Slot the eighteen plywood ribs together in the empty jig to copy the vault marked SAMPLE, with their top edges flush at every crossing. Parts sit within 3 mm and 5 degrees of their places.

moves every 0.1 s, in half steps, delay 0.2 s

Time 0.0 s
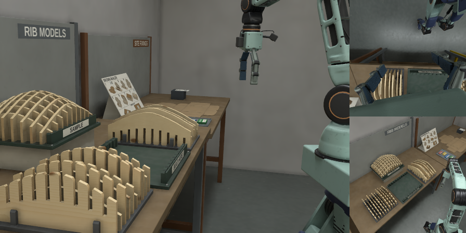C512 R575537599500600501509501400138e609453519

hold
B504500496
B516501485
B531502470
B544503457
B553503448
B557502444
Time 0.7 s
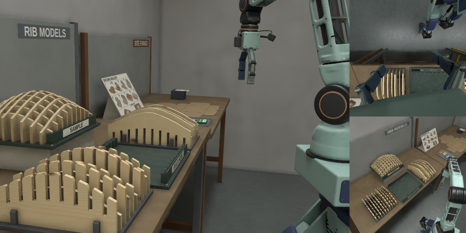C512 R572537601500600501501501400138e599453519

B556502446
B551502451
B540502461
B527501472
B512500487
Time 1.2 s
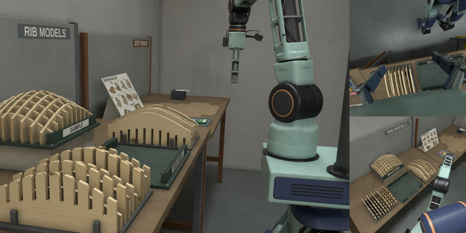C512 R563537609500600501482501402138e574453523

hold
hold
hold
hold
hold
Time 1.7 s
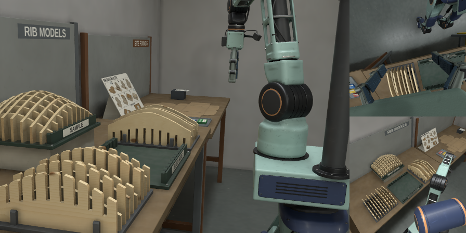C512 R563537610500600501480501402138e572453523

R489502488500500500460
R474506472500500500460
R454508450500500500460
R437512433500500500460
R429514424500500500460
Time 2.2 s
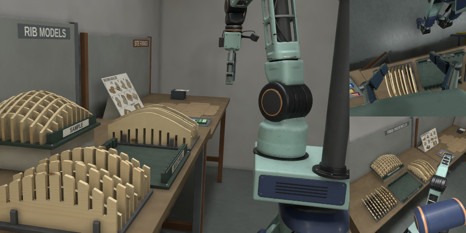C512 R558538604500600501480501402116e573451519

R429514422499500499460
R427514420499500499460
R425516420499500501460
R425516420499500501460
R427514423499500501471
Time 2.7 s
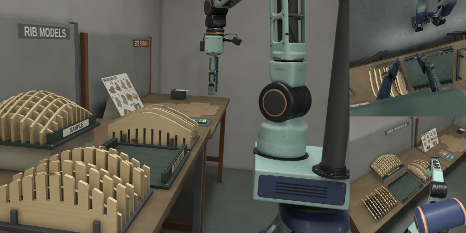C512 R537543582501600502480502402044e578449507

R426514421
R426514421
R426516421
R426516421
R426514421
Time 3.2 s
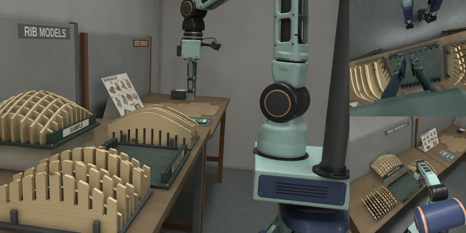C512 R517547560500600502480502402015e579449504

R426514421
R427516423
R427516423500500500500
R427514423
R426516421
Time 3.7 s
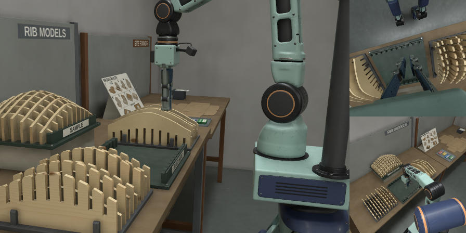C512 R497551538501600502480502402015e572450505

R427516423
R426514421
R425514420
R426516421
R426516421499500501500
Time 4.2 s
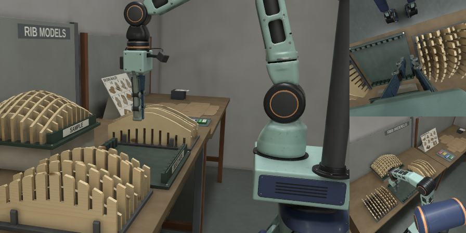C512 R476555516501600502480502402015e557453507

R427516423
R431514427
R437512433
R450510448
R465508464
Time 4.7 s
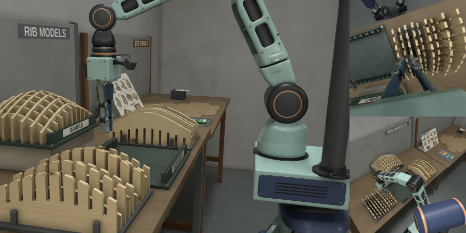C512 R457559495501600501479501402015e539460504

R480504481
R491502490
R496500496
R497500497
hold
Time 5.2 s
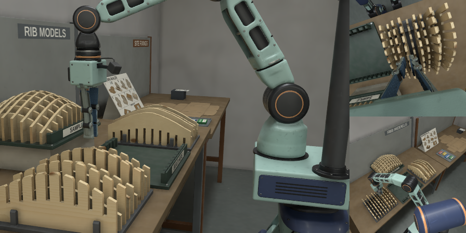C512 R452560490500600501480501402015e534463502

R500500500
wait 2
R496516504
R491532505
R493542504499500501500
R496542501
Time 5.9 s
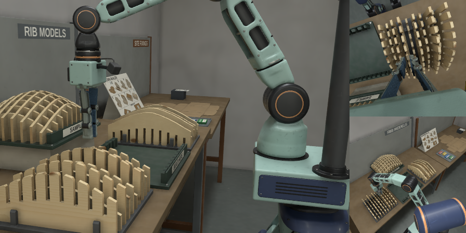C512 R451562490500600501480501402015e532464503

R500532500
R500522500501500501500
R500512500
R501504499500502500485
R500500500
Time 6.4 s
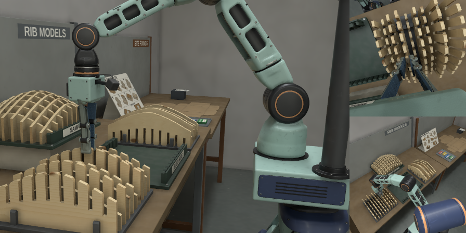C512 R450571490499600501480501402015e530466503

R500498500500500500500
hold
hold
hold
hold
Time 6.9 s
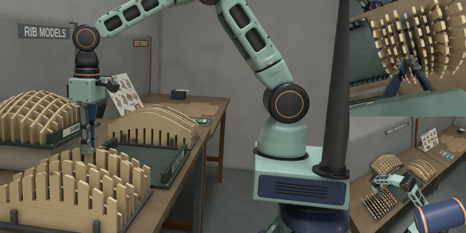C512 R450571490499600501479500402009e530466503

hold
hold
R500482500
R500460500
R500432500
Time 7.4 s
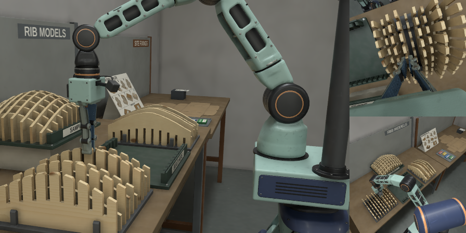C512 R450571490499600501479501402008e530465503

R499410501
R499394501
R501392504
R506400522
R515414546
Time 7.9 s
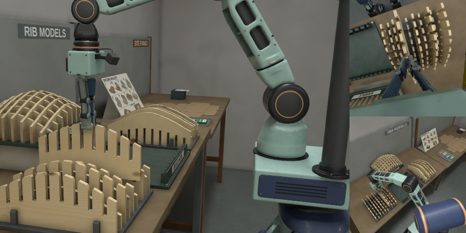C512 R450548490499600501479500402008e536461502

R523446573
R529472595
R532492603501500501500
R533496605
R533498605501500501500
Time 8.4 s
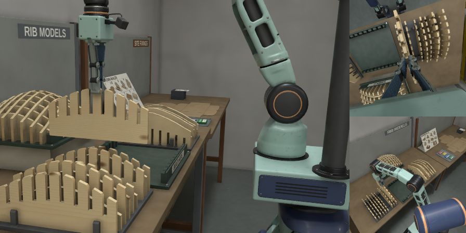C512 R456532509499600501479500402008e545457507

R532500606
R533500605500500500500
R533500602501500501500
R533498605
R533498608501500501500
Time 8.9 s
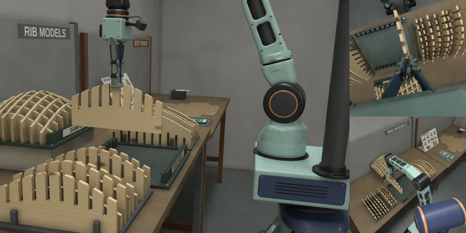C512 R465532538497600500479500402008e551456513

R532504603
R533512602501500501500
R528536588e500508535
R521560570
R512582540
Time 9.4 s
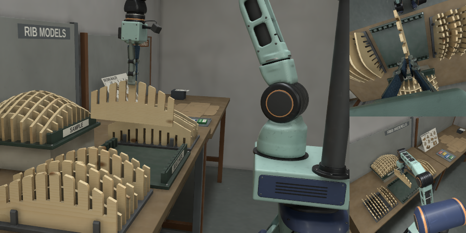C512 R474534566496600501480500402008e551457522

R504590513
R501574499
R500552497
R500528497
R501514499
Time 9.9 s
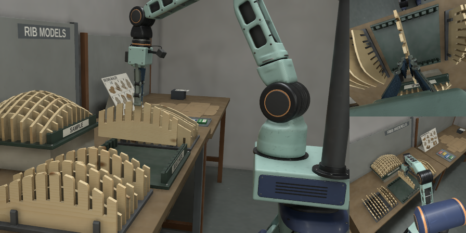C512 R476555574496600501480501402008e548460526

R500504500
hold
R500500500
hold
hold
hold
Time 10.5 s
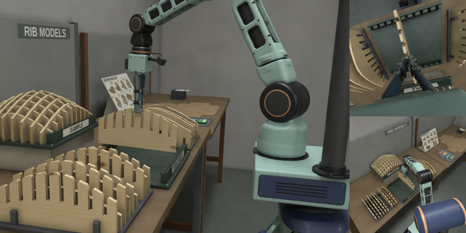C512 R476559574496600501480500402008e547460527

hold
hold
R501498499
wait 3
R503504500500502500500
R506512500
R504516499
R503516500
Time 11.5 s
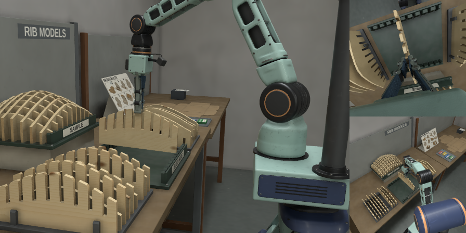C512 R476560574496600501479500402008e547460527

R501518501
R501522499500500500500
R499528499500500497500
R494530500497500494500
R494530503497500494500
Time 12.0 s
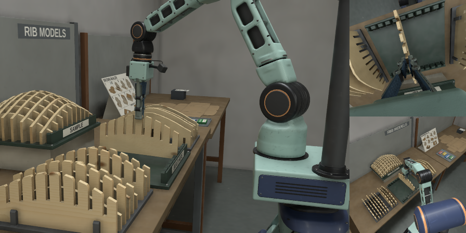C512 R476566574496600502479501402008e546461528

R496524501499500496500
R499512499
hold
hold
R500500500500500500514
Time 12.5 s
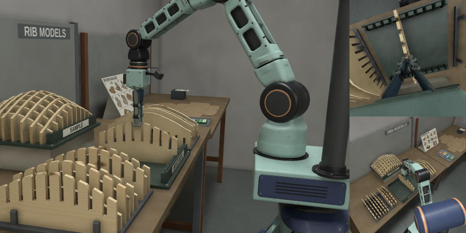C512 R475571574500600501479501402008e542464530

R500500500500500500506
R500498500
R501494501
R500482500
R499470496
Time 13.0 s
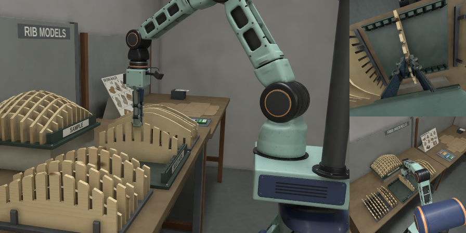C512 R475571574500600501479501402014e542464530

R491462473
R483462445
R476474420
R473488405
R474496400
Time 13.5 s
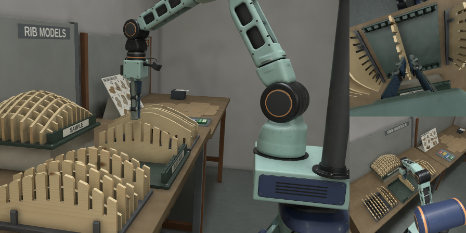C512 R472562563499600501479501402014e545460524

R471496399
R471498399
R470498398
R471498399
R471498399
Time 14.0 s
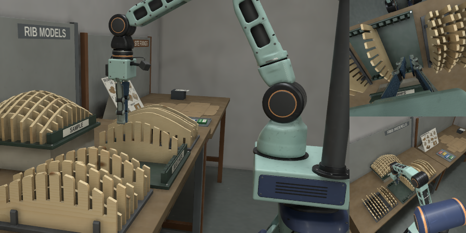C512 R464561535499600501479501402014e544459514

R471500397
R471498399
R472498401
R471498399
R470500398
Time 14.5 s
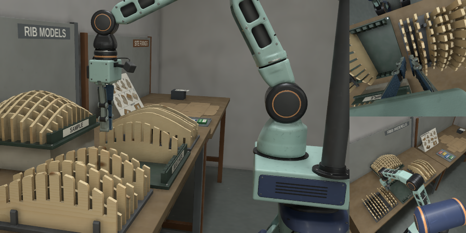C512 R457560507499600501479501402014e539460507

R471498399
R472498401
R471498399
R472500404
R476500417
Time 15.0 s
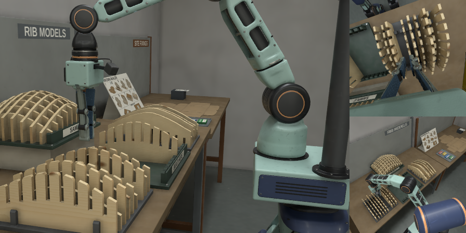C512 R449560478499600501479501402014e531465497

R482500435
R487500455
R493500474
R496500490
R499498496
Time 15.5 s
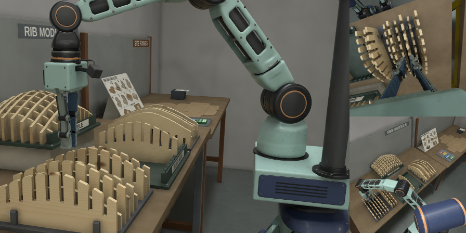C512 R444560462499600501479501402014e525470491

hold
R499500499
hold
hold
hold
R500516500
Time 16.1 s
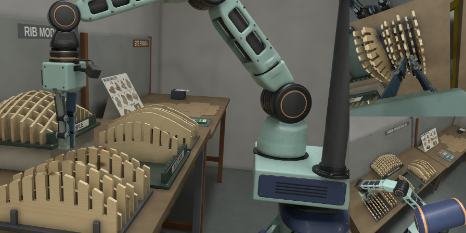C512 R444560462499600501479500402014e525470491

R500532500
R500542500
R500542500
R500534500
R500522500
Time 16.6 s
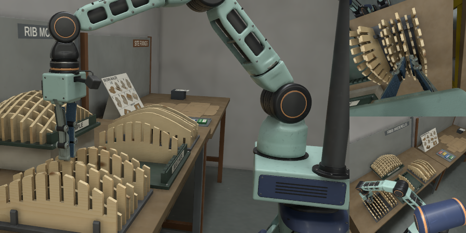C512 R444568462499600501479500402014e523472490

R500510500
hold
hold
R500500500500500500486
R500498500
hold
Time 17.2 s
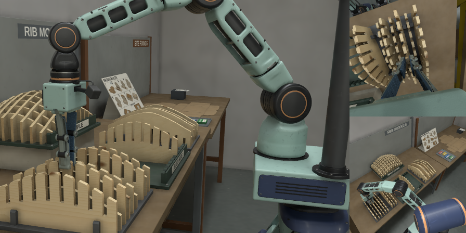C512 R444571462499600501479500402014e522472490

hold
hold
hold
hold
hold
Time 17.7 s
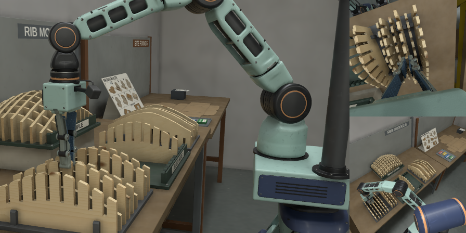C512 R444571462499600501479500402008e522472490

R500482500
R500460500
R500434500
R500412500
R500398500
R500394503
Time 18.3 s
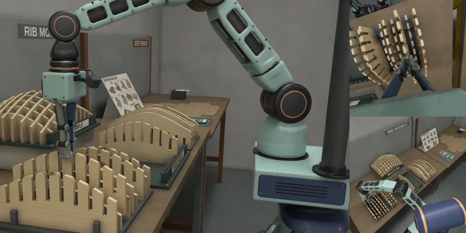C512 R444560462499600500479500402008e525470490

R506402519
R511414542
R521440570
R528468591
R532488601500500500500
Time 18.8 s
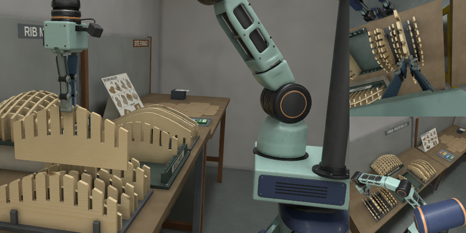C512 R446534468499600500479500402008e532464494

R530496602
R532500603
R533500605503500500500
R532498601501500501500
R532498603
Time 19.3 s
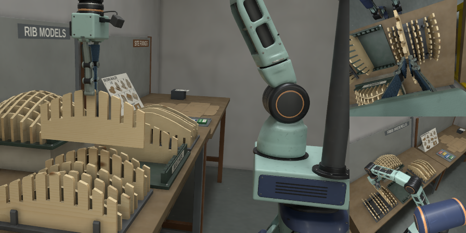C512 R454532496498600500479500402008e544457503

R532498603
R532498603
R530498602501500501500
R532500603
R532500603
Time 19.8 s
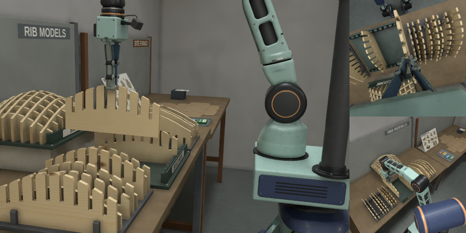C512 R463532525497600500479500402008e551455509

R529498601503502500500
R530504602
R531514596501500501500
R526540585
R521564565
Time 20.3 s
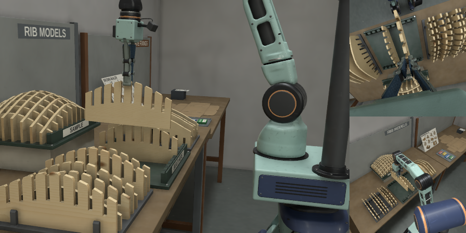C512 R471533554497600501479501402008e552455516

R511582536
R505586512e489508518
R501570499
R501548499
R500528497
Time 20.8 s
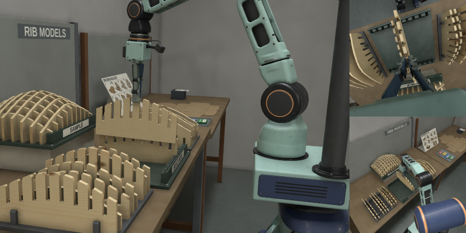C512 R475553566496600502479501402008e549458521

R499512499
R500504500
R500502500
hold
hold
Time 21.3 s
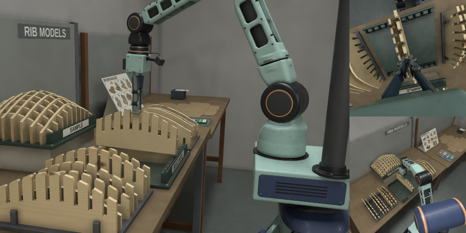C512 R475558565496600502479501402008e548458522

R499506499
R499512499
R500516500
R500516500
R503518500
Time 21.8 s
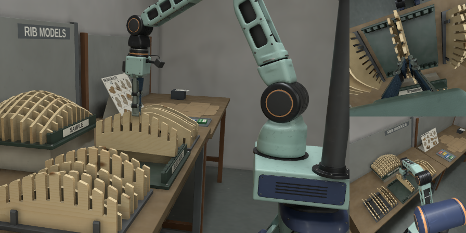C512 R475561565496600502479501402008e547459522

R501522499
R500528500500500497500
R496532501499500493500
R494530503
R497524500499500496500
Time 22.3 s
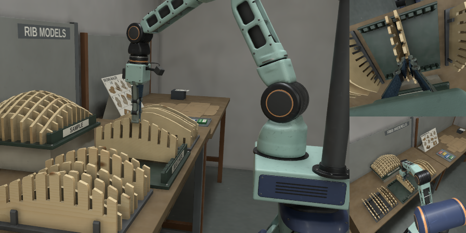C512 R474568566498600502479501402008e544461524

R499510499
R500502500
hold
hold
R501502499500500500514
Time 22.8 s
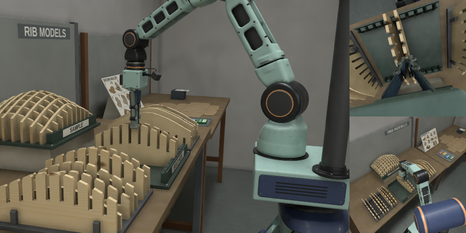C512 R473571566499600501479501402008e542462525

R501500499500500500506
hold
R499498501
hold
R500498500
R500490500
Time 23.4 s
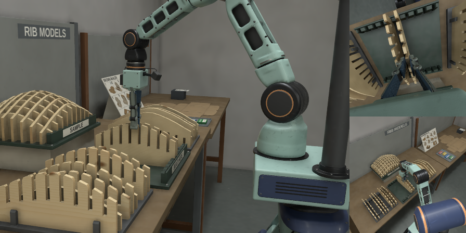C512 R474571566499600501479501402014e542462525

R500474500
R494464484
R485462457
R476472429
R472484409
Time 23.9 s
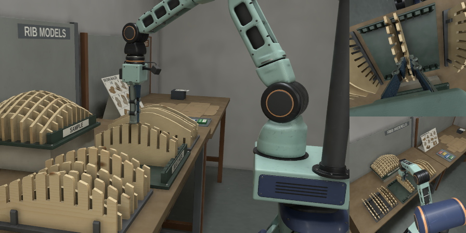C512 R472564561499600501479501402014e544460522

R469494401
R465498396
R465500399
R467502401
R465502396
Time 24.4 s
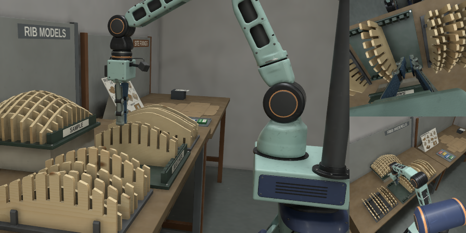C512 R464562535499600502479501402014e543459513

R465500396
R469500404
R470500408
R476500420
R481502444
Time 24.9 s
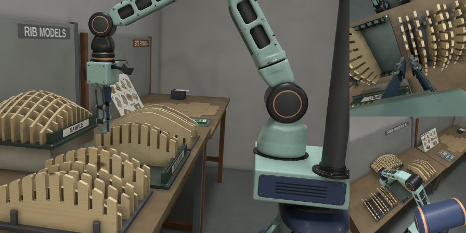C512 R455562507499600501479501402014e537461505

R488502465
R492500480
R498500491
hold
R499500499
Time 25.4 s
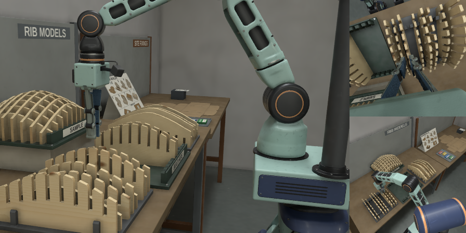C512 R452562497499600501479501402014e535462503

hold
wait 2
R501516501
R503532500
R500542500
R500540500
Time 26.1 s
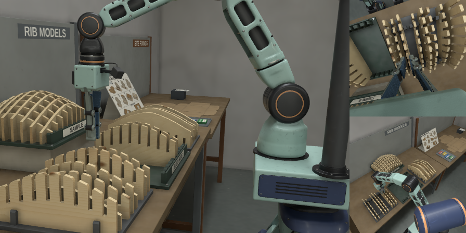C512 R452566497499600501479501402014e534463503

R500534500
R500522500
R500510500
R500502500500500500486
hold
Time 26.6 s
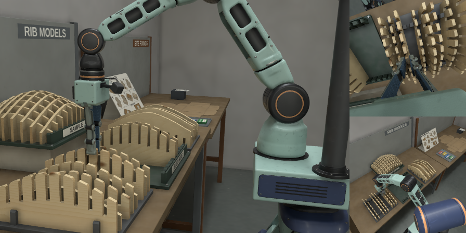C512 R452573497499600501479501402014e531465503

R500498500
hold
hold
hold
hold
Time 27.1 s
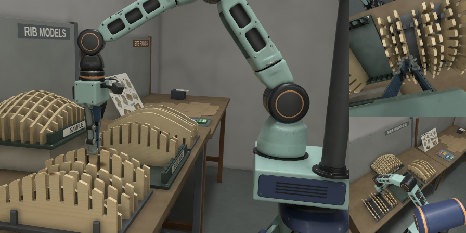C512 R452573497499600501479501402008e531465503

R500482500
R500462500
R500434500
R500414500
R500400500
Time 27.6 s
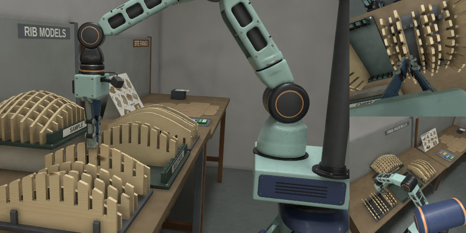C512 R452566497499600501479501402008e534463503

R501398501
R502398511
R507406526
R517430555
R526458582
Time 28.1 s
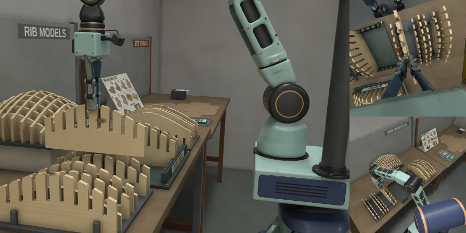C512 R453538500499600501479501402008e540459503

R531480599
R532494601500500500500
R532498601501500501500
R532498601
R532498601501500501500
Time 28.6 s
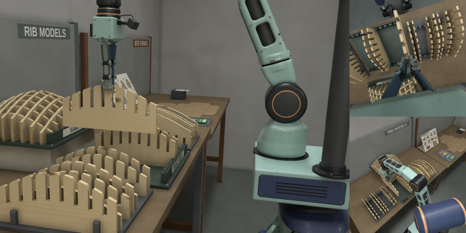C512 R461532526498600500479500402008e548456509

R533500602
R533500602501500501500
R532500601
R533500602
R532500601501500501500
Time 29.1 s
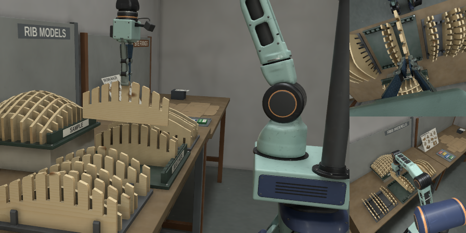C512 R470532554497600501480500402008e550456516

R532508601
R531524594
R523554573503502500500
R513578545
R506588519
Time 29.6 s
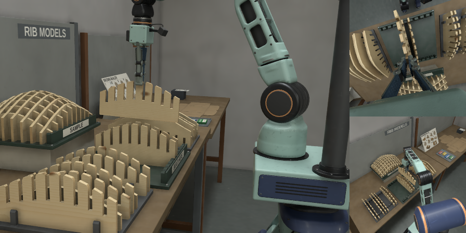C512 R478539580496600501479500402008e548459525

R503586506
R501568499
R500546497
R500526497
R500512500
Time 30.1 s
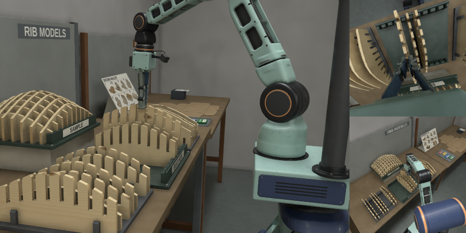C512 R478559582496600502479501402008e545461528

R500504500
hold
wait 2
R501506499
R501512499
R500516500
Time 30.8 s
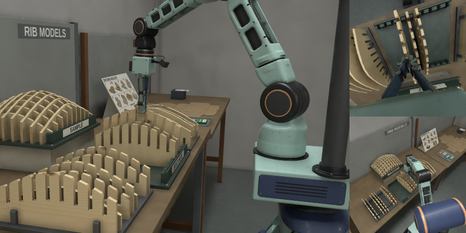C512 R478561582496600502479501402008e544462528

R500516500
R503520500
R503522500
R500528500500500497500
R496532501499500493500
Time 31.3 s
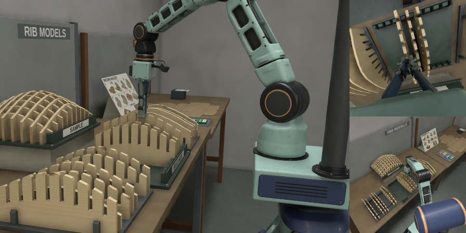C512 R479566582496600502479501402008e543463529

R494530503499500493500
R497524500499500496500
R500510500
hold
hold
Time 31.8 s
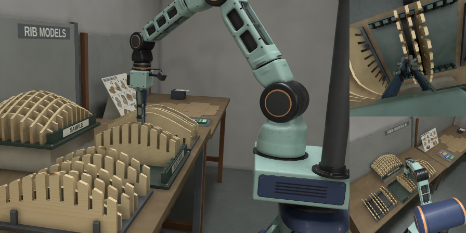C512 R477573582499600501479501402008e539466531

R501502499500500500514
R501500499500500500506
R500498500
R499494501
R499482501
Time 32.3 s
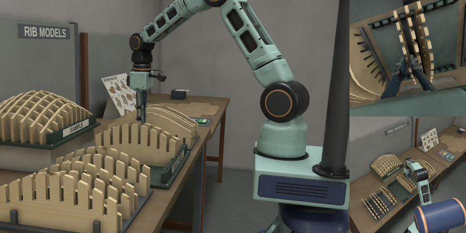C512 R478573582500600501479501402015e539466531

R499466496
R495456477
R488452454
R479466427
R473482405499500499500
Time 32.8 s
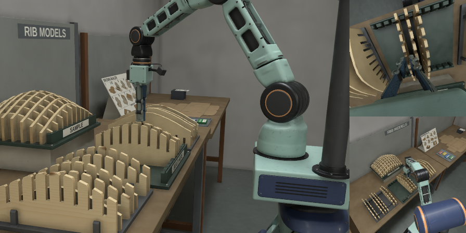C512 R477565579499600502479501402014e542463527

R471494399
R471500397
R472500398
R472500398
R472500398
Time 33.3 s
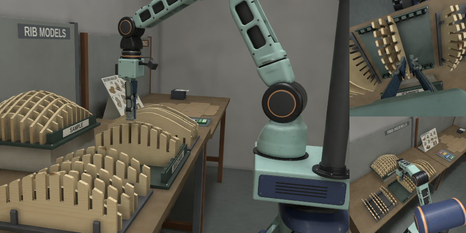C512 R470562553500600501479501402014e543459516

R471500399
R471500397
R472502398
R471500397
R471500399
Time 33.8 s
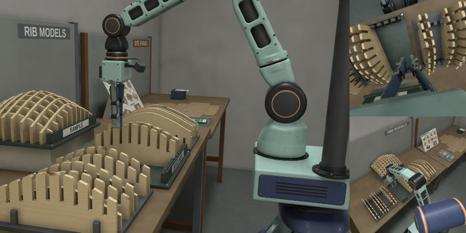C512 R462562524500600501479501402014e541459508

R471500397
R472502398
R472500398
R471500397
R471500399
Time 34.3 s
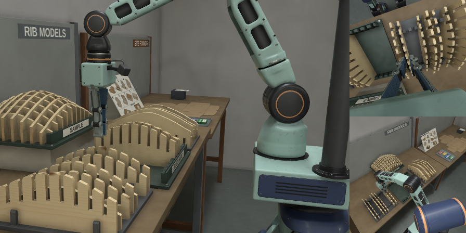C512 R454562496500600501479501402014e535462500

R471502397
R471502397
R471502397
R472500404
R476500417
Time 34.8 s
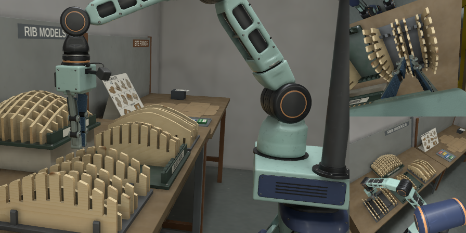C512 R446562467500600501479501402014e526469489

R482500435
R488502457
R493500474
R495500488
R497500494
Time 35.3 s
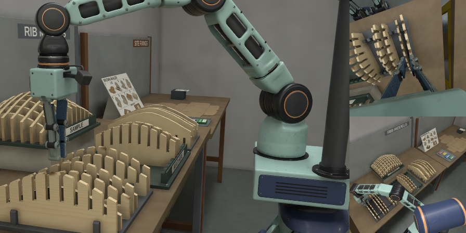C512 R442562449499600501479501402014e521475481

hold
hold
hold
R499514501
R500532500
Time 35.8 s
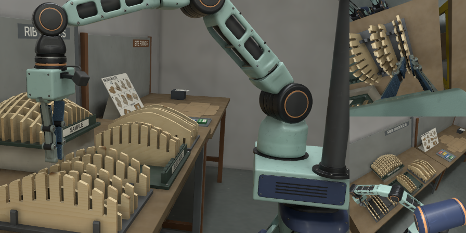C512 R441562447499600500479500402014e521476481

R500542500
R500542500
R500532500
R500522500
R500510500
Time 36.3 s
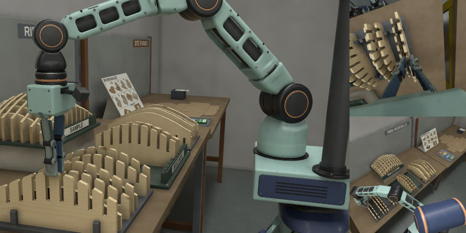C512 R441572447499600500479500402014e519478480

hold
R500500500501500501486
hold
R500498500
hold
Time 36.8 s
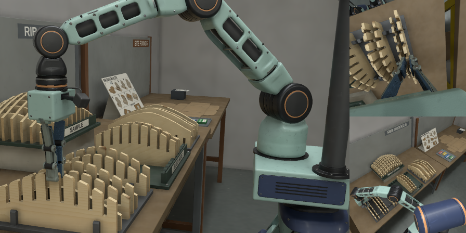C512 R441573447499600501479501402009e519478480

hold
hold
hold
hold
R500482500
R500460500
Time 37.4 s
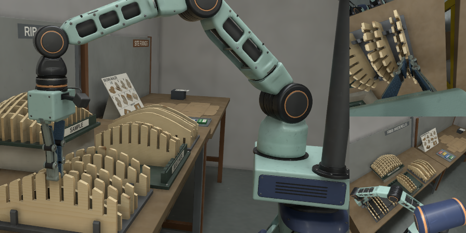C512 R441573448499600501479501402008e519478480

R500434500
R500412500
R500398500
R503398506
R508410530
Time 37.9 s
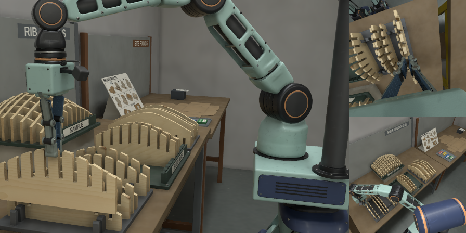C512 R441554448499600501479501402008e522474481

R516428559
R524454583
R531480596
R532494603500500500500
R532496603
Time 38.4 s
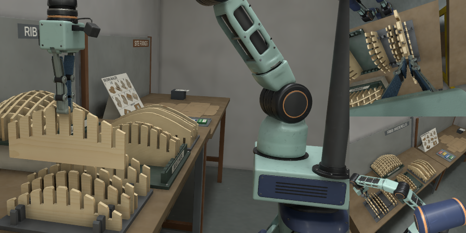C512 R446538465498600501479500402008e531465490

R530498602
R530500602
R532498603501500501500
R532498603
R533498602
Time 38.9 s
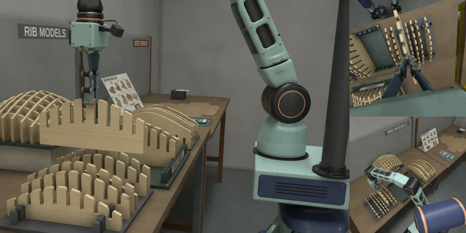C512 R454537494497600500479500402008e543458500

R529498603
R529498603
R532500603
R530498602501500501500
R530500602
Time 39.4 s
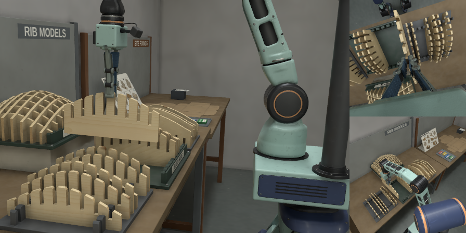C512 R463537523497600501480500402008e550455506

R532502603
R530506602503502500500
R527526592
R525550578501500501500
R515572549
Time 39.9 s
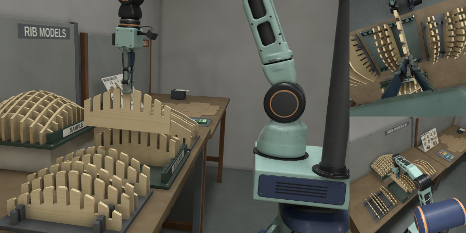C512 R471540550496600502479501402008e551455513

R506582522
R500570503
R501550499
R501526499
R501514499
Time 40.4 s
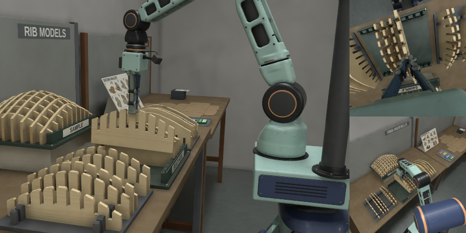C512 R473559557496600502479501402008e547457516

hold
R500500500
R500500500
hold
hold
hold
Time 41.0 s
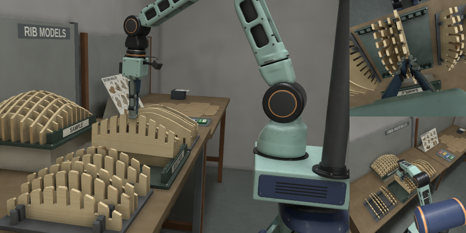C512 R473561557496600502479501402008e547458517

R499506499
R499512499
R500516500501500499500
R500518500
R501520499
R504522499
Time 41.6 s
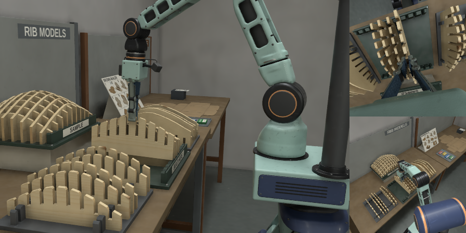C512 R473564557496600502479502402008e545458517

R500526500499500499500
R496532501499500496500
R493530501499500493500
R496524501
R500512500
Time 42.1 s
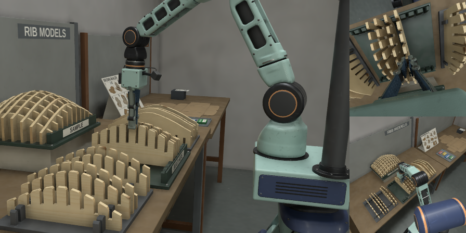C512 R472571557498600502479502402008e541461519

R500502500
hold
hold
R500502500500500500515
R500500500500500500506
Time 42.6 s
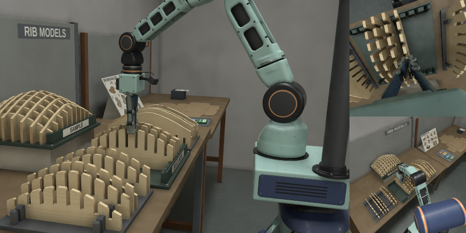C512 R472574557499600502479502402008e539462519

hold
hold
hold
R500498500
R500494500
R500482500
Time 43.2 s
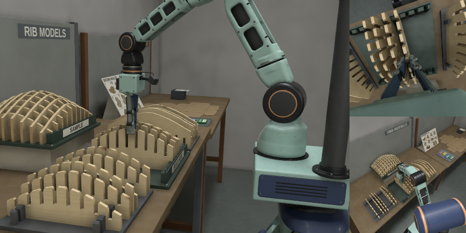C512 R472573557499600502479502402014e540462519

R499468499
R498454491
R492446480
R482464454
R474490429
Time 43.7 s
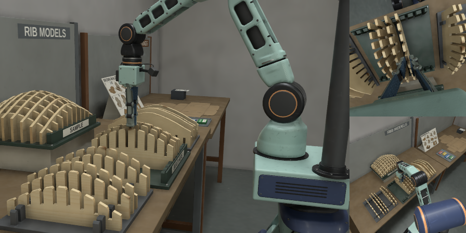C512 R471564555499600502479502402014e543459517

R466504412
R463508406
R465508405497500500500
R463508406
R467508413
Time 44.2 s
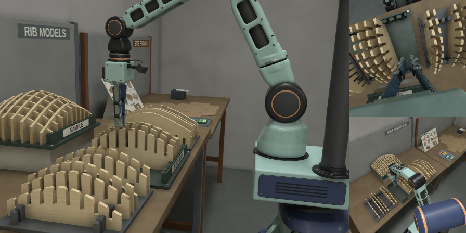C512 R462563531499600501479501402014e541459510

R471508421
R479504441
R483502461
R491502478
R496502490
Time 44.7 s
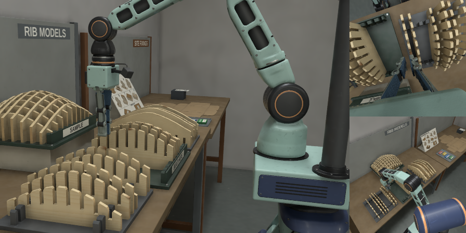C512 R455565513499600501479501402014e536461505

R499500496
R499500499
R499500499
hold
hold
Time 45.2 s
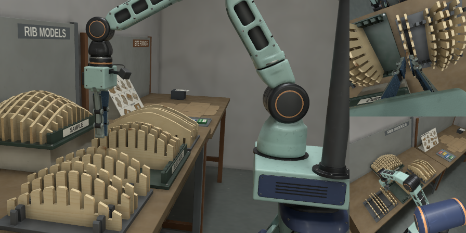C512 R455565511499600501479500402014e536462504

R501516501
R501532501
R500542500
R500542500
R500532500
R501522501
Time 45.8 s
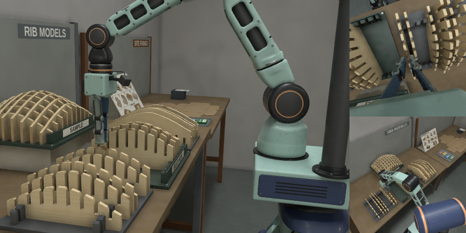C512 R455572511499600501479500402014e533463504

R500510500
R500504500500500500486
R500500500
R500498500
hold
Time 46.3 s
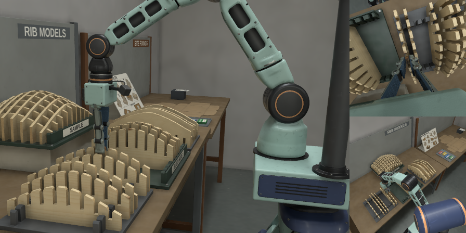C512 R455576511499600501479500402010e532464505

hold
hold
hold
R500480500
R500460500
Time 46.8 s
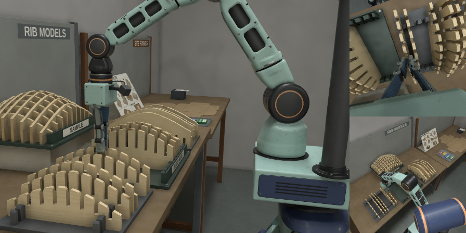C512 R455576511499600501479500402008e532464505

R500432500
R500410500
R500394500
R500392503
R503396516
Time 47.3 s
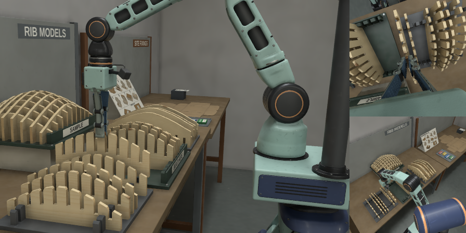C512 R455560511499600501479500402008e539460504

R511408533
R520434563
R528464591
R533486602
R535496604501500501500
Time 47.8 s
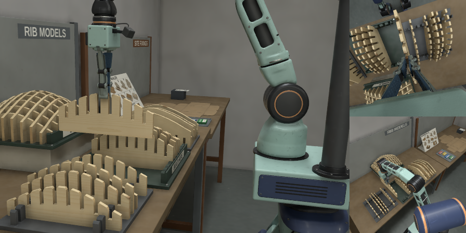C512 R458536522499600501479500402008e545457507

R536500605
R535498606501500501500
R533498605
R533500602501500501500
R535500606
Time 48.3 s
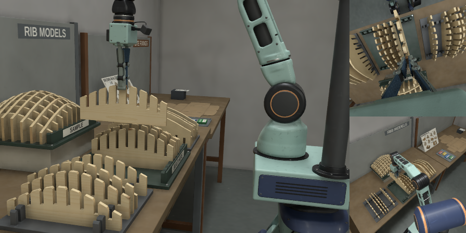C512 R468535551498600500479500402008e548457514

R533500605501500501500
R532506603
R533518599
R529546582504500502500
R520572558
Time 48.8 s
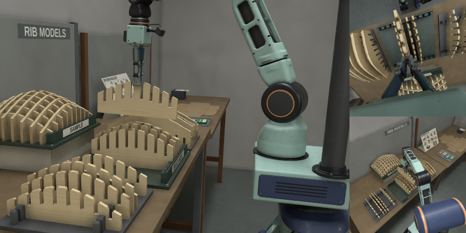C512 R477536580497600501480500402008e545460525

R510590529501502501500
R502592509
R500576500
R500552497
R500530497
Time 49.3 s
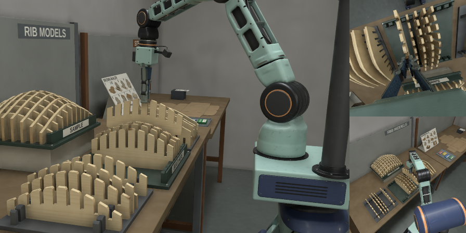C512 R480558591496600501479501402008e542464530

R501514499
R500506500
hold
hold
hold
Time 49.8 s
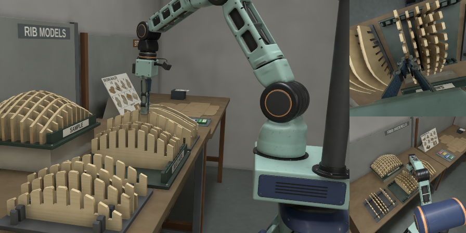C512 R480564591496600502479501402008e541465531

R500506500
R499512499
R500516497
R501516499
R503520500
R503524500
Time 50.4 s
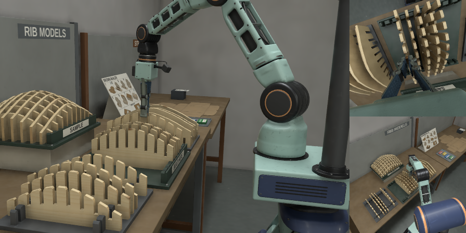C512 R480567590496600502479501402008e540465531

R500528500499500496500
R494530500499500493500
R494530500499500493500
R497524500
R500512500
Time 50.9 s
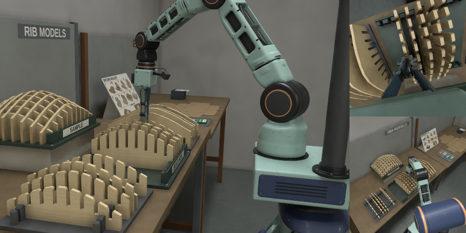C512 R479574591499600501479501402008e536469534

hold
hold
R500502500500500500515
R500500500500500500506
hold
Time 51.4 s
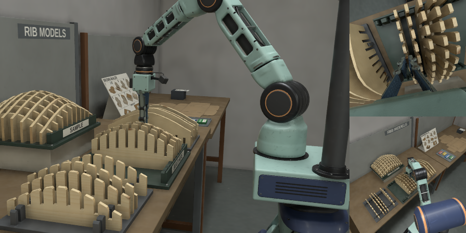C512 R479577591500600501479501402009e536469534

hold
R500498500
hold
R500488500
R500472500
R497454494
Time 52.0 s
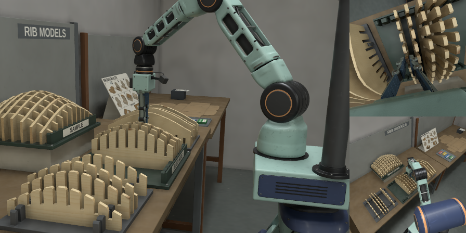C512 R479576590500600501479501402014e536469534

R495442483
R488444457
R478464422
R471482399
R470494392
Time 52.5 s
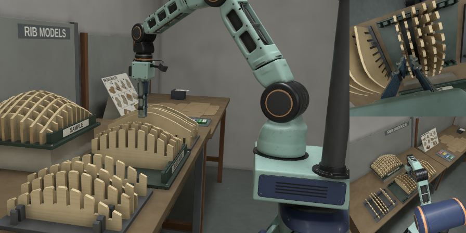C512 R477563584499600501479501402014e540464527

R468500394
R468502394
R470502392499500499500
R470502392
R470504395
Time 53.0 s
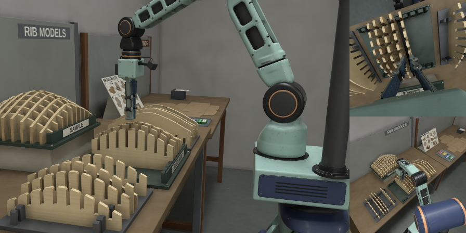C512 R469562554499600502479501402014e542460515

R470504392
R470504392
R470504395
R470506395
R468506394
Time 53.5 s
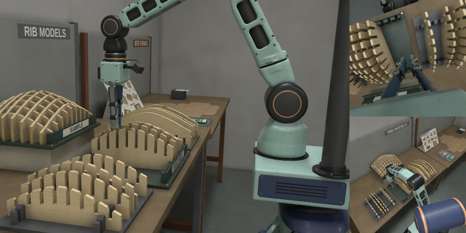C512 R461563524500600501479501402014e540460506

R470504395
R470504395
R471506397
R472506401
R477504418
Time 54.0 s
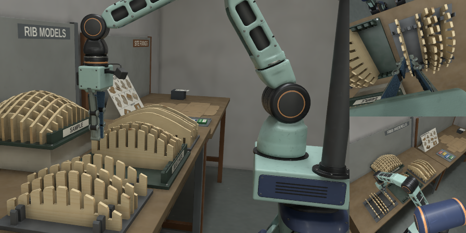C512 R452564495500600501479501402014e533463497

R483502437
R488502460
R492502480
R498500491
R499498496
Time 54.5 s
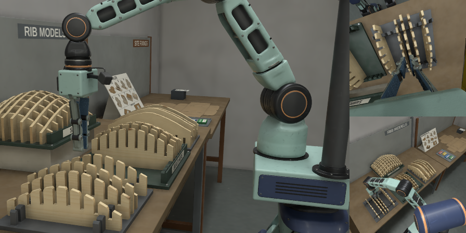C512 R447565477500600501479501402014e529467491

hold
R499500499
hold
R500500500
hold
R500508500
R499524501
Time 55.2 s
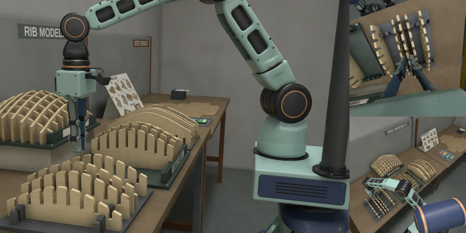C512 R447565476499600501479500402014e529467491

R499538501
R500542500
R500536500
R500526500
R501518501
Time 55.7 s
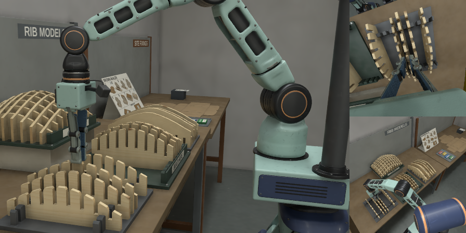C512 R447574476499600501479500402014e526469491

hold
R500500500500500500486
hold
hold
hold
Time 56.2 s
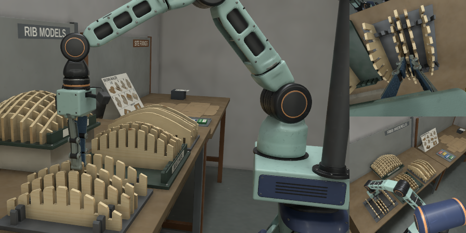C512 R447576476499600501479500402009e525470491

hold
hold
R500482500
R500460500
R500430500
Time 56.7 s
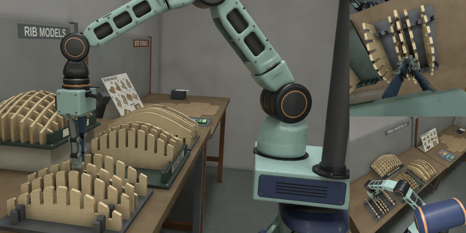C512 R447575476500600501479500402008e526469491

R500410500
R503398506
R506402519
R516420550
R527448581
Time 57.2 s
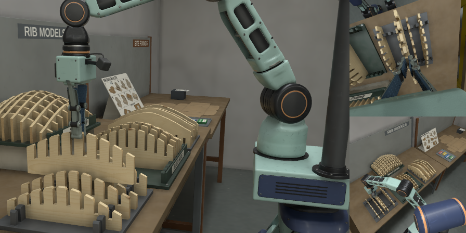C512 R448551478499600501479501402008e533464493

R533474599500500503500
R533490602
R535498601
R535500604
R536498605501500501500
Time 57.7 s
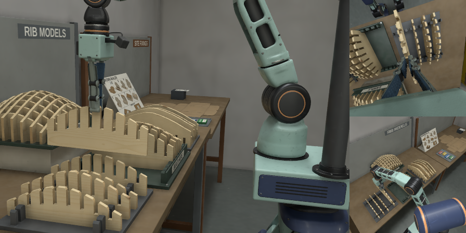C512 R456544503498600500479500402008e544457501

R536498605
R535498604
R533502602503500500500
R533512602
R532528595501500501500
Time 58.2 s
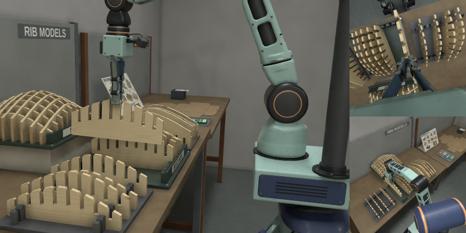C512 R466545533497600501480500402008e550455508

R524554571
R515574540
R506570516
R501552504
R500528500
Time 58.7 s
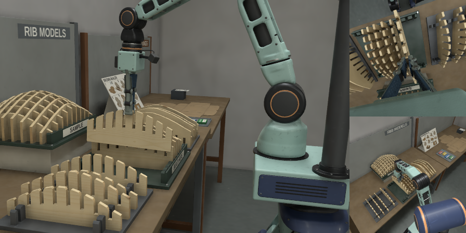C512 R471559549496600501480501402008e547457513

R501514499
R500504497
R500502500
R500500500
hold
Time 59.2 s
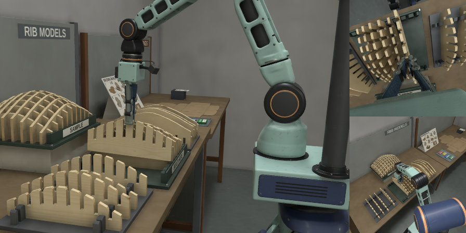C512 R471564549496600502480501402008e545458513

hold
R499506499
R497512500
R497516500
R500518500
R503520500
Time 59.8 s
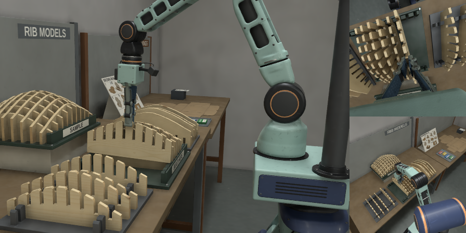C512 R471566549496600502480501402008e544458514

R504522499
R499526499500500497500
R494532500499500493500
R493530501499500493500
R497524500499500496500
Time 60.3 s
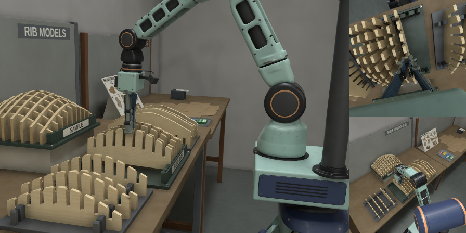C512 R470573549498600502480501402008e540460515

R500510500
R500502500
hold
hold
R500502500500500500515
R500500500500500500506
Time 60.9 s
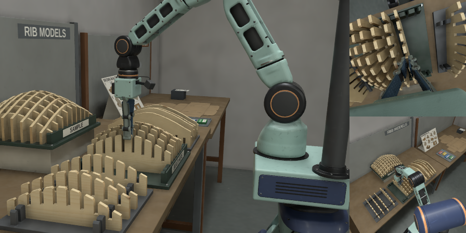C512 R470576549500600501480501402008e538462516

R500498500
R500494500
R500482500
R500468500
R496450493
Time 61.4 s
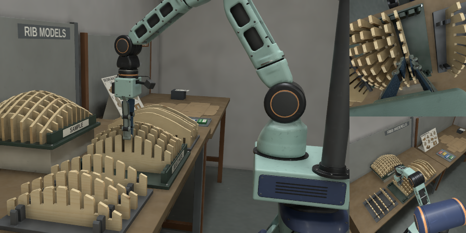C512 R470575549500600501480501402014e538461515

R492444480
R482462454
R475488431
R467506416
R465510408
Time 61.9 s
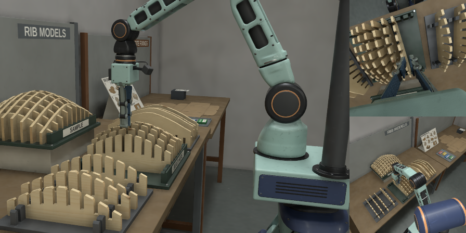C512 R466565540500600501479501402014e542459511

R464512403
R466512406499500501500
R469512415
R472510425
R479508444
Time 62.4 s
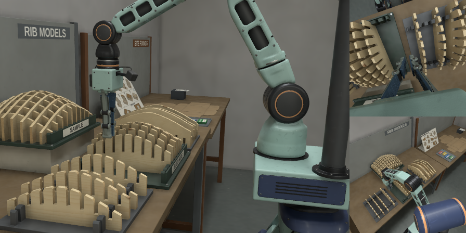C512 R457568514499600501479501402014e536461504

R486504464
R492502480
R498502491
R499500496
R500500497
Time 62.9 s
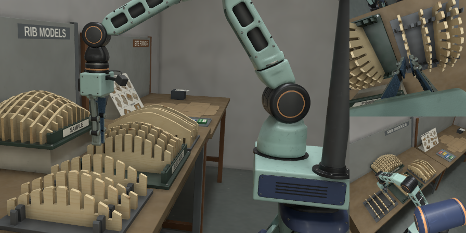C512 R454569505499600501479501402014e534463501

R499500499
hold
hold
hold
R500516500
R500532500
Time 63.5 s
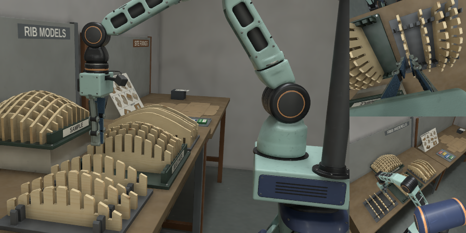C512 R453569504499600501479500402014e534463501

R500542500
R499542501
R501534501
R501522501
R500510500
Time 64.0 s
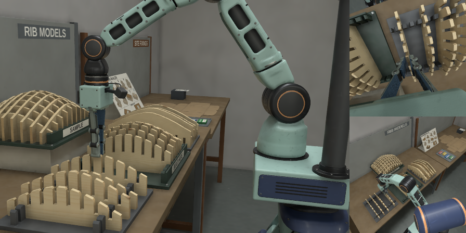C512 R453579504499600501480501402014e530465501

R500504500500500500486
R500500500
R500498500
hold
hold
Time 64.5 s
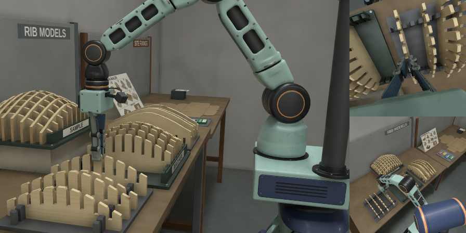C512 R453580504499600501480500402009e529466501

hold
R500498500
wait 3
R500482500
R500464500
R500438500
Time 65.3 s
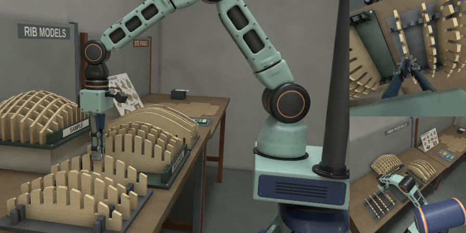C512 R453580504499600501480500402008e530465501

R500416500
R500400500
R501396501
R502400509
R506408524
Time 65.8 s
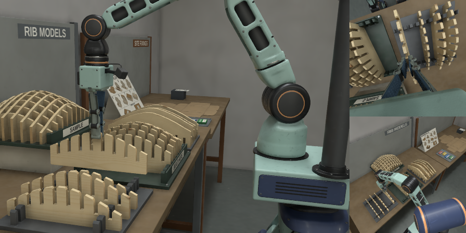C512 R453558504499600501479500402008e538460501

R516430553
R524456580
R528478596
R531492599501500501500
R531498599
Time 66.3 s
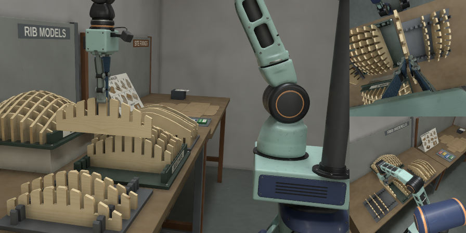C512 R458539518499600501479500402008e544457505

R533500602501500501500
R530500602
R531500599
R532498601501500501500
R532498601
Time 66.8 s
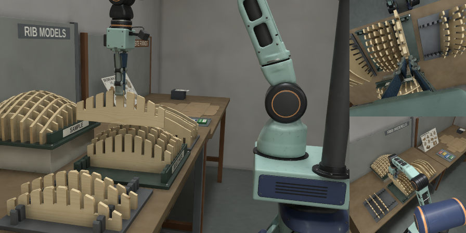C512 R466539546498600501480500402008e547457512

R530500602
R530502602
R532500601
R532500601503502503500
R529510598
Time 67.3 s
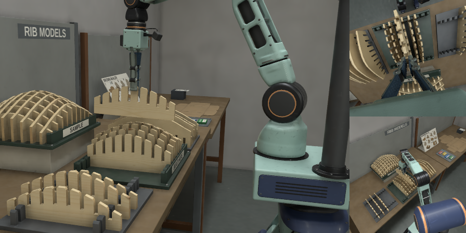C512 R475539574498600501480500402008e545460522

R528526591
R521556568
R513580545
R506590519
R503584503
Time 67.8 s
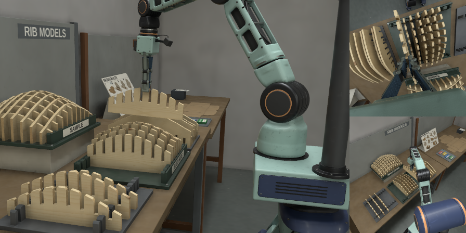C512 R482548598496600501479500402008e541465533

R500564497
R497542497
R499526499
R500512500
R500504500
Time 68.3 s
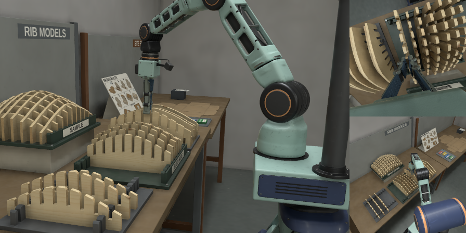C512 R482566599497600502479501402008e538468535

hold
R501500499
hold
hold
hold
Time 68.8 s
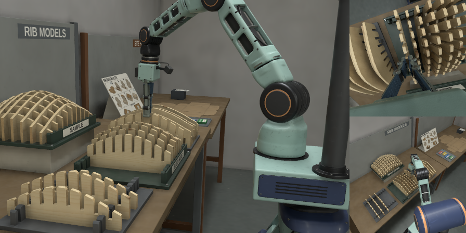C512 R482568599496600502479501402008e538468535

R499506501
R499514499
R499518499
R500518500
R503518500
R504522499
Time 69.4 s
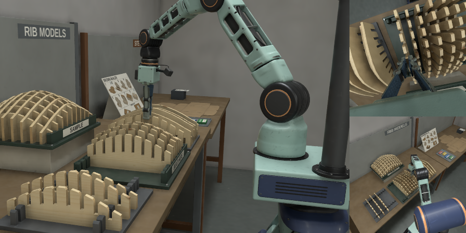C512 R482571599496600502479501402008e537469536

R500528500500500497500
R496532501500500494500
R496530501499500493500
R497524500
R500512500
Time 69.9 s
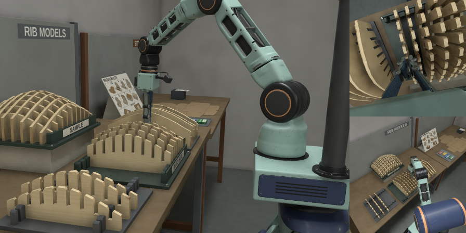C512 R481578599499600502479501402008e534472538

hold
hold
R500500500500500500515
R500500500500500500506
R500498500
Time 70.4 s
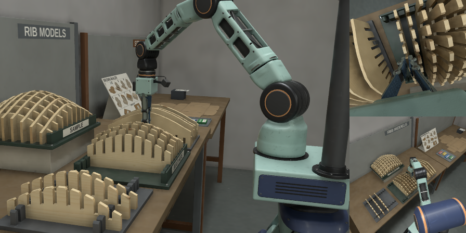C512 R481580599500600502479501402009e533473538

R500494500
R500480500
R500464500
R499442499
R496428490
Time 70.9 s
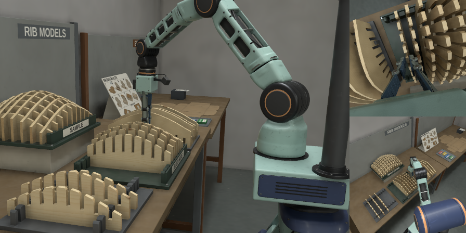C512 R481576599500600502479501402014e535472537

R489434461
R479456430
R472478407
R472490398
R471496394
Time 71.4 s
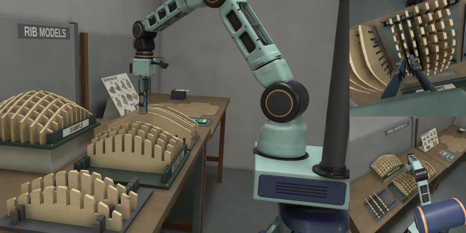C512 R477562585499600502479502402014e539465528

R471500394
R471502397
R470500395
R471502397
R470504395
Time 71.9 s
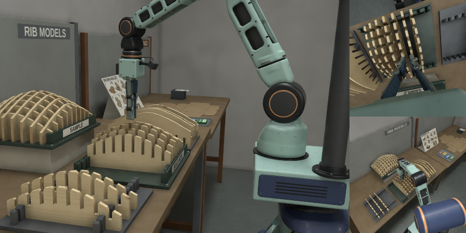C512 R469562556499600502479502402014e541460516

R471506397
R471506394
R471508397
R470510395
R471510397e483508464
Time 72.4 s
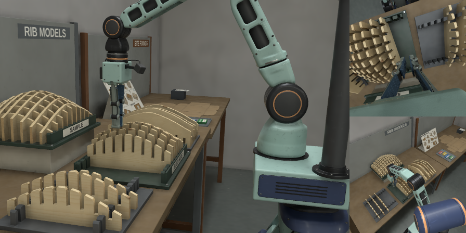C512 R461563527499600502479502402014e540459507

R472510398
R471510397
R471510397
R472510398
R472508398
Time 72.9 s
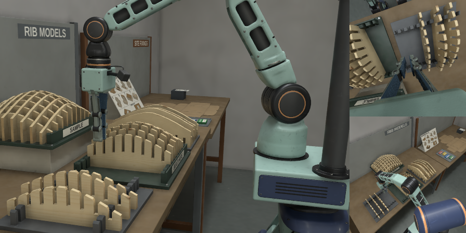C512 R454566498499600502479501402014e535462497

R472508404
R475510410
R481508431
R487504453
R493502474
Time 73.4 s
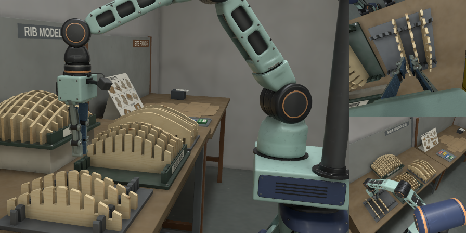C512 R447569473499600501479501402014e528468488

R496500487
R497500494
hold
hold
R500500500
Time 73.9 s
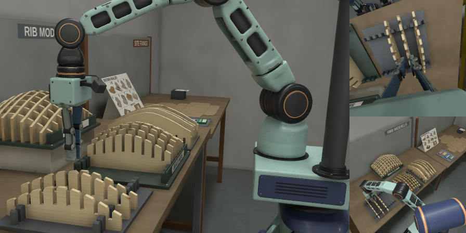C512 R446569469499600501479501402014e527469486

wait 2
R500516500
R500534500
R500544500
R500542500
R500534500
R500522500
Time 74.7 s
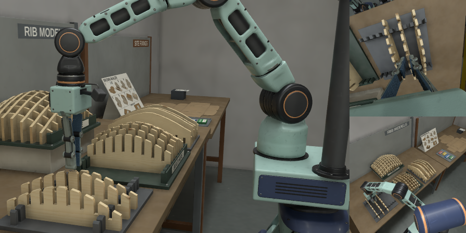C512 R446576469499600501479501402014e524471486

R500510500
hold
hold
R500500500499500501486
R500498500
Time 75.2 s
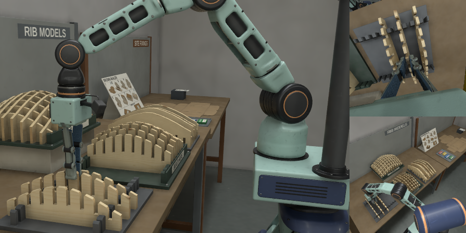C512 R446580469499600501479501402014e523472485

R500498500500500500500
hold
hold
hold
hold
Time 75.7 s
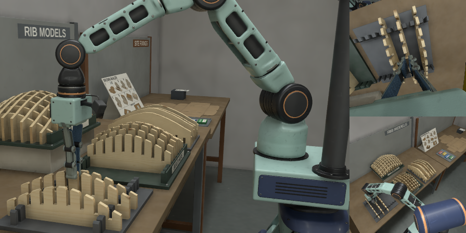C512 R446580469499600501479500402008e524472486

hold
R500482500
R500464500
R500438500
R501418501
R505408514
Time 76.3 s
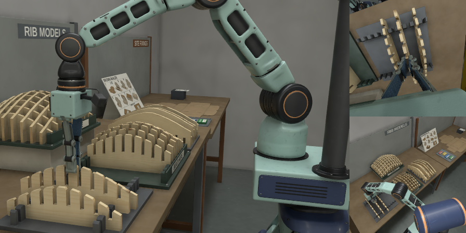C512 R445573469498600500479500402008e526470486

R510412532
R518434559
R527460583
R532484595500500500500
R532494598
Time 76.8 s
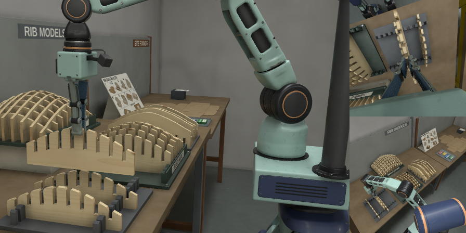C512 R449553481498600500479500402008e535463492

R534498596
R533498599501500501500
R533500599
R534500596
R532500598
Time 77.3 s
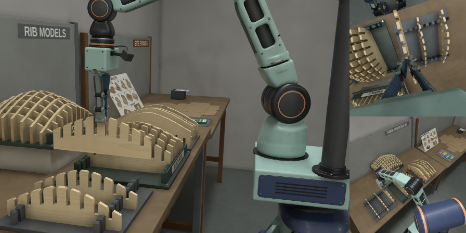C512 R459552509497600500480500402008e544457501

R533502599501500501500
R531512596
R530524589
R524546568
R514558542501500501500
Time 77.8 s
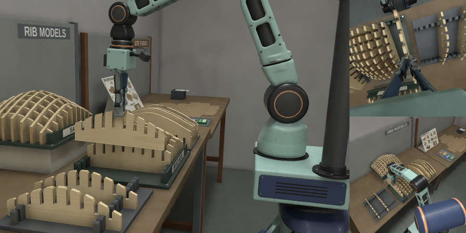C512 R467555535496600501480500402008e548456508

R506550519
R503534506
R501520499
R500510497
R499504499
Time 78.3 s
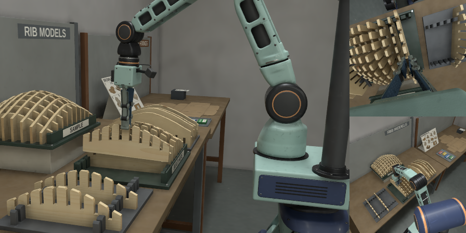C512 R469567541496600501480500402008e544458510

hold
R500500500
hold
hold
hold
R500506500
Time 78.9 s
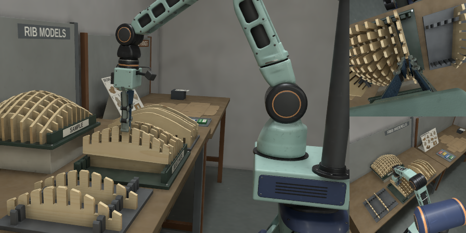C512 R469568541496600501480500402008e544458510

R499514501
R499518501
R500518500500502500500
R503518497
R504522499
R500528500500500497500
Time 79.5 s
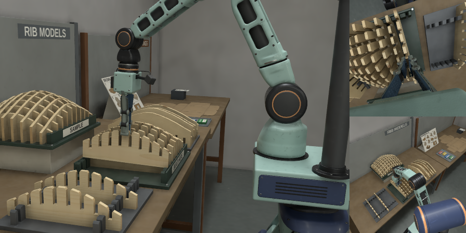C512 R469572541496600501479500402008e542459510

R496532501499500493500
R496530501
R497524500
R500510500499500499500
R500502500
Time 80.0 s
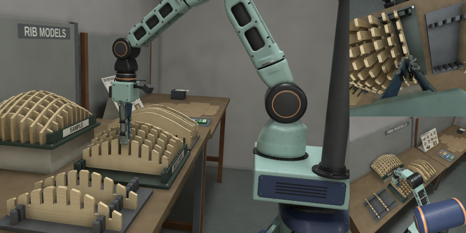C512 R468580541498600501479501402008e537462512

hold
hold
R500500500500500500500
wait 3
R500500500500500500515
R500500500500500500506
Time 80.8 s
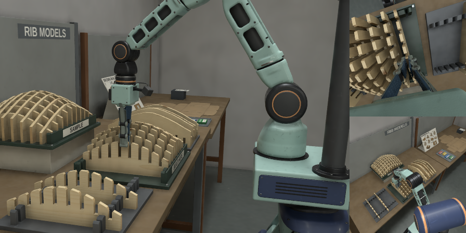C512 R468580541499600501479500402008e536462512

R501500499
hold
hold
hold
R500492500
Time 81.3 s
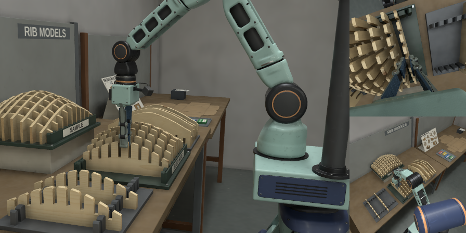C512 R468580541499600501479500402014e536462512

R500478500
R499460499
R495442491
R491442476
R484466450
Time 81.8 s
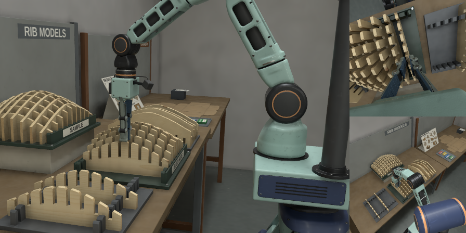C512 R468572540498600501479500402014e540460511

R474494427
R467508411
R465512402
R467512401
R467512401
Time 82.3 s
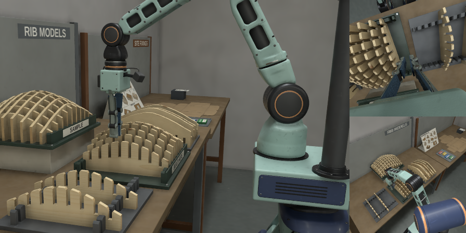C512 R461569519499600501479501402014e539460504

R466512404500500500500
R466512404
R470512411
R474510424
R480508442
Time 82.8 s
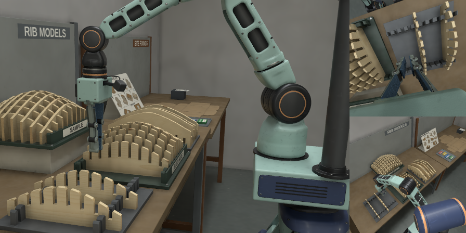C512 R452572493499600501479501402014e532464495

R488504463
R494502481
R498500491
R499500496
hold
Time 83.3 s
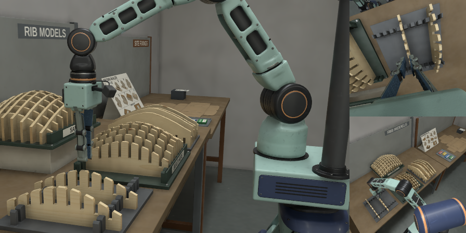C512 R449573483499600501479501402014e529467492

R499500499
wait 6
R499500501
hold
hold
hold
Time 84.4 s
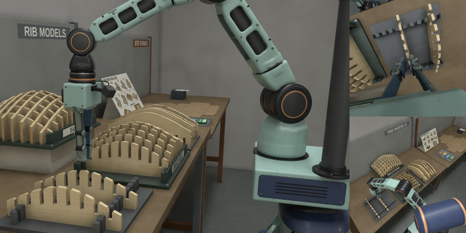C512 R449573483499600501479500402014e529467492

R500516500
R501534499
R501544499
R500542500
R501532501
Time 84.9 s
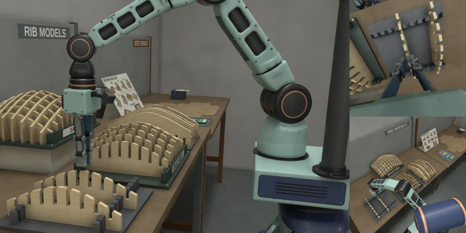C512 R449580483499600501479500402014e526469491

R501522501
R500510500
R500502500500500500486
hold
R500498500
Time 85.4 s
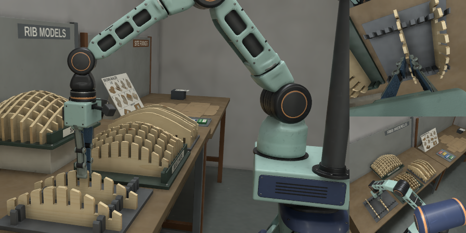C512 R449585483499600501479500402011e524470491

hold
hold
hold
R500482500
R500460500
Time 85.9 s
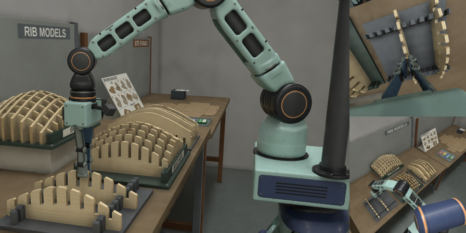C512 R449585483499600501479500402008e525470491

R500434500
R500412500
R499398499
R499392501
R504396513
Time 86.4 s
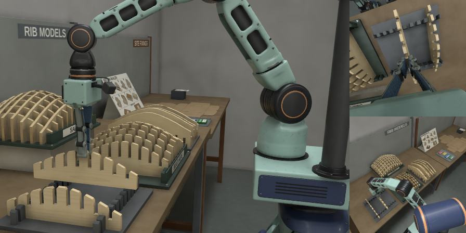C512 R449565483498600501479500402008e531465492

R510408532
R517432563
R524460589
R528484599
R529496603
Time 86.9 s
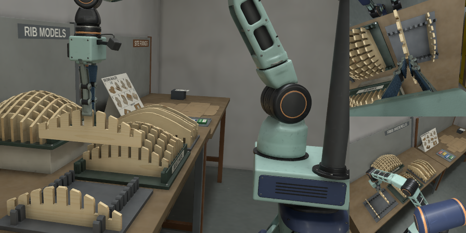C512 R452544496498600501479500402008e540460497

R529500603
R530500602
R530498605501500501500
R530498605
R530500605
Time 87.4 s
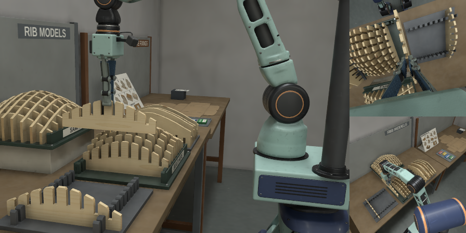C512 R460543525498600500479500402008e545457505

R529500606
R529500603
R530500605501500501500
R530500605
R529498603
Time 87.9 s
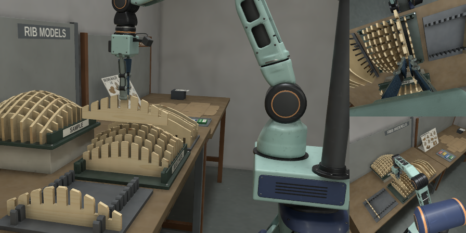C512 R469544554498600501479500402008e546457513

R529498606
R530500605501500501500
R530500605
R530500605
R529508603
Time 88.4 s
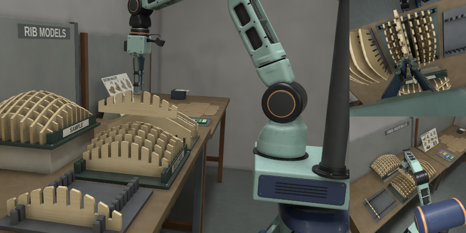C512 R477543583497600501480500402008e543461524

R526522598501500501500
R523550579
R516576553e482524527
R506588524
R503590506503500500500
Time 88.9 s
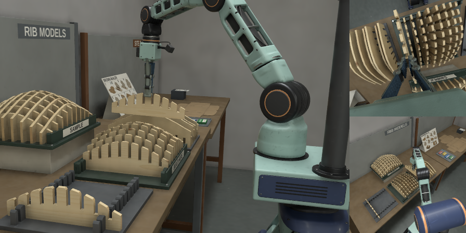C512 R483554607497600501480500402008e538469537

R501572499
R500548497
R500528497
R499514499
R499506499
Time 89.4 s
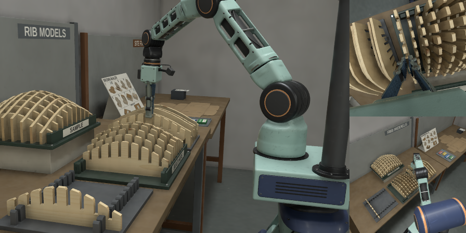C512 R483571607496600502480501402008e535473540

hold
hold
hold
R501508499
R501514499503502500500
R501518499
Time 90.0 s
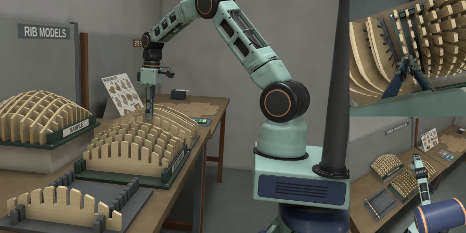C512 R483573607496600502480501402008e535473540

R500516500
R503520500
R503522500
R500526500499500499500
R497532500497500494500
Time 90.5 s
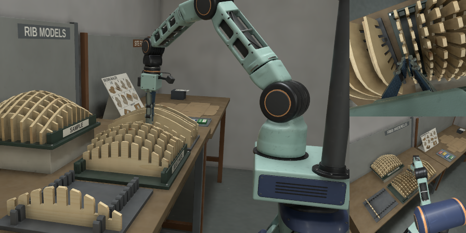C512 R484578607496600503479502402008e534474540

R496532501499500493500
R499524501
R500512500
R500502500500500500500
hold
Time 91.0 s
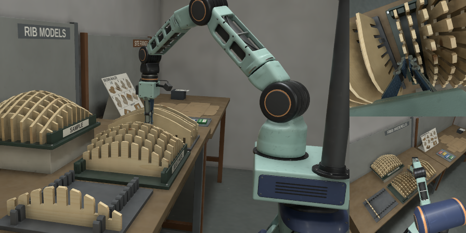C512 R483585607499600502479502402008e530478542

hold
R500502500500500500515
R500500500500500500506
hold
R500494500
R500480500
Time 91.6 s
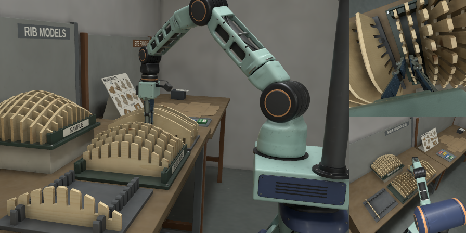C512 R483585607499600502479502402014e530478542

R500462500
R500434500
R499416496
R494420476
R485442451
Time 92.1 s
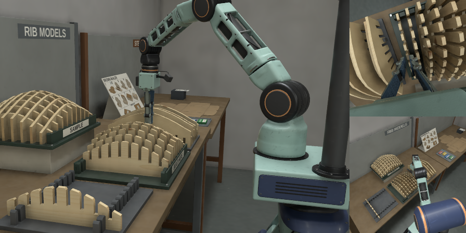C512 R483571607499600502479502402014e534473539

R478464422499500499500
R472482401
R470494395
R470500392
R472500395
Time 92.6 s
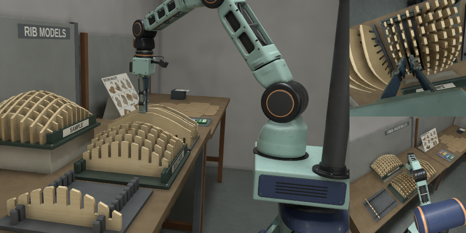C512 R477562585499600502479502402014e538465526

R473500392
R471500394
R471500394
R470500392
R471500397
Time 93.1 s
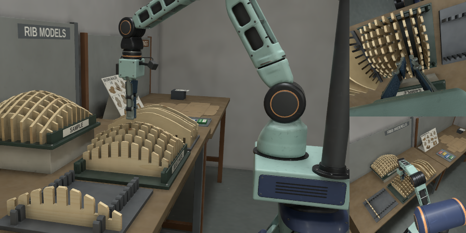C512 R469562555499600502479502402014e541460514

R471504394
R472508395
R471510394
R470514392497500500500
R471516397
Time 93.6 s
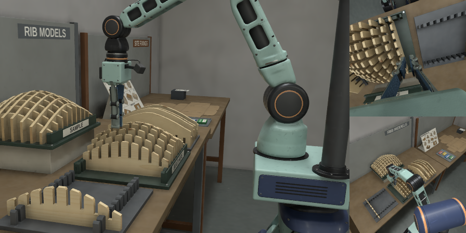C512 R461563526499600502479502402014e540459505

R472516395
R472514395
R471514397
R470514395e474520456
R471516397
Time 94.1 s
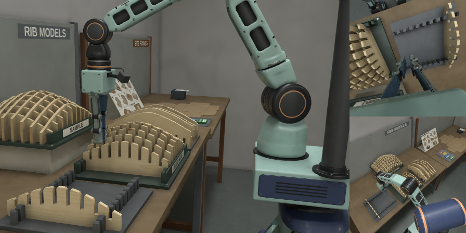C512 R453568497499600501479501402014e534463496

R471516394
R472514398
R474514400
R475514407
R479512427
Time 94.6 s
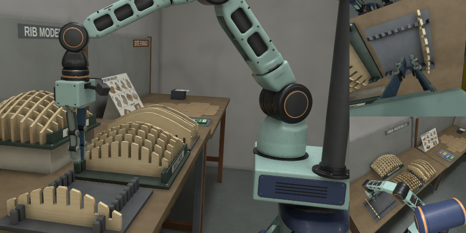C512 R446572468499600501479501402014e526470483

R485508448
R491502473
R496500487
R499502496
R500502497
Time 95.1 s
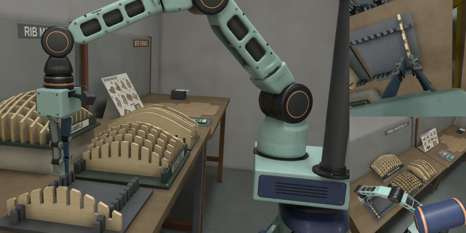C512 R442573455499600501479501402014e523475478

R499500499
hold
R500500500
hold
R500502500
R500516500
R500532500
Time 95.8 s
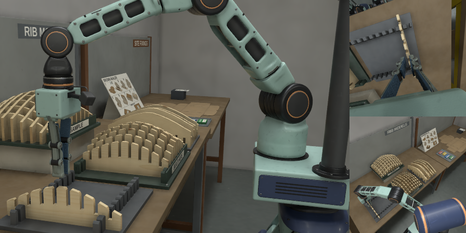C512 R442574455499600500479500402014e523475478

R500542500
R500540500
R501534501
R500522500
R500510500
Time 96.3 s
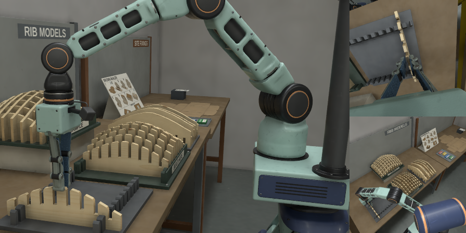C512 R442583455499600501479500402014e520478477

R500502500500500500486
hold
R500498500
hold
hold
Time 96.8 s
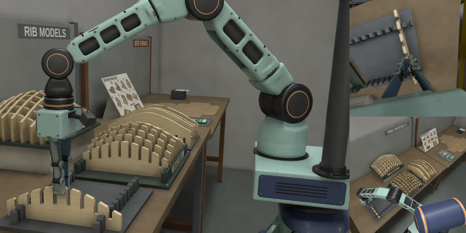C512 R442585455499600501479500402009e520478477

hold
R500484500
R500464500
R501444501
R502432509
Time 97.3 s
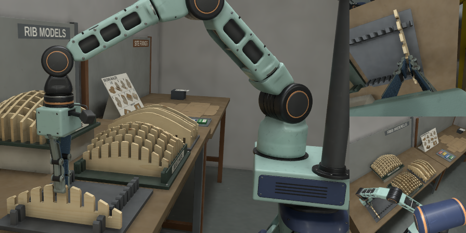C512 R442581455499600501479500402008e521477477

R512442537
R522460569
R528478591
R532490598500500500500
R532498601
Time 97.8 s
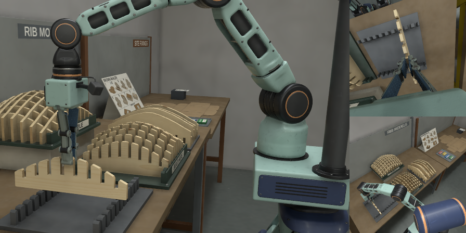C512 R447568468498600500479500402008e528468485

R533500602
R533500602501500501500
R533498599
R532498598
R532500601
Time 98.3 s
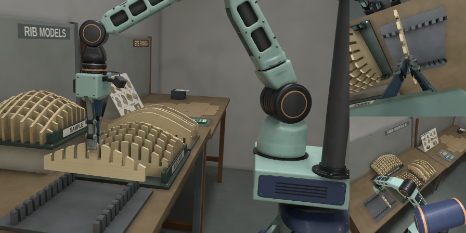C512 R456568496497600500480500402008e537461496

R533500602501500501500
R532500601
R530504592
R526510579
R519512556503500500500
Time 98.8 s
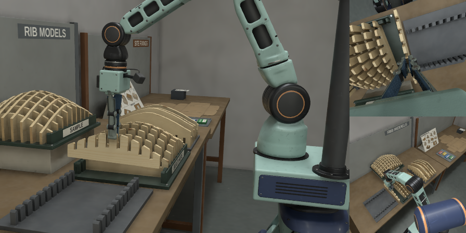C512 R464569523496600501480500402008e542458504

R511514536
R505512517
R503508506
R500504500
R500502500
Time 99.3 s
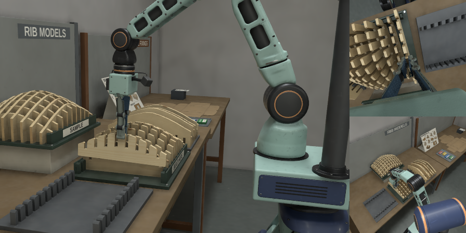C512 R467572533496600502480501402008e542459507

hold
R500500500
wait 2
R500506497
R499514496
R499516499503500500500
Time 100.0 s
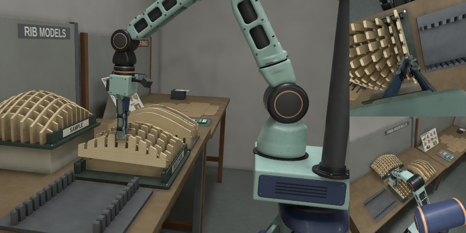C512 R467572533496600502480501402008e541459507

R500516500
R503520500
R503522500
R500528500497500497500
R497532500497500494500
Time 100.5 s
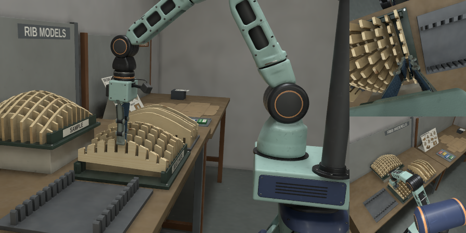C512 R467578532496600503480502402008e539460507

R496530501499500493500
R497524500
R500512500
hold
R500502500
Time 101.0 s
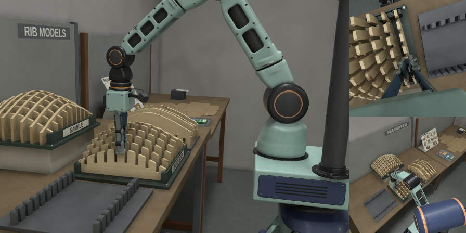C512 R466585532500600502480502402008e533464508

hold
R500502500500500500515
R500502500500500500506
R500500500
hold
hold
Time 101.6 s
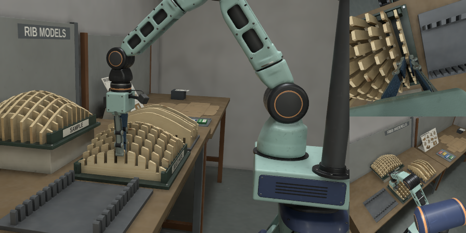C512 R466585532500600502480502402014e533464508

R500498500
R500494500
R500480500
R499462499
R500436500
R503418506
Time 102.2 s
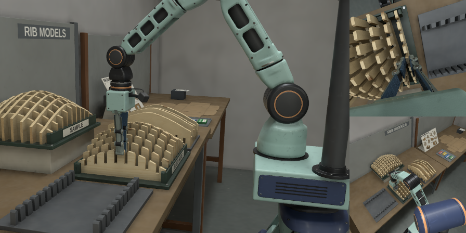C512 R466582532500600502480502402014e536462507

R511424533
R521442565
R528460585497500500500
R531476588
R526486573
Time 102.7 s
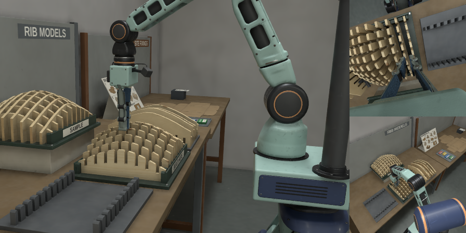C512 R469563542499600502480502402014e544458510

R519492553
R511496530
R506498516
hold
R501500504
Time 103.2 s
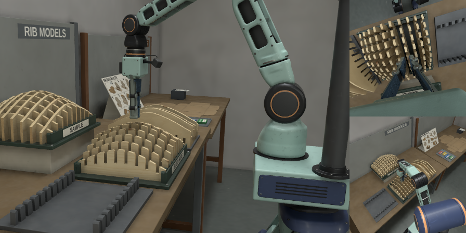C512 R475560557499600501480501402014e545458514

R501500501
hold
hold
hold
B500499500
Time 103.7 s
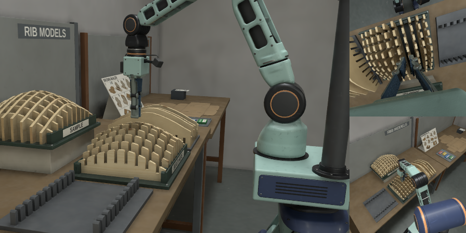C512 R475560558499600501479501402014e545458514

B500497500
B500493500
B500489500
B500485500
B500482500
B500479500
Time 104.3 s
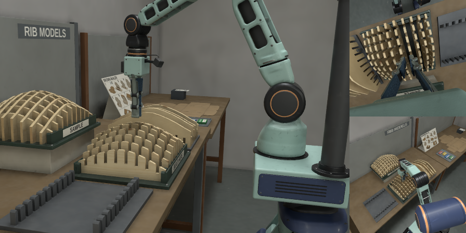C512 R476560561499600501480501402014e546458519

B501476500
B501473500
B500471500
B500468501
B500467501
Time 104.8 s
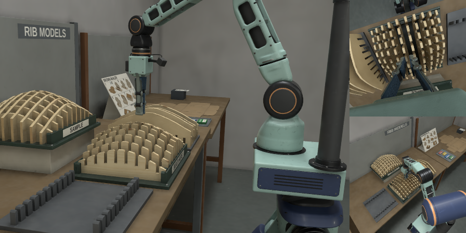C512 R478560574499600501480501402014e548458532

B501465500
B501463500
B501462500
B500463500
B500462500
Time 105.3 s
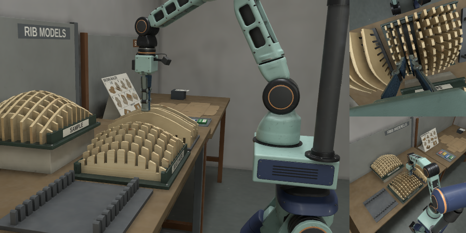C512 R482560593499600501480501402014e552458552

B500462500
B501463500
B501464501
B500465501
B500467500
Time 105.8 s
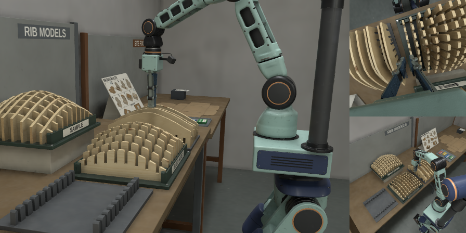C512 R486560614499600501480501402014e556458572

B500469500
B501471500
B501474500
B500476500
B500479500
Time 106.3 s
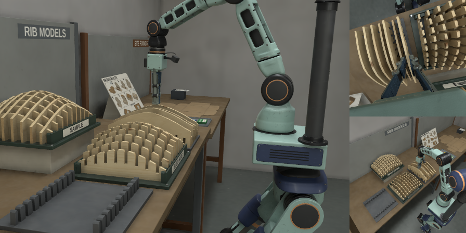C512 R489560631499600501480501402014e559458588

B500483500
B500486500
B500490500
B500493500
hold
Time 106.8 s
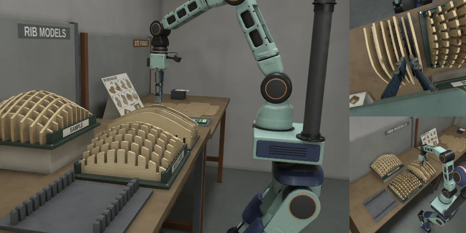C512 R491560640499600501480501402014e561458597

hold
hold
R504516504
R508534509
R505544509
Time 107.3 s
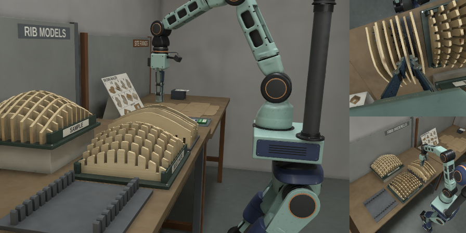C512 R491560642499600501480501402014e561458598

R501542504
R500534500
R500524500
R500512500
R501504501
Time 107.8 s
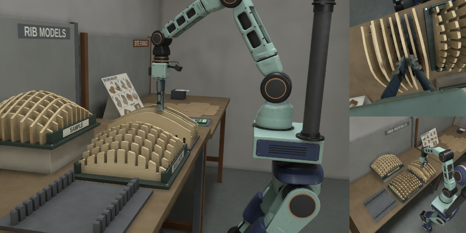C512 R492571643500600501480501402014e557460600

hold
R500498500500502500486
hold
hold
hold
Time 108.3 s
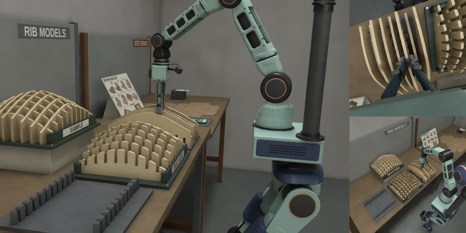C512 R492572643499600501479501402012e557460600

hold
hold
hold
hold
R500482500
R500460500
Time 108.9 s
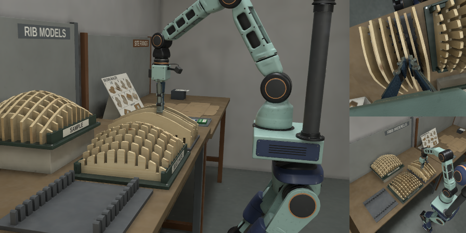C512 R492572643499600501479501402008e557460600

R500432500
R500412500
R499398499
R497394497
R495398488500498500500
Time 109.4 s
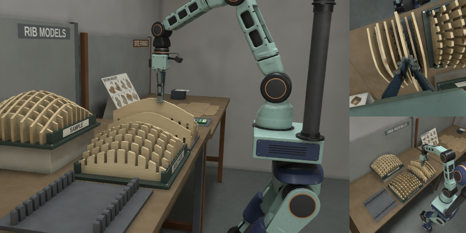C512 R492555643500600501479501402008e564457598

R491408473500496500500
R485434457500486500500
R482462447500474500500
R483484448499466501500
R485492454499464501500
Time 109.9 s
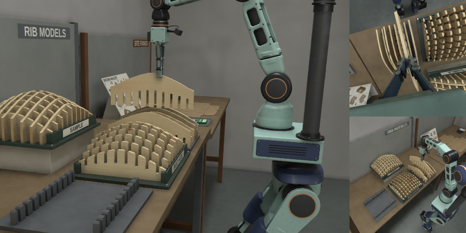C512 R490532636500600501487501401008e568455594

R488496457500464500500
R487498458500464500500
R485500457499464501500
R485498457499464501500
R487498455500464500500
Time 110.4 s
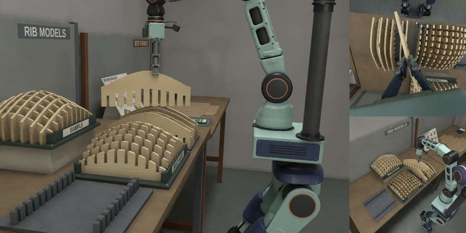C512 R486531623500600501522501402008e568455592

R487498455500464500500
R485500457499464501500
R485500457499462501500
R487498455500462500500
R488498457501464501500
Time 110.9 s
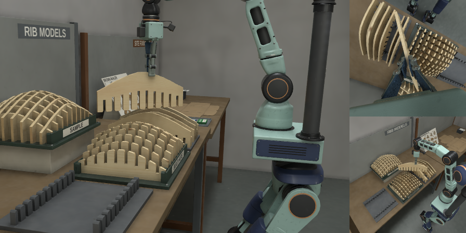C512 R482531611500600501554501416008e567455590

R487500455499464501500
R485500457499462501500
R485500457499462501500
R487498455500464500500
R487498455500464500500
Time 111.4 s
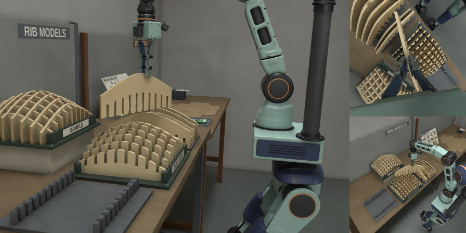C512 R478531598499600501581501441008e566455589

R485500457499464501500
R484500452499464501500
R484500450500466500500
R487504455500478500500
R488506465
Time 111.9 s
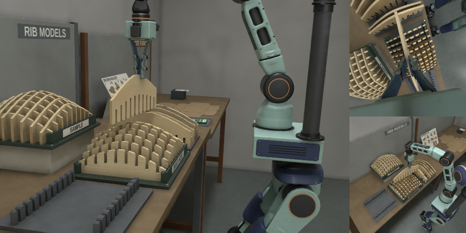C512 R474531586499600501596501473008e562457587

R493506477
R496506490
hold
R501500499
hold
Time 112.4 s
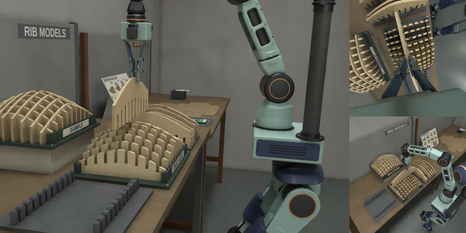C512 R472533579499600501598501479008e560458585

hold
hold
R499506501
R497514500
R497522500
R500526500
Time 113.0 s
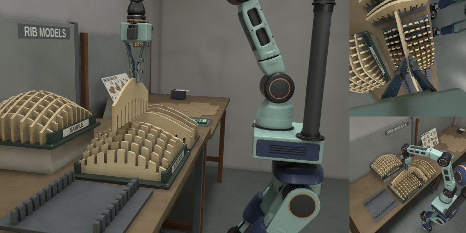C512 R472534579499600501598501479008e559458585

R501532501
R500540500
R500552500
R500564500
R500566500
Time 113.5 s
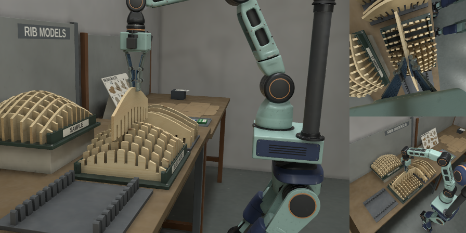C512 R472544579499600501598501479008e558459586

R503564500
R503556500
R500546500
R500530500
R500516500
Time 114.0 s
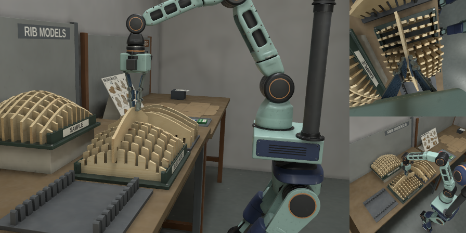C512 R472561579499600501598501479008e554461586

hold
hold
hold
R501506501
R500512503499500499500
R500516503
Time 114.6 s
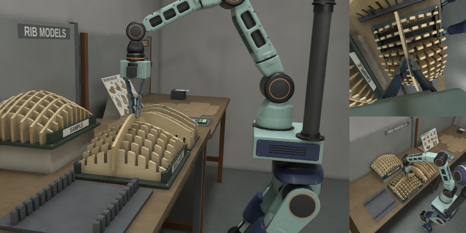C512 R472564579499600501598501479008e553461586

R500512500
R500512497
R499514496
R500516497
R501514499
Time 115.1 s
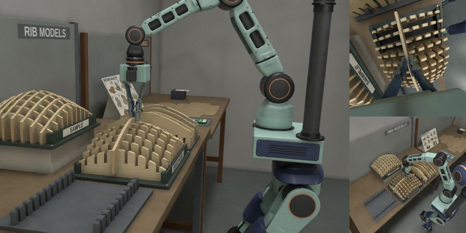C512 R472569579500600501598500479008e551463586

R500510500
R500506500
R500504500
hold
R500502500
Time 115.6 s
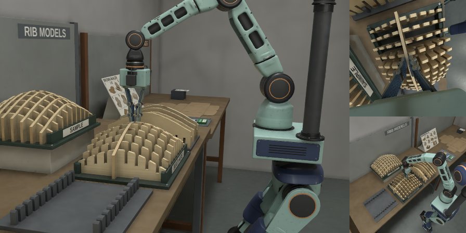C512 R472572579500600500598500479008e550463586

hold
R500500500
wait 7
R500498500500500500514
R500500500500500500506
hold
R500502500
hold
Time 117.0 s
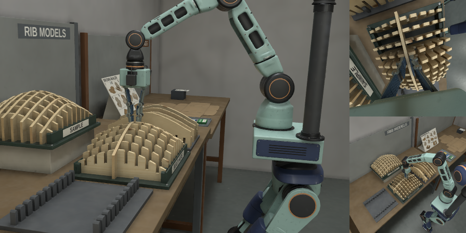C512 R472572579500600500598500479015e550463586

hold
R500498500
R500488500
R501472501
R506462519500504500500
R513458545500512500500
R518468562500522500500
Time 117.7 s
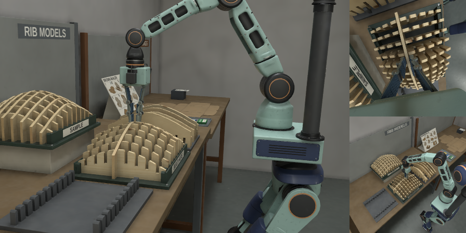C512 R472568579500600500598500479015e552462587

R519482563500532500500
R519492563500536500500
R519498563500538500500
R519498566500538500500
R518498565501538499500
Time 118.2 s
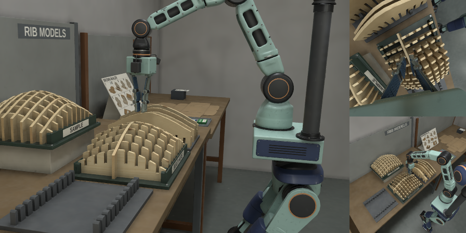C512 R477562596499600500589501454015e559458590

R518498565501538499500
R519500563500536500500
R521498565500538500500
R519498563500538500500
R519498563501536499500
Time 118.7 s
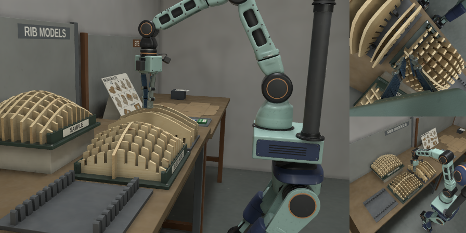C512 R482561614499600500566501425015e561458594

R519498566501538499500
R518498565500538500500
R519500563500536500500
R521500565501538499500
R519498563500538500500
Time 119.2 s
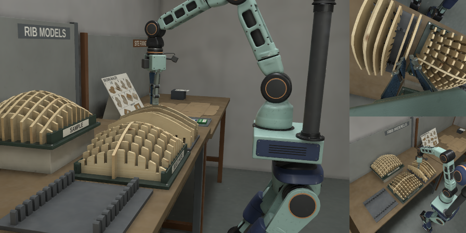C512 R487561632499600500535500406015e561458598

R518498565500538500500
R519498566503536500500
R519500563503536500500
R521498565500538500500
R518500562500530500500
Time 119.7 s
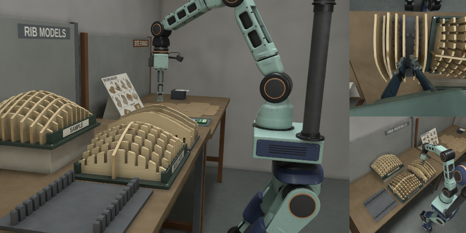C512 R493560650500600501500501400015e560460603

R516500553500518500500
R511500533500510500500
R505498517
R501498507
R501500504
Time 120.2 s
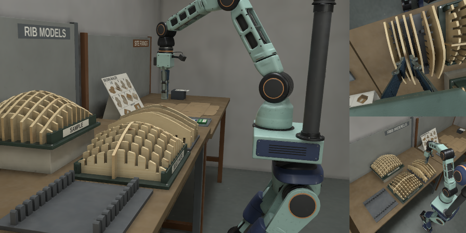C512 R497560664500600500479500402015e558462607

hold
hold
R500502500
R500516500
R501534499
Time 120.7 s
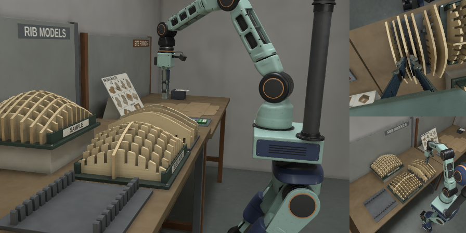C512 R497560664500600501479501402015e558462607

R501544499
R500542500
R501534501
R501524501
R500512500
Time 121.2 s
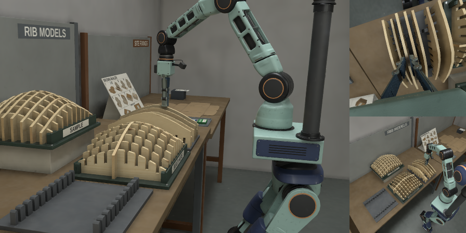C512 R497570664500600500479500402015e555464609

R501504499501500499485
R500498500
hold
hold
hold
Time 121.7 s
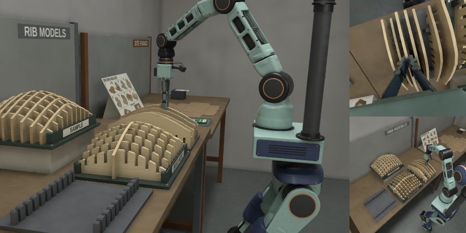C512 R497572664500600501480501402009e554464609

hold
hold
R500482500
R500460500
R500434500
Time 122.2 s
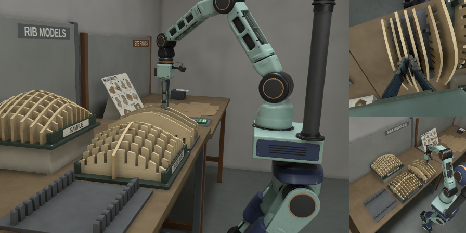C512 R497570664501600501480501402008e555464609

R500412500
R499396499
R499392496
R496394487501498501500
R493404471500494503500
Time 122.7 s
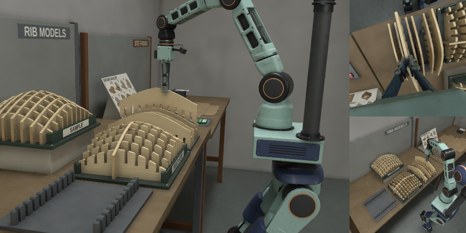C512 R497547664501600501479501402008e561460606

R490434450499484501500
R488464438500472500500
R486482434500464500500
R486492434500462500500
R486498437500462500500
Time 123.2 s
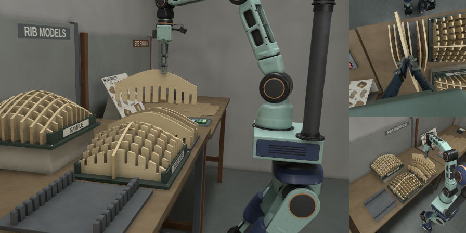C512 R495531651500600502499502400008e567456600

R486498437500462500500
R488498436499464501500
R489498437499464501500
R488498436499462501500
R488500436499462499500
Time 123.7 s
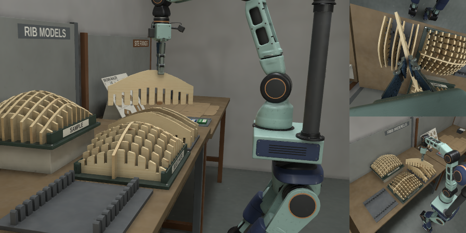C512 R491531633499600502534502406008e571454595

R486500437500464500500
R486498437499464501500
R489498437499464501500
R488498436499462501500
R488498436500462500500
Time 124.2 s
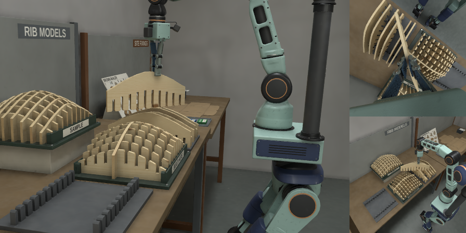C512 R488531615499600501565502424008e572453591

R488498436500464500500
R486500437497464500500
R488500438497464500500
R488500438499462501500
R488498436499464501500
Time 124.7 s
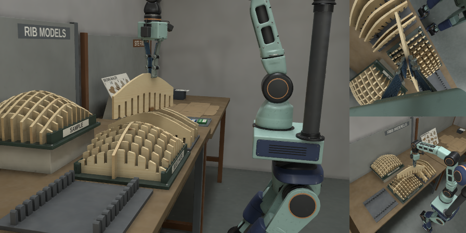C512 R484531598499600501588501452008e571453589

R488500433500466500500
R486502434500472500500
R487504444499484501500
R491506460499494501500
R496506477
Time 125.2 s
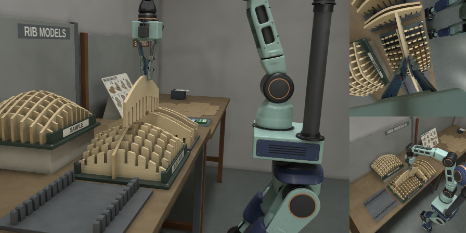C512 R481531580499600501598501478008e568454586

R499504490
R500502497
hold
R500500500
hold
hold
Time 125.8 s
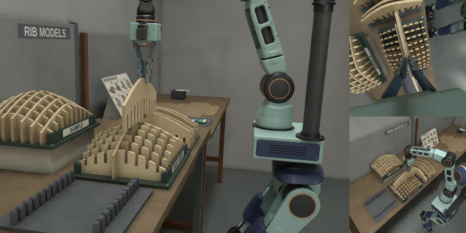C512 R480533577499600501598501479008e568455585

hold
R500506500
R500514500
R500520500501500499500
R501526501
R500536500
R500544500
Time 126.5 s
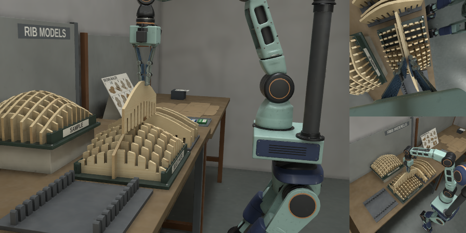C512 R480537577499600502598501479008e567455585

R501556499
R500564500
R500566500
R501566501
R501562501
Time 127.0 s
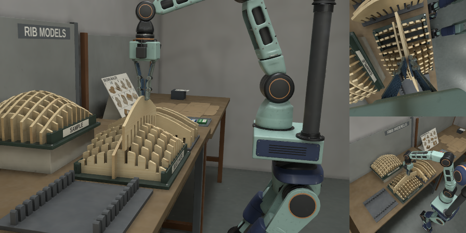C512 R480552577499600502598501479008e563456585

R501552504
R503542503e488506492
R501528501501500501500
R500520497
R499516496
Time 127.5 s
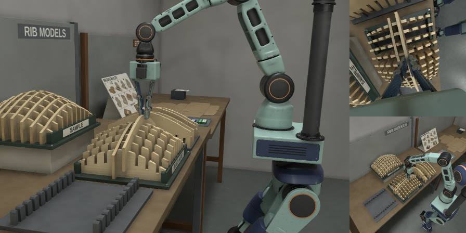C512 R480567577499600500598501479008e559458585

R500514497
R500512500
R500510500
R501508501
hold
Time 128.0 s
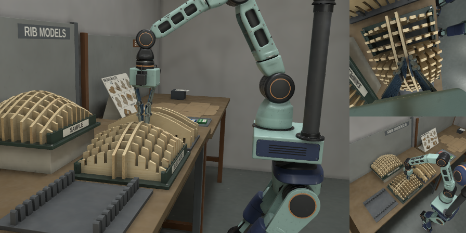C512 R480571577499600502598502479008e557459584

hold
hold
R500502500501500499515
R500500500501500499506
R500500500500500500500
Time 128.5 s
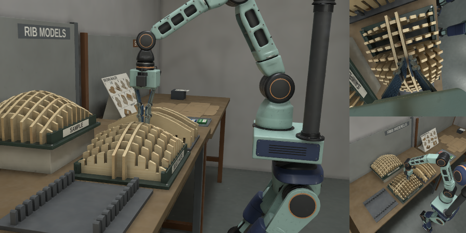C512 R480572577499600501598501479010e557459584

hold
R500498500
hold
R500490500
R500474500
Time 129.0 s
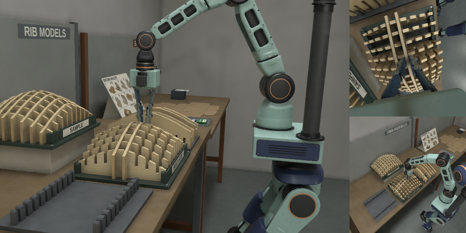C512 R480572577499600501598501479014e557459584

R501464510500504500500
R506464527500514500500
R508472539500524500500
R506482540500532500500
R507492537500534500500
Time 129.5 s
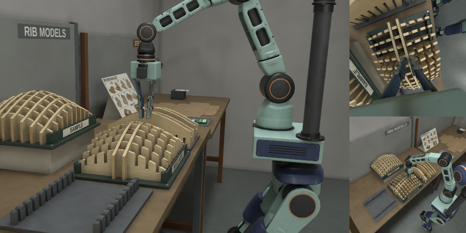C512 R481563582499600502595502469014e561457585

R507496537500536500500
R507496537500536500500
R508498539500536500500
R508500539500536500500
R508500539500536500500
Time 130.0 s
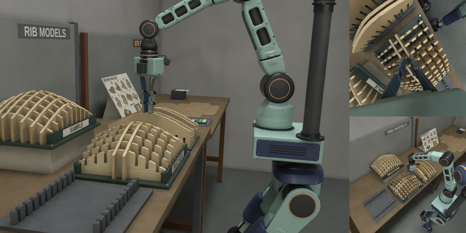C512 R483562593499600501579502439014e563456587

R507502537500536500500
R507502537500536500500
R507500537500536500500
R508500539501536499500
R508500539500536500500
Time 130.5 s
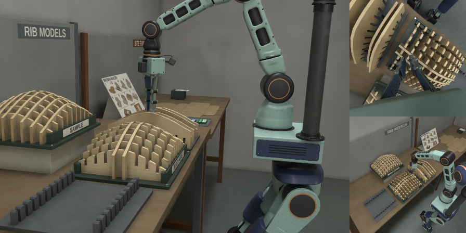C512 R485562603499600501554502416014e564456589

R505500538500536500500
R507500537500538500500
R507500537500538500500
R508500539500536500500
R508500539500534500500
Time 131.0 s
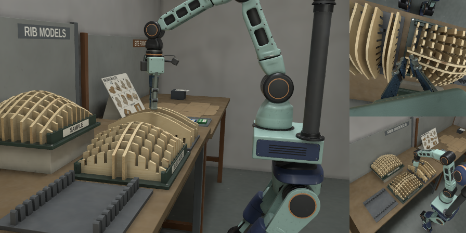C512 R487562614499600501520501402014e564456590

R507500537500536500500
R507500537500536500500
R507500537500532500500
R507500537500526500500
R504500529500516500500
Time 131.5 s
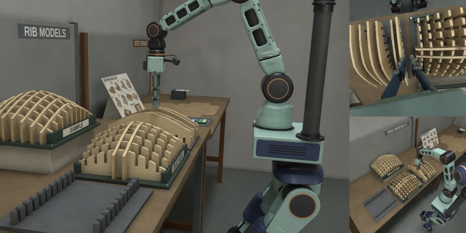C512 R489562624499600501487500401014e563457592

R503500519
R502500509501502499500
hold
R500500500
hold
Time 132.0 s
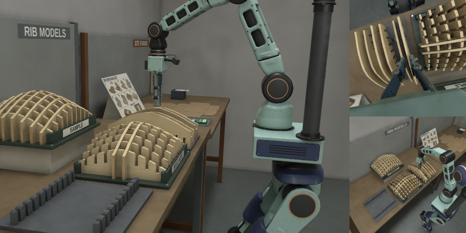C512 R489562629500600501479501402014e562457594

hold
R500518500
R500536500
R499544501
R500542500500500503500
R500534500
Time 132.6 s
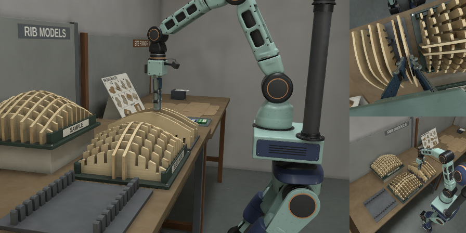C512 R489568629500600501480501402014e559459594

R500524500
R500512500500500500500
R500502500500500500486
hold
R500498500
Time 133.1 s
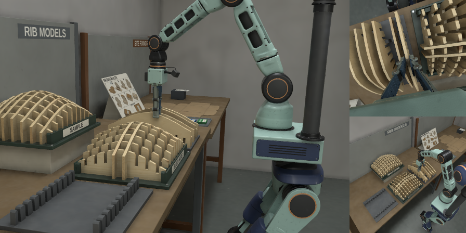C512 R489574629499600501480501402013e557460595

hold
hold
R500482500
R500462500
R500434500500500500500
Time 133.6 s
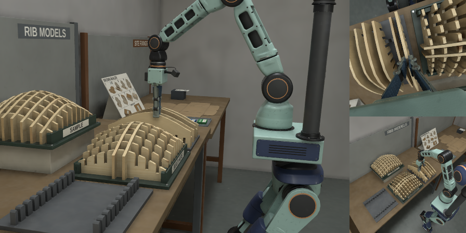C512 R489573629499600501480501402008e558459595

R500412500
R500400500
R499396499
R495400491500498500500
R488408481500494500500
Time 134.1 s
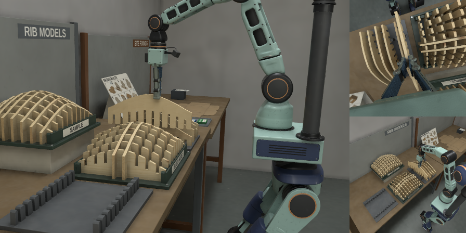C512 R489549629500600501479501402008e566455593

R483438472500484500500
R482464468500470500500
R482482465500464500500
R480490466501464501500
R480494466500462503500
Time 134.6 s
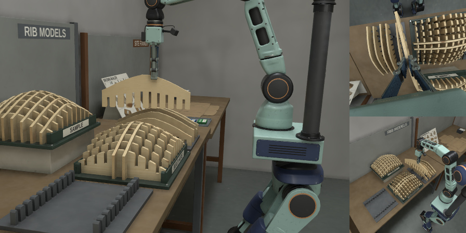C512 R485534621500600501499501400008e567455591

R483496467499464501500
R482496465499464501500
R480498466500464500500
R482498465500464500500
R482500465500464500500
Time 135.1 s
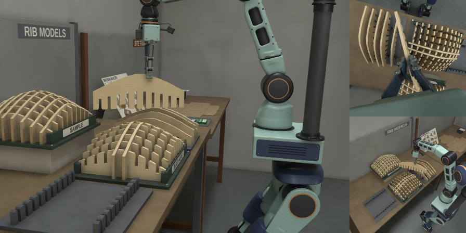C512 R480533612499600501534501406008e565456590

R483498467500464503500
R482500468500464503500
R482498468500464500500
R482500465500464500500
R481500464499464501500
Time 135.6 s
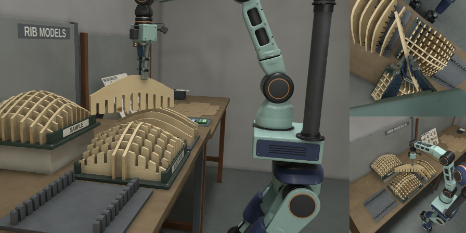C512 R475533603499600501565501424008e562457589

R482498465499464501500
R482498468500464500500
R482500465500464500500
R482500468499464501500
R480500466499464501500
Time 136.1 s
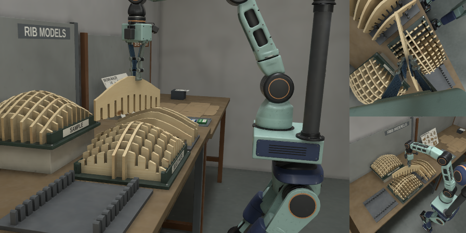C512 R470533593499600501587501451008e558459588

R479504462499464501500
R478508458500468500500
R481512464501480501500
R486516472
R494514484
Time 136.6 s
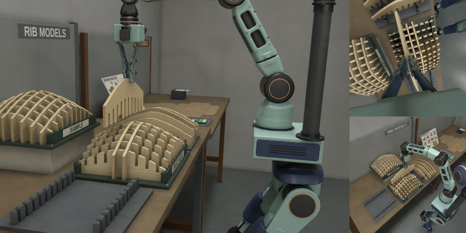C512 R465535583499600501598501479008e553461586

R497508494
hold
R501500501
R500500500
R500500500499498499500
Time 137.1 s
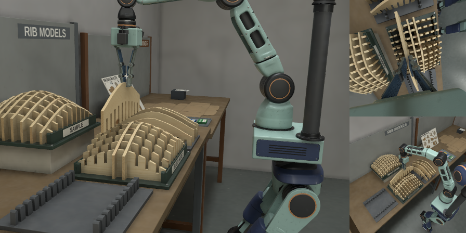C512 R464537581498600501598502479008e552462586

hold
hold
R500506500
R500516500
R501524501
R501532501
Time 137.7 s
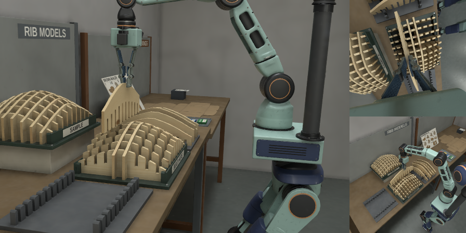C512 R464539581499600501598501480008e551462586

R500542500499500501500
R500556500
R500566500
R500570500e485510492
R501568501e485510492
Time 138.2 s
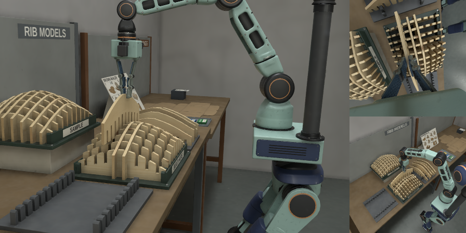C512 R464551581499600500598501480008e550463586

R501562501e485510498
R501548501e486508502
R501534501
R501522499
R499516496
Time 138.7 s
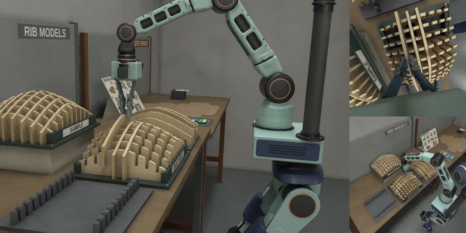C512 R463568581499600500598501480008e546466585

R499516496
R500516500500500500500
R501514501
R501512501
hold
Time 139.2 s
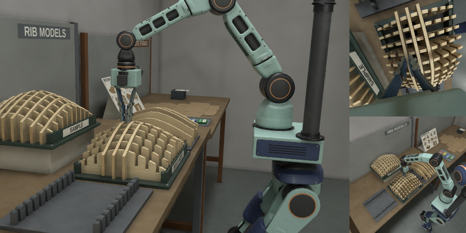C512 R463573581499600500598501480008e544467585

hold
R500502500500500500514
R500502500500500500506
hold
hold
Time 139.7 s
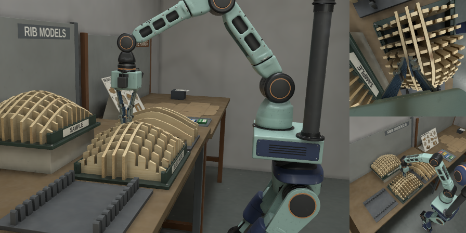C512 R463574581498600500598502480015e544467585

R500498500
hold
R500494500
R500480500
R501464504500502500500
R509454522500506500500
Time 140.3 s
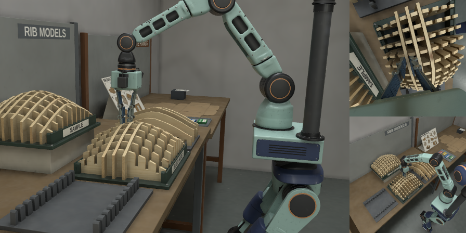C512 R463573581499600500598502480015e544467585

R518452541500510500500
R523464552500522500500
R525482558500534500500
R525494558501538499500
R527498559500538497500
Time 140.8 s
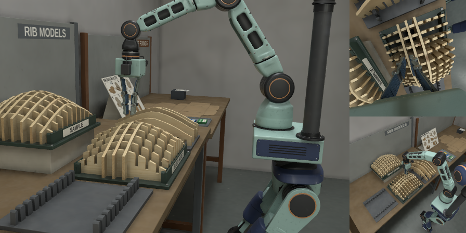C512 R467562590498600500594502467015e552462588

R525498558499538499500
R525500558500538500500
R525500558500538500500
R524500556501538499500
R524502559501538499500
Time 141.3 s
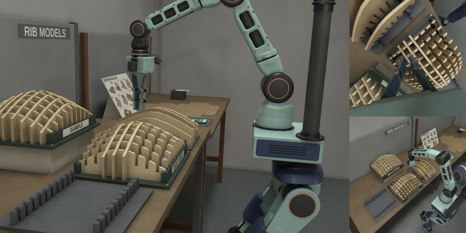C512 R474562606498600500576502435015e556460591

R524502556500536500500
R525500558500538500500
R525498558500538500500
R523500558500538500500
R524500559501538499500
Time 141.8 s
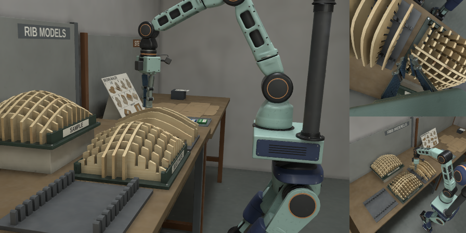C512 R481562622499600501548501412015e558459594

R525500558501538499500
R525500558500538500500
R524500556500536500500
R525500558500538500500
R525500558500538500500
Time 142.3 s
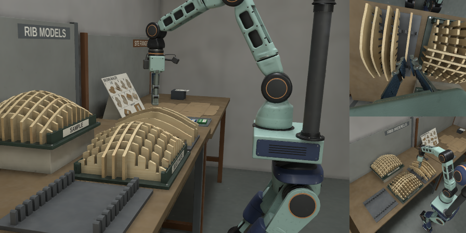C512 R488562639499600501512501401015e559459598

R525500558501536499500
R521502551501528499500
R518502543500518500500
R513500529
R508498515
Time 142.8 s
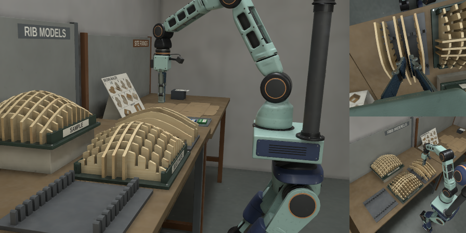C512 R494562654500600501481501402015e558460602

R503500506
hold
hold
R500500500
hold
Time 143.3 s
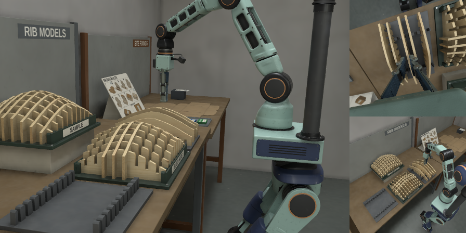C512 R496562657499600501480501402015e558461603

hold
R500516500
R500534500
R499544501
R500542500
R500534500
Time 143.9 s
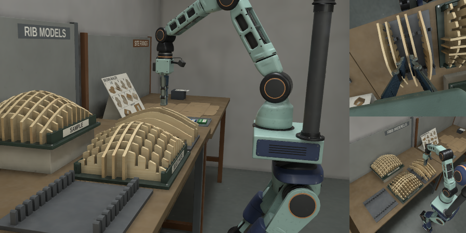C512 R496568657500600501480501402015e556462604

R500524500
R500512500
hold
hold
R500500500500502500485
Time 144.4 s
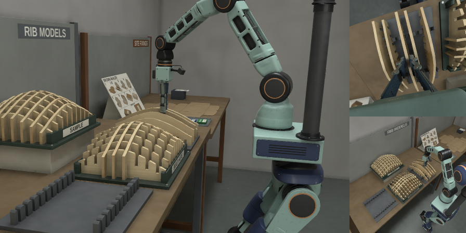C512 R496574657500600501480501402015e554463605

R500498500
hold
hold
hold
hold
hold
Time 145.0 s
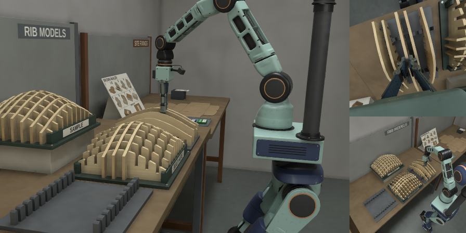C512 R496574657500600501479501402009e554463605

hold
R500482500
R500462500
R500436500
R500414500
R500400500
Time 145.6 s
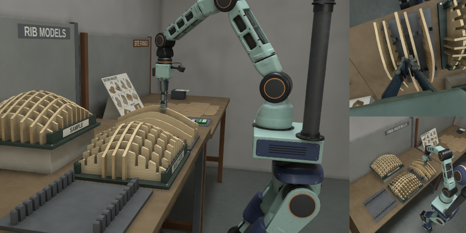C512 R496568657500600501479501402008e557462604

R499396499500498500500
R498398489500494500500
R497406476500490500500
R496432460500478500500
R494462449500468500500
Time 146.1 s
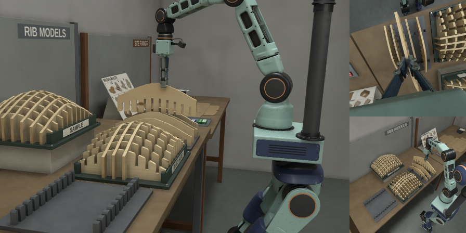C512 R496541656500600501482501402008e564457600

R493482442500464500500
R495488437500462500500
R495494440499464501500
R493498439499464501500
R495500440500464500500
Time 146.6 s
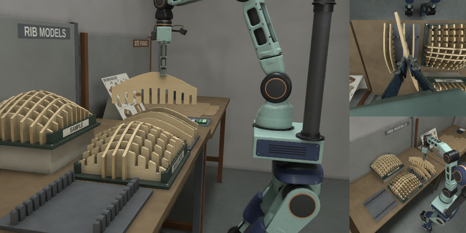C512 R494533640500600501513502401008e570454595

R495500437500462500500
R495498437499464501500
R495498440499466501500
R495498440499464501500
R495498440500464500500
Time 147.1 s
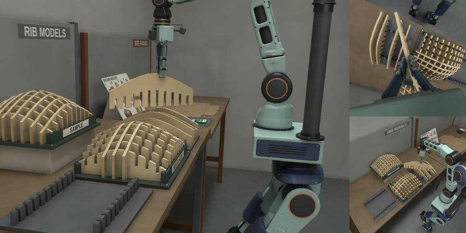C512 R493533624499600501547501411008e575452591

R493498439500464500500
R495500437499462499500
R496500439497464500500
R495498440499464501500
R493498439499464501500
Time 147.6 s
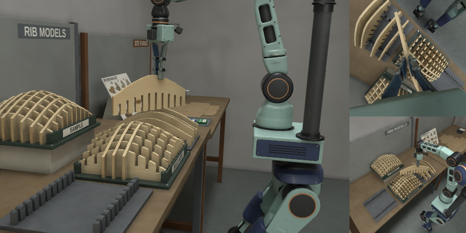C512 R491533607500600501575501433008e577452588

R495498437500464500500
R495500437500464500500
R495500437499464501500
R493504436499468501500
R494508433497472500500
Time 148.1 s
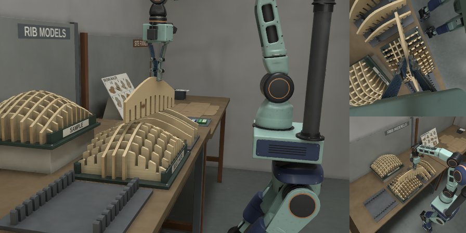C512 R490533589499600501593501463008e577452586

R494514449499484499500
R496516466
R500512482499500501500
R502506493
R500502500
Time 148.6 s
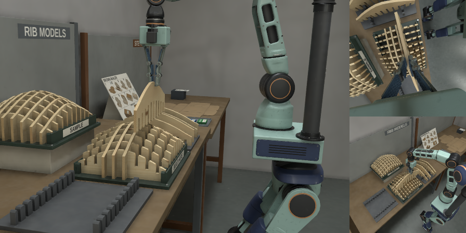C512 R488536576499600501598501479008e575452584

R499502501
hold
hold
hold
R500506500
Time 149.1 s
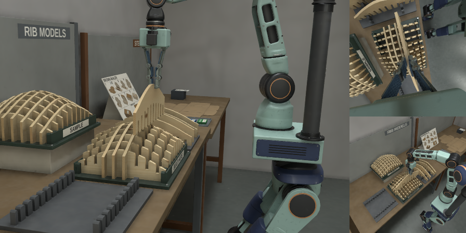C512 R488537575499600500598501479008e575452584

R500516500501500499500
R500526500
R501532499
R501544499
R500554500
R500566500
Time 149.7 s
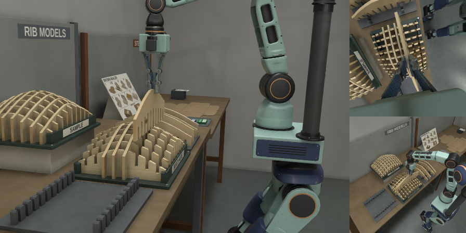C512 R488544575499600501598501479008e573453584

R500572500
R501570501
R501562504e479508492
R501546504e482508492
R501534501
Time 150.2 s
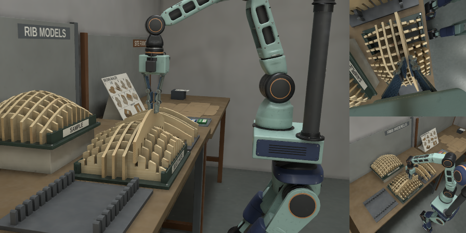C512 R488563575499600501598501479008e567455583

R500524497
R499518496
R499516496
R499516499
R501514501
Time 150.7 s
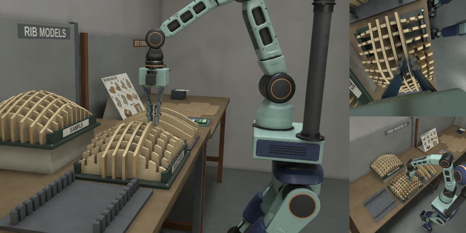C512 R488571575499600501598501479008e563456582

R501510501
hold
R500502500
R500500500503500500500
hold
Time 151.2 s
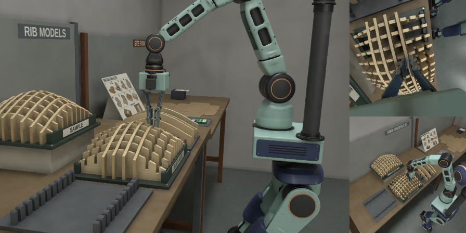C512 R488574575499600500598501479008e562457583

hold
R500500500500502500514
R500500500501502499506
R500498500503500500500
R500494500
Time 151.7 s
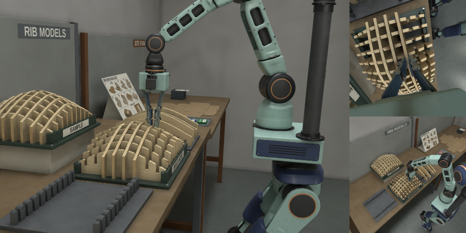C512 R488574575499600501598501479015e562457582

R500482500500500500500
R500466503
R502454520500504500500
R505452541500512500500
R504466553500524500500
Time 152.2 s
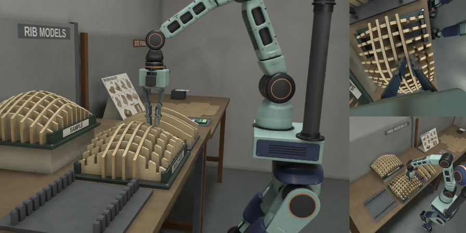C512 R488569576499600502598501479015e566455583

R504484558500534500500
R506494557500536500500
R506498557500538500500
R504500555500538500500
R504500555500536500500
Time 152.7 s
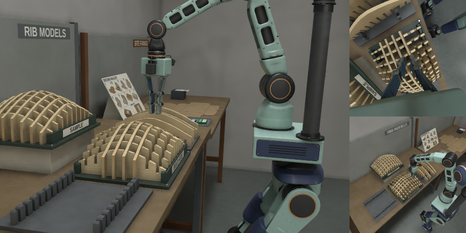C512 R490562591499600501588502453015e569454586

R503500557500538500500
R504500558500538500500
R506500557500538500500
R504500555500536500500
R504500555501536499500
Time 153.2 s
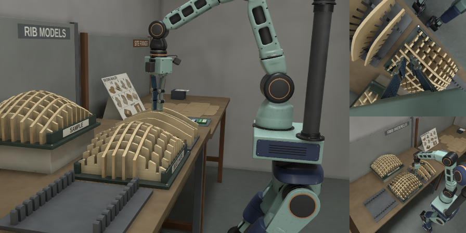C512 R491562607499600501565501424015e568454589

R506502557501538499500
R504504555500538500500
R504504555501538501500
R506504557501538501500
R506504557500538500500
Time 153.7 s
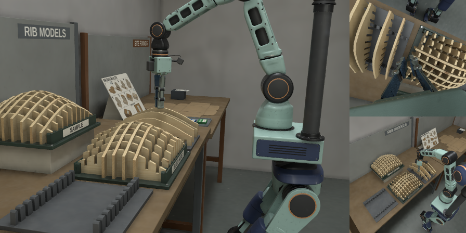C512 R492563622500600501534501406015e565456592

R504506555500536500500
R504506555500536500500
R506506557500538500500
R504506558501536501500
R504506553501528501500
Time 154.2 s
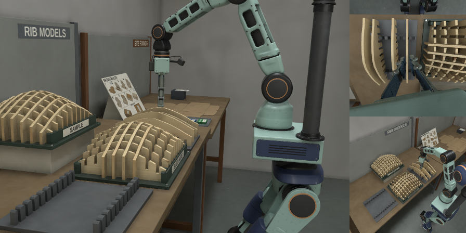C512 R493564638500600501499501400015e561458596

R503504543500518500500
R503504530500510500500
R501502516
hold
R501500501
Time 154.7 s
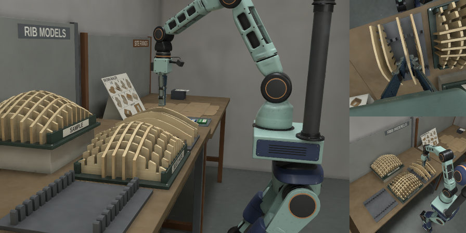C512 R494565650500600500479500402015e558460600

hold
hold
hold
R499518499
R497536500
R499546501
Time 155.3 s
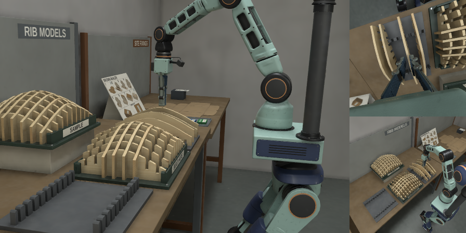C512 R494567650499600501479501402015e557461600

R500542500
R500534500
R500524500
R501512501
R501502501500500500485
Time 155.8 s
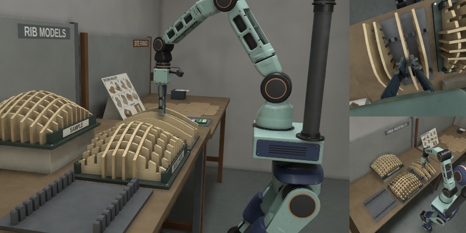C512 R494577650500600501479500402015e553463602

hold
hold
R500498500
hold
hold
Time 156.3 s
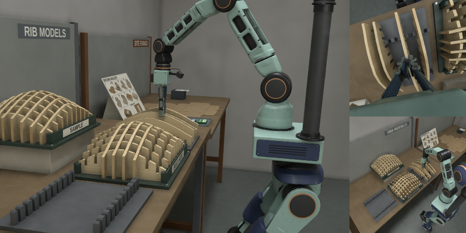C512 R494577650500600501479500402009e553463602

hold
hold
R499498499
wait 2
R500498500
hold
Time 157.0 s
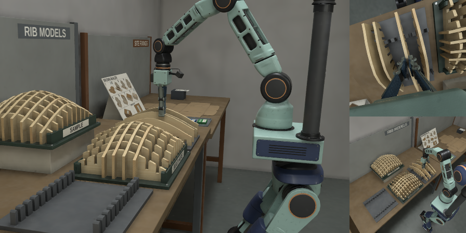C512 R494577650500600501479501402008e553463602

R500496500
R500482500
R500462500
R500434500
R500412500
R499398499
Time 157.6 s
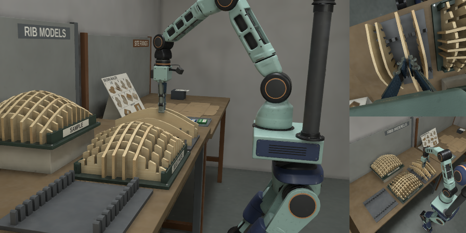C512 R494569650500600501479501402008e556461601

R499398499500498500500
R493400490500494500500
R487410480500488500500
R479434465501478501500
R474464456500468500500
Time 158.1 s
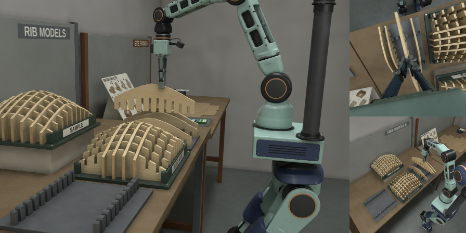C512 R493541648500600501484501401008e564457598

R470482452500464500500
R469490450500462500500
R470496449500462500500
R471498450499464501500
R472500448499462501500
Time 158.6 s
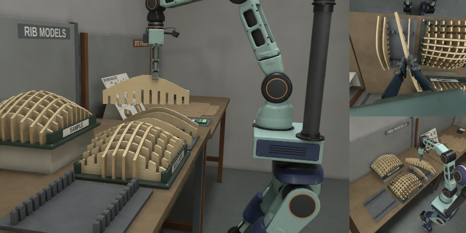C512 R485536635500600501517501402008e563457595

R473500449500464500500
R470500449500464500500
R470500449499464501500
R471498450500464503500
R470498449500464503500
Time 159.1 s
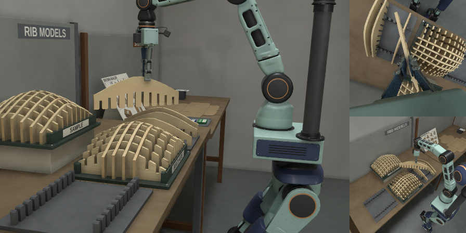C512 R477536620500600501551501414008e560458593

R469498447499462501500
R470500449500462500500e478510485
R471500450500464500500
R470498446499464501500
R471498450499464501500
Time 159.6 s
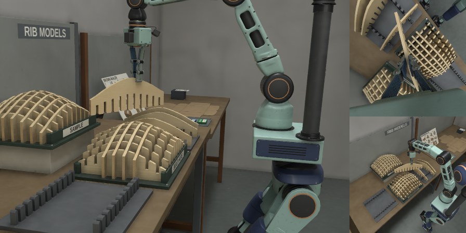C512 R469536606500600501578501437008e555460589

R471500450499462501500
R470502449500464500500
R469502447500464500500
R469512445499470501500
R467520446499478501500
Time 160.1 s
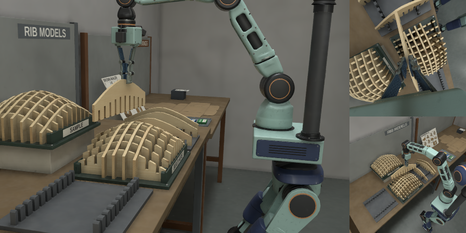C512 R460536592500600501595500469008e548464587

R477526459499488501500
R488528478
R496520493
R499510499
R500504500500500500500
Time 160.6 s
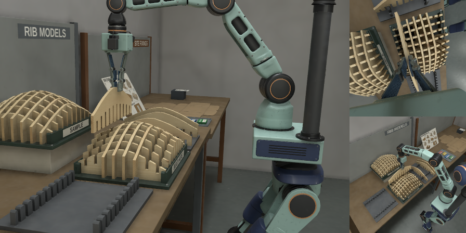C512 R455543582499600500598501479008e543468584

R500502500
hold
hold
hold
R500506500
R500514500503500500500
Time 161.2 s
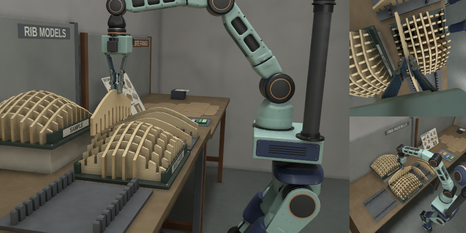C512 R455544582499600501598501479008e543468584

R500522500
R500528500
R501536501
R500546500
R500558500
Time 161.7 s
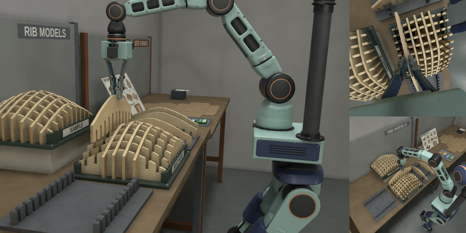C512 R455551583499600502598501479008e542469584

R500566500
R501562501
R501554501
R500542503
R500530503
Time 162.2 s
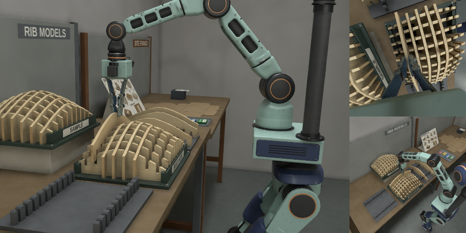C512 R455567583499600502598501479008e539471584

R500520497
R500516494
R499516496
R499518499
R500518500
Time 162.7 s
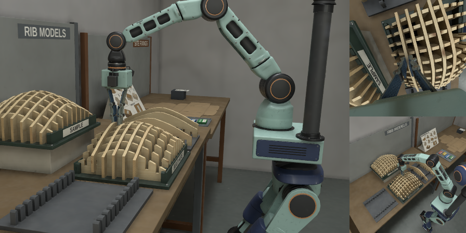C512 R455574582499600502598501479008e537473584

R500514500
R500508500
R500502500
hold
hold
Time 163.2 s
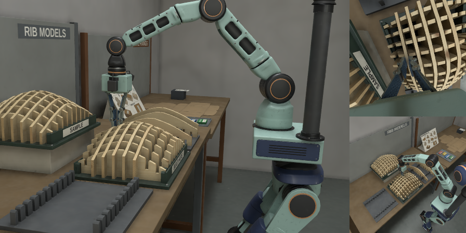C512 R455577583499600501598501479008e536474585

R500500500501500499514
R500500500501500499506
hold
R500498500
hold
R500498500
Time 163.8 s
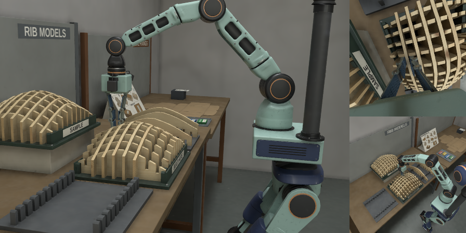C512 R455577582500600502598501479015e536474584

R500488500
R500474500
R503456503
R505440512
R515442532500508500500
R528458561500520500500
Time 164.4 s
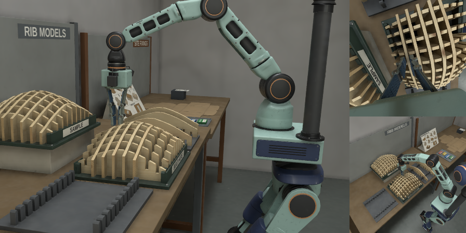C512 R455570583499600502598501479015e539471585

R536478575500528500500
R537490577500534500500
R535498571500536500500
R533500570500538500500
R535500571499538499500
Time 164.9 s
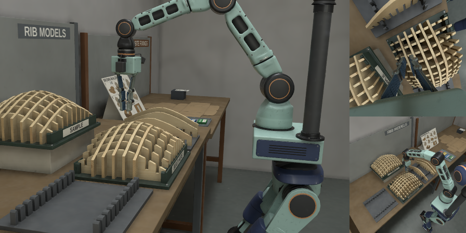C512 R463562600499600502590502457015e548465590

R533500570500536500500
R533502573500538500500
R536500573500538500500e511494509
R536502573500538500500
R533502570501538499500
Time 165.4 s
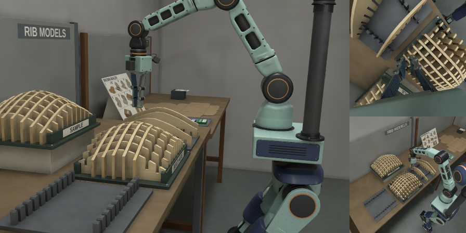C512 R473562620499600501569502428015e552462594

R533502570501536499500
R535504571500536500500
R535504571500536500500
R534504574500538500500
R532506571500536500500
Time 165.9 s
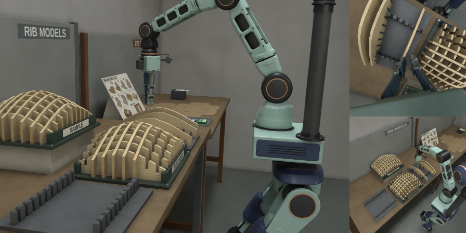C512 R482562640500600501539501408015e554462599

R535506571500536500500
R535504571500538500500
R533504570500538500500
R533504573501536499500
R533506573503534500500
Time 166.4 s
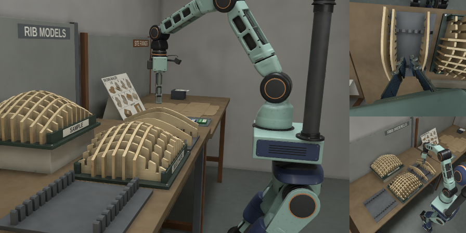C512 R491564660500600501504501400015e553464606

R531504564501528501500
R526502552500516500500
R518502535500508500500
R508502517
R504500507
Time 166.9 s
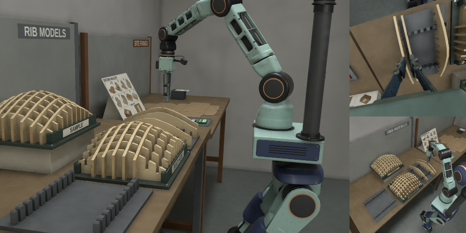C512 R499565677500600501480501402015e552467612

R501500504
hold
hold
hold
hold
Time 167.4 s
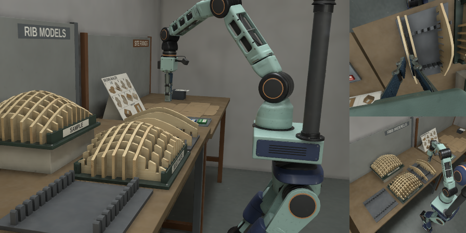C512 R500565679500600501479501402015e552467613

hold
R499502499
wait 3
R501518501
R503536500
R501544499
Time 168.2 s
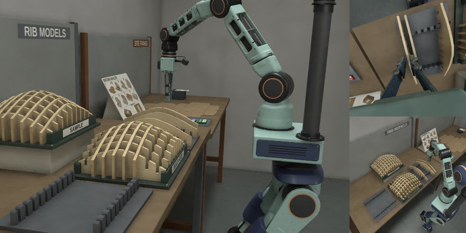C512 R500567678500600501479501402015e552468613

R500542500
R500534500
R500524500
hold
R500502500500500500485
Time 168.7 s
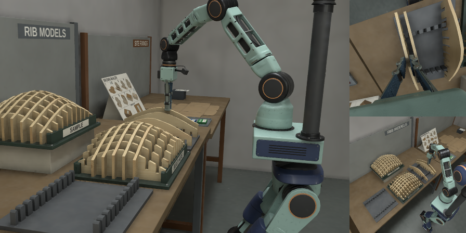C512 R500577678500600501479501402015e549470615

hold
hold
R500498500
hold
hold
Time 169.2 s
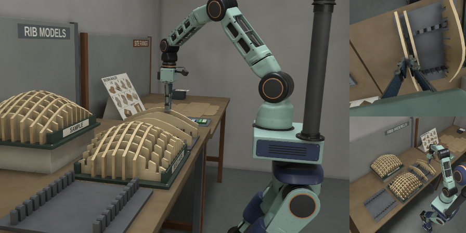C512 R500577678500600501479501402009e549470615

hold
hold
R500482500
R500460500
R500434500
R500412500
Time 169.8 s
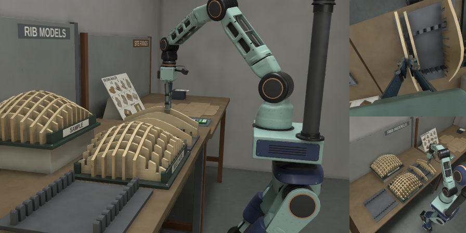C512 R500573678500600501479501402008e550469614

R500396500
R499390499500498500500
R498398486500494500500e517482480
R499406469500488500500
R497434446500476500500
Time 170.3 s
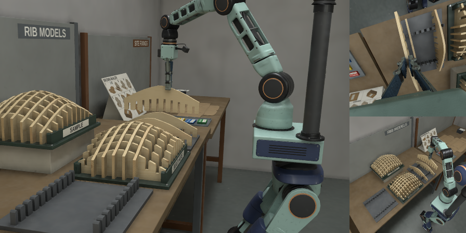C512 R500546677500600501481501402008e556464610

R498462429500468500500
R497484419500464500500
R496492418500462500500
R496496418499462499500
R497498422499462499500
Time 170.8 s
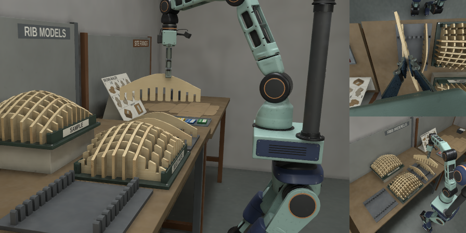C512 R500536658500600502511502401008e566457600

R497500419499462501500
R499500418499464501500
R497498419497464500500
R496498420499462499500
R497500419500462500500
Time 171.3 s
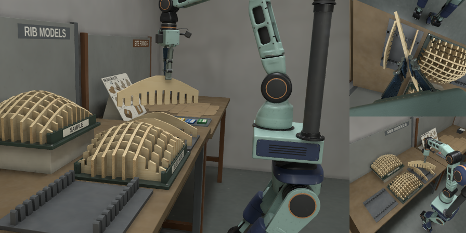C512 R499536636499600502545502411008e575453593

R499500418499462501500
R497498419497462500500
R497498419499462499500
R497500419500464500500
R496498420499464501500
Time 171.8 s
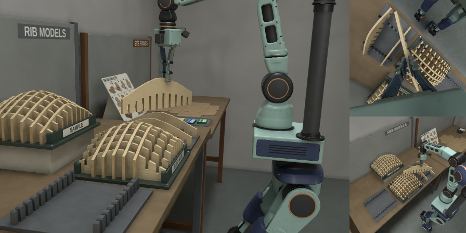C512 R498536613500600502575501434008e581451588

R497498419497462500500
R497500419499462499500
R497500419500464500500
R497502419499466501500
R499510418497472500500
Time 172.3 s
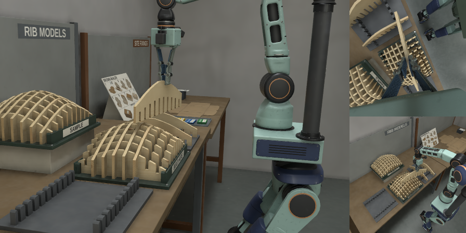C512 R497536591499600502593501464008e584450585

R498520421497478500500
R497528446
R497528470
R499520490
R500510497500500500500
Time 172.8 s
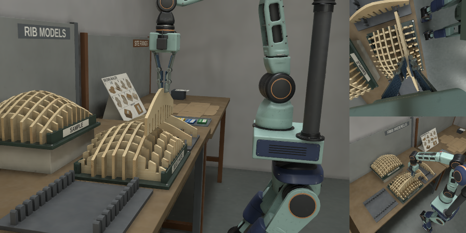C512 R497542574499600501598501479008e582451583

R501504499
R500502500
hold
hold
hold
R500506500
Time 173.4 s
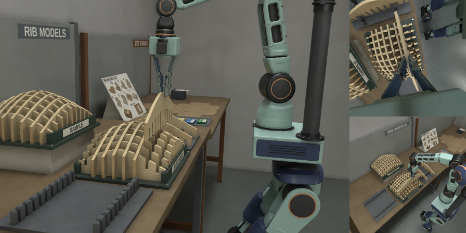C512 R497544573499600501598501479008e581451583

R499514499499500499500
R499522499
R500528500
R501538501
R500546500
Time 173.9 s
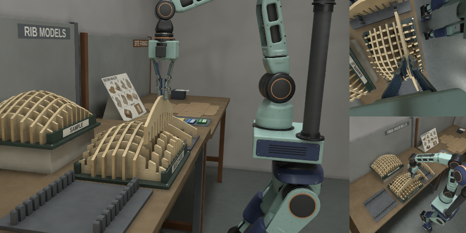C512 R497549573500600501598500479008e579451583

R500558500
R500566500
R501562501
R503556503
R501542504
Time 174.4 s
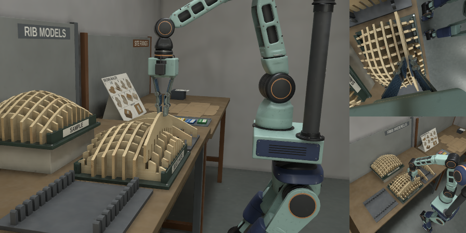C512 R497565573500600500598500479008e573453583

R501530501
R500522497
R499516496
R499516496500500500500
R500518500
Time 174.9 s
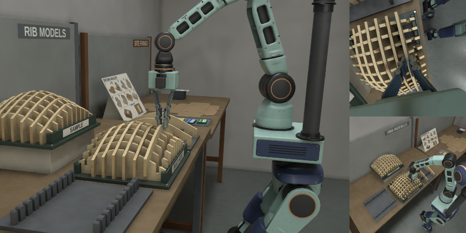C512 R497573573500600501598501479008e568454583

R501518501
R501514501
hold
R500502500
hold
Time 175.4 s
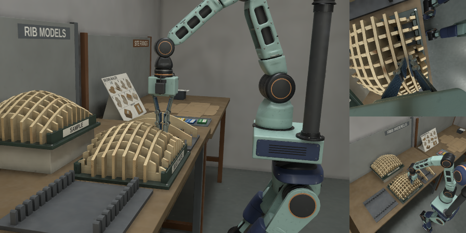C512 R497577573499600500598501479008e566455583

hold
R500502500500500500514
R500502500500500500506
R500500500
R500494500
R500480500
R501464501
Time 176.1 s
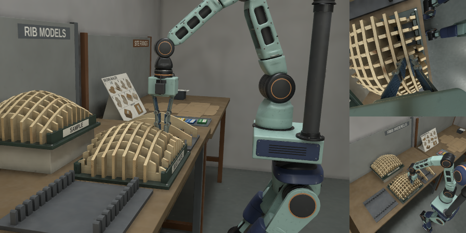C512 R497577573500600500598501479015e567455583

R498446510500502500500
R497438521500506500500
R497452538500518500500
R495472551500530500500
R494488554501536499500
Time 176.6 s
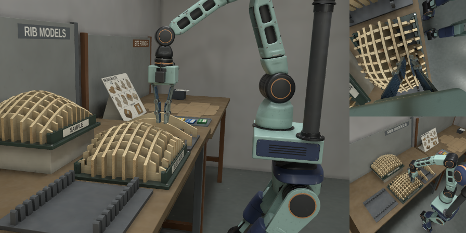C512 R496565577499600500597501476015e574452584

R496496549501538499500
R495498548500538500500
R495500548500538500500
R496500549500538500500
R498500548500538500500
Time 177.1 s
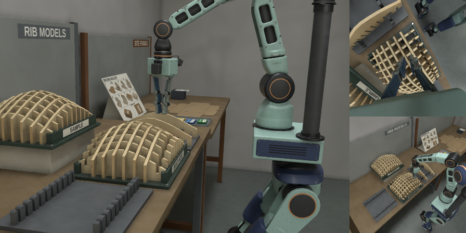C512 R495562591499600500583501444015e573453586

R498500548500538500500
R496500549501538501500
R495500548503538500500
R495500548501538499500
R496502549500538500500
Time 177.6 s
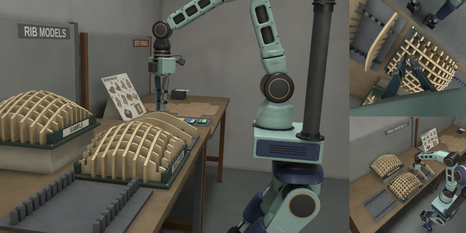C512 R494562604499600500557501418015e571453588

R496502549500538500500
R496506549500538500500
R495508548501538501500
R495510548501538501500
R496512547500538500500e476510503
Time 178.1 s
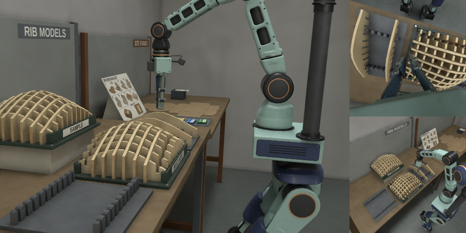C512 R492563618500600500523500403015e567455591

R496516547500538500500
R496518544500536500500
R496518544503530500500
R496520541503524500500
R497514527500514500500
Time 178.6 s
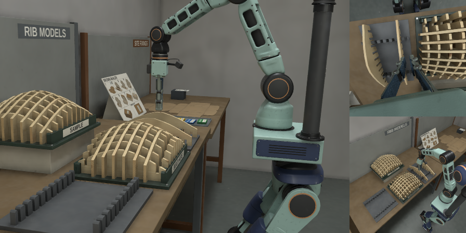C512 R491567631500600500488500401015e560458593

R499506514
R500502506
hold
R500502500
hold
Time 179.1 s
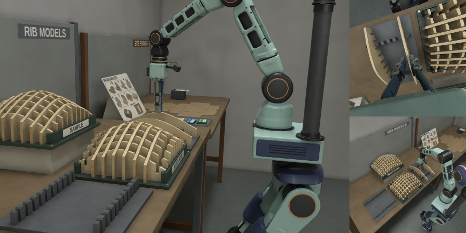C512 R491570636500600501479501402015e557460595

hold
hold
R500516500
R500534500
R500544500
R501542501
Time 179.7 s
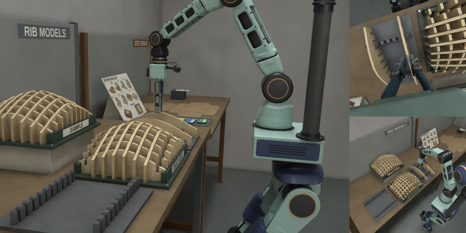C512 R491572636500600501480501402015e556460595

R501534501
R500524500
R501512499
R500504500
hold
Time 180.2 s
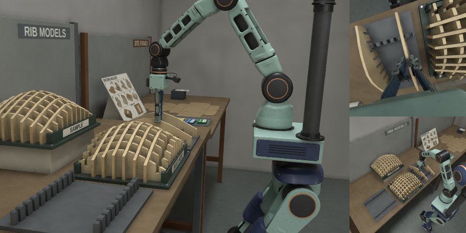C512 R491581636500600501480501402015e552463596

R500500500500500500485
hold
R500498500
hold
hold
hold
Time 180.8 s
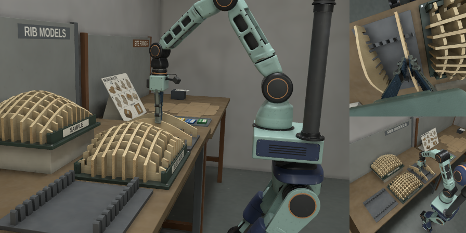C512 R491582636500600501480501402009e552463596

hold
hold
R500482500
R500460500
R500434500
R499412499
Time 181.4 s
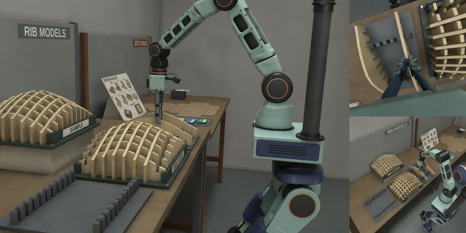C512 R491579636500600501480501402008e554461596

R499396499
R499394499500498500500
R493402493500492500500
R487412485500484500500
R479440476500474500500
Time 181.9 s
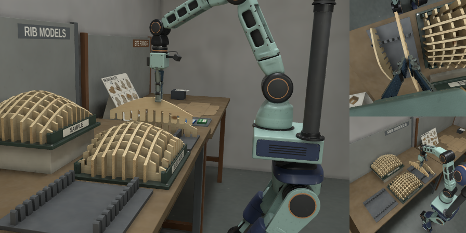C512 R491553636499600501481501402008e564456593

R472464469500466500500
R468482464500462500500
R467490463500462500500
R467494460499462501500
R467496460500462503500
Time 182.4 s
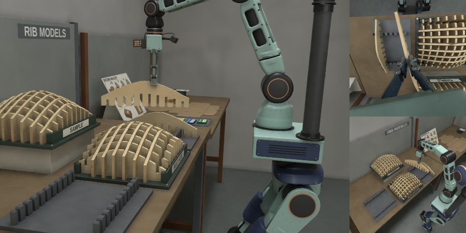C512 R484541628500600501510501400008e562457592

R467498460501464501500
R464498460500464500500
R465500461499462501500
R467500460499462501500
R468498462500464500500
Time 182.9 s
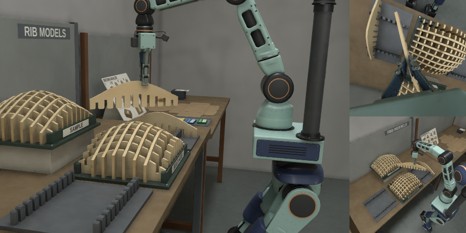C512 R474540616500600501544501410008e557459591

R467500460500464500500
R465500461500462503500
R467500460500462503500
R467500460499464501500
R467500463500464500500
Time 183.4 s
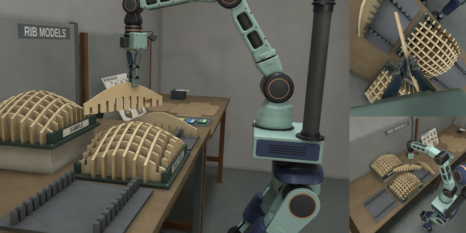C512 R465540606499600501574501432008e551463590

R465500461500462500500
R467500460499462501500
R465502459499464501500
R465508461500466503500
R463526456500474500500
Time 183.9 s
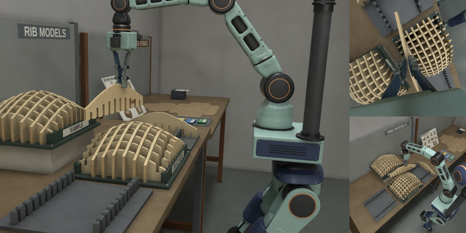C512 R456540595499600501593501463008e543468588

R463542456500484500500
R472546469
R487538485
R497522497
R501512499499500501500
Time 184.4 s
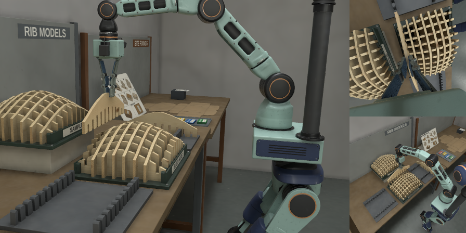C512 R447550584499600501598501479008e535475585

R500504500
R501502501
hold
hold
hold
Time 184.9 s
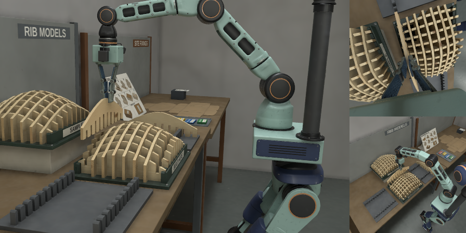C512 R447553584499600501598501479008e535475586

R500506500
R500516500501500499500
R500526500
R499532499
R500542500
R500554500e493508493
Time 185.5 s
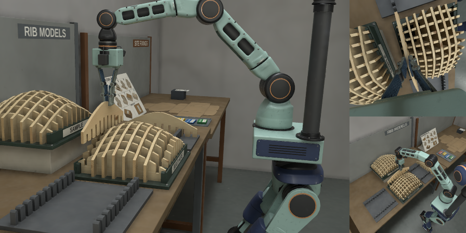C512 R447557584499600501598501479008e534476585

R501562501
R501560501
R501548504
R501534501
R500524497
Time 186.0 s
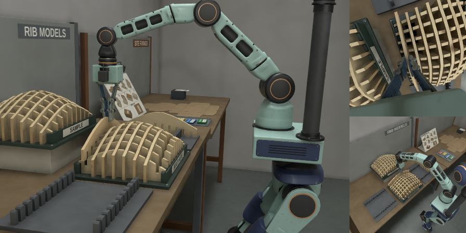C512 R447572584499600501598501479008e531479585

R499518496
R499518496
R500520497
R500520500
R500516500
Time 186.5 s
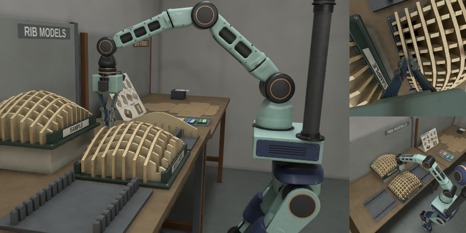C512 R447579584499600502598501479008e530480584

R500510500
hold
R501502499
hold
R501502499500500500514
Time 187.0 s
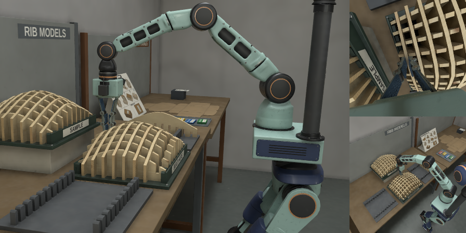C512 R447581584499600501598501479008e529481585

R500502500501500499506
hold
R500500500500500500500
R500498500
hold
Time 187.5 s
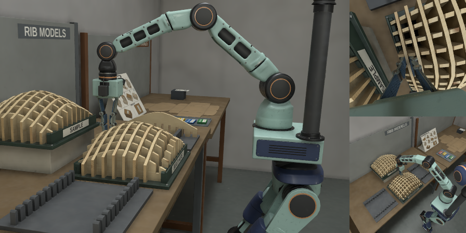C512 R447582584500600502598501479014e529481584

R500494500
R500480500
R500462500
R501438501
R503422506
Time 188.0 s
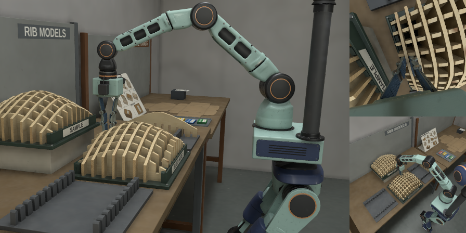C512 R447579584499600502598501479014e531480585

R517432531500508500500
R532454557500518500500
R540476569500526500500
R541490566500534500500
R539498564499538499500
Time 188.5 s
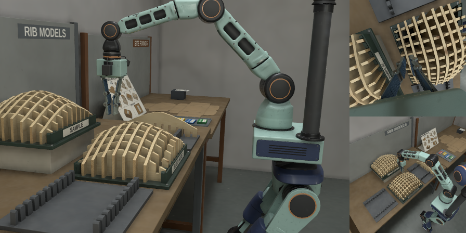C512 R452563593499600502595502470014e539472588

R540500569499538499500
R541500566501538499500
R541498563501538499500
R539500564500538500500
R540502569500538500500
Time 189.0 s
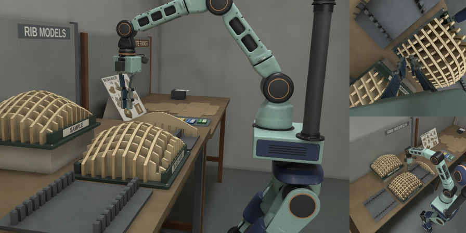C512 R463562611499600502579502439014e546466593

R542504567500538500500
R539504564500538500500
R538506566501536499500
R539510567501538499500
R541512566500538500500
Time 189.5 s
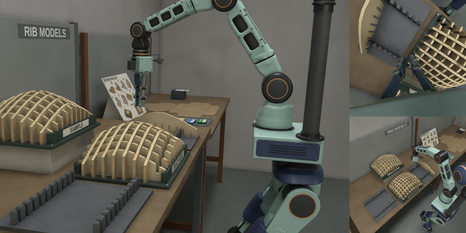C512 R474563630499600501551502414014e551464597

R541510566500538500500
R541510566500538500500
R539510564500538500500e498504513
R539510564500538500500
R539512564501538499500
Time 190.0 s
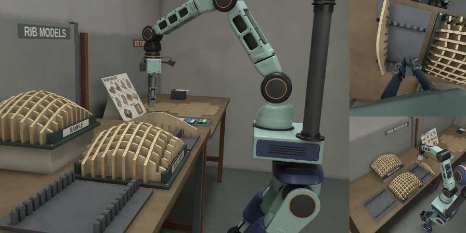C512 R485566648499600501517501401014e552464602

R542512567501536499500
R539510567500534500500
R532508557500524500500
R525508542500514500500
R516506526
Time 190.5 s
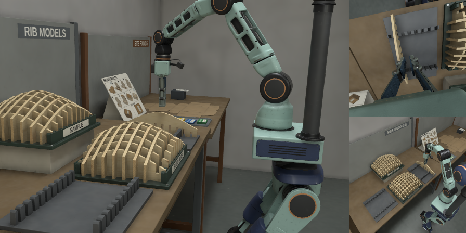C512 R496569666500600501483501401014e552466608

R509502513
R504500504
R501500501
hold
hold
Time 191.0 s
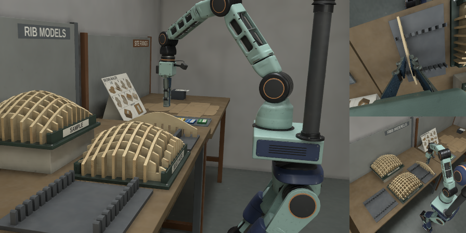C512 R499570671500600501480501402014e552466610

R500516500
R499534501
R499544501
R500544500
R501534499
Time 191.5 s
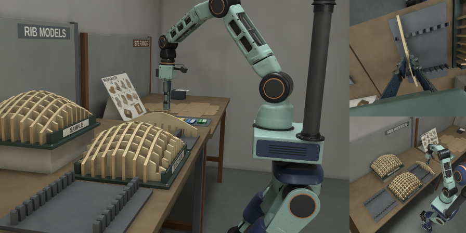C512 R499576671500600501480501402014e550468611

R500524500
R500512500
hold
hold
R500500500500500500486
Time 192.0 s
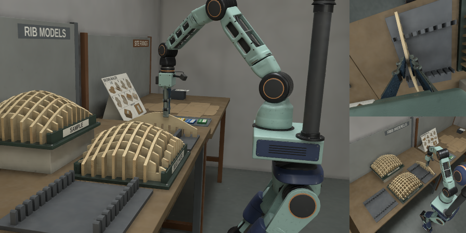C512 R499582671500600501480501402014e548470612

R500500500
R500498500
hold
hold
hold
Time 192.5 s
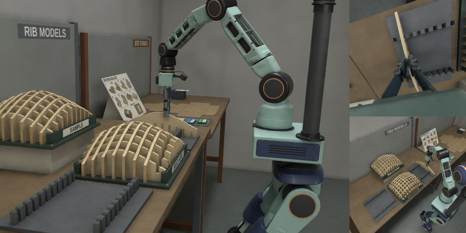C512 R499581671500600501480501402009e548470612

hold
hold
R500482500
R499460501
R499430501
R500410500
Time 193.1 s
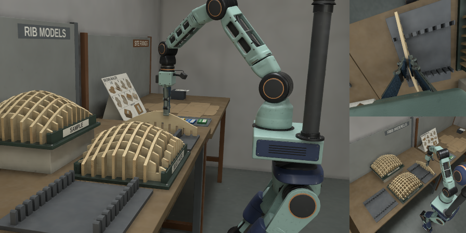C512 R499577671500600501480501402008e549468611

R500396500
R500390497
R501398483500494500500
R500410467500486500500
R501438448500474500500
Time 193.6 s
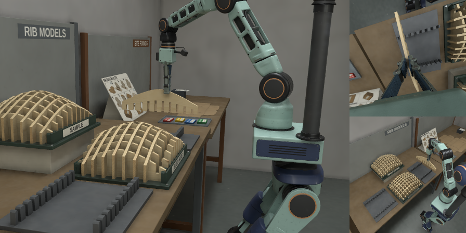C512 R499550670500600501481501402008e558462607

R503466432500466500500
R505486425500462500500
R505492422500462500500
R504498421499462499500
R504500424499462499500
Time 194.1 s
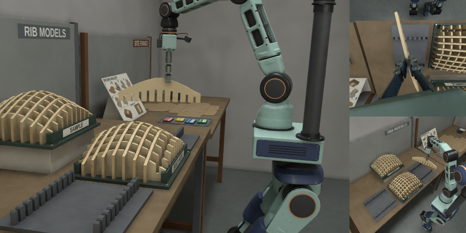C512 R500540652499600502512502401008e569455598

R504500424497462500500
R504498424499462501500
R504498424500462500500
R505498422499464499500
R505500422497462500500
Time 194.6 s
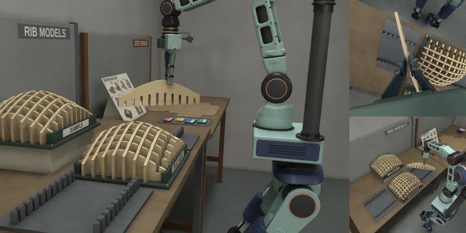C512 R501540631499600502547502412008e578452591

R504500424499462501500
R504498424500462500500
R505498422499462499500
R505500422497462500500
R504500424497464500500
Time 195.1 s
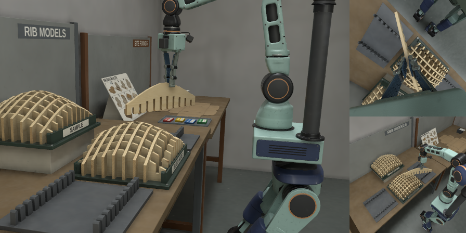C512 R503540609499600502576502435008e586450587

R504498424500464500500
R504500421500462500500
R504502421497462500500
R504506421497464500500
R504522421500474500500
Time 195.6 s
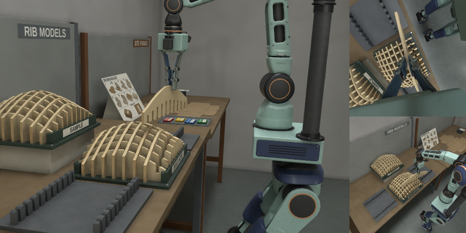C512 R504541587499600501594501467008e589450585

R505540425500486500500
R504546453
R501540480
R500524494
R501512499
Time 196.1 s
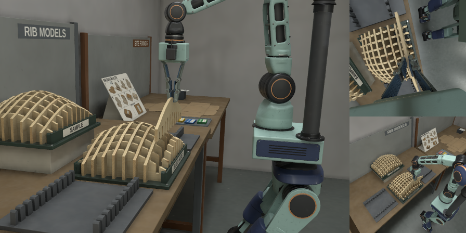C512 R505550572499600501598501479008e587450583

R500506500
hold
hold
hold
R500508500
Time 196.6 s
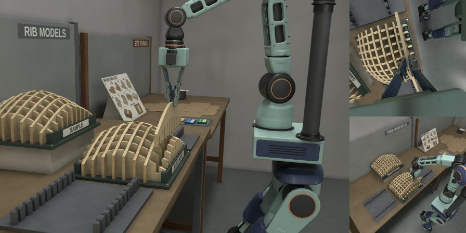C512 R505553572499600501598501479008e586450583

R500518500500498500500
R500526500
R500530500
R500542500
R500554500
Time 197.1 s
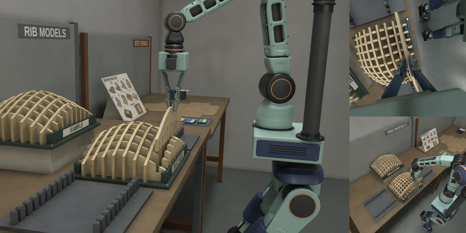C512 R505558572499600501598501480008e584451583

R499560501
R503560503
R503550503
R500536500
R500524497
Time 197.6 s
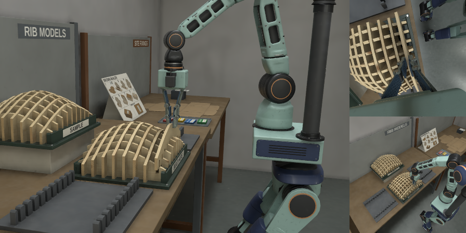C512 R505574572499600501598501480008e576452583

R499516496
R499516496
R499520499500500500500
R500520500
R501518501
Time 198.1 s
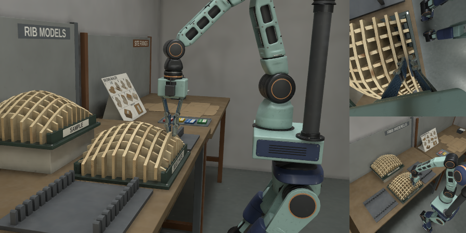C512 R505580571499600502598501480008e571453582

hold
R500502500
hold
hold
R500502500500500500514
R500500500500500500506
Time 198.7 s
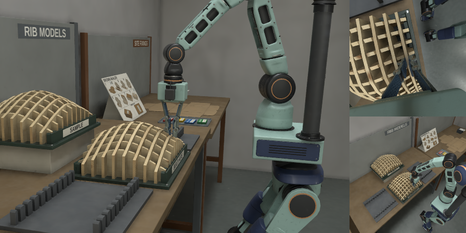C512 R505582572499600501598501480008e570454582

hold
R500494500
R500480500
R500462500
R500432500
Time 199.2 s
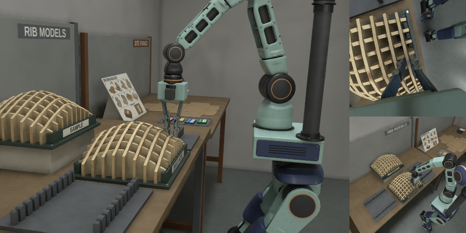C512 R505580571499600501598501480015e571454582

R500406500500500500540
R500394500500500500540
R499392499501500499540
R499396499500500497540
R499402499499500499540
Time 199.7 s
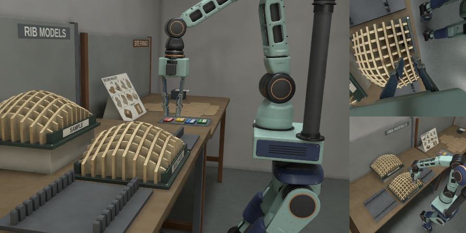C512 R505555572498600502598502480042e585450583

R500422500500500500540
R500446500501500499540
R500468500500500497540
R499484501499500499540
R499494501500500500500
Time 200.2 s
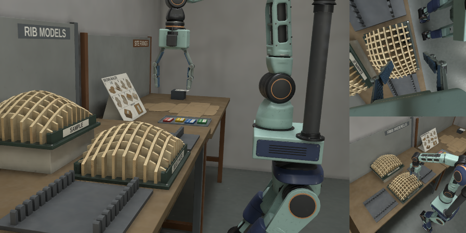C512 R505536571499600502598501480112e590450583

R500498500
hold
hold
R500500500
hold
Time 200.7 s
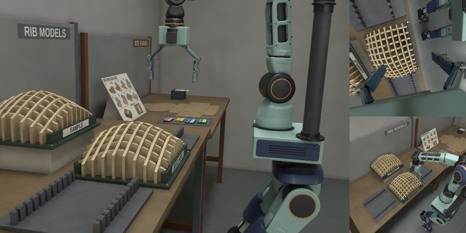C512 R505535572499600502598501480138e590450583

hold
hold
hold
hold
hold
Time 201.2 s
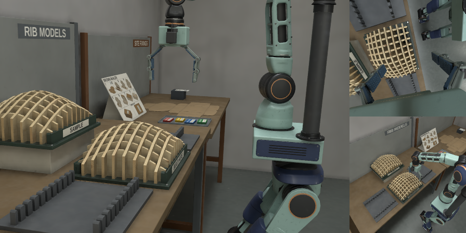C512 R505535572499600502598501480138e590450583

done
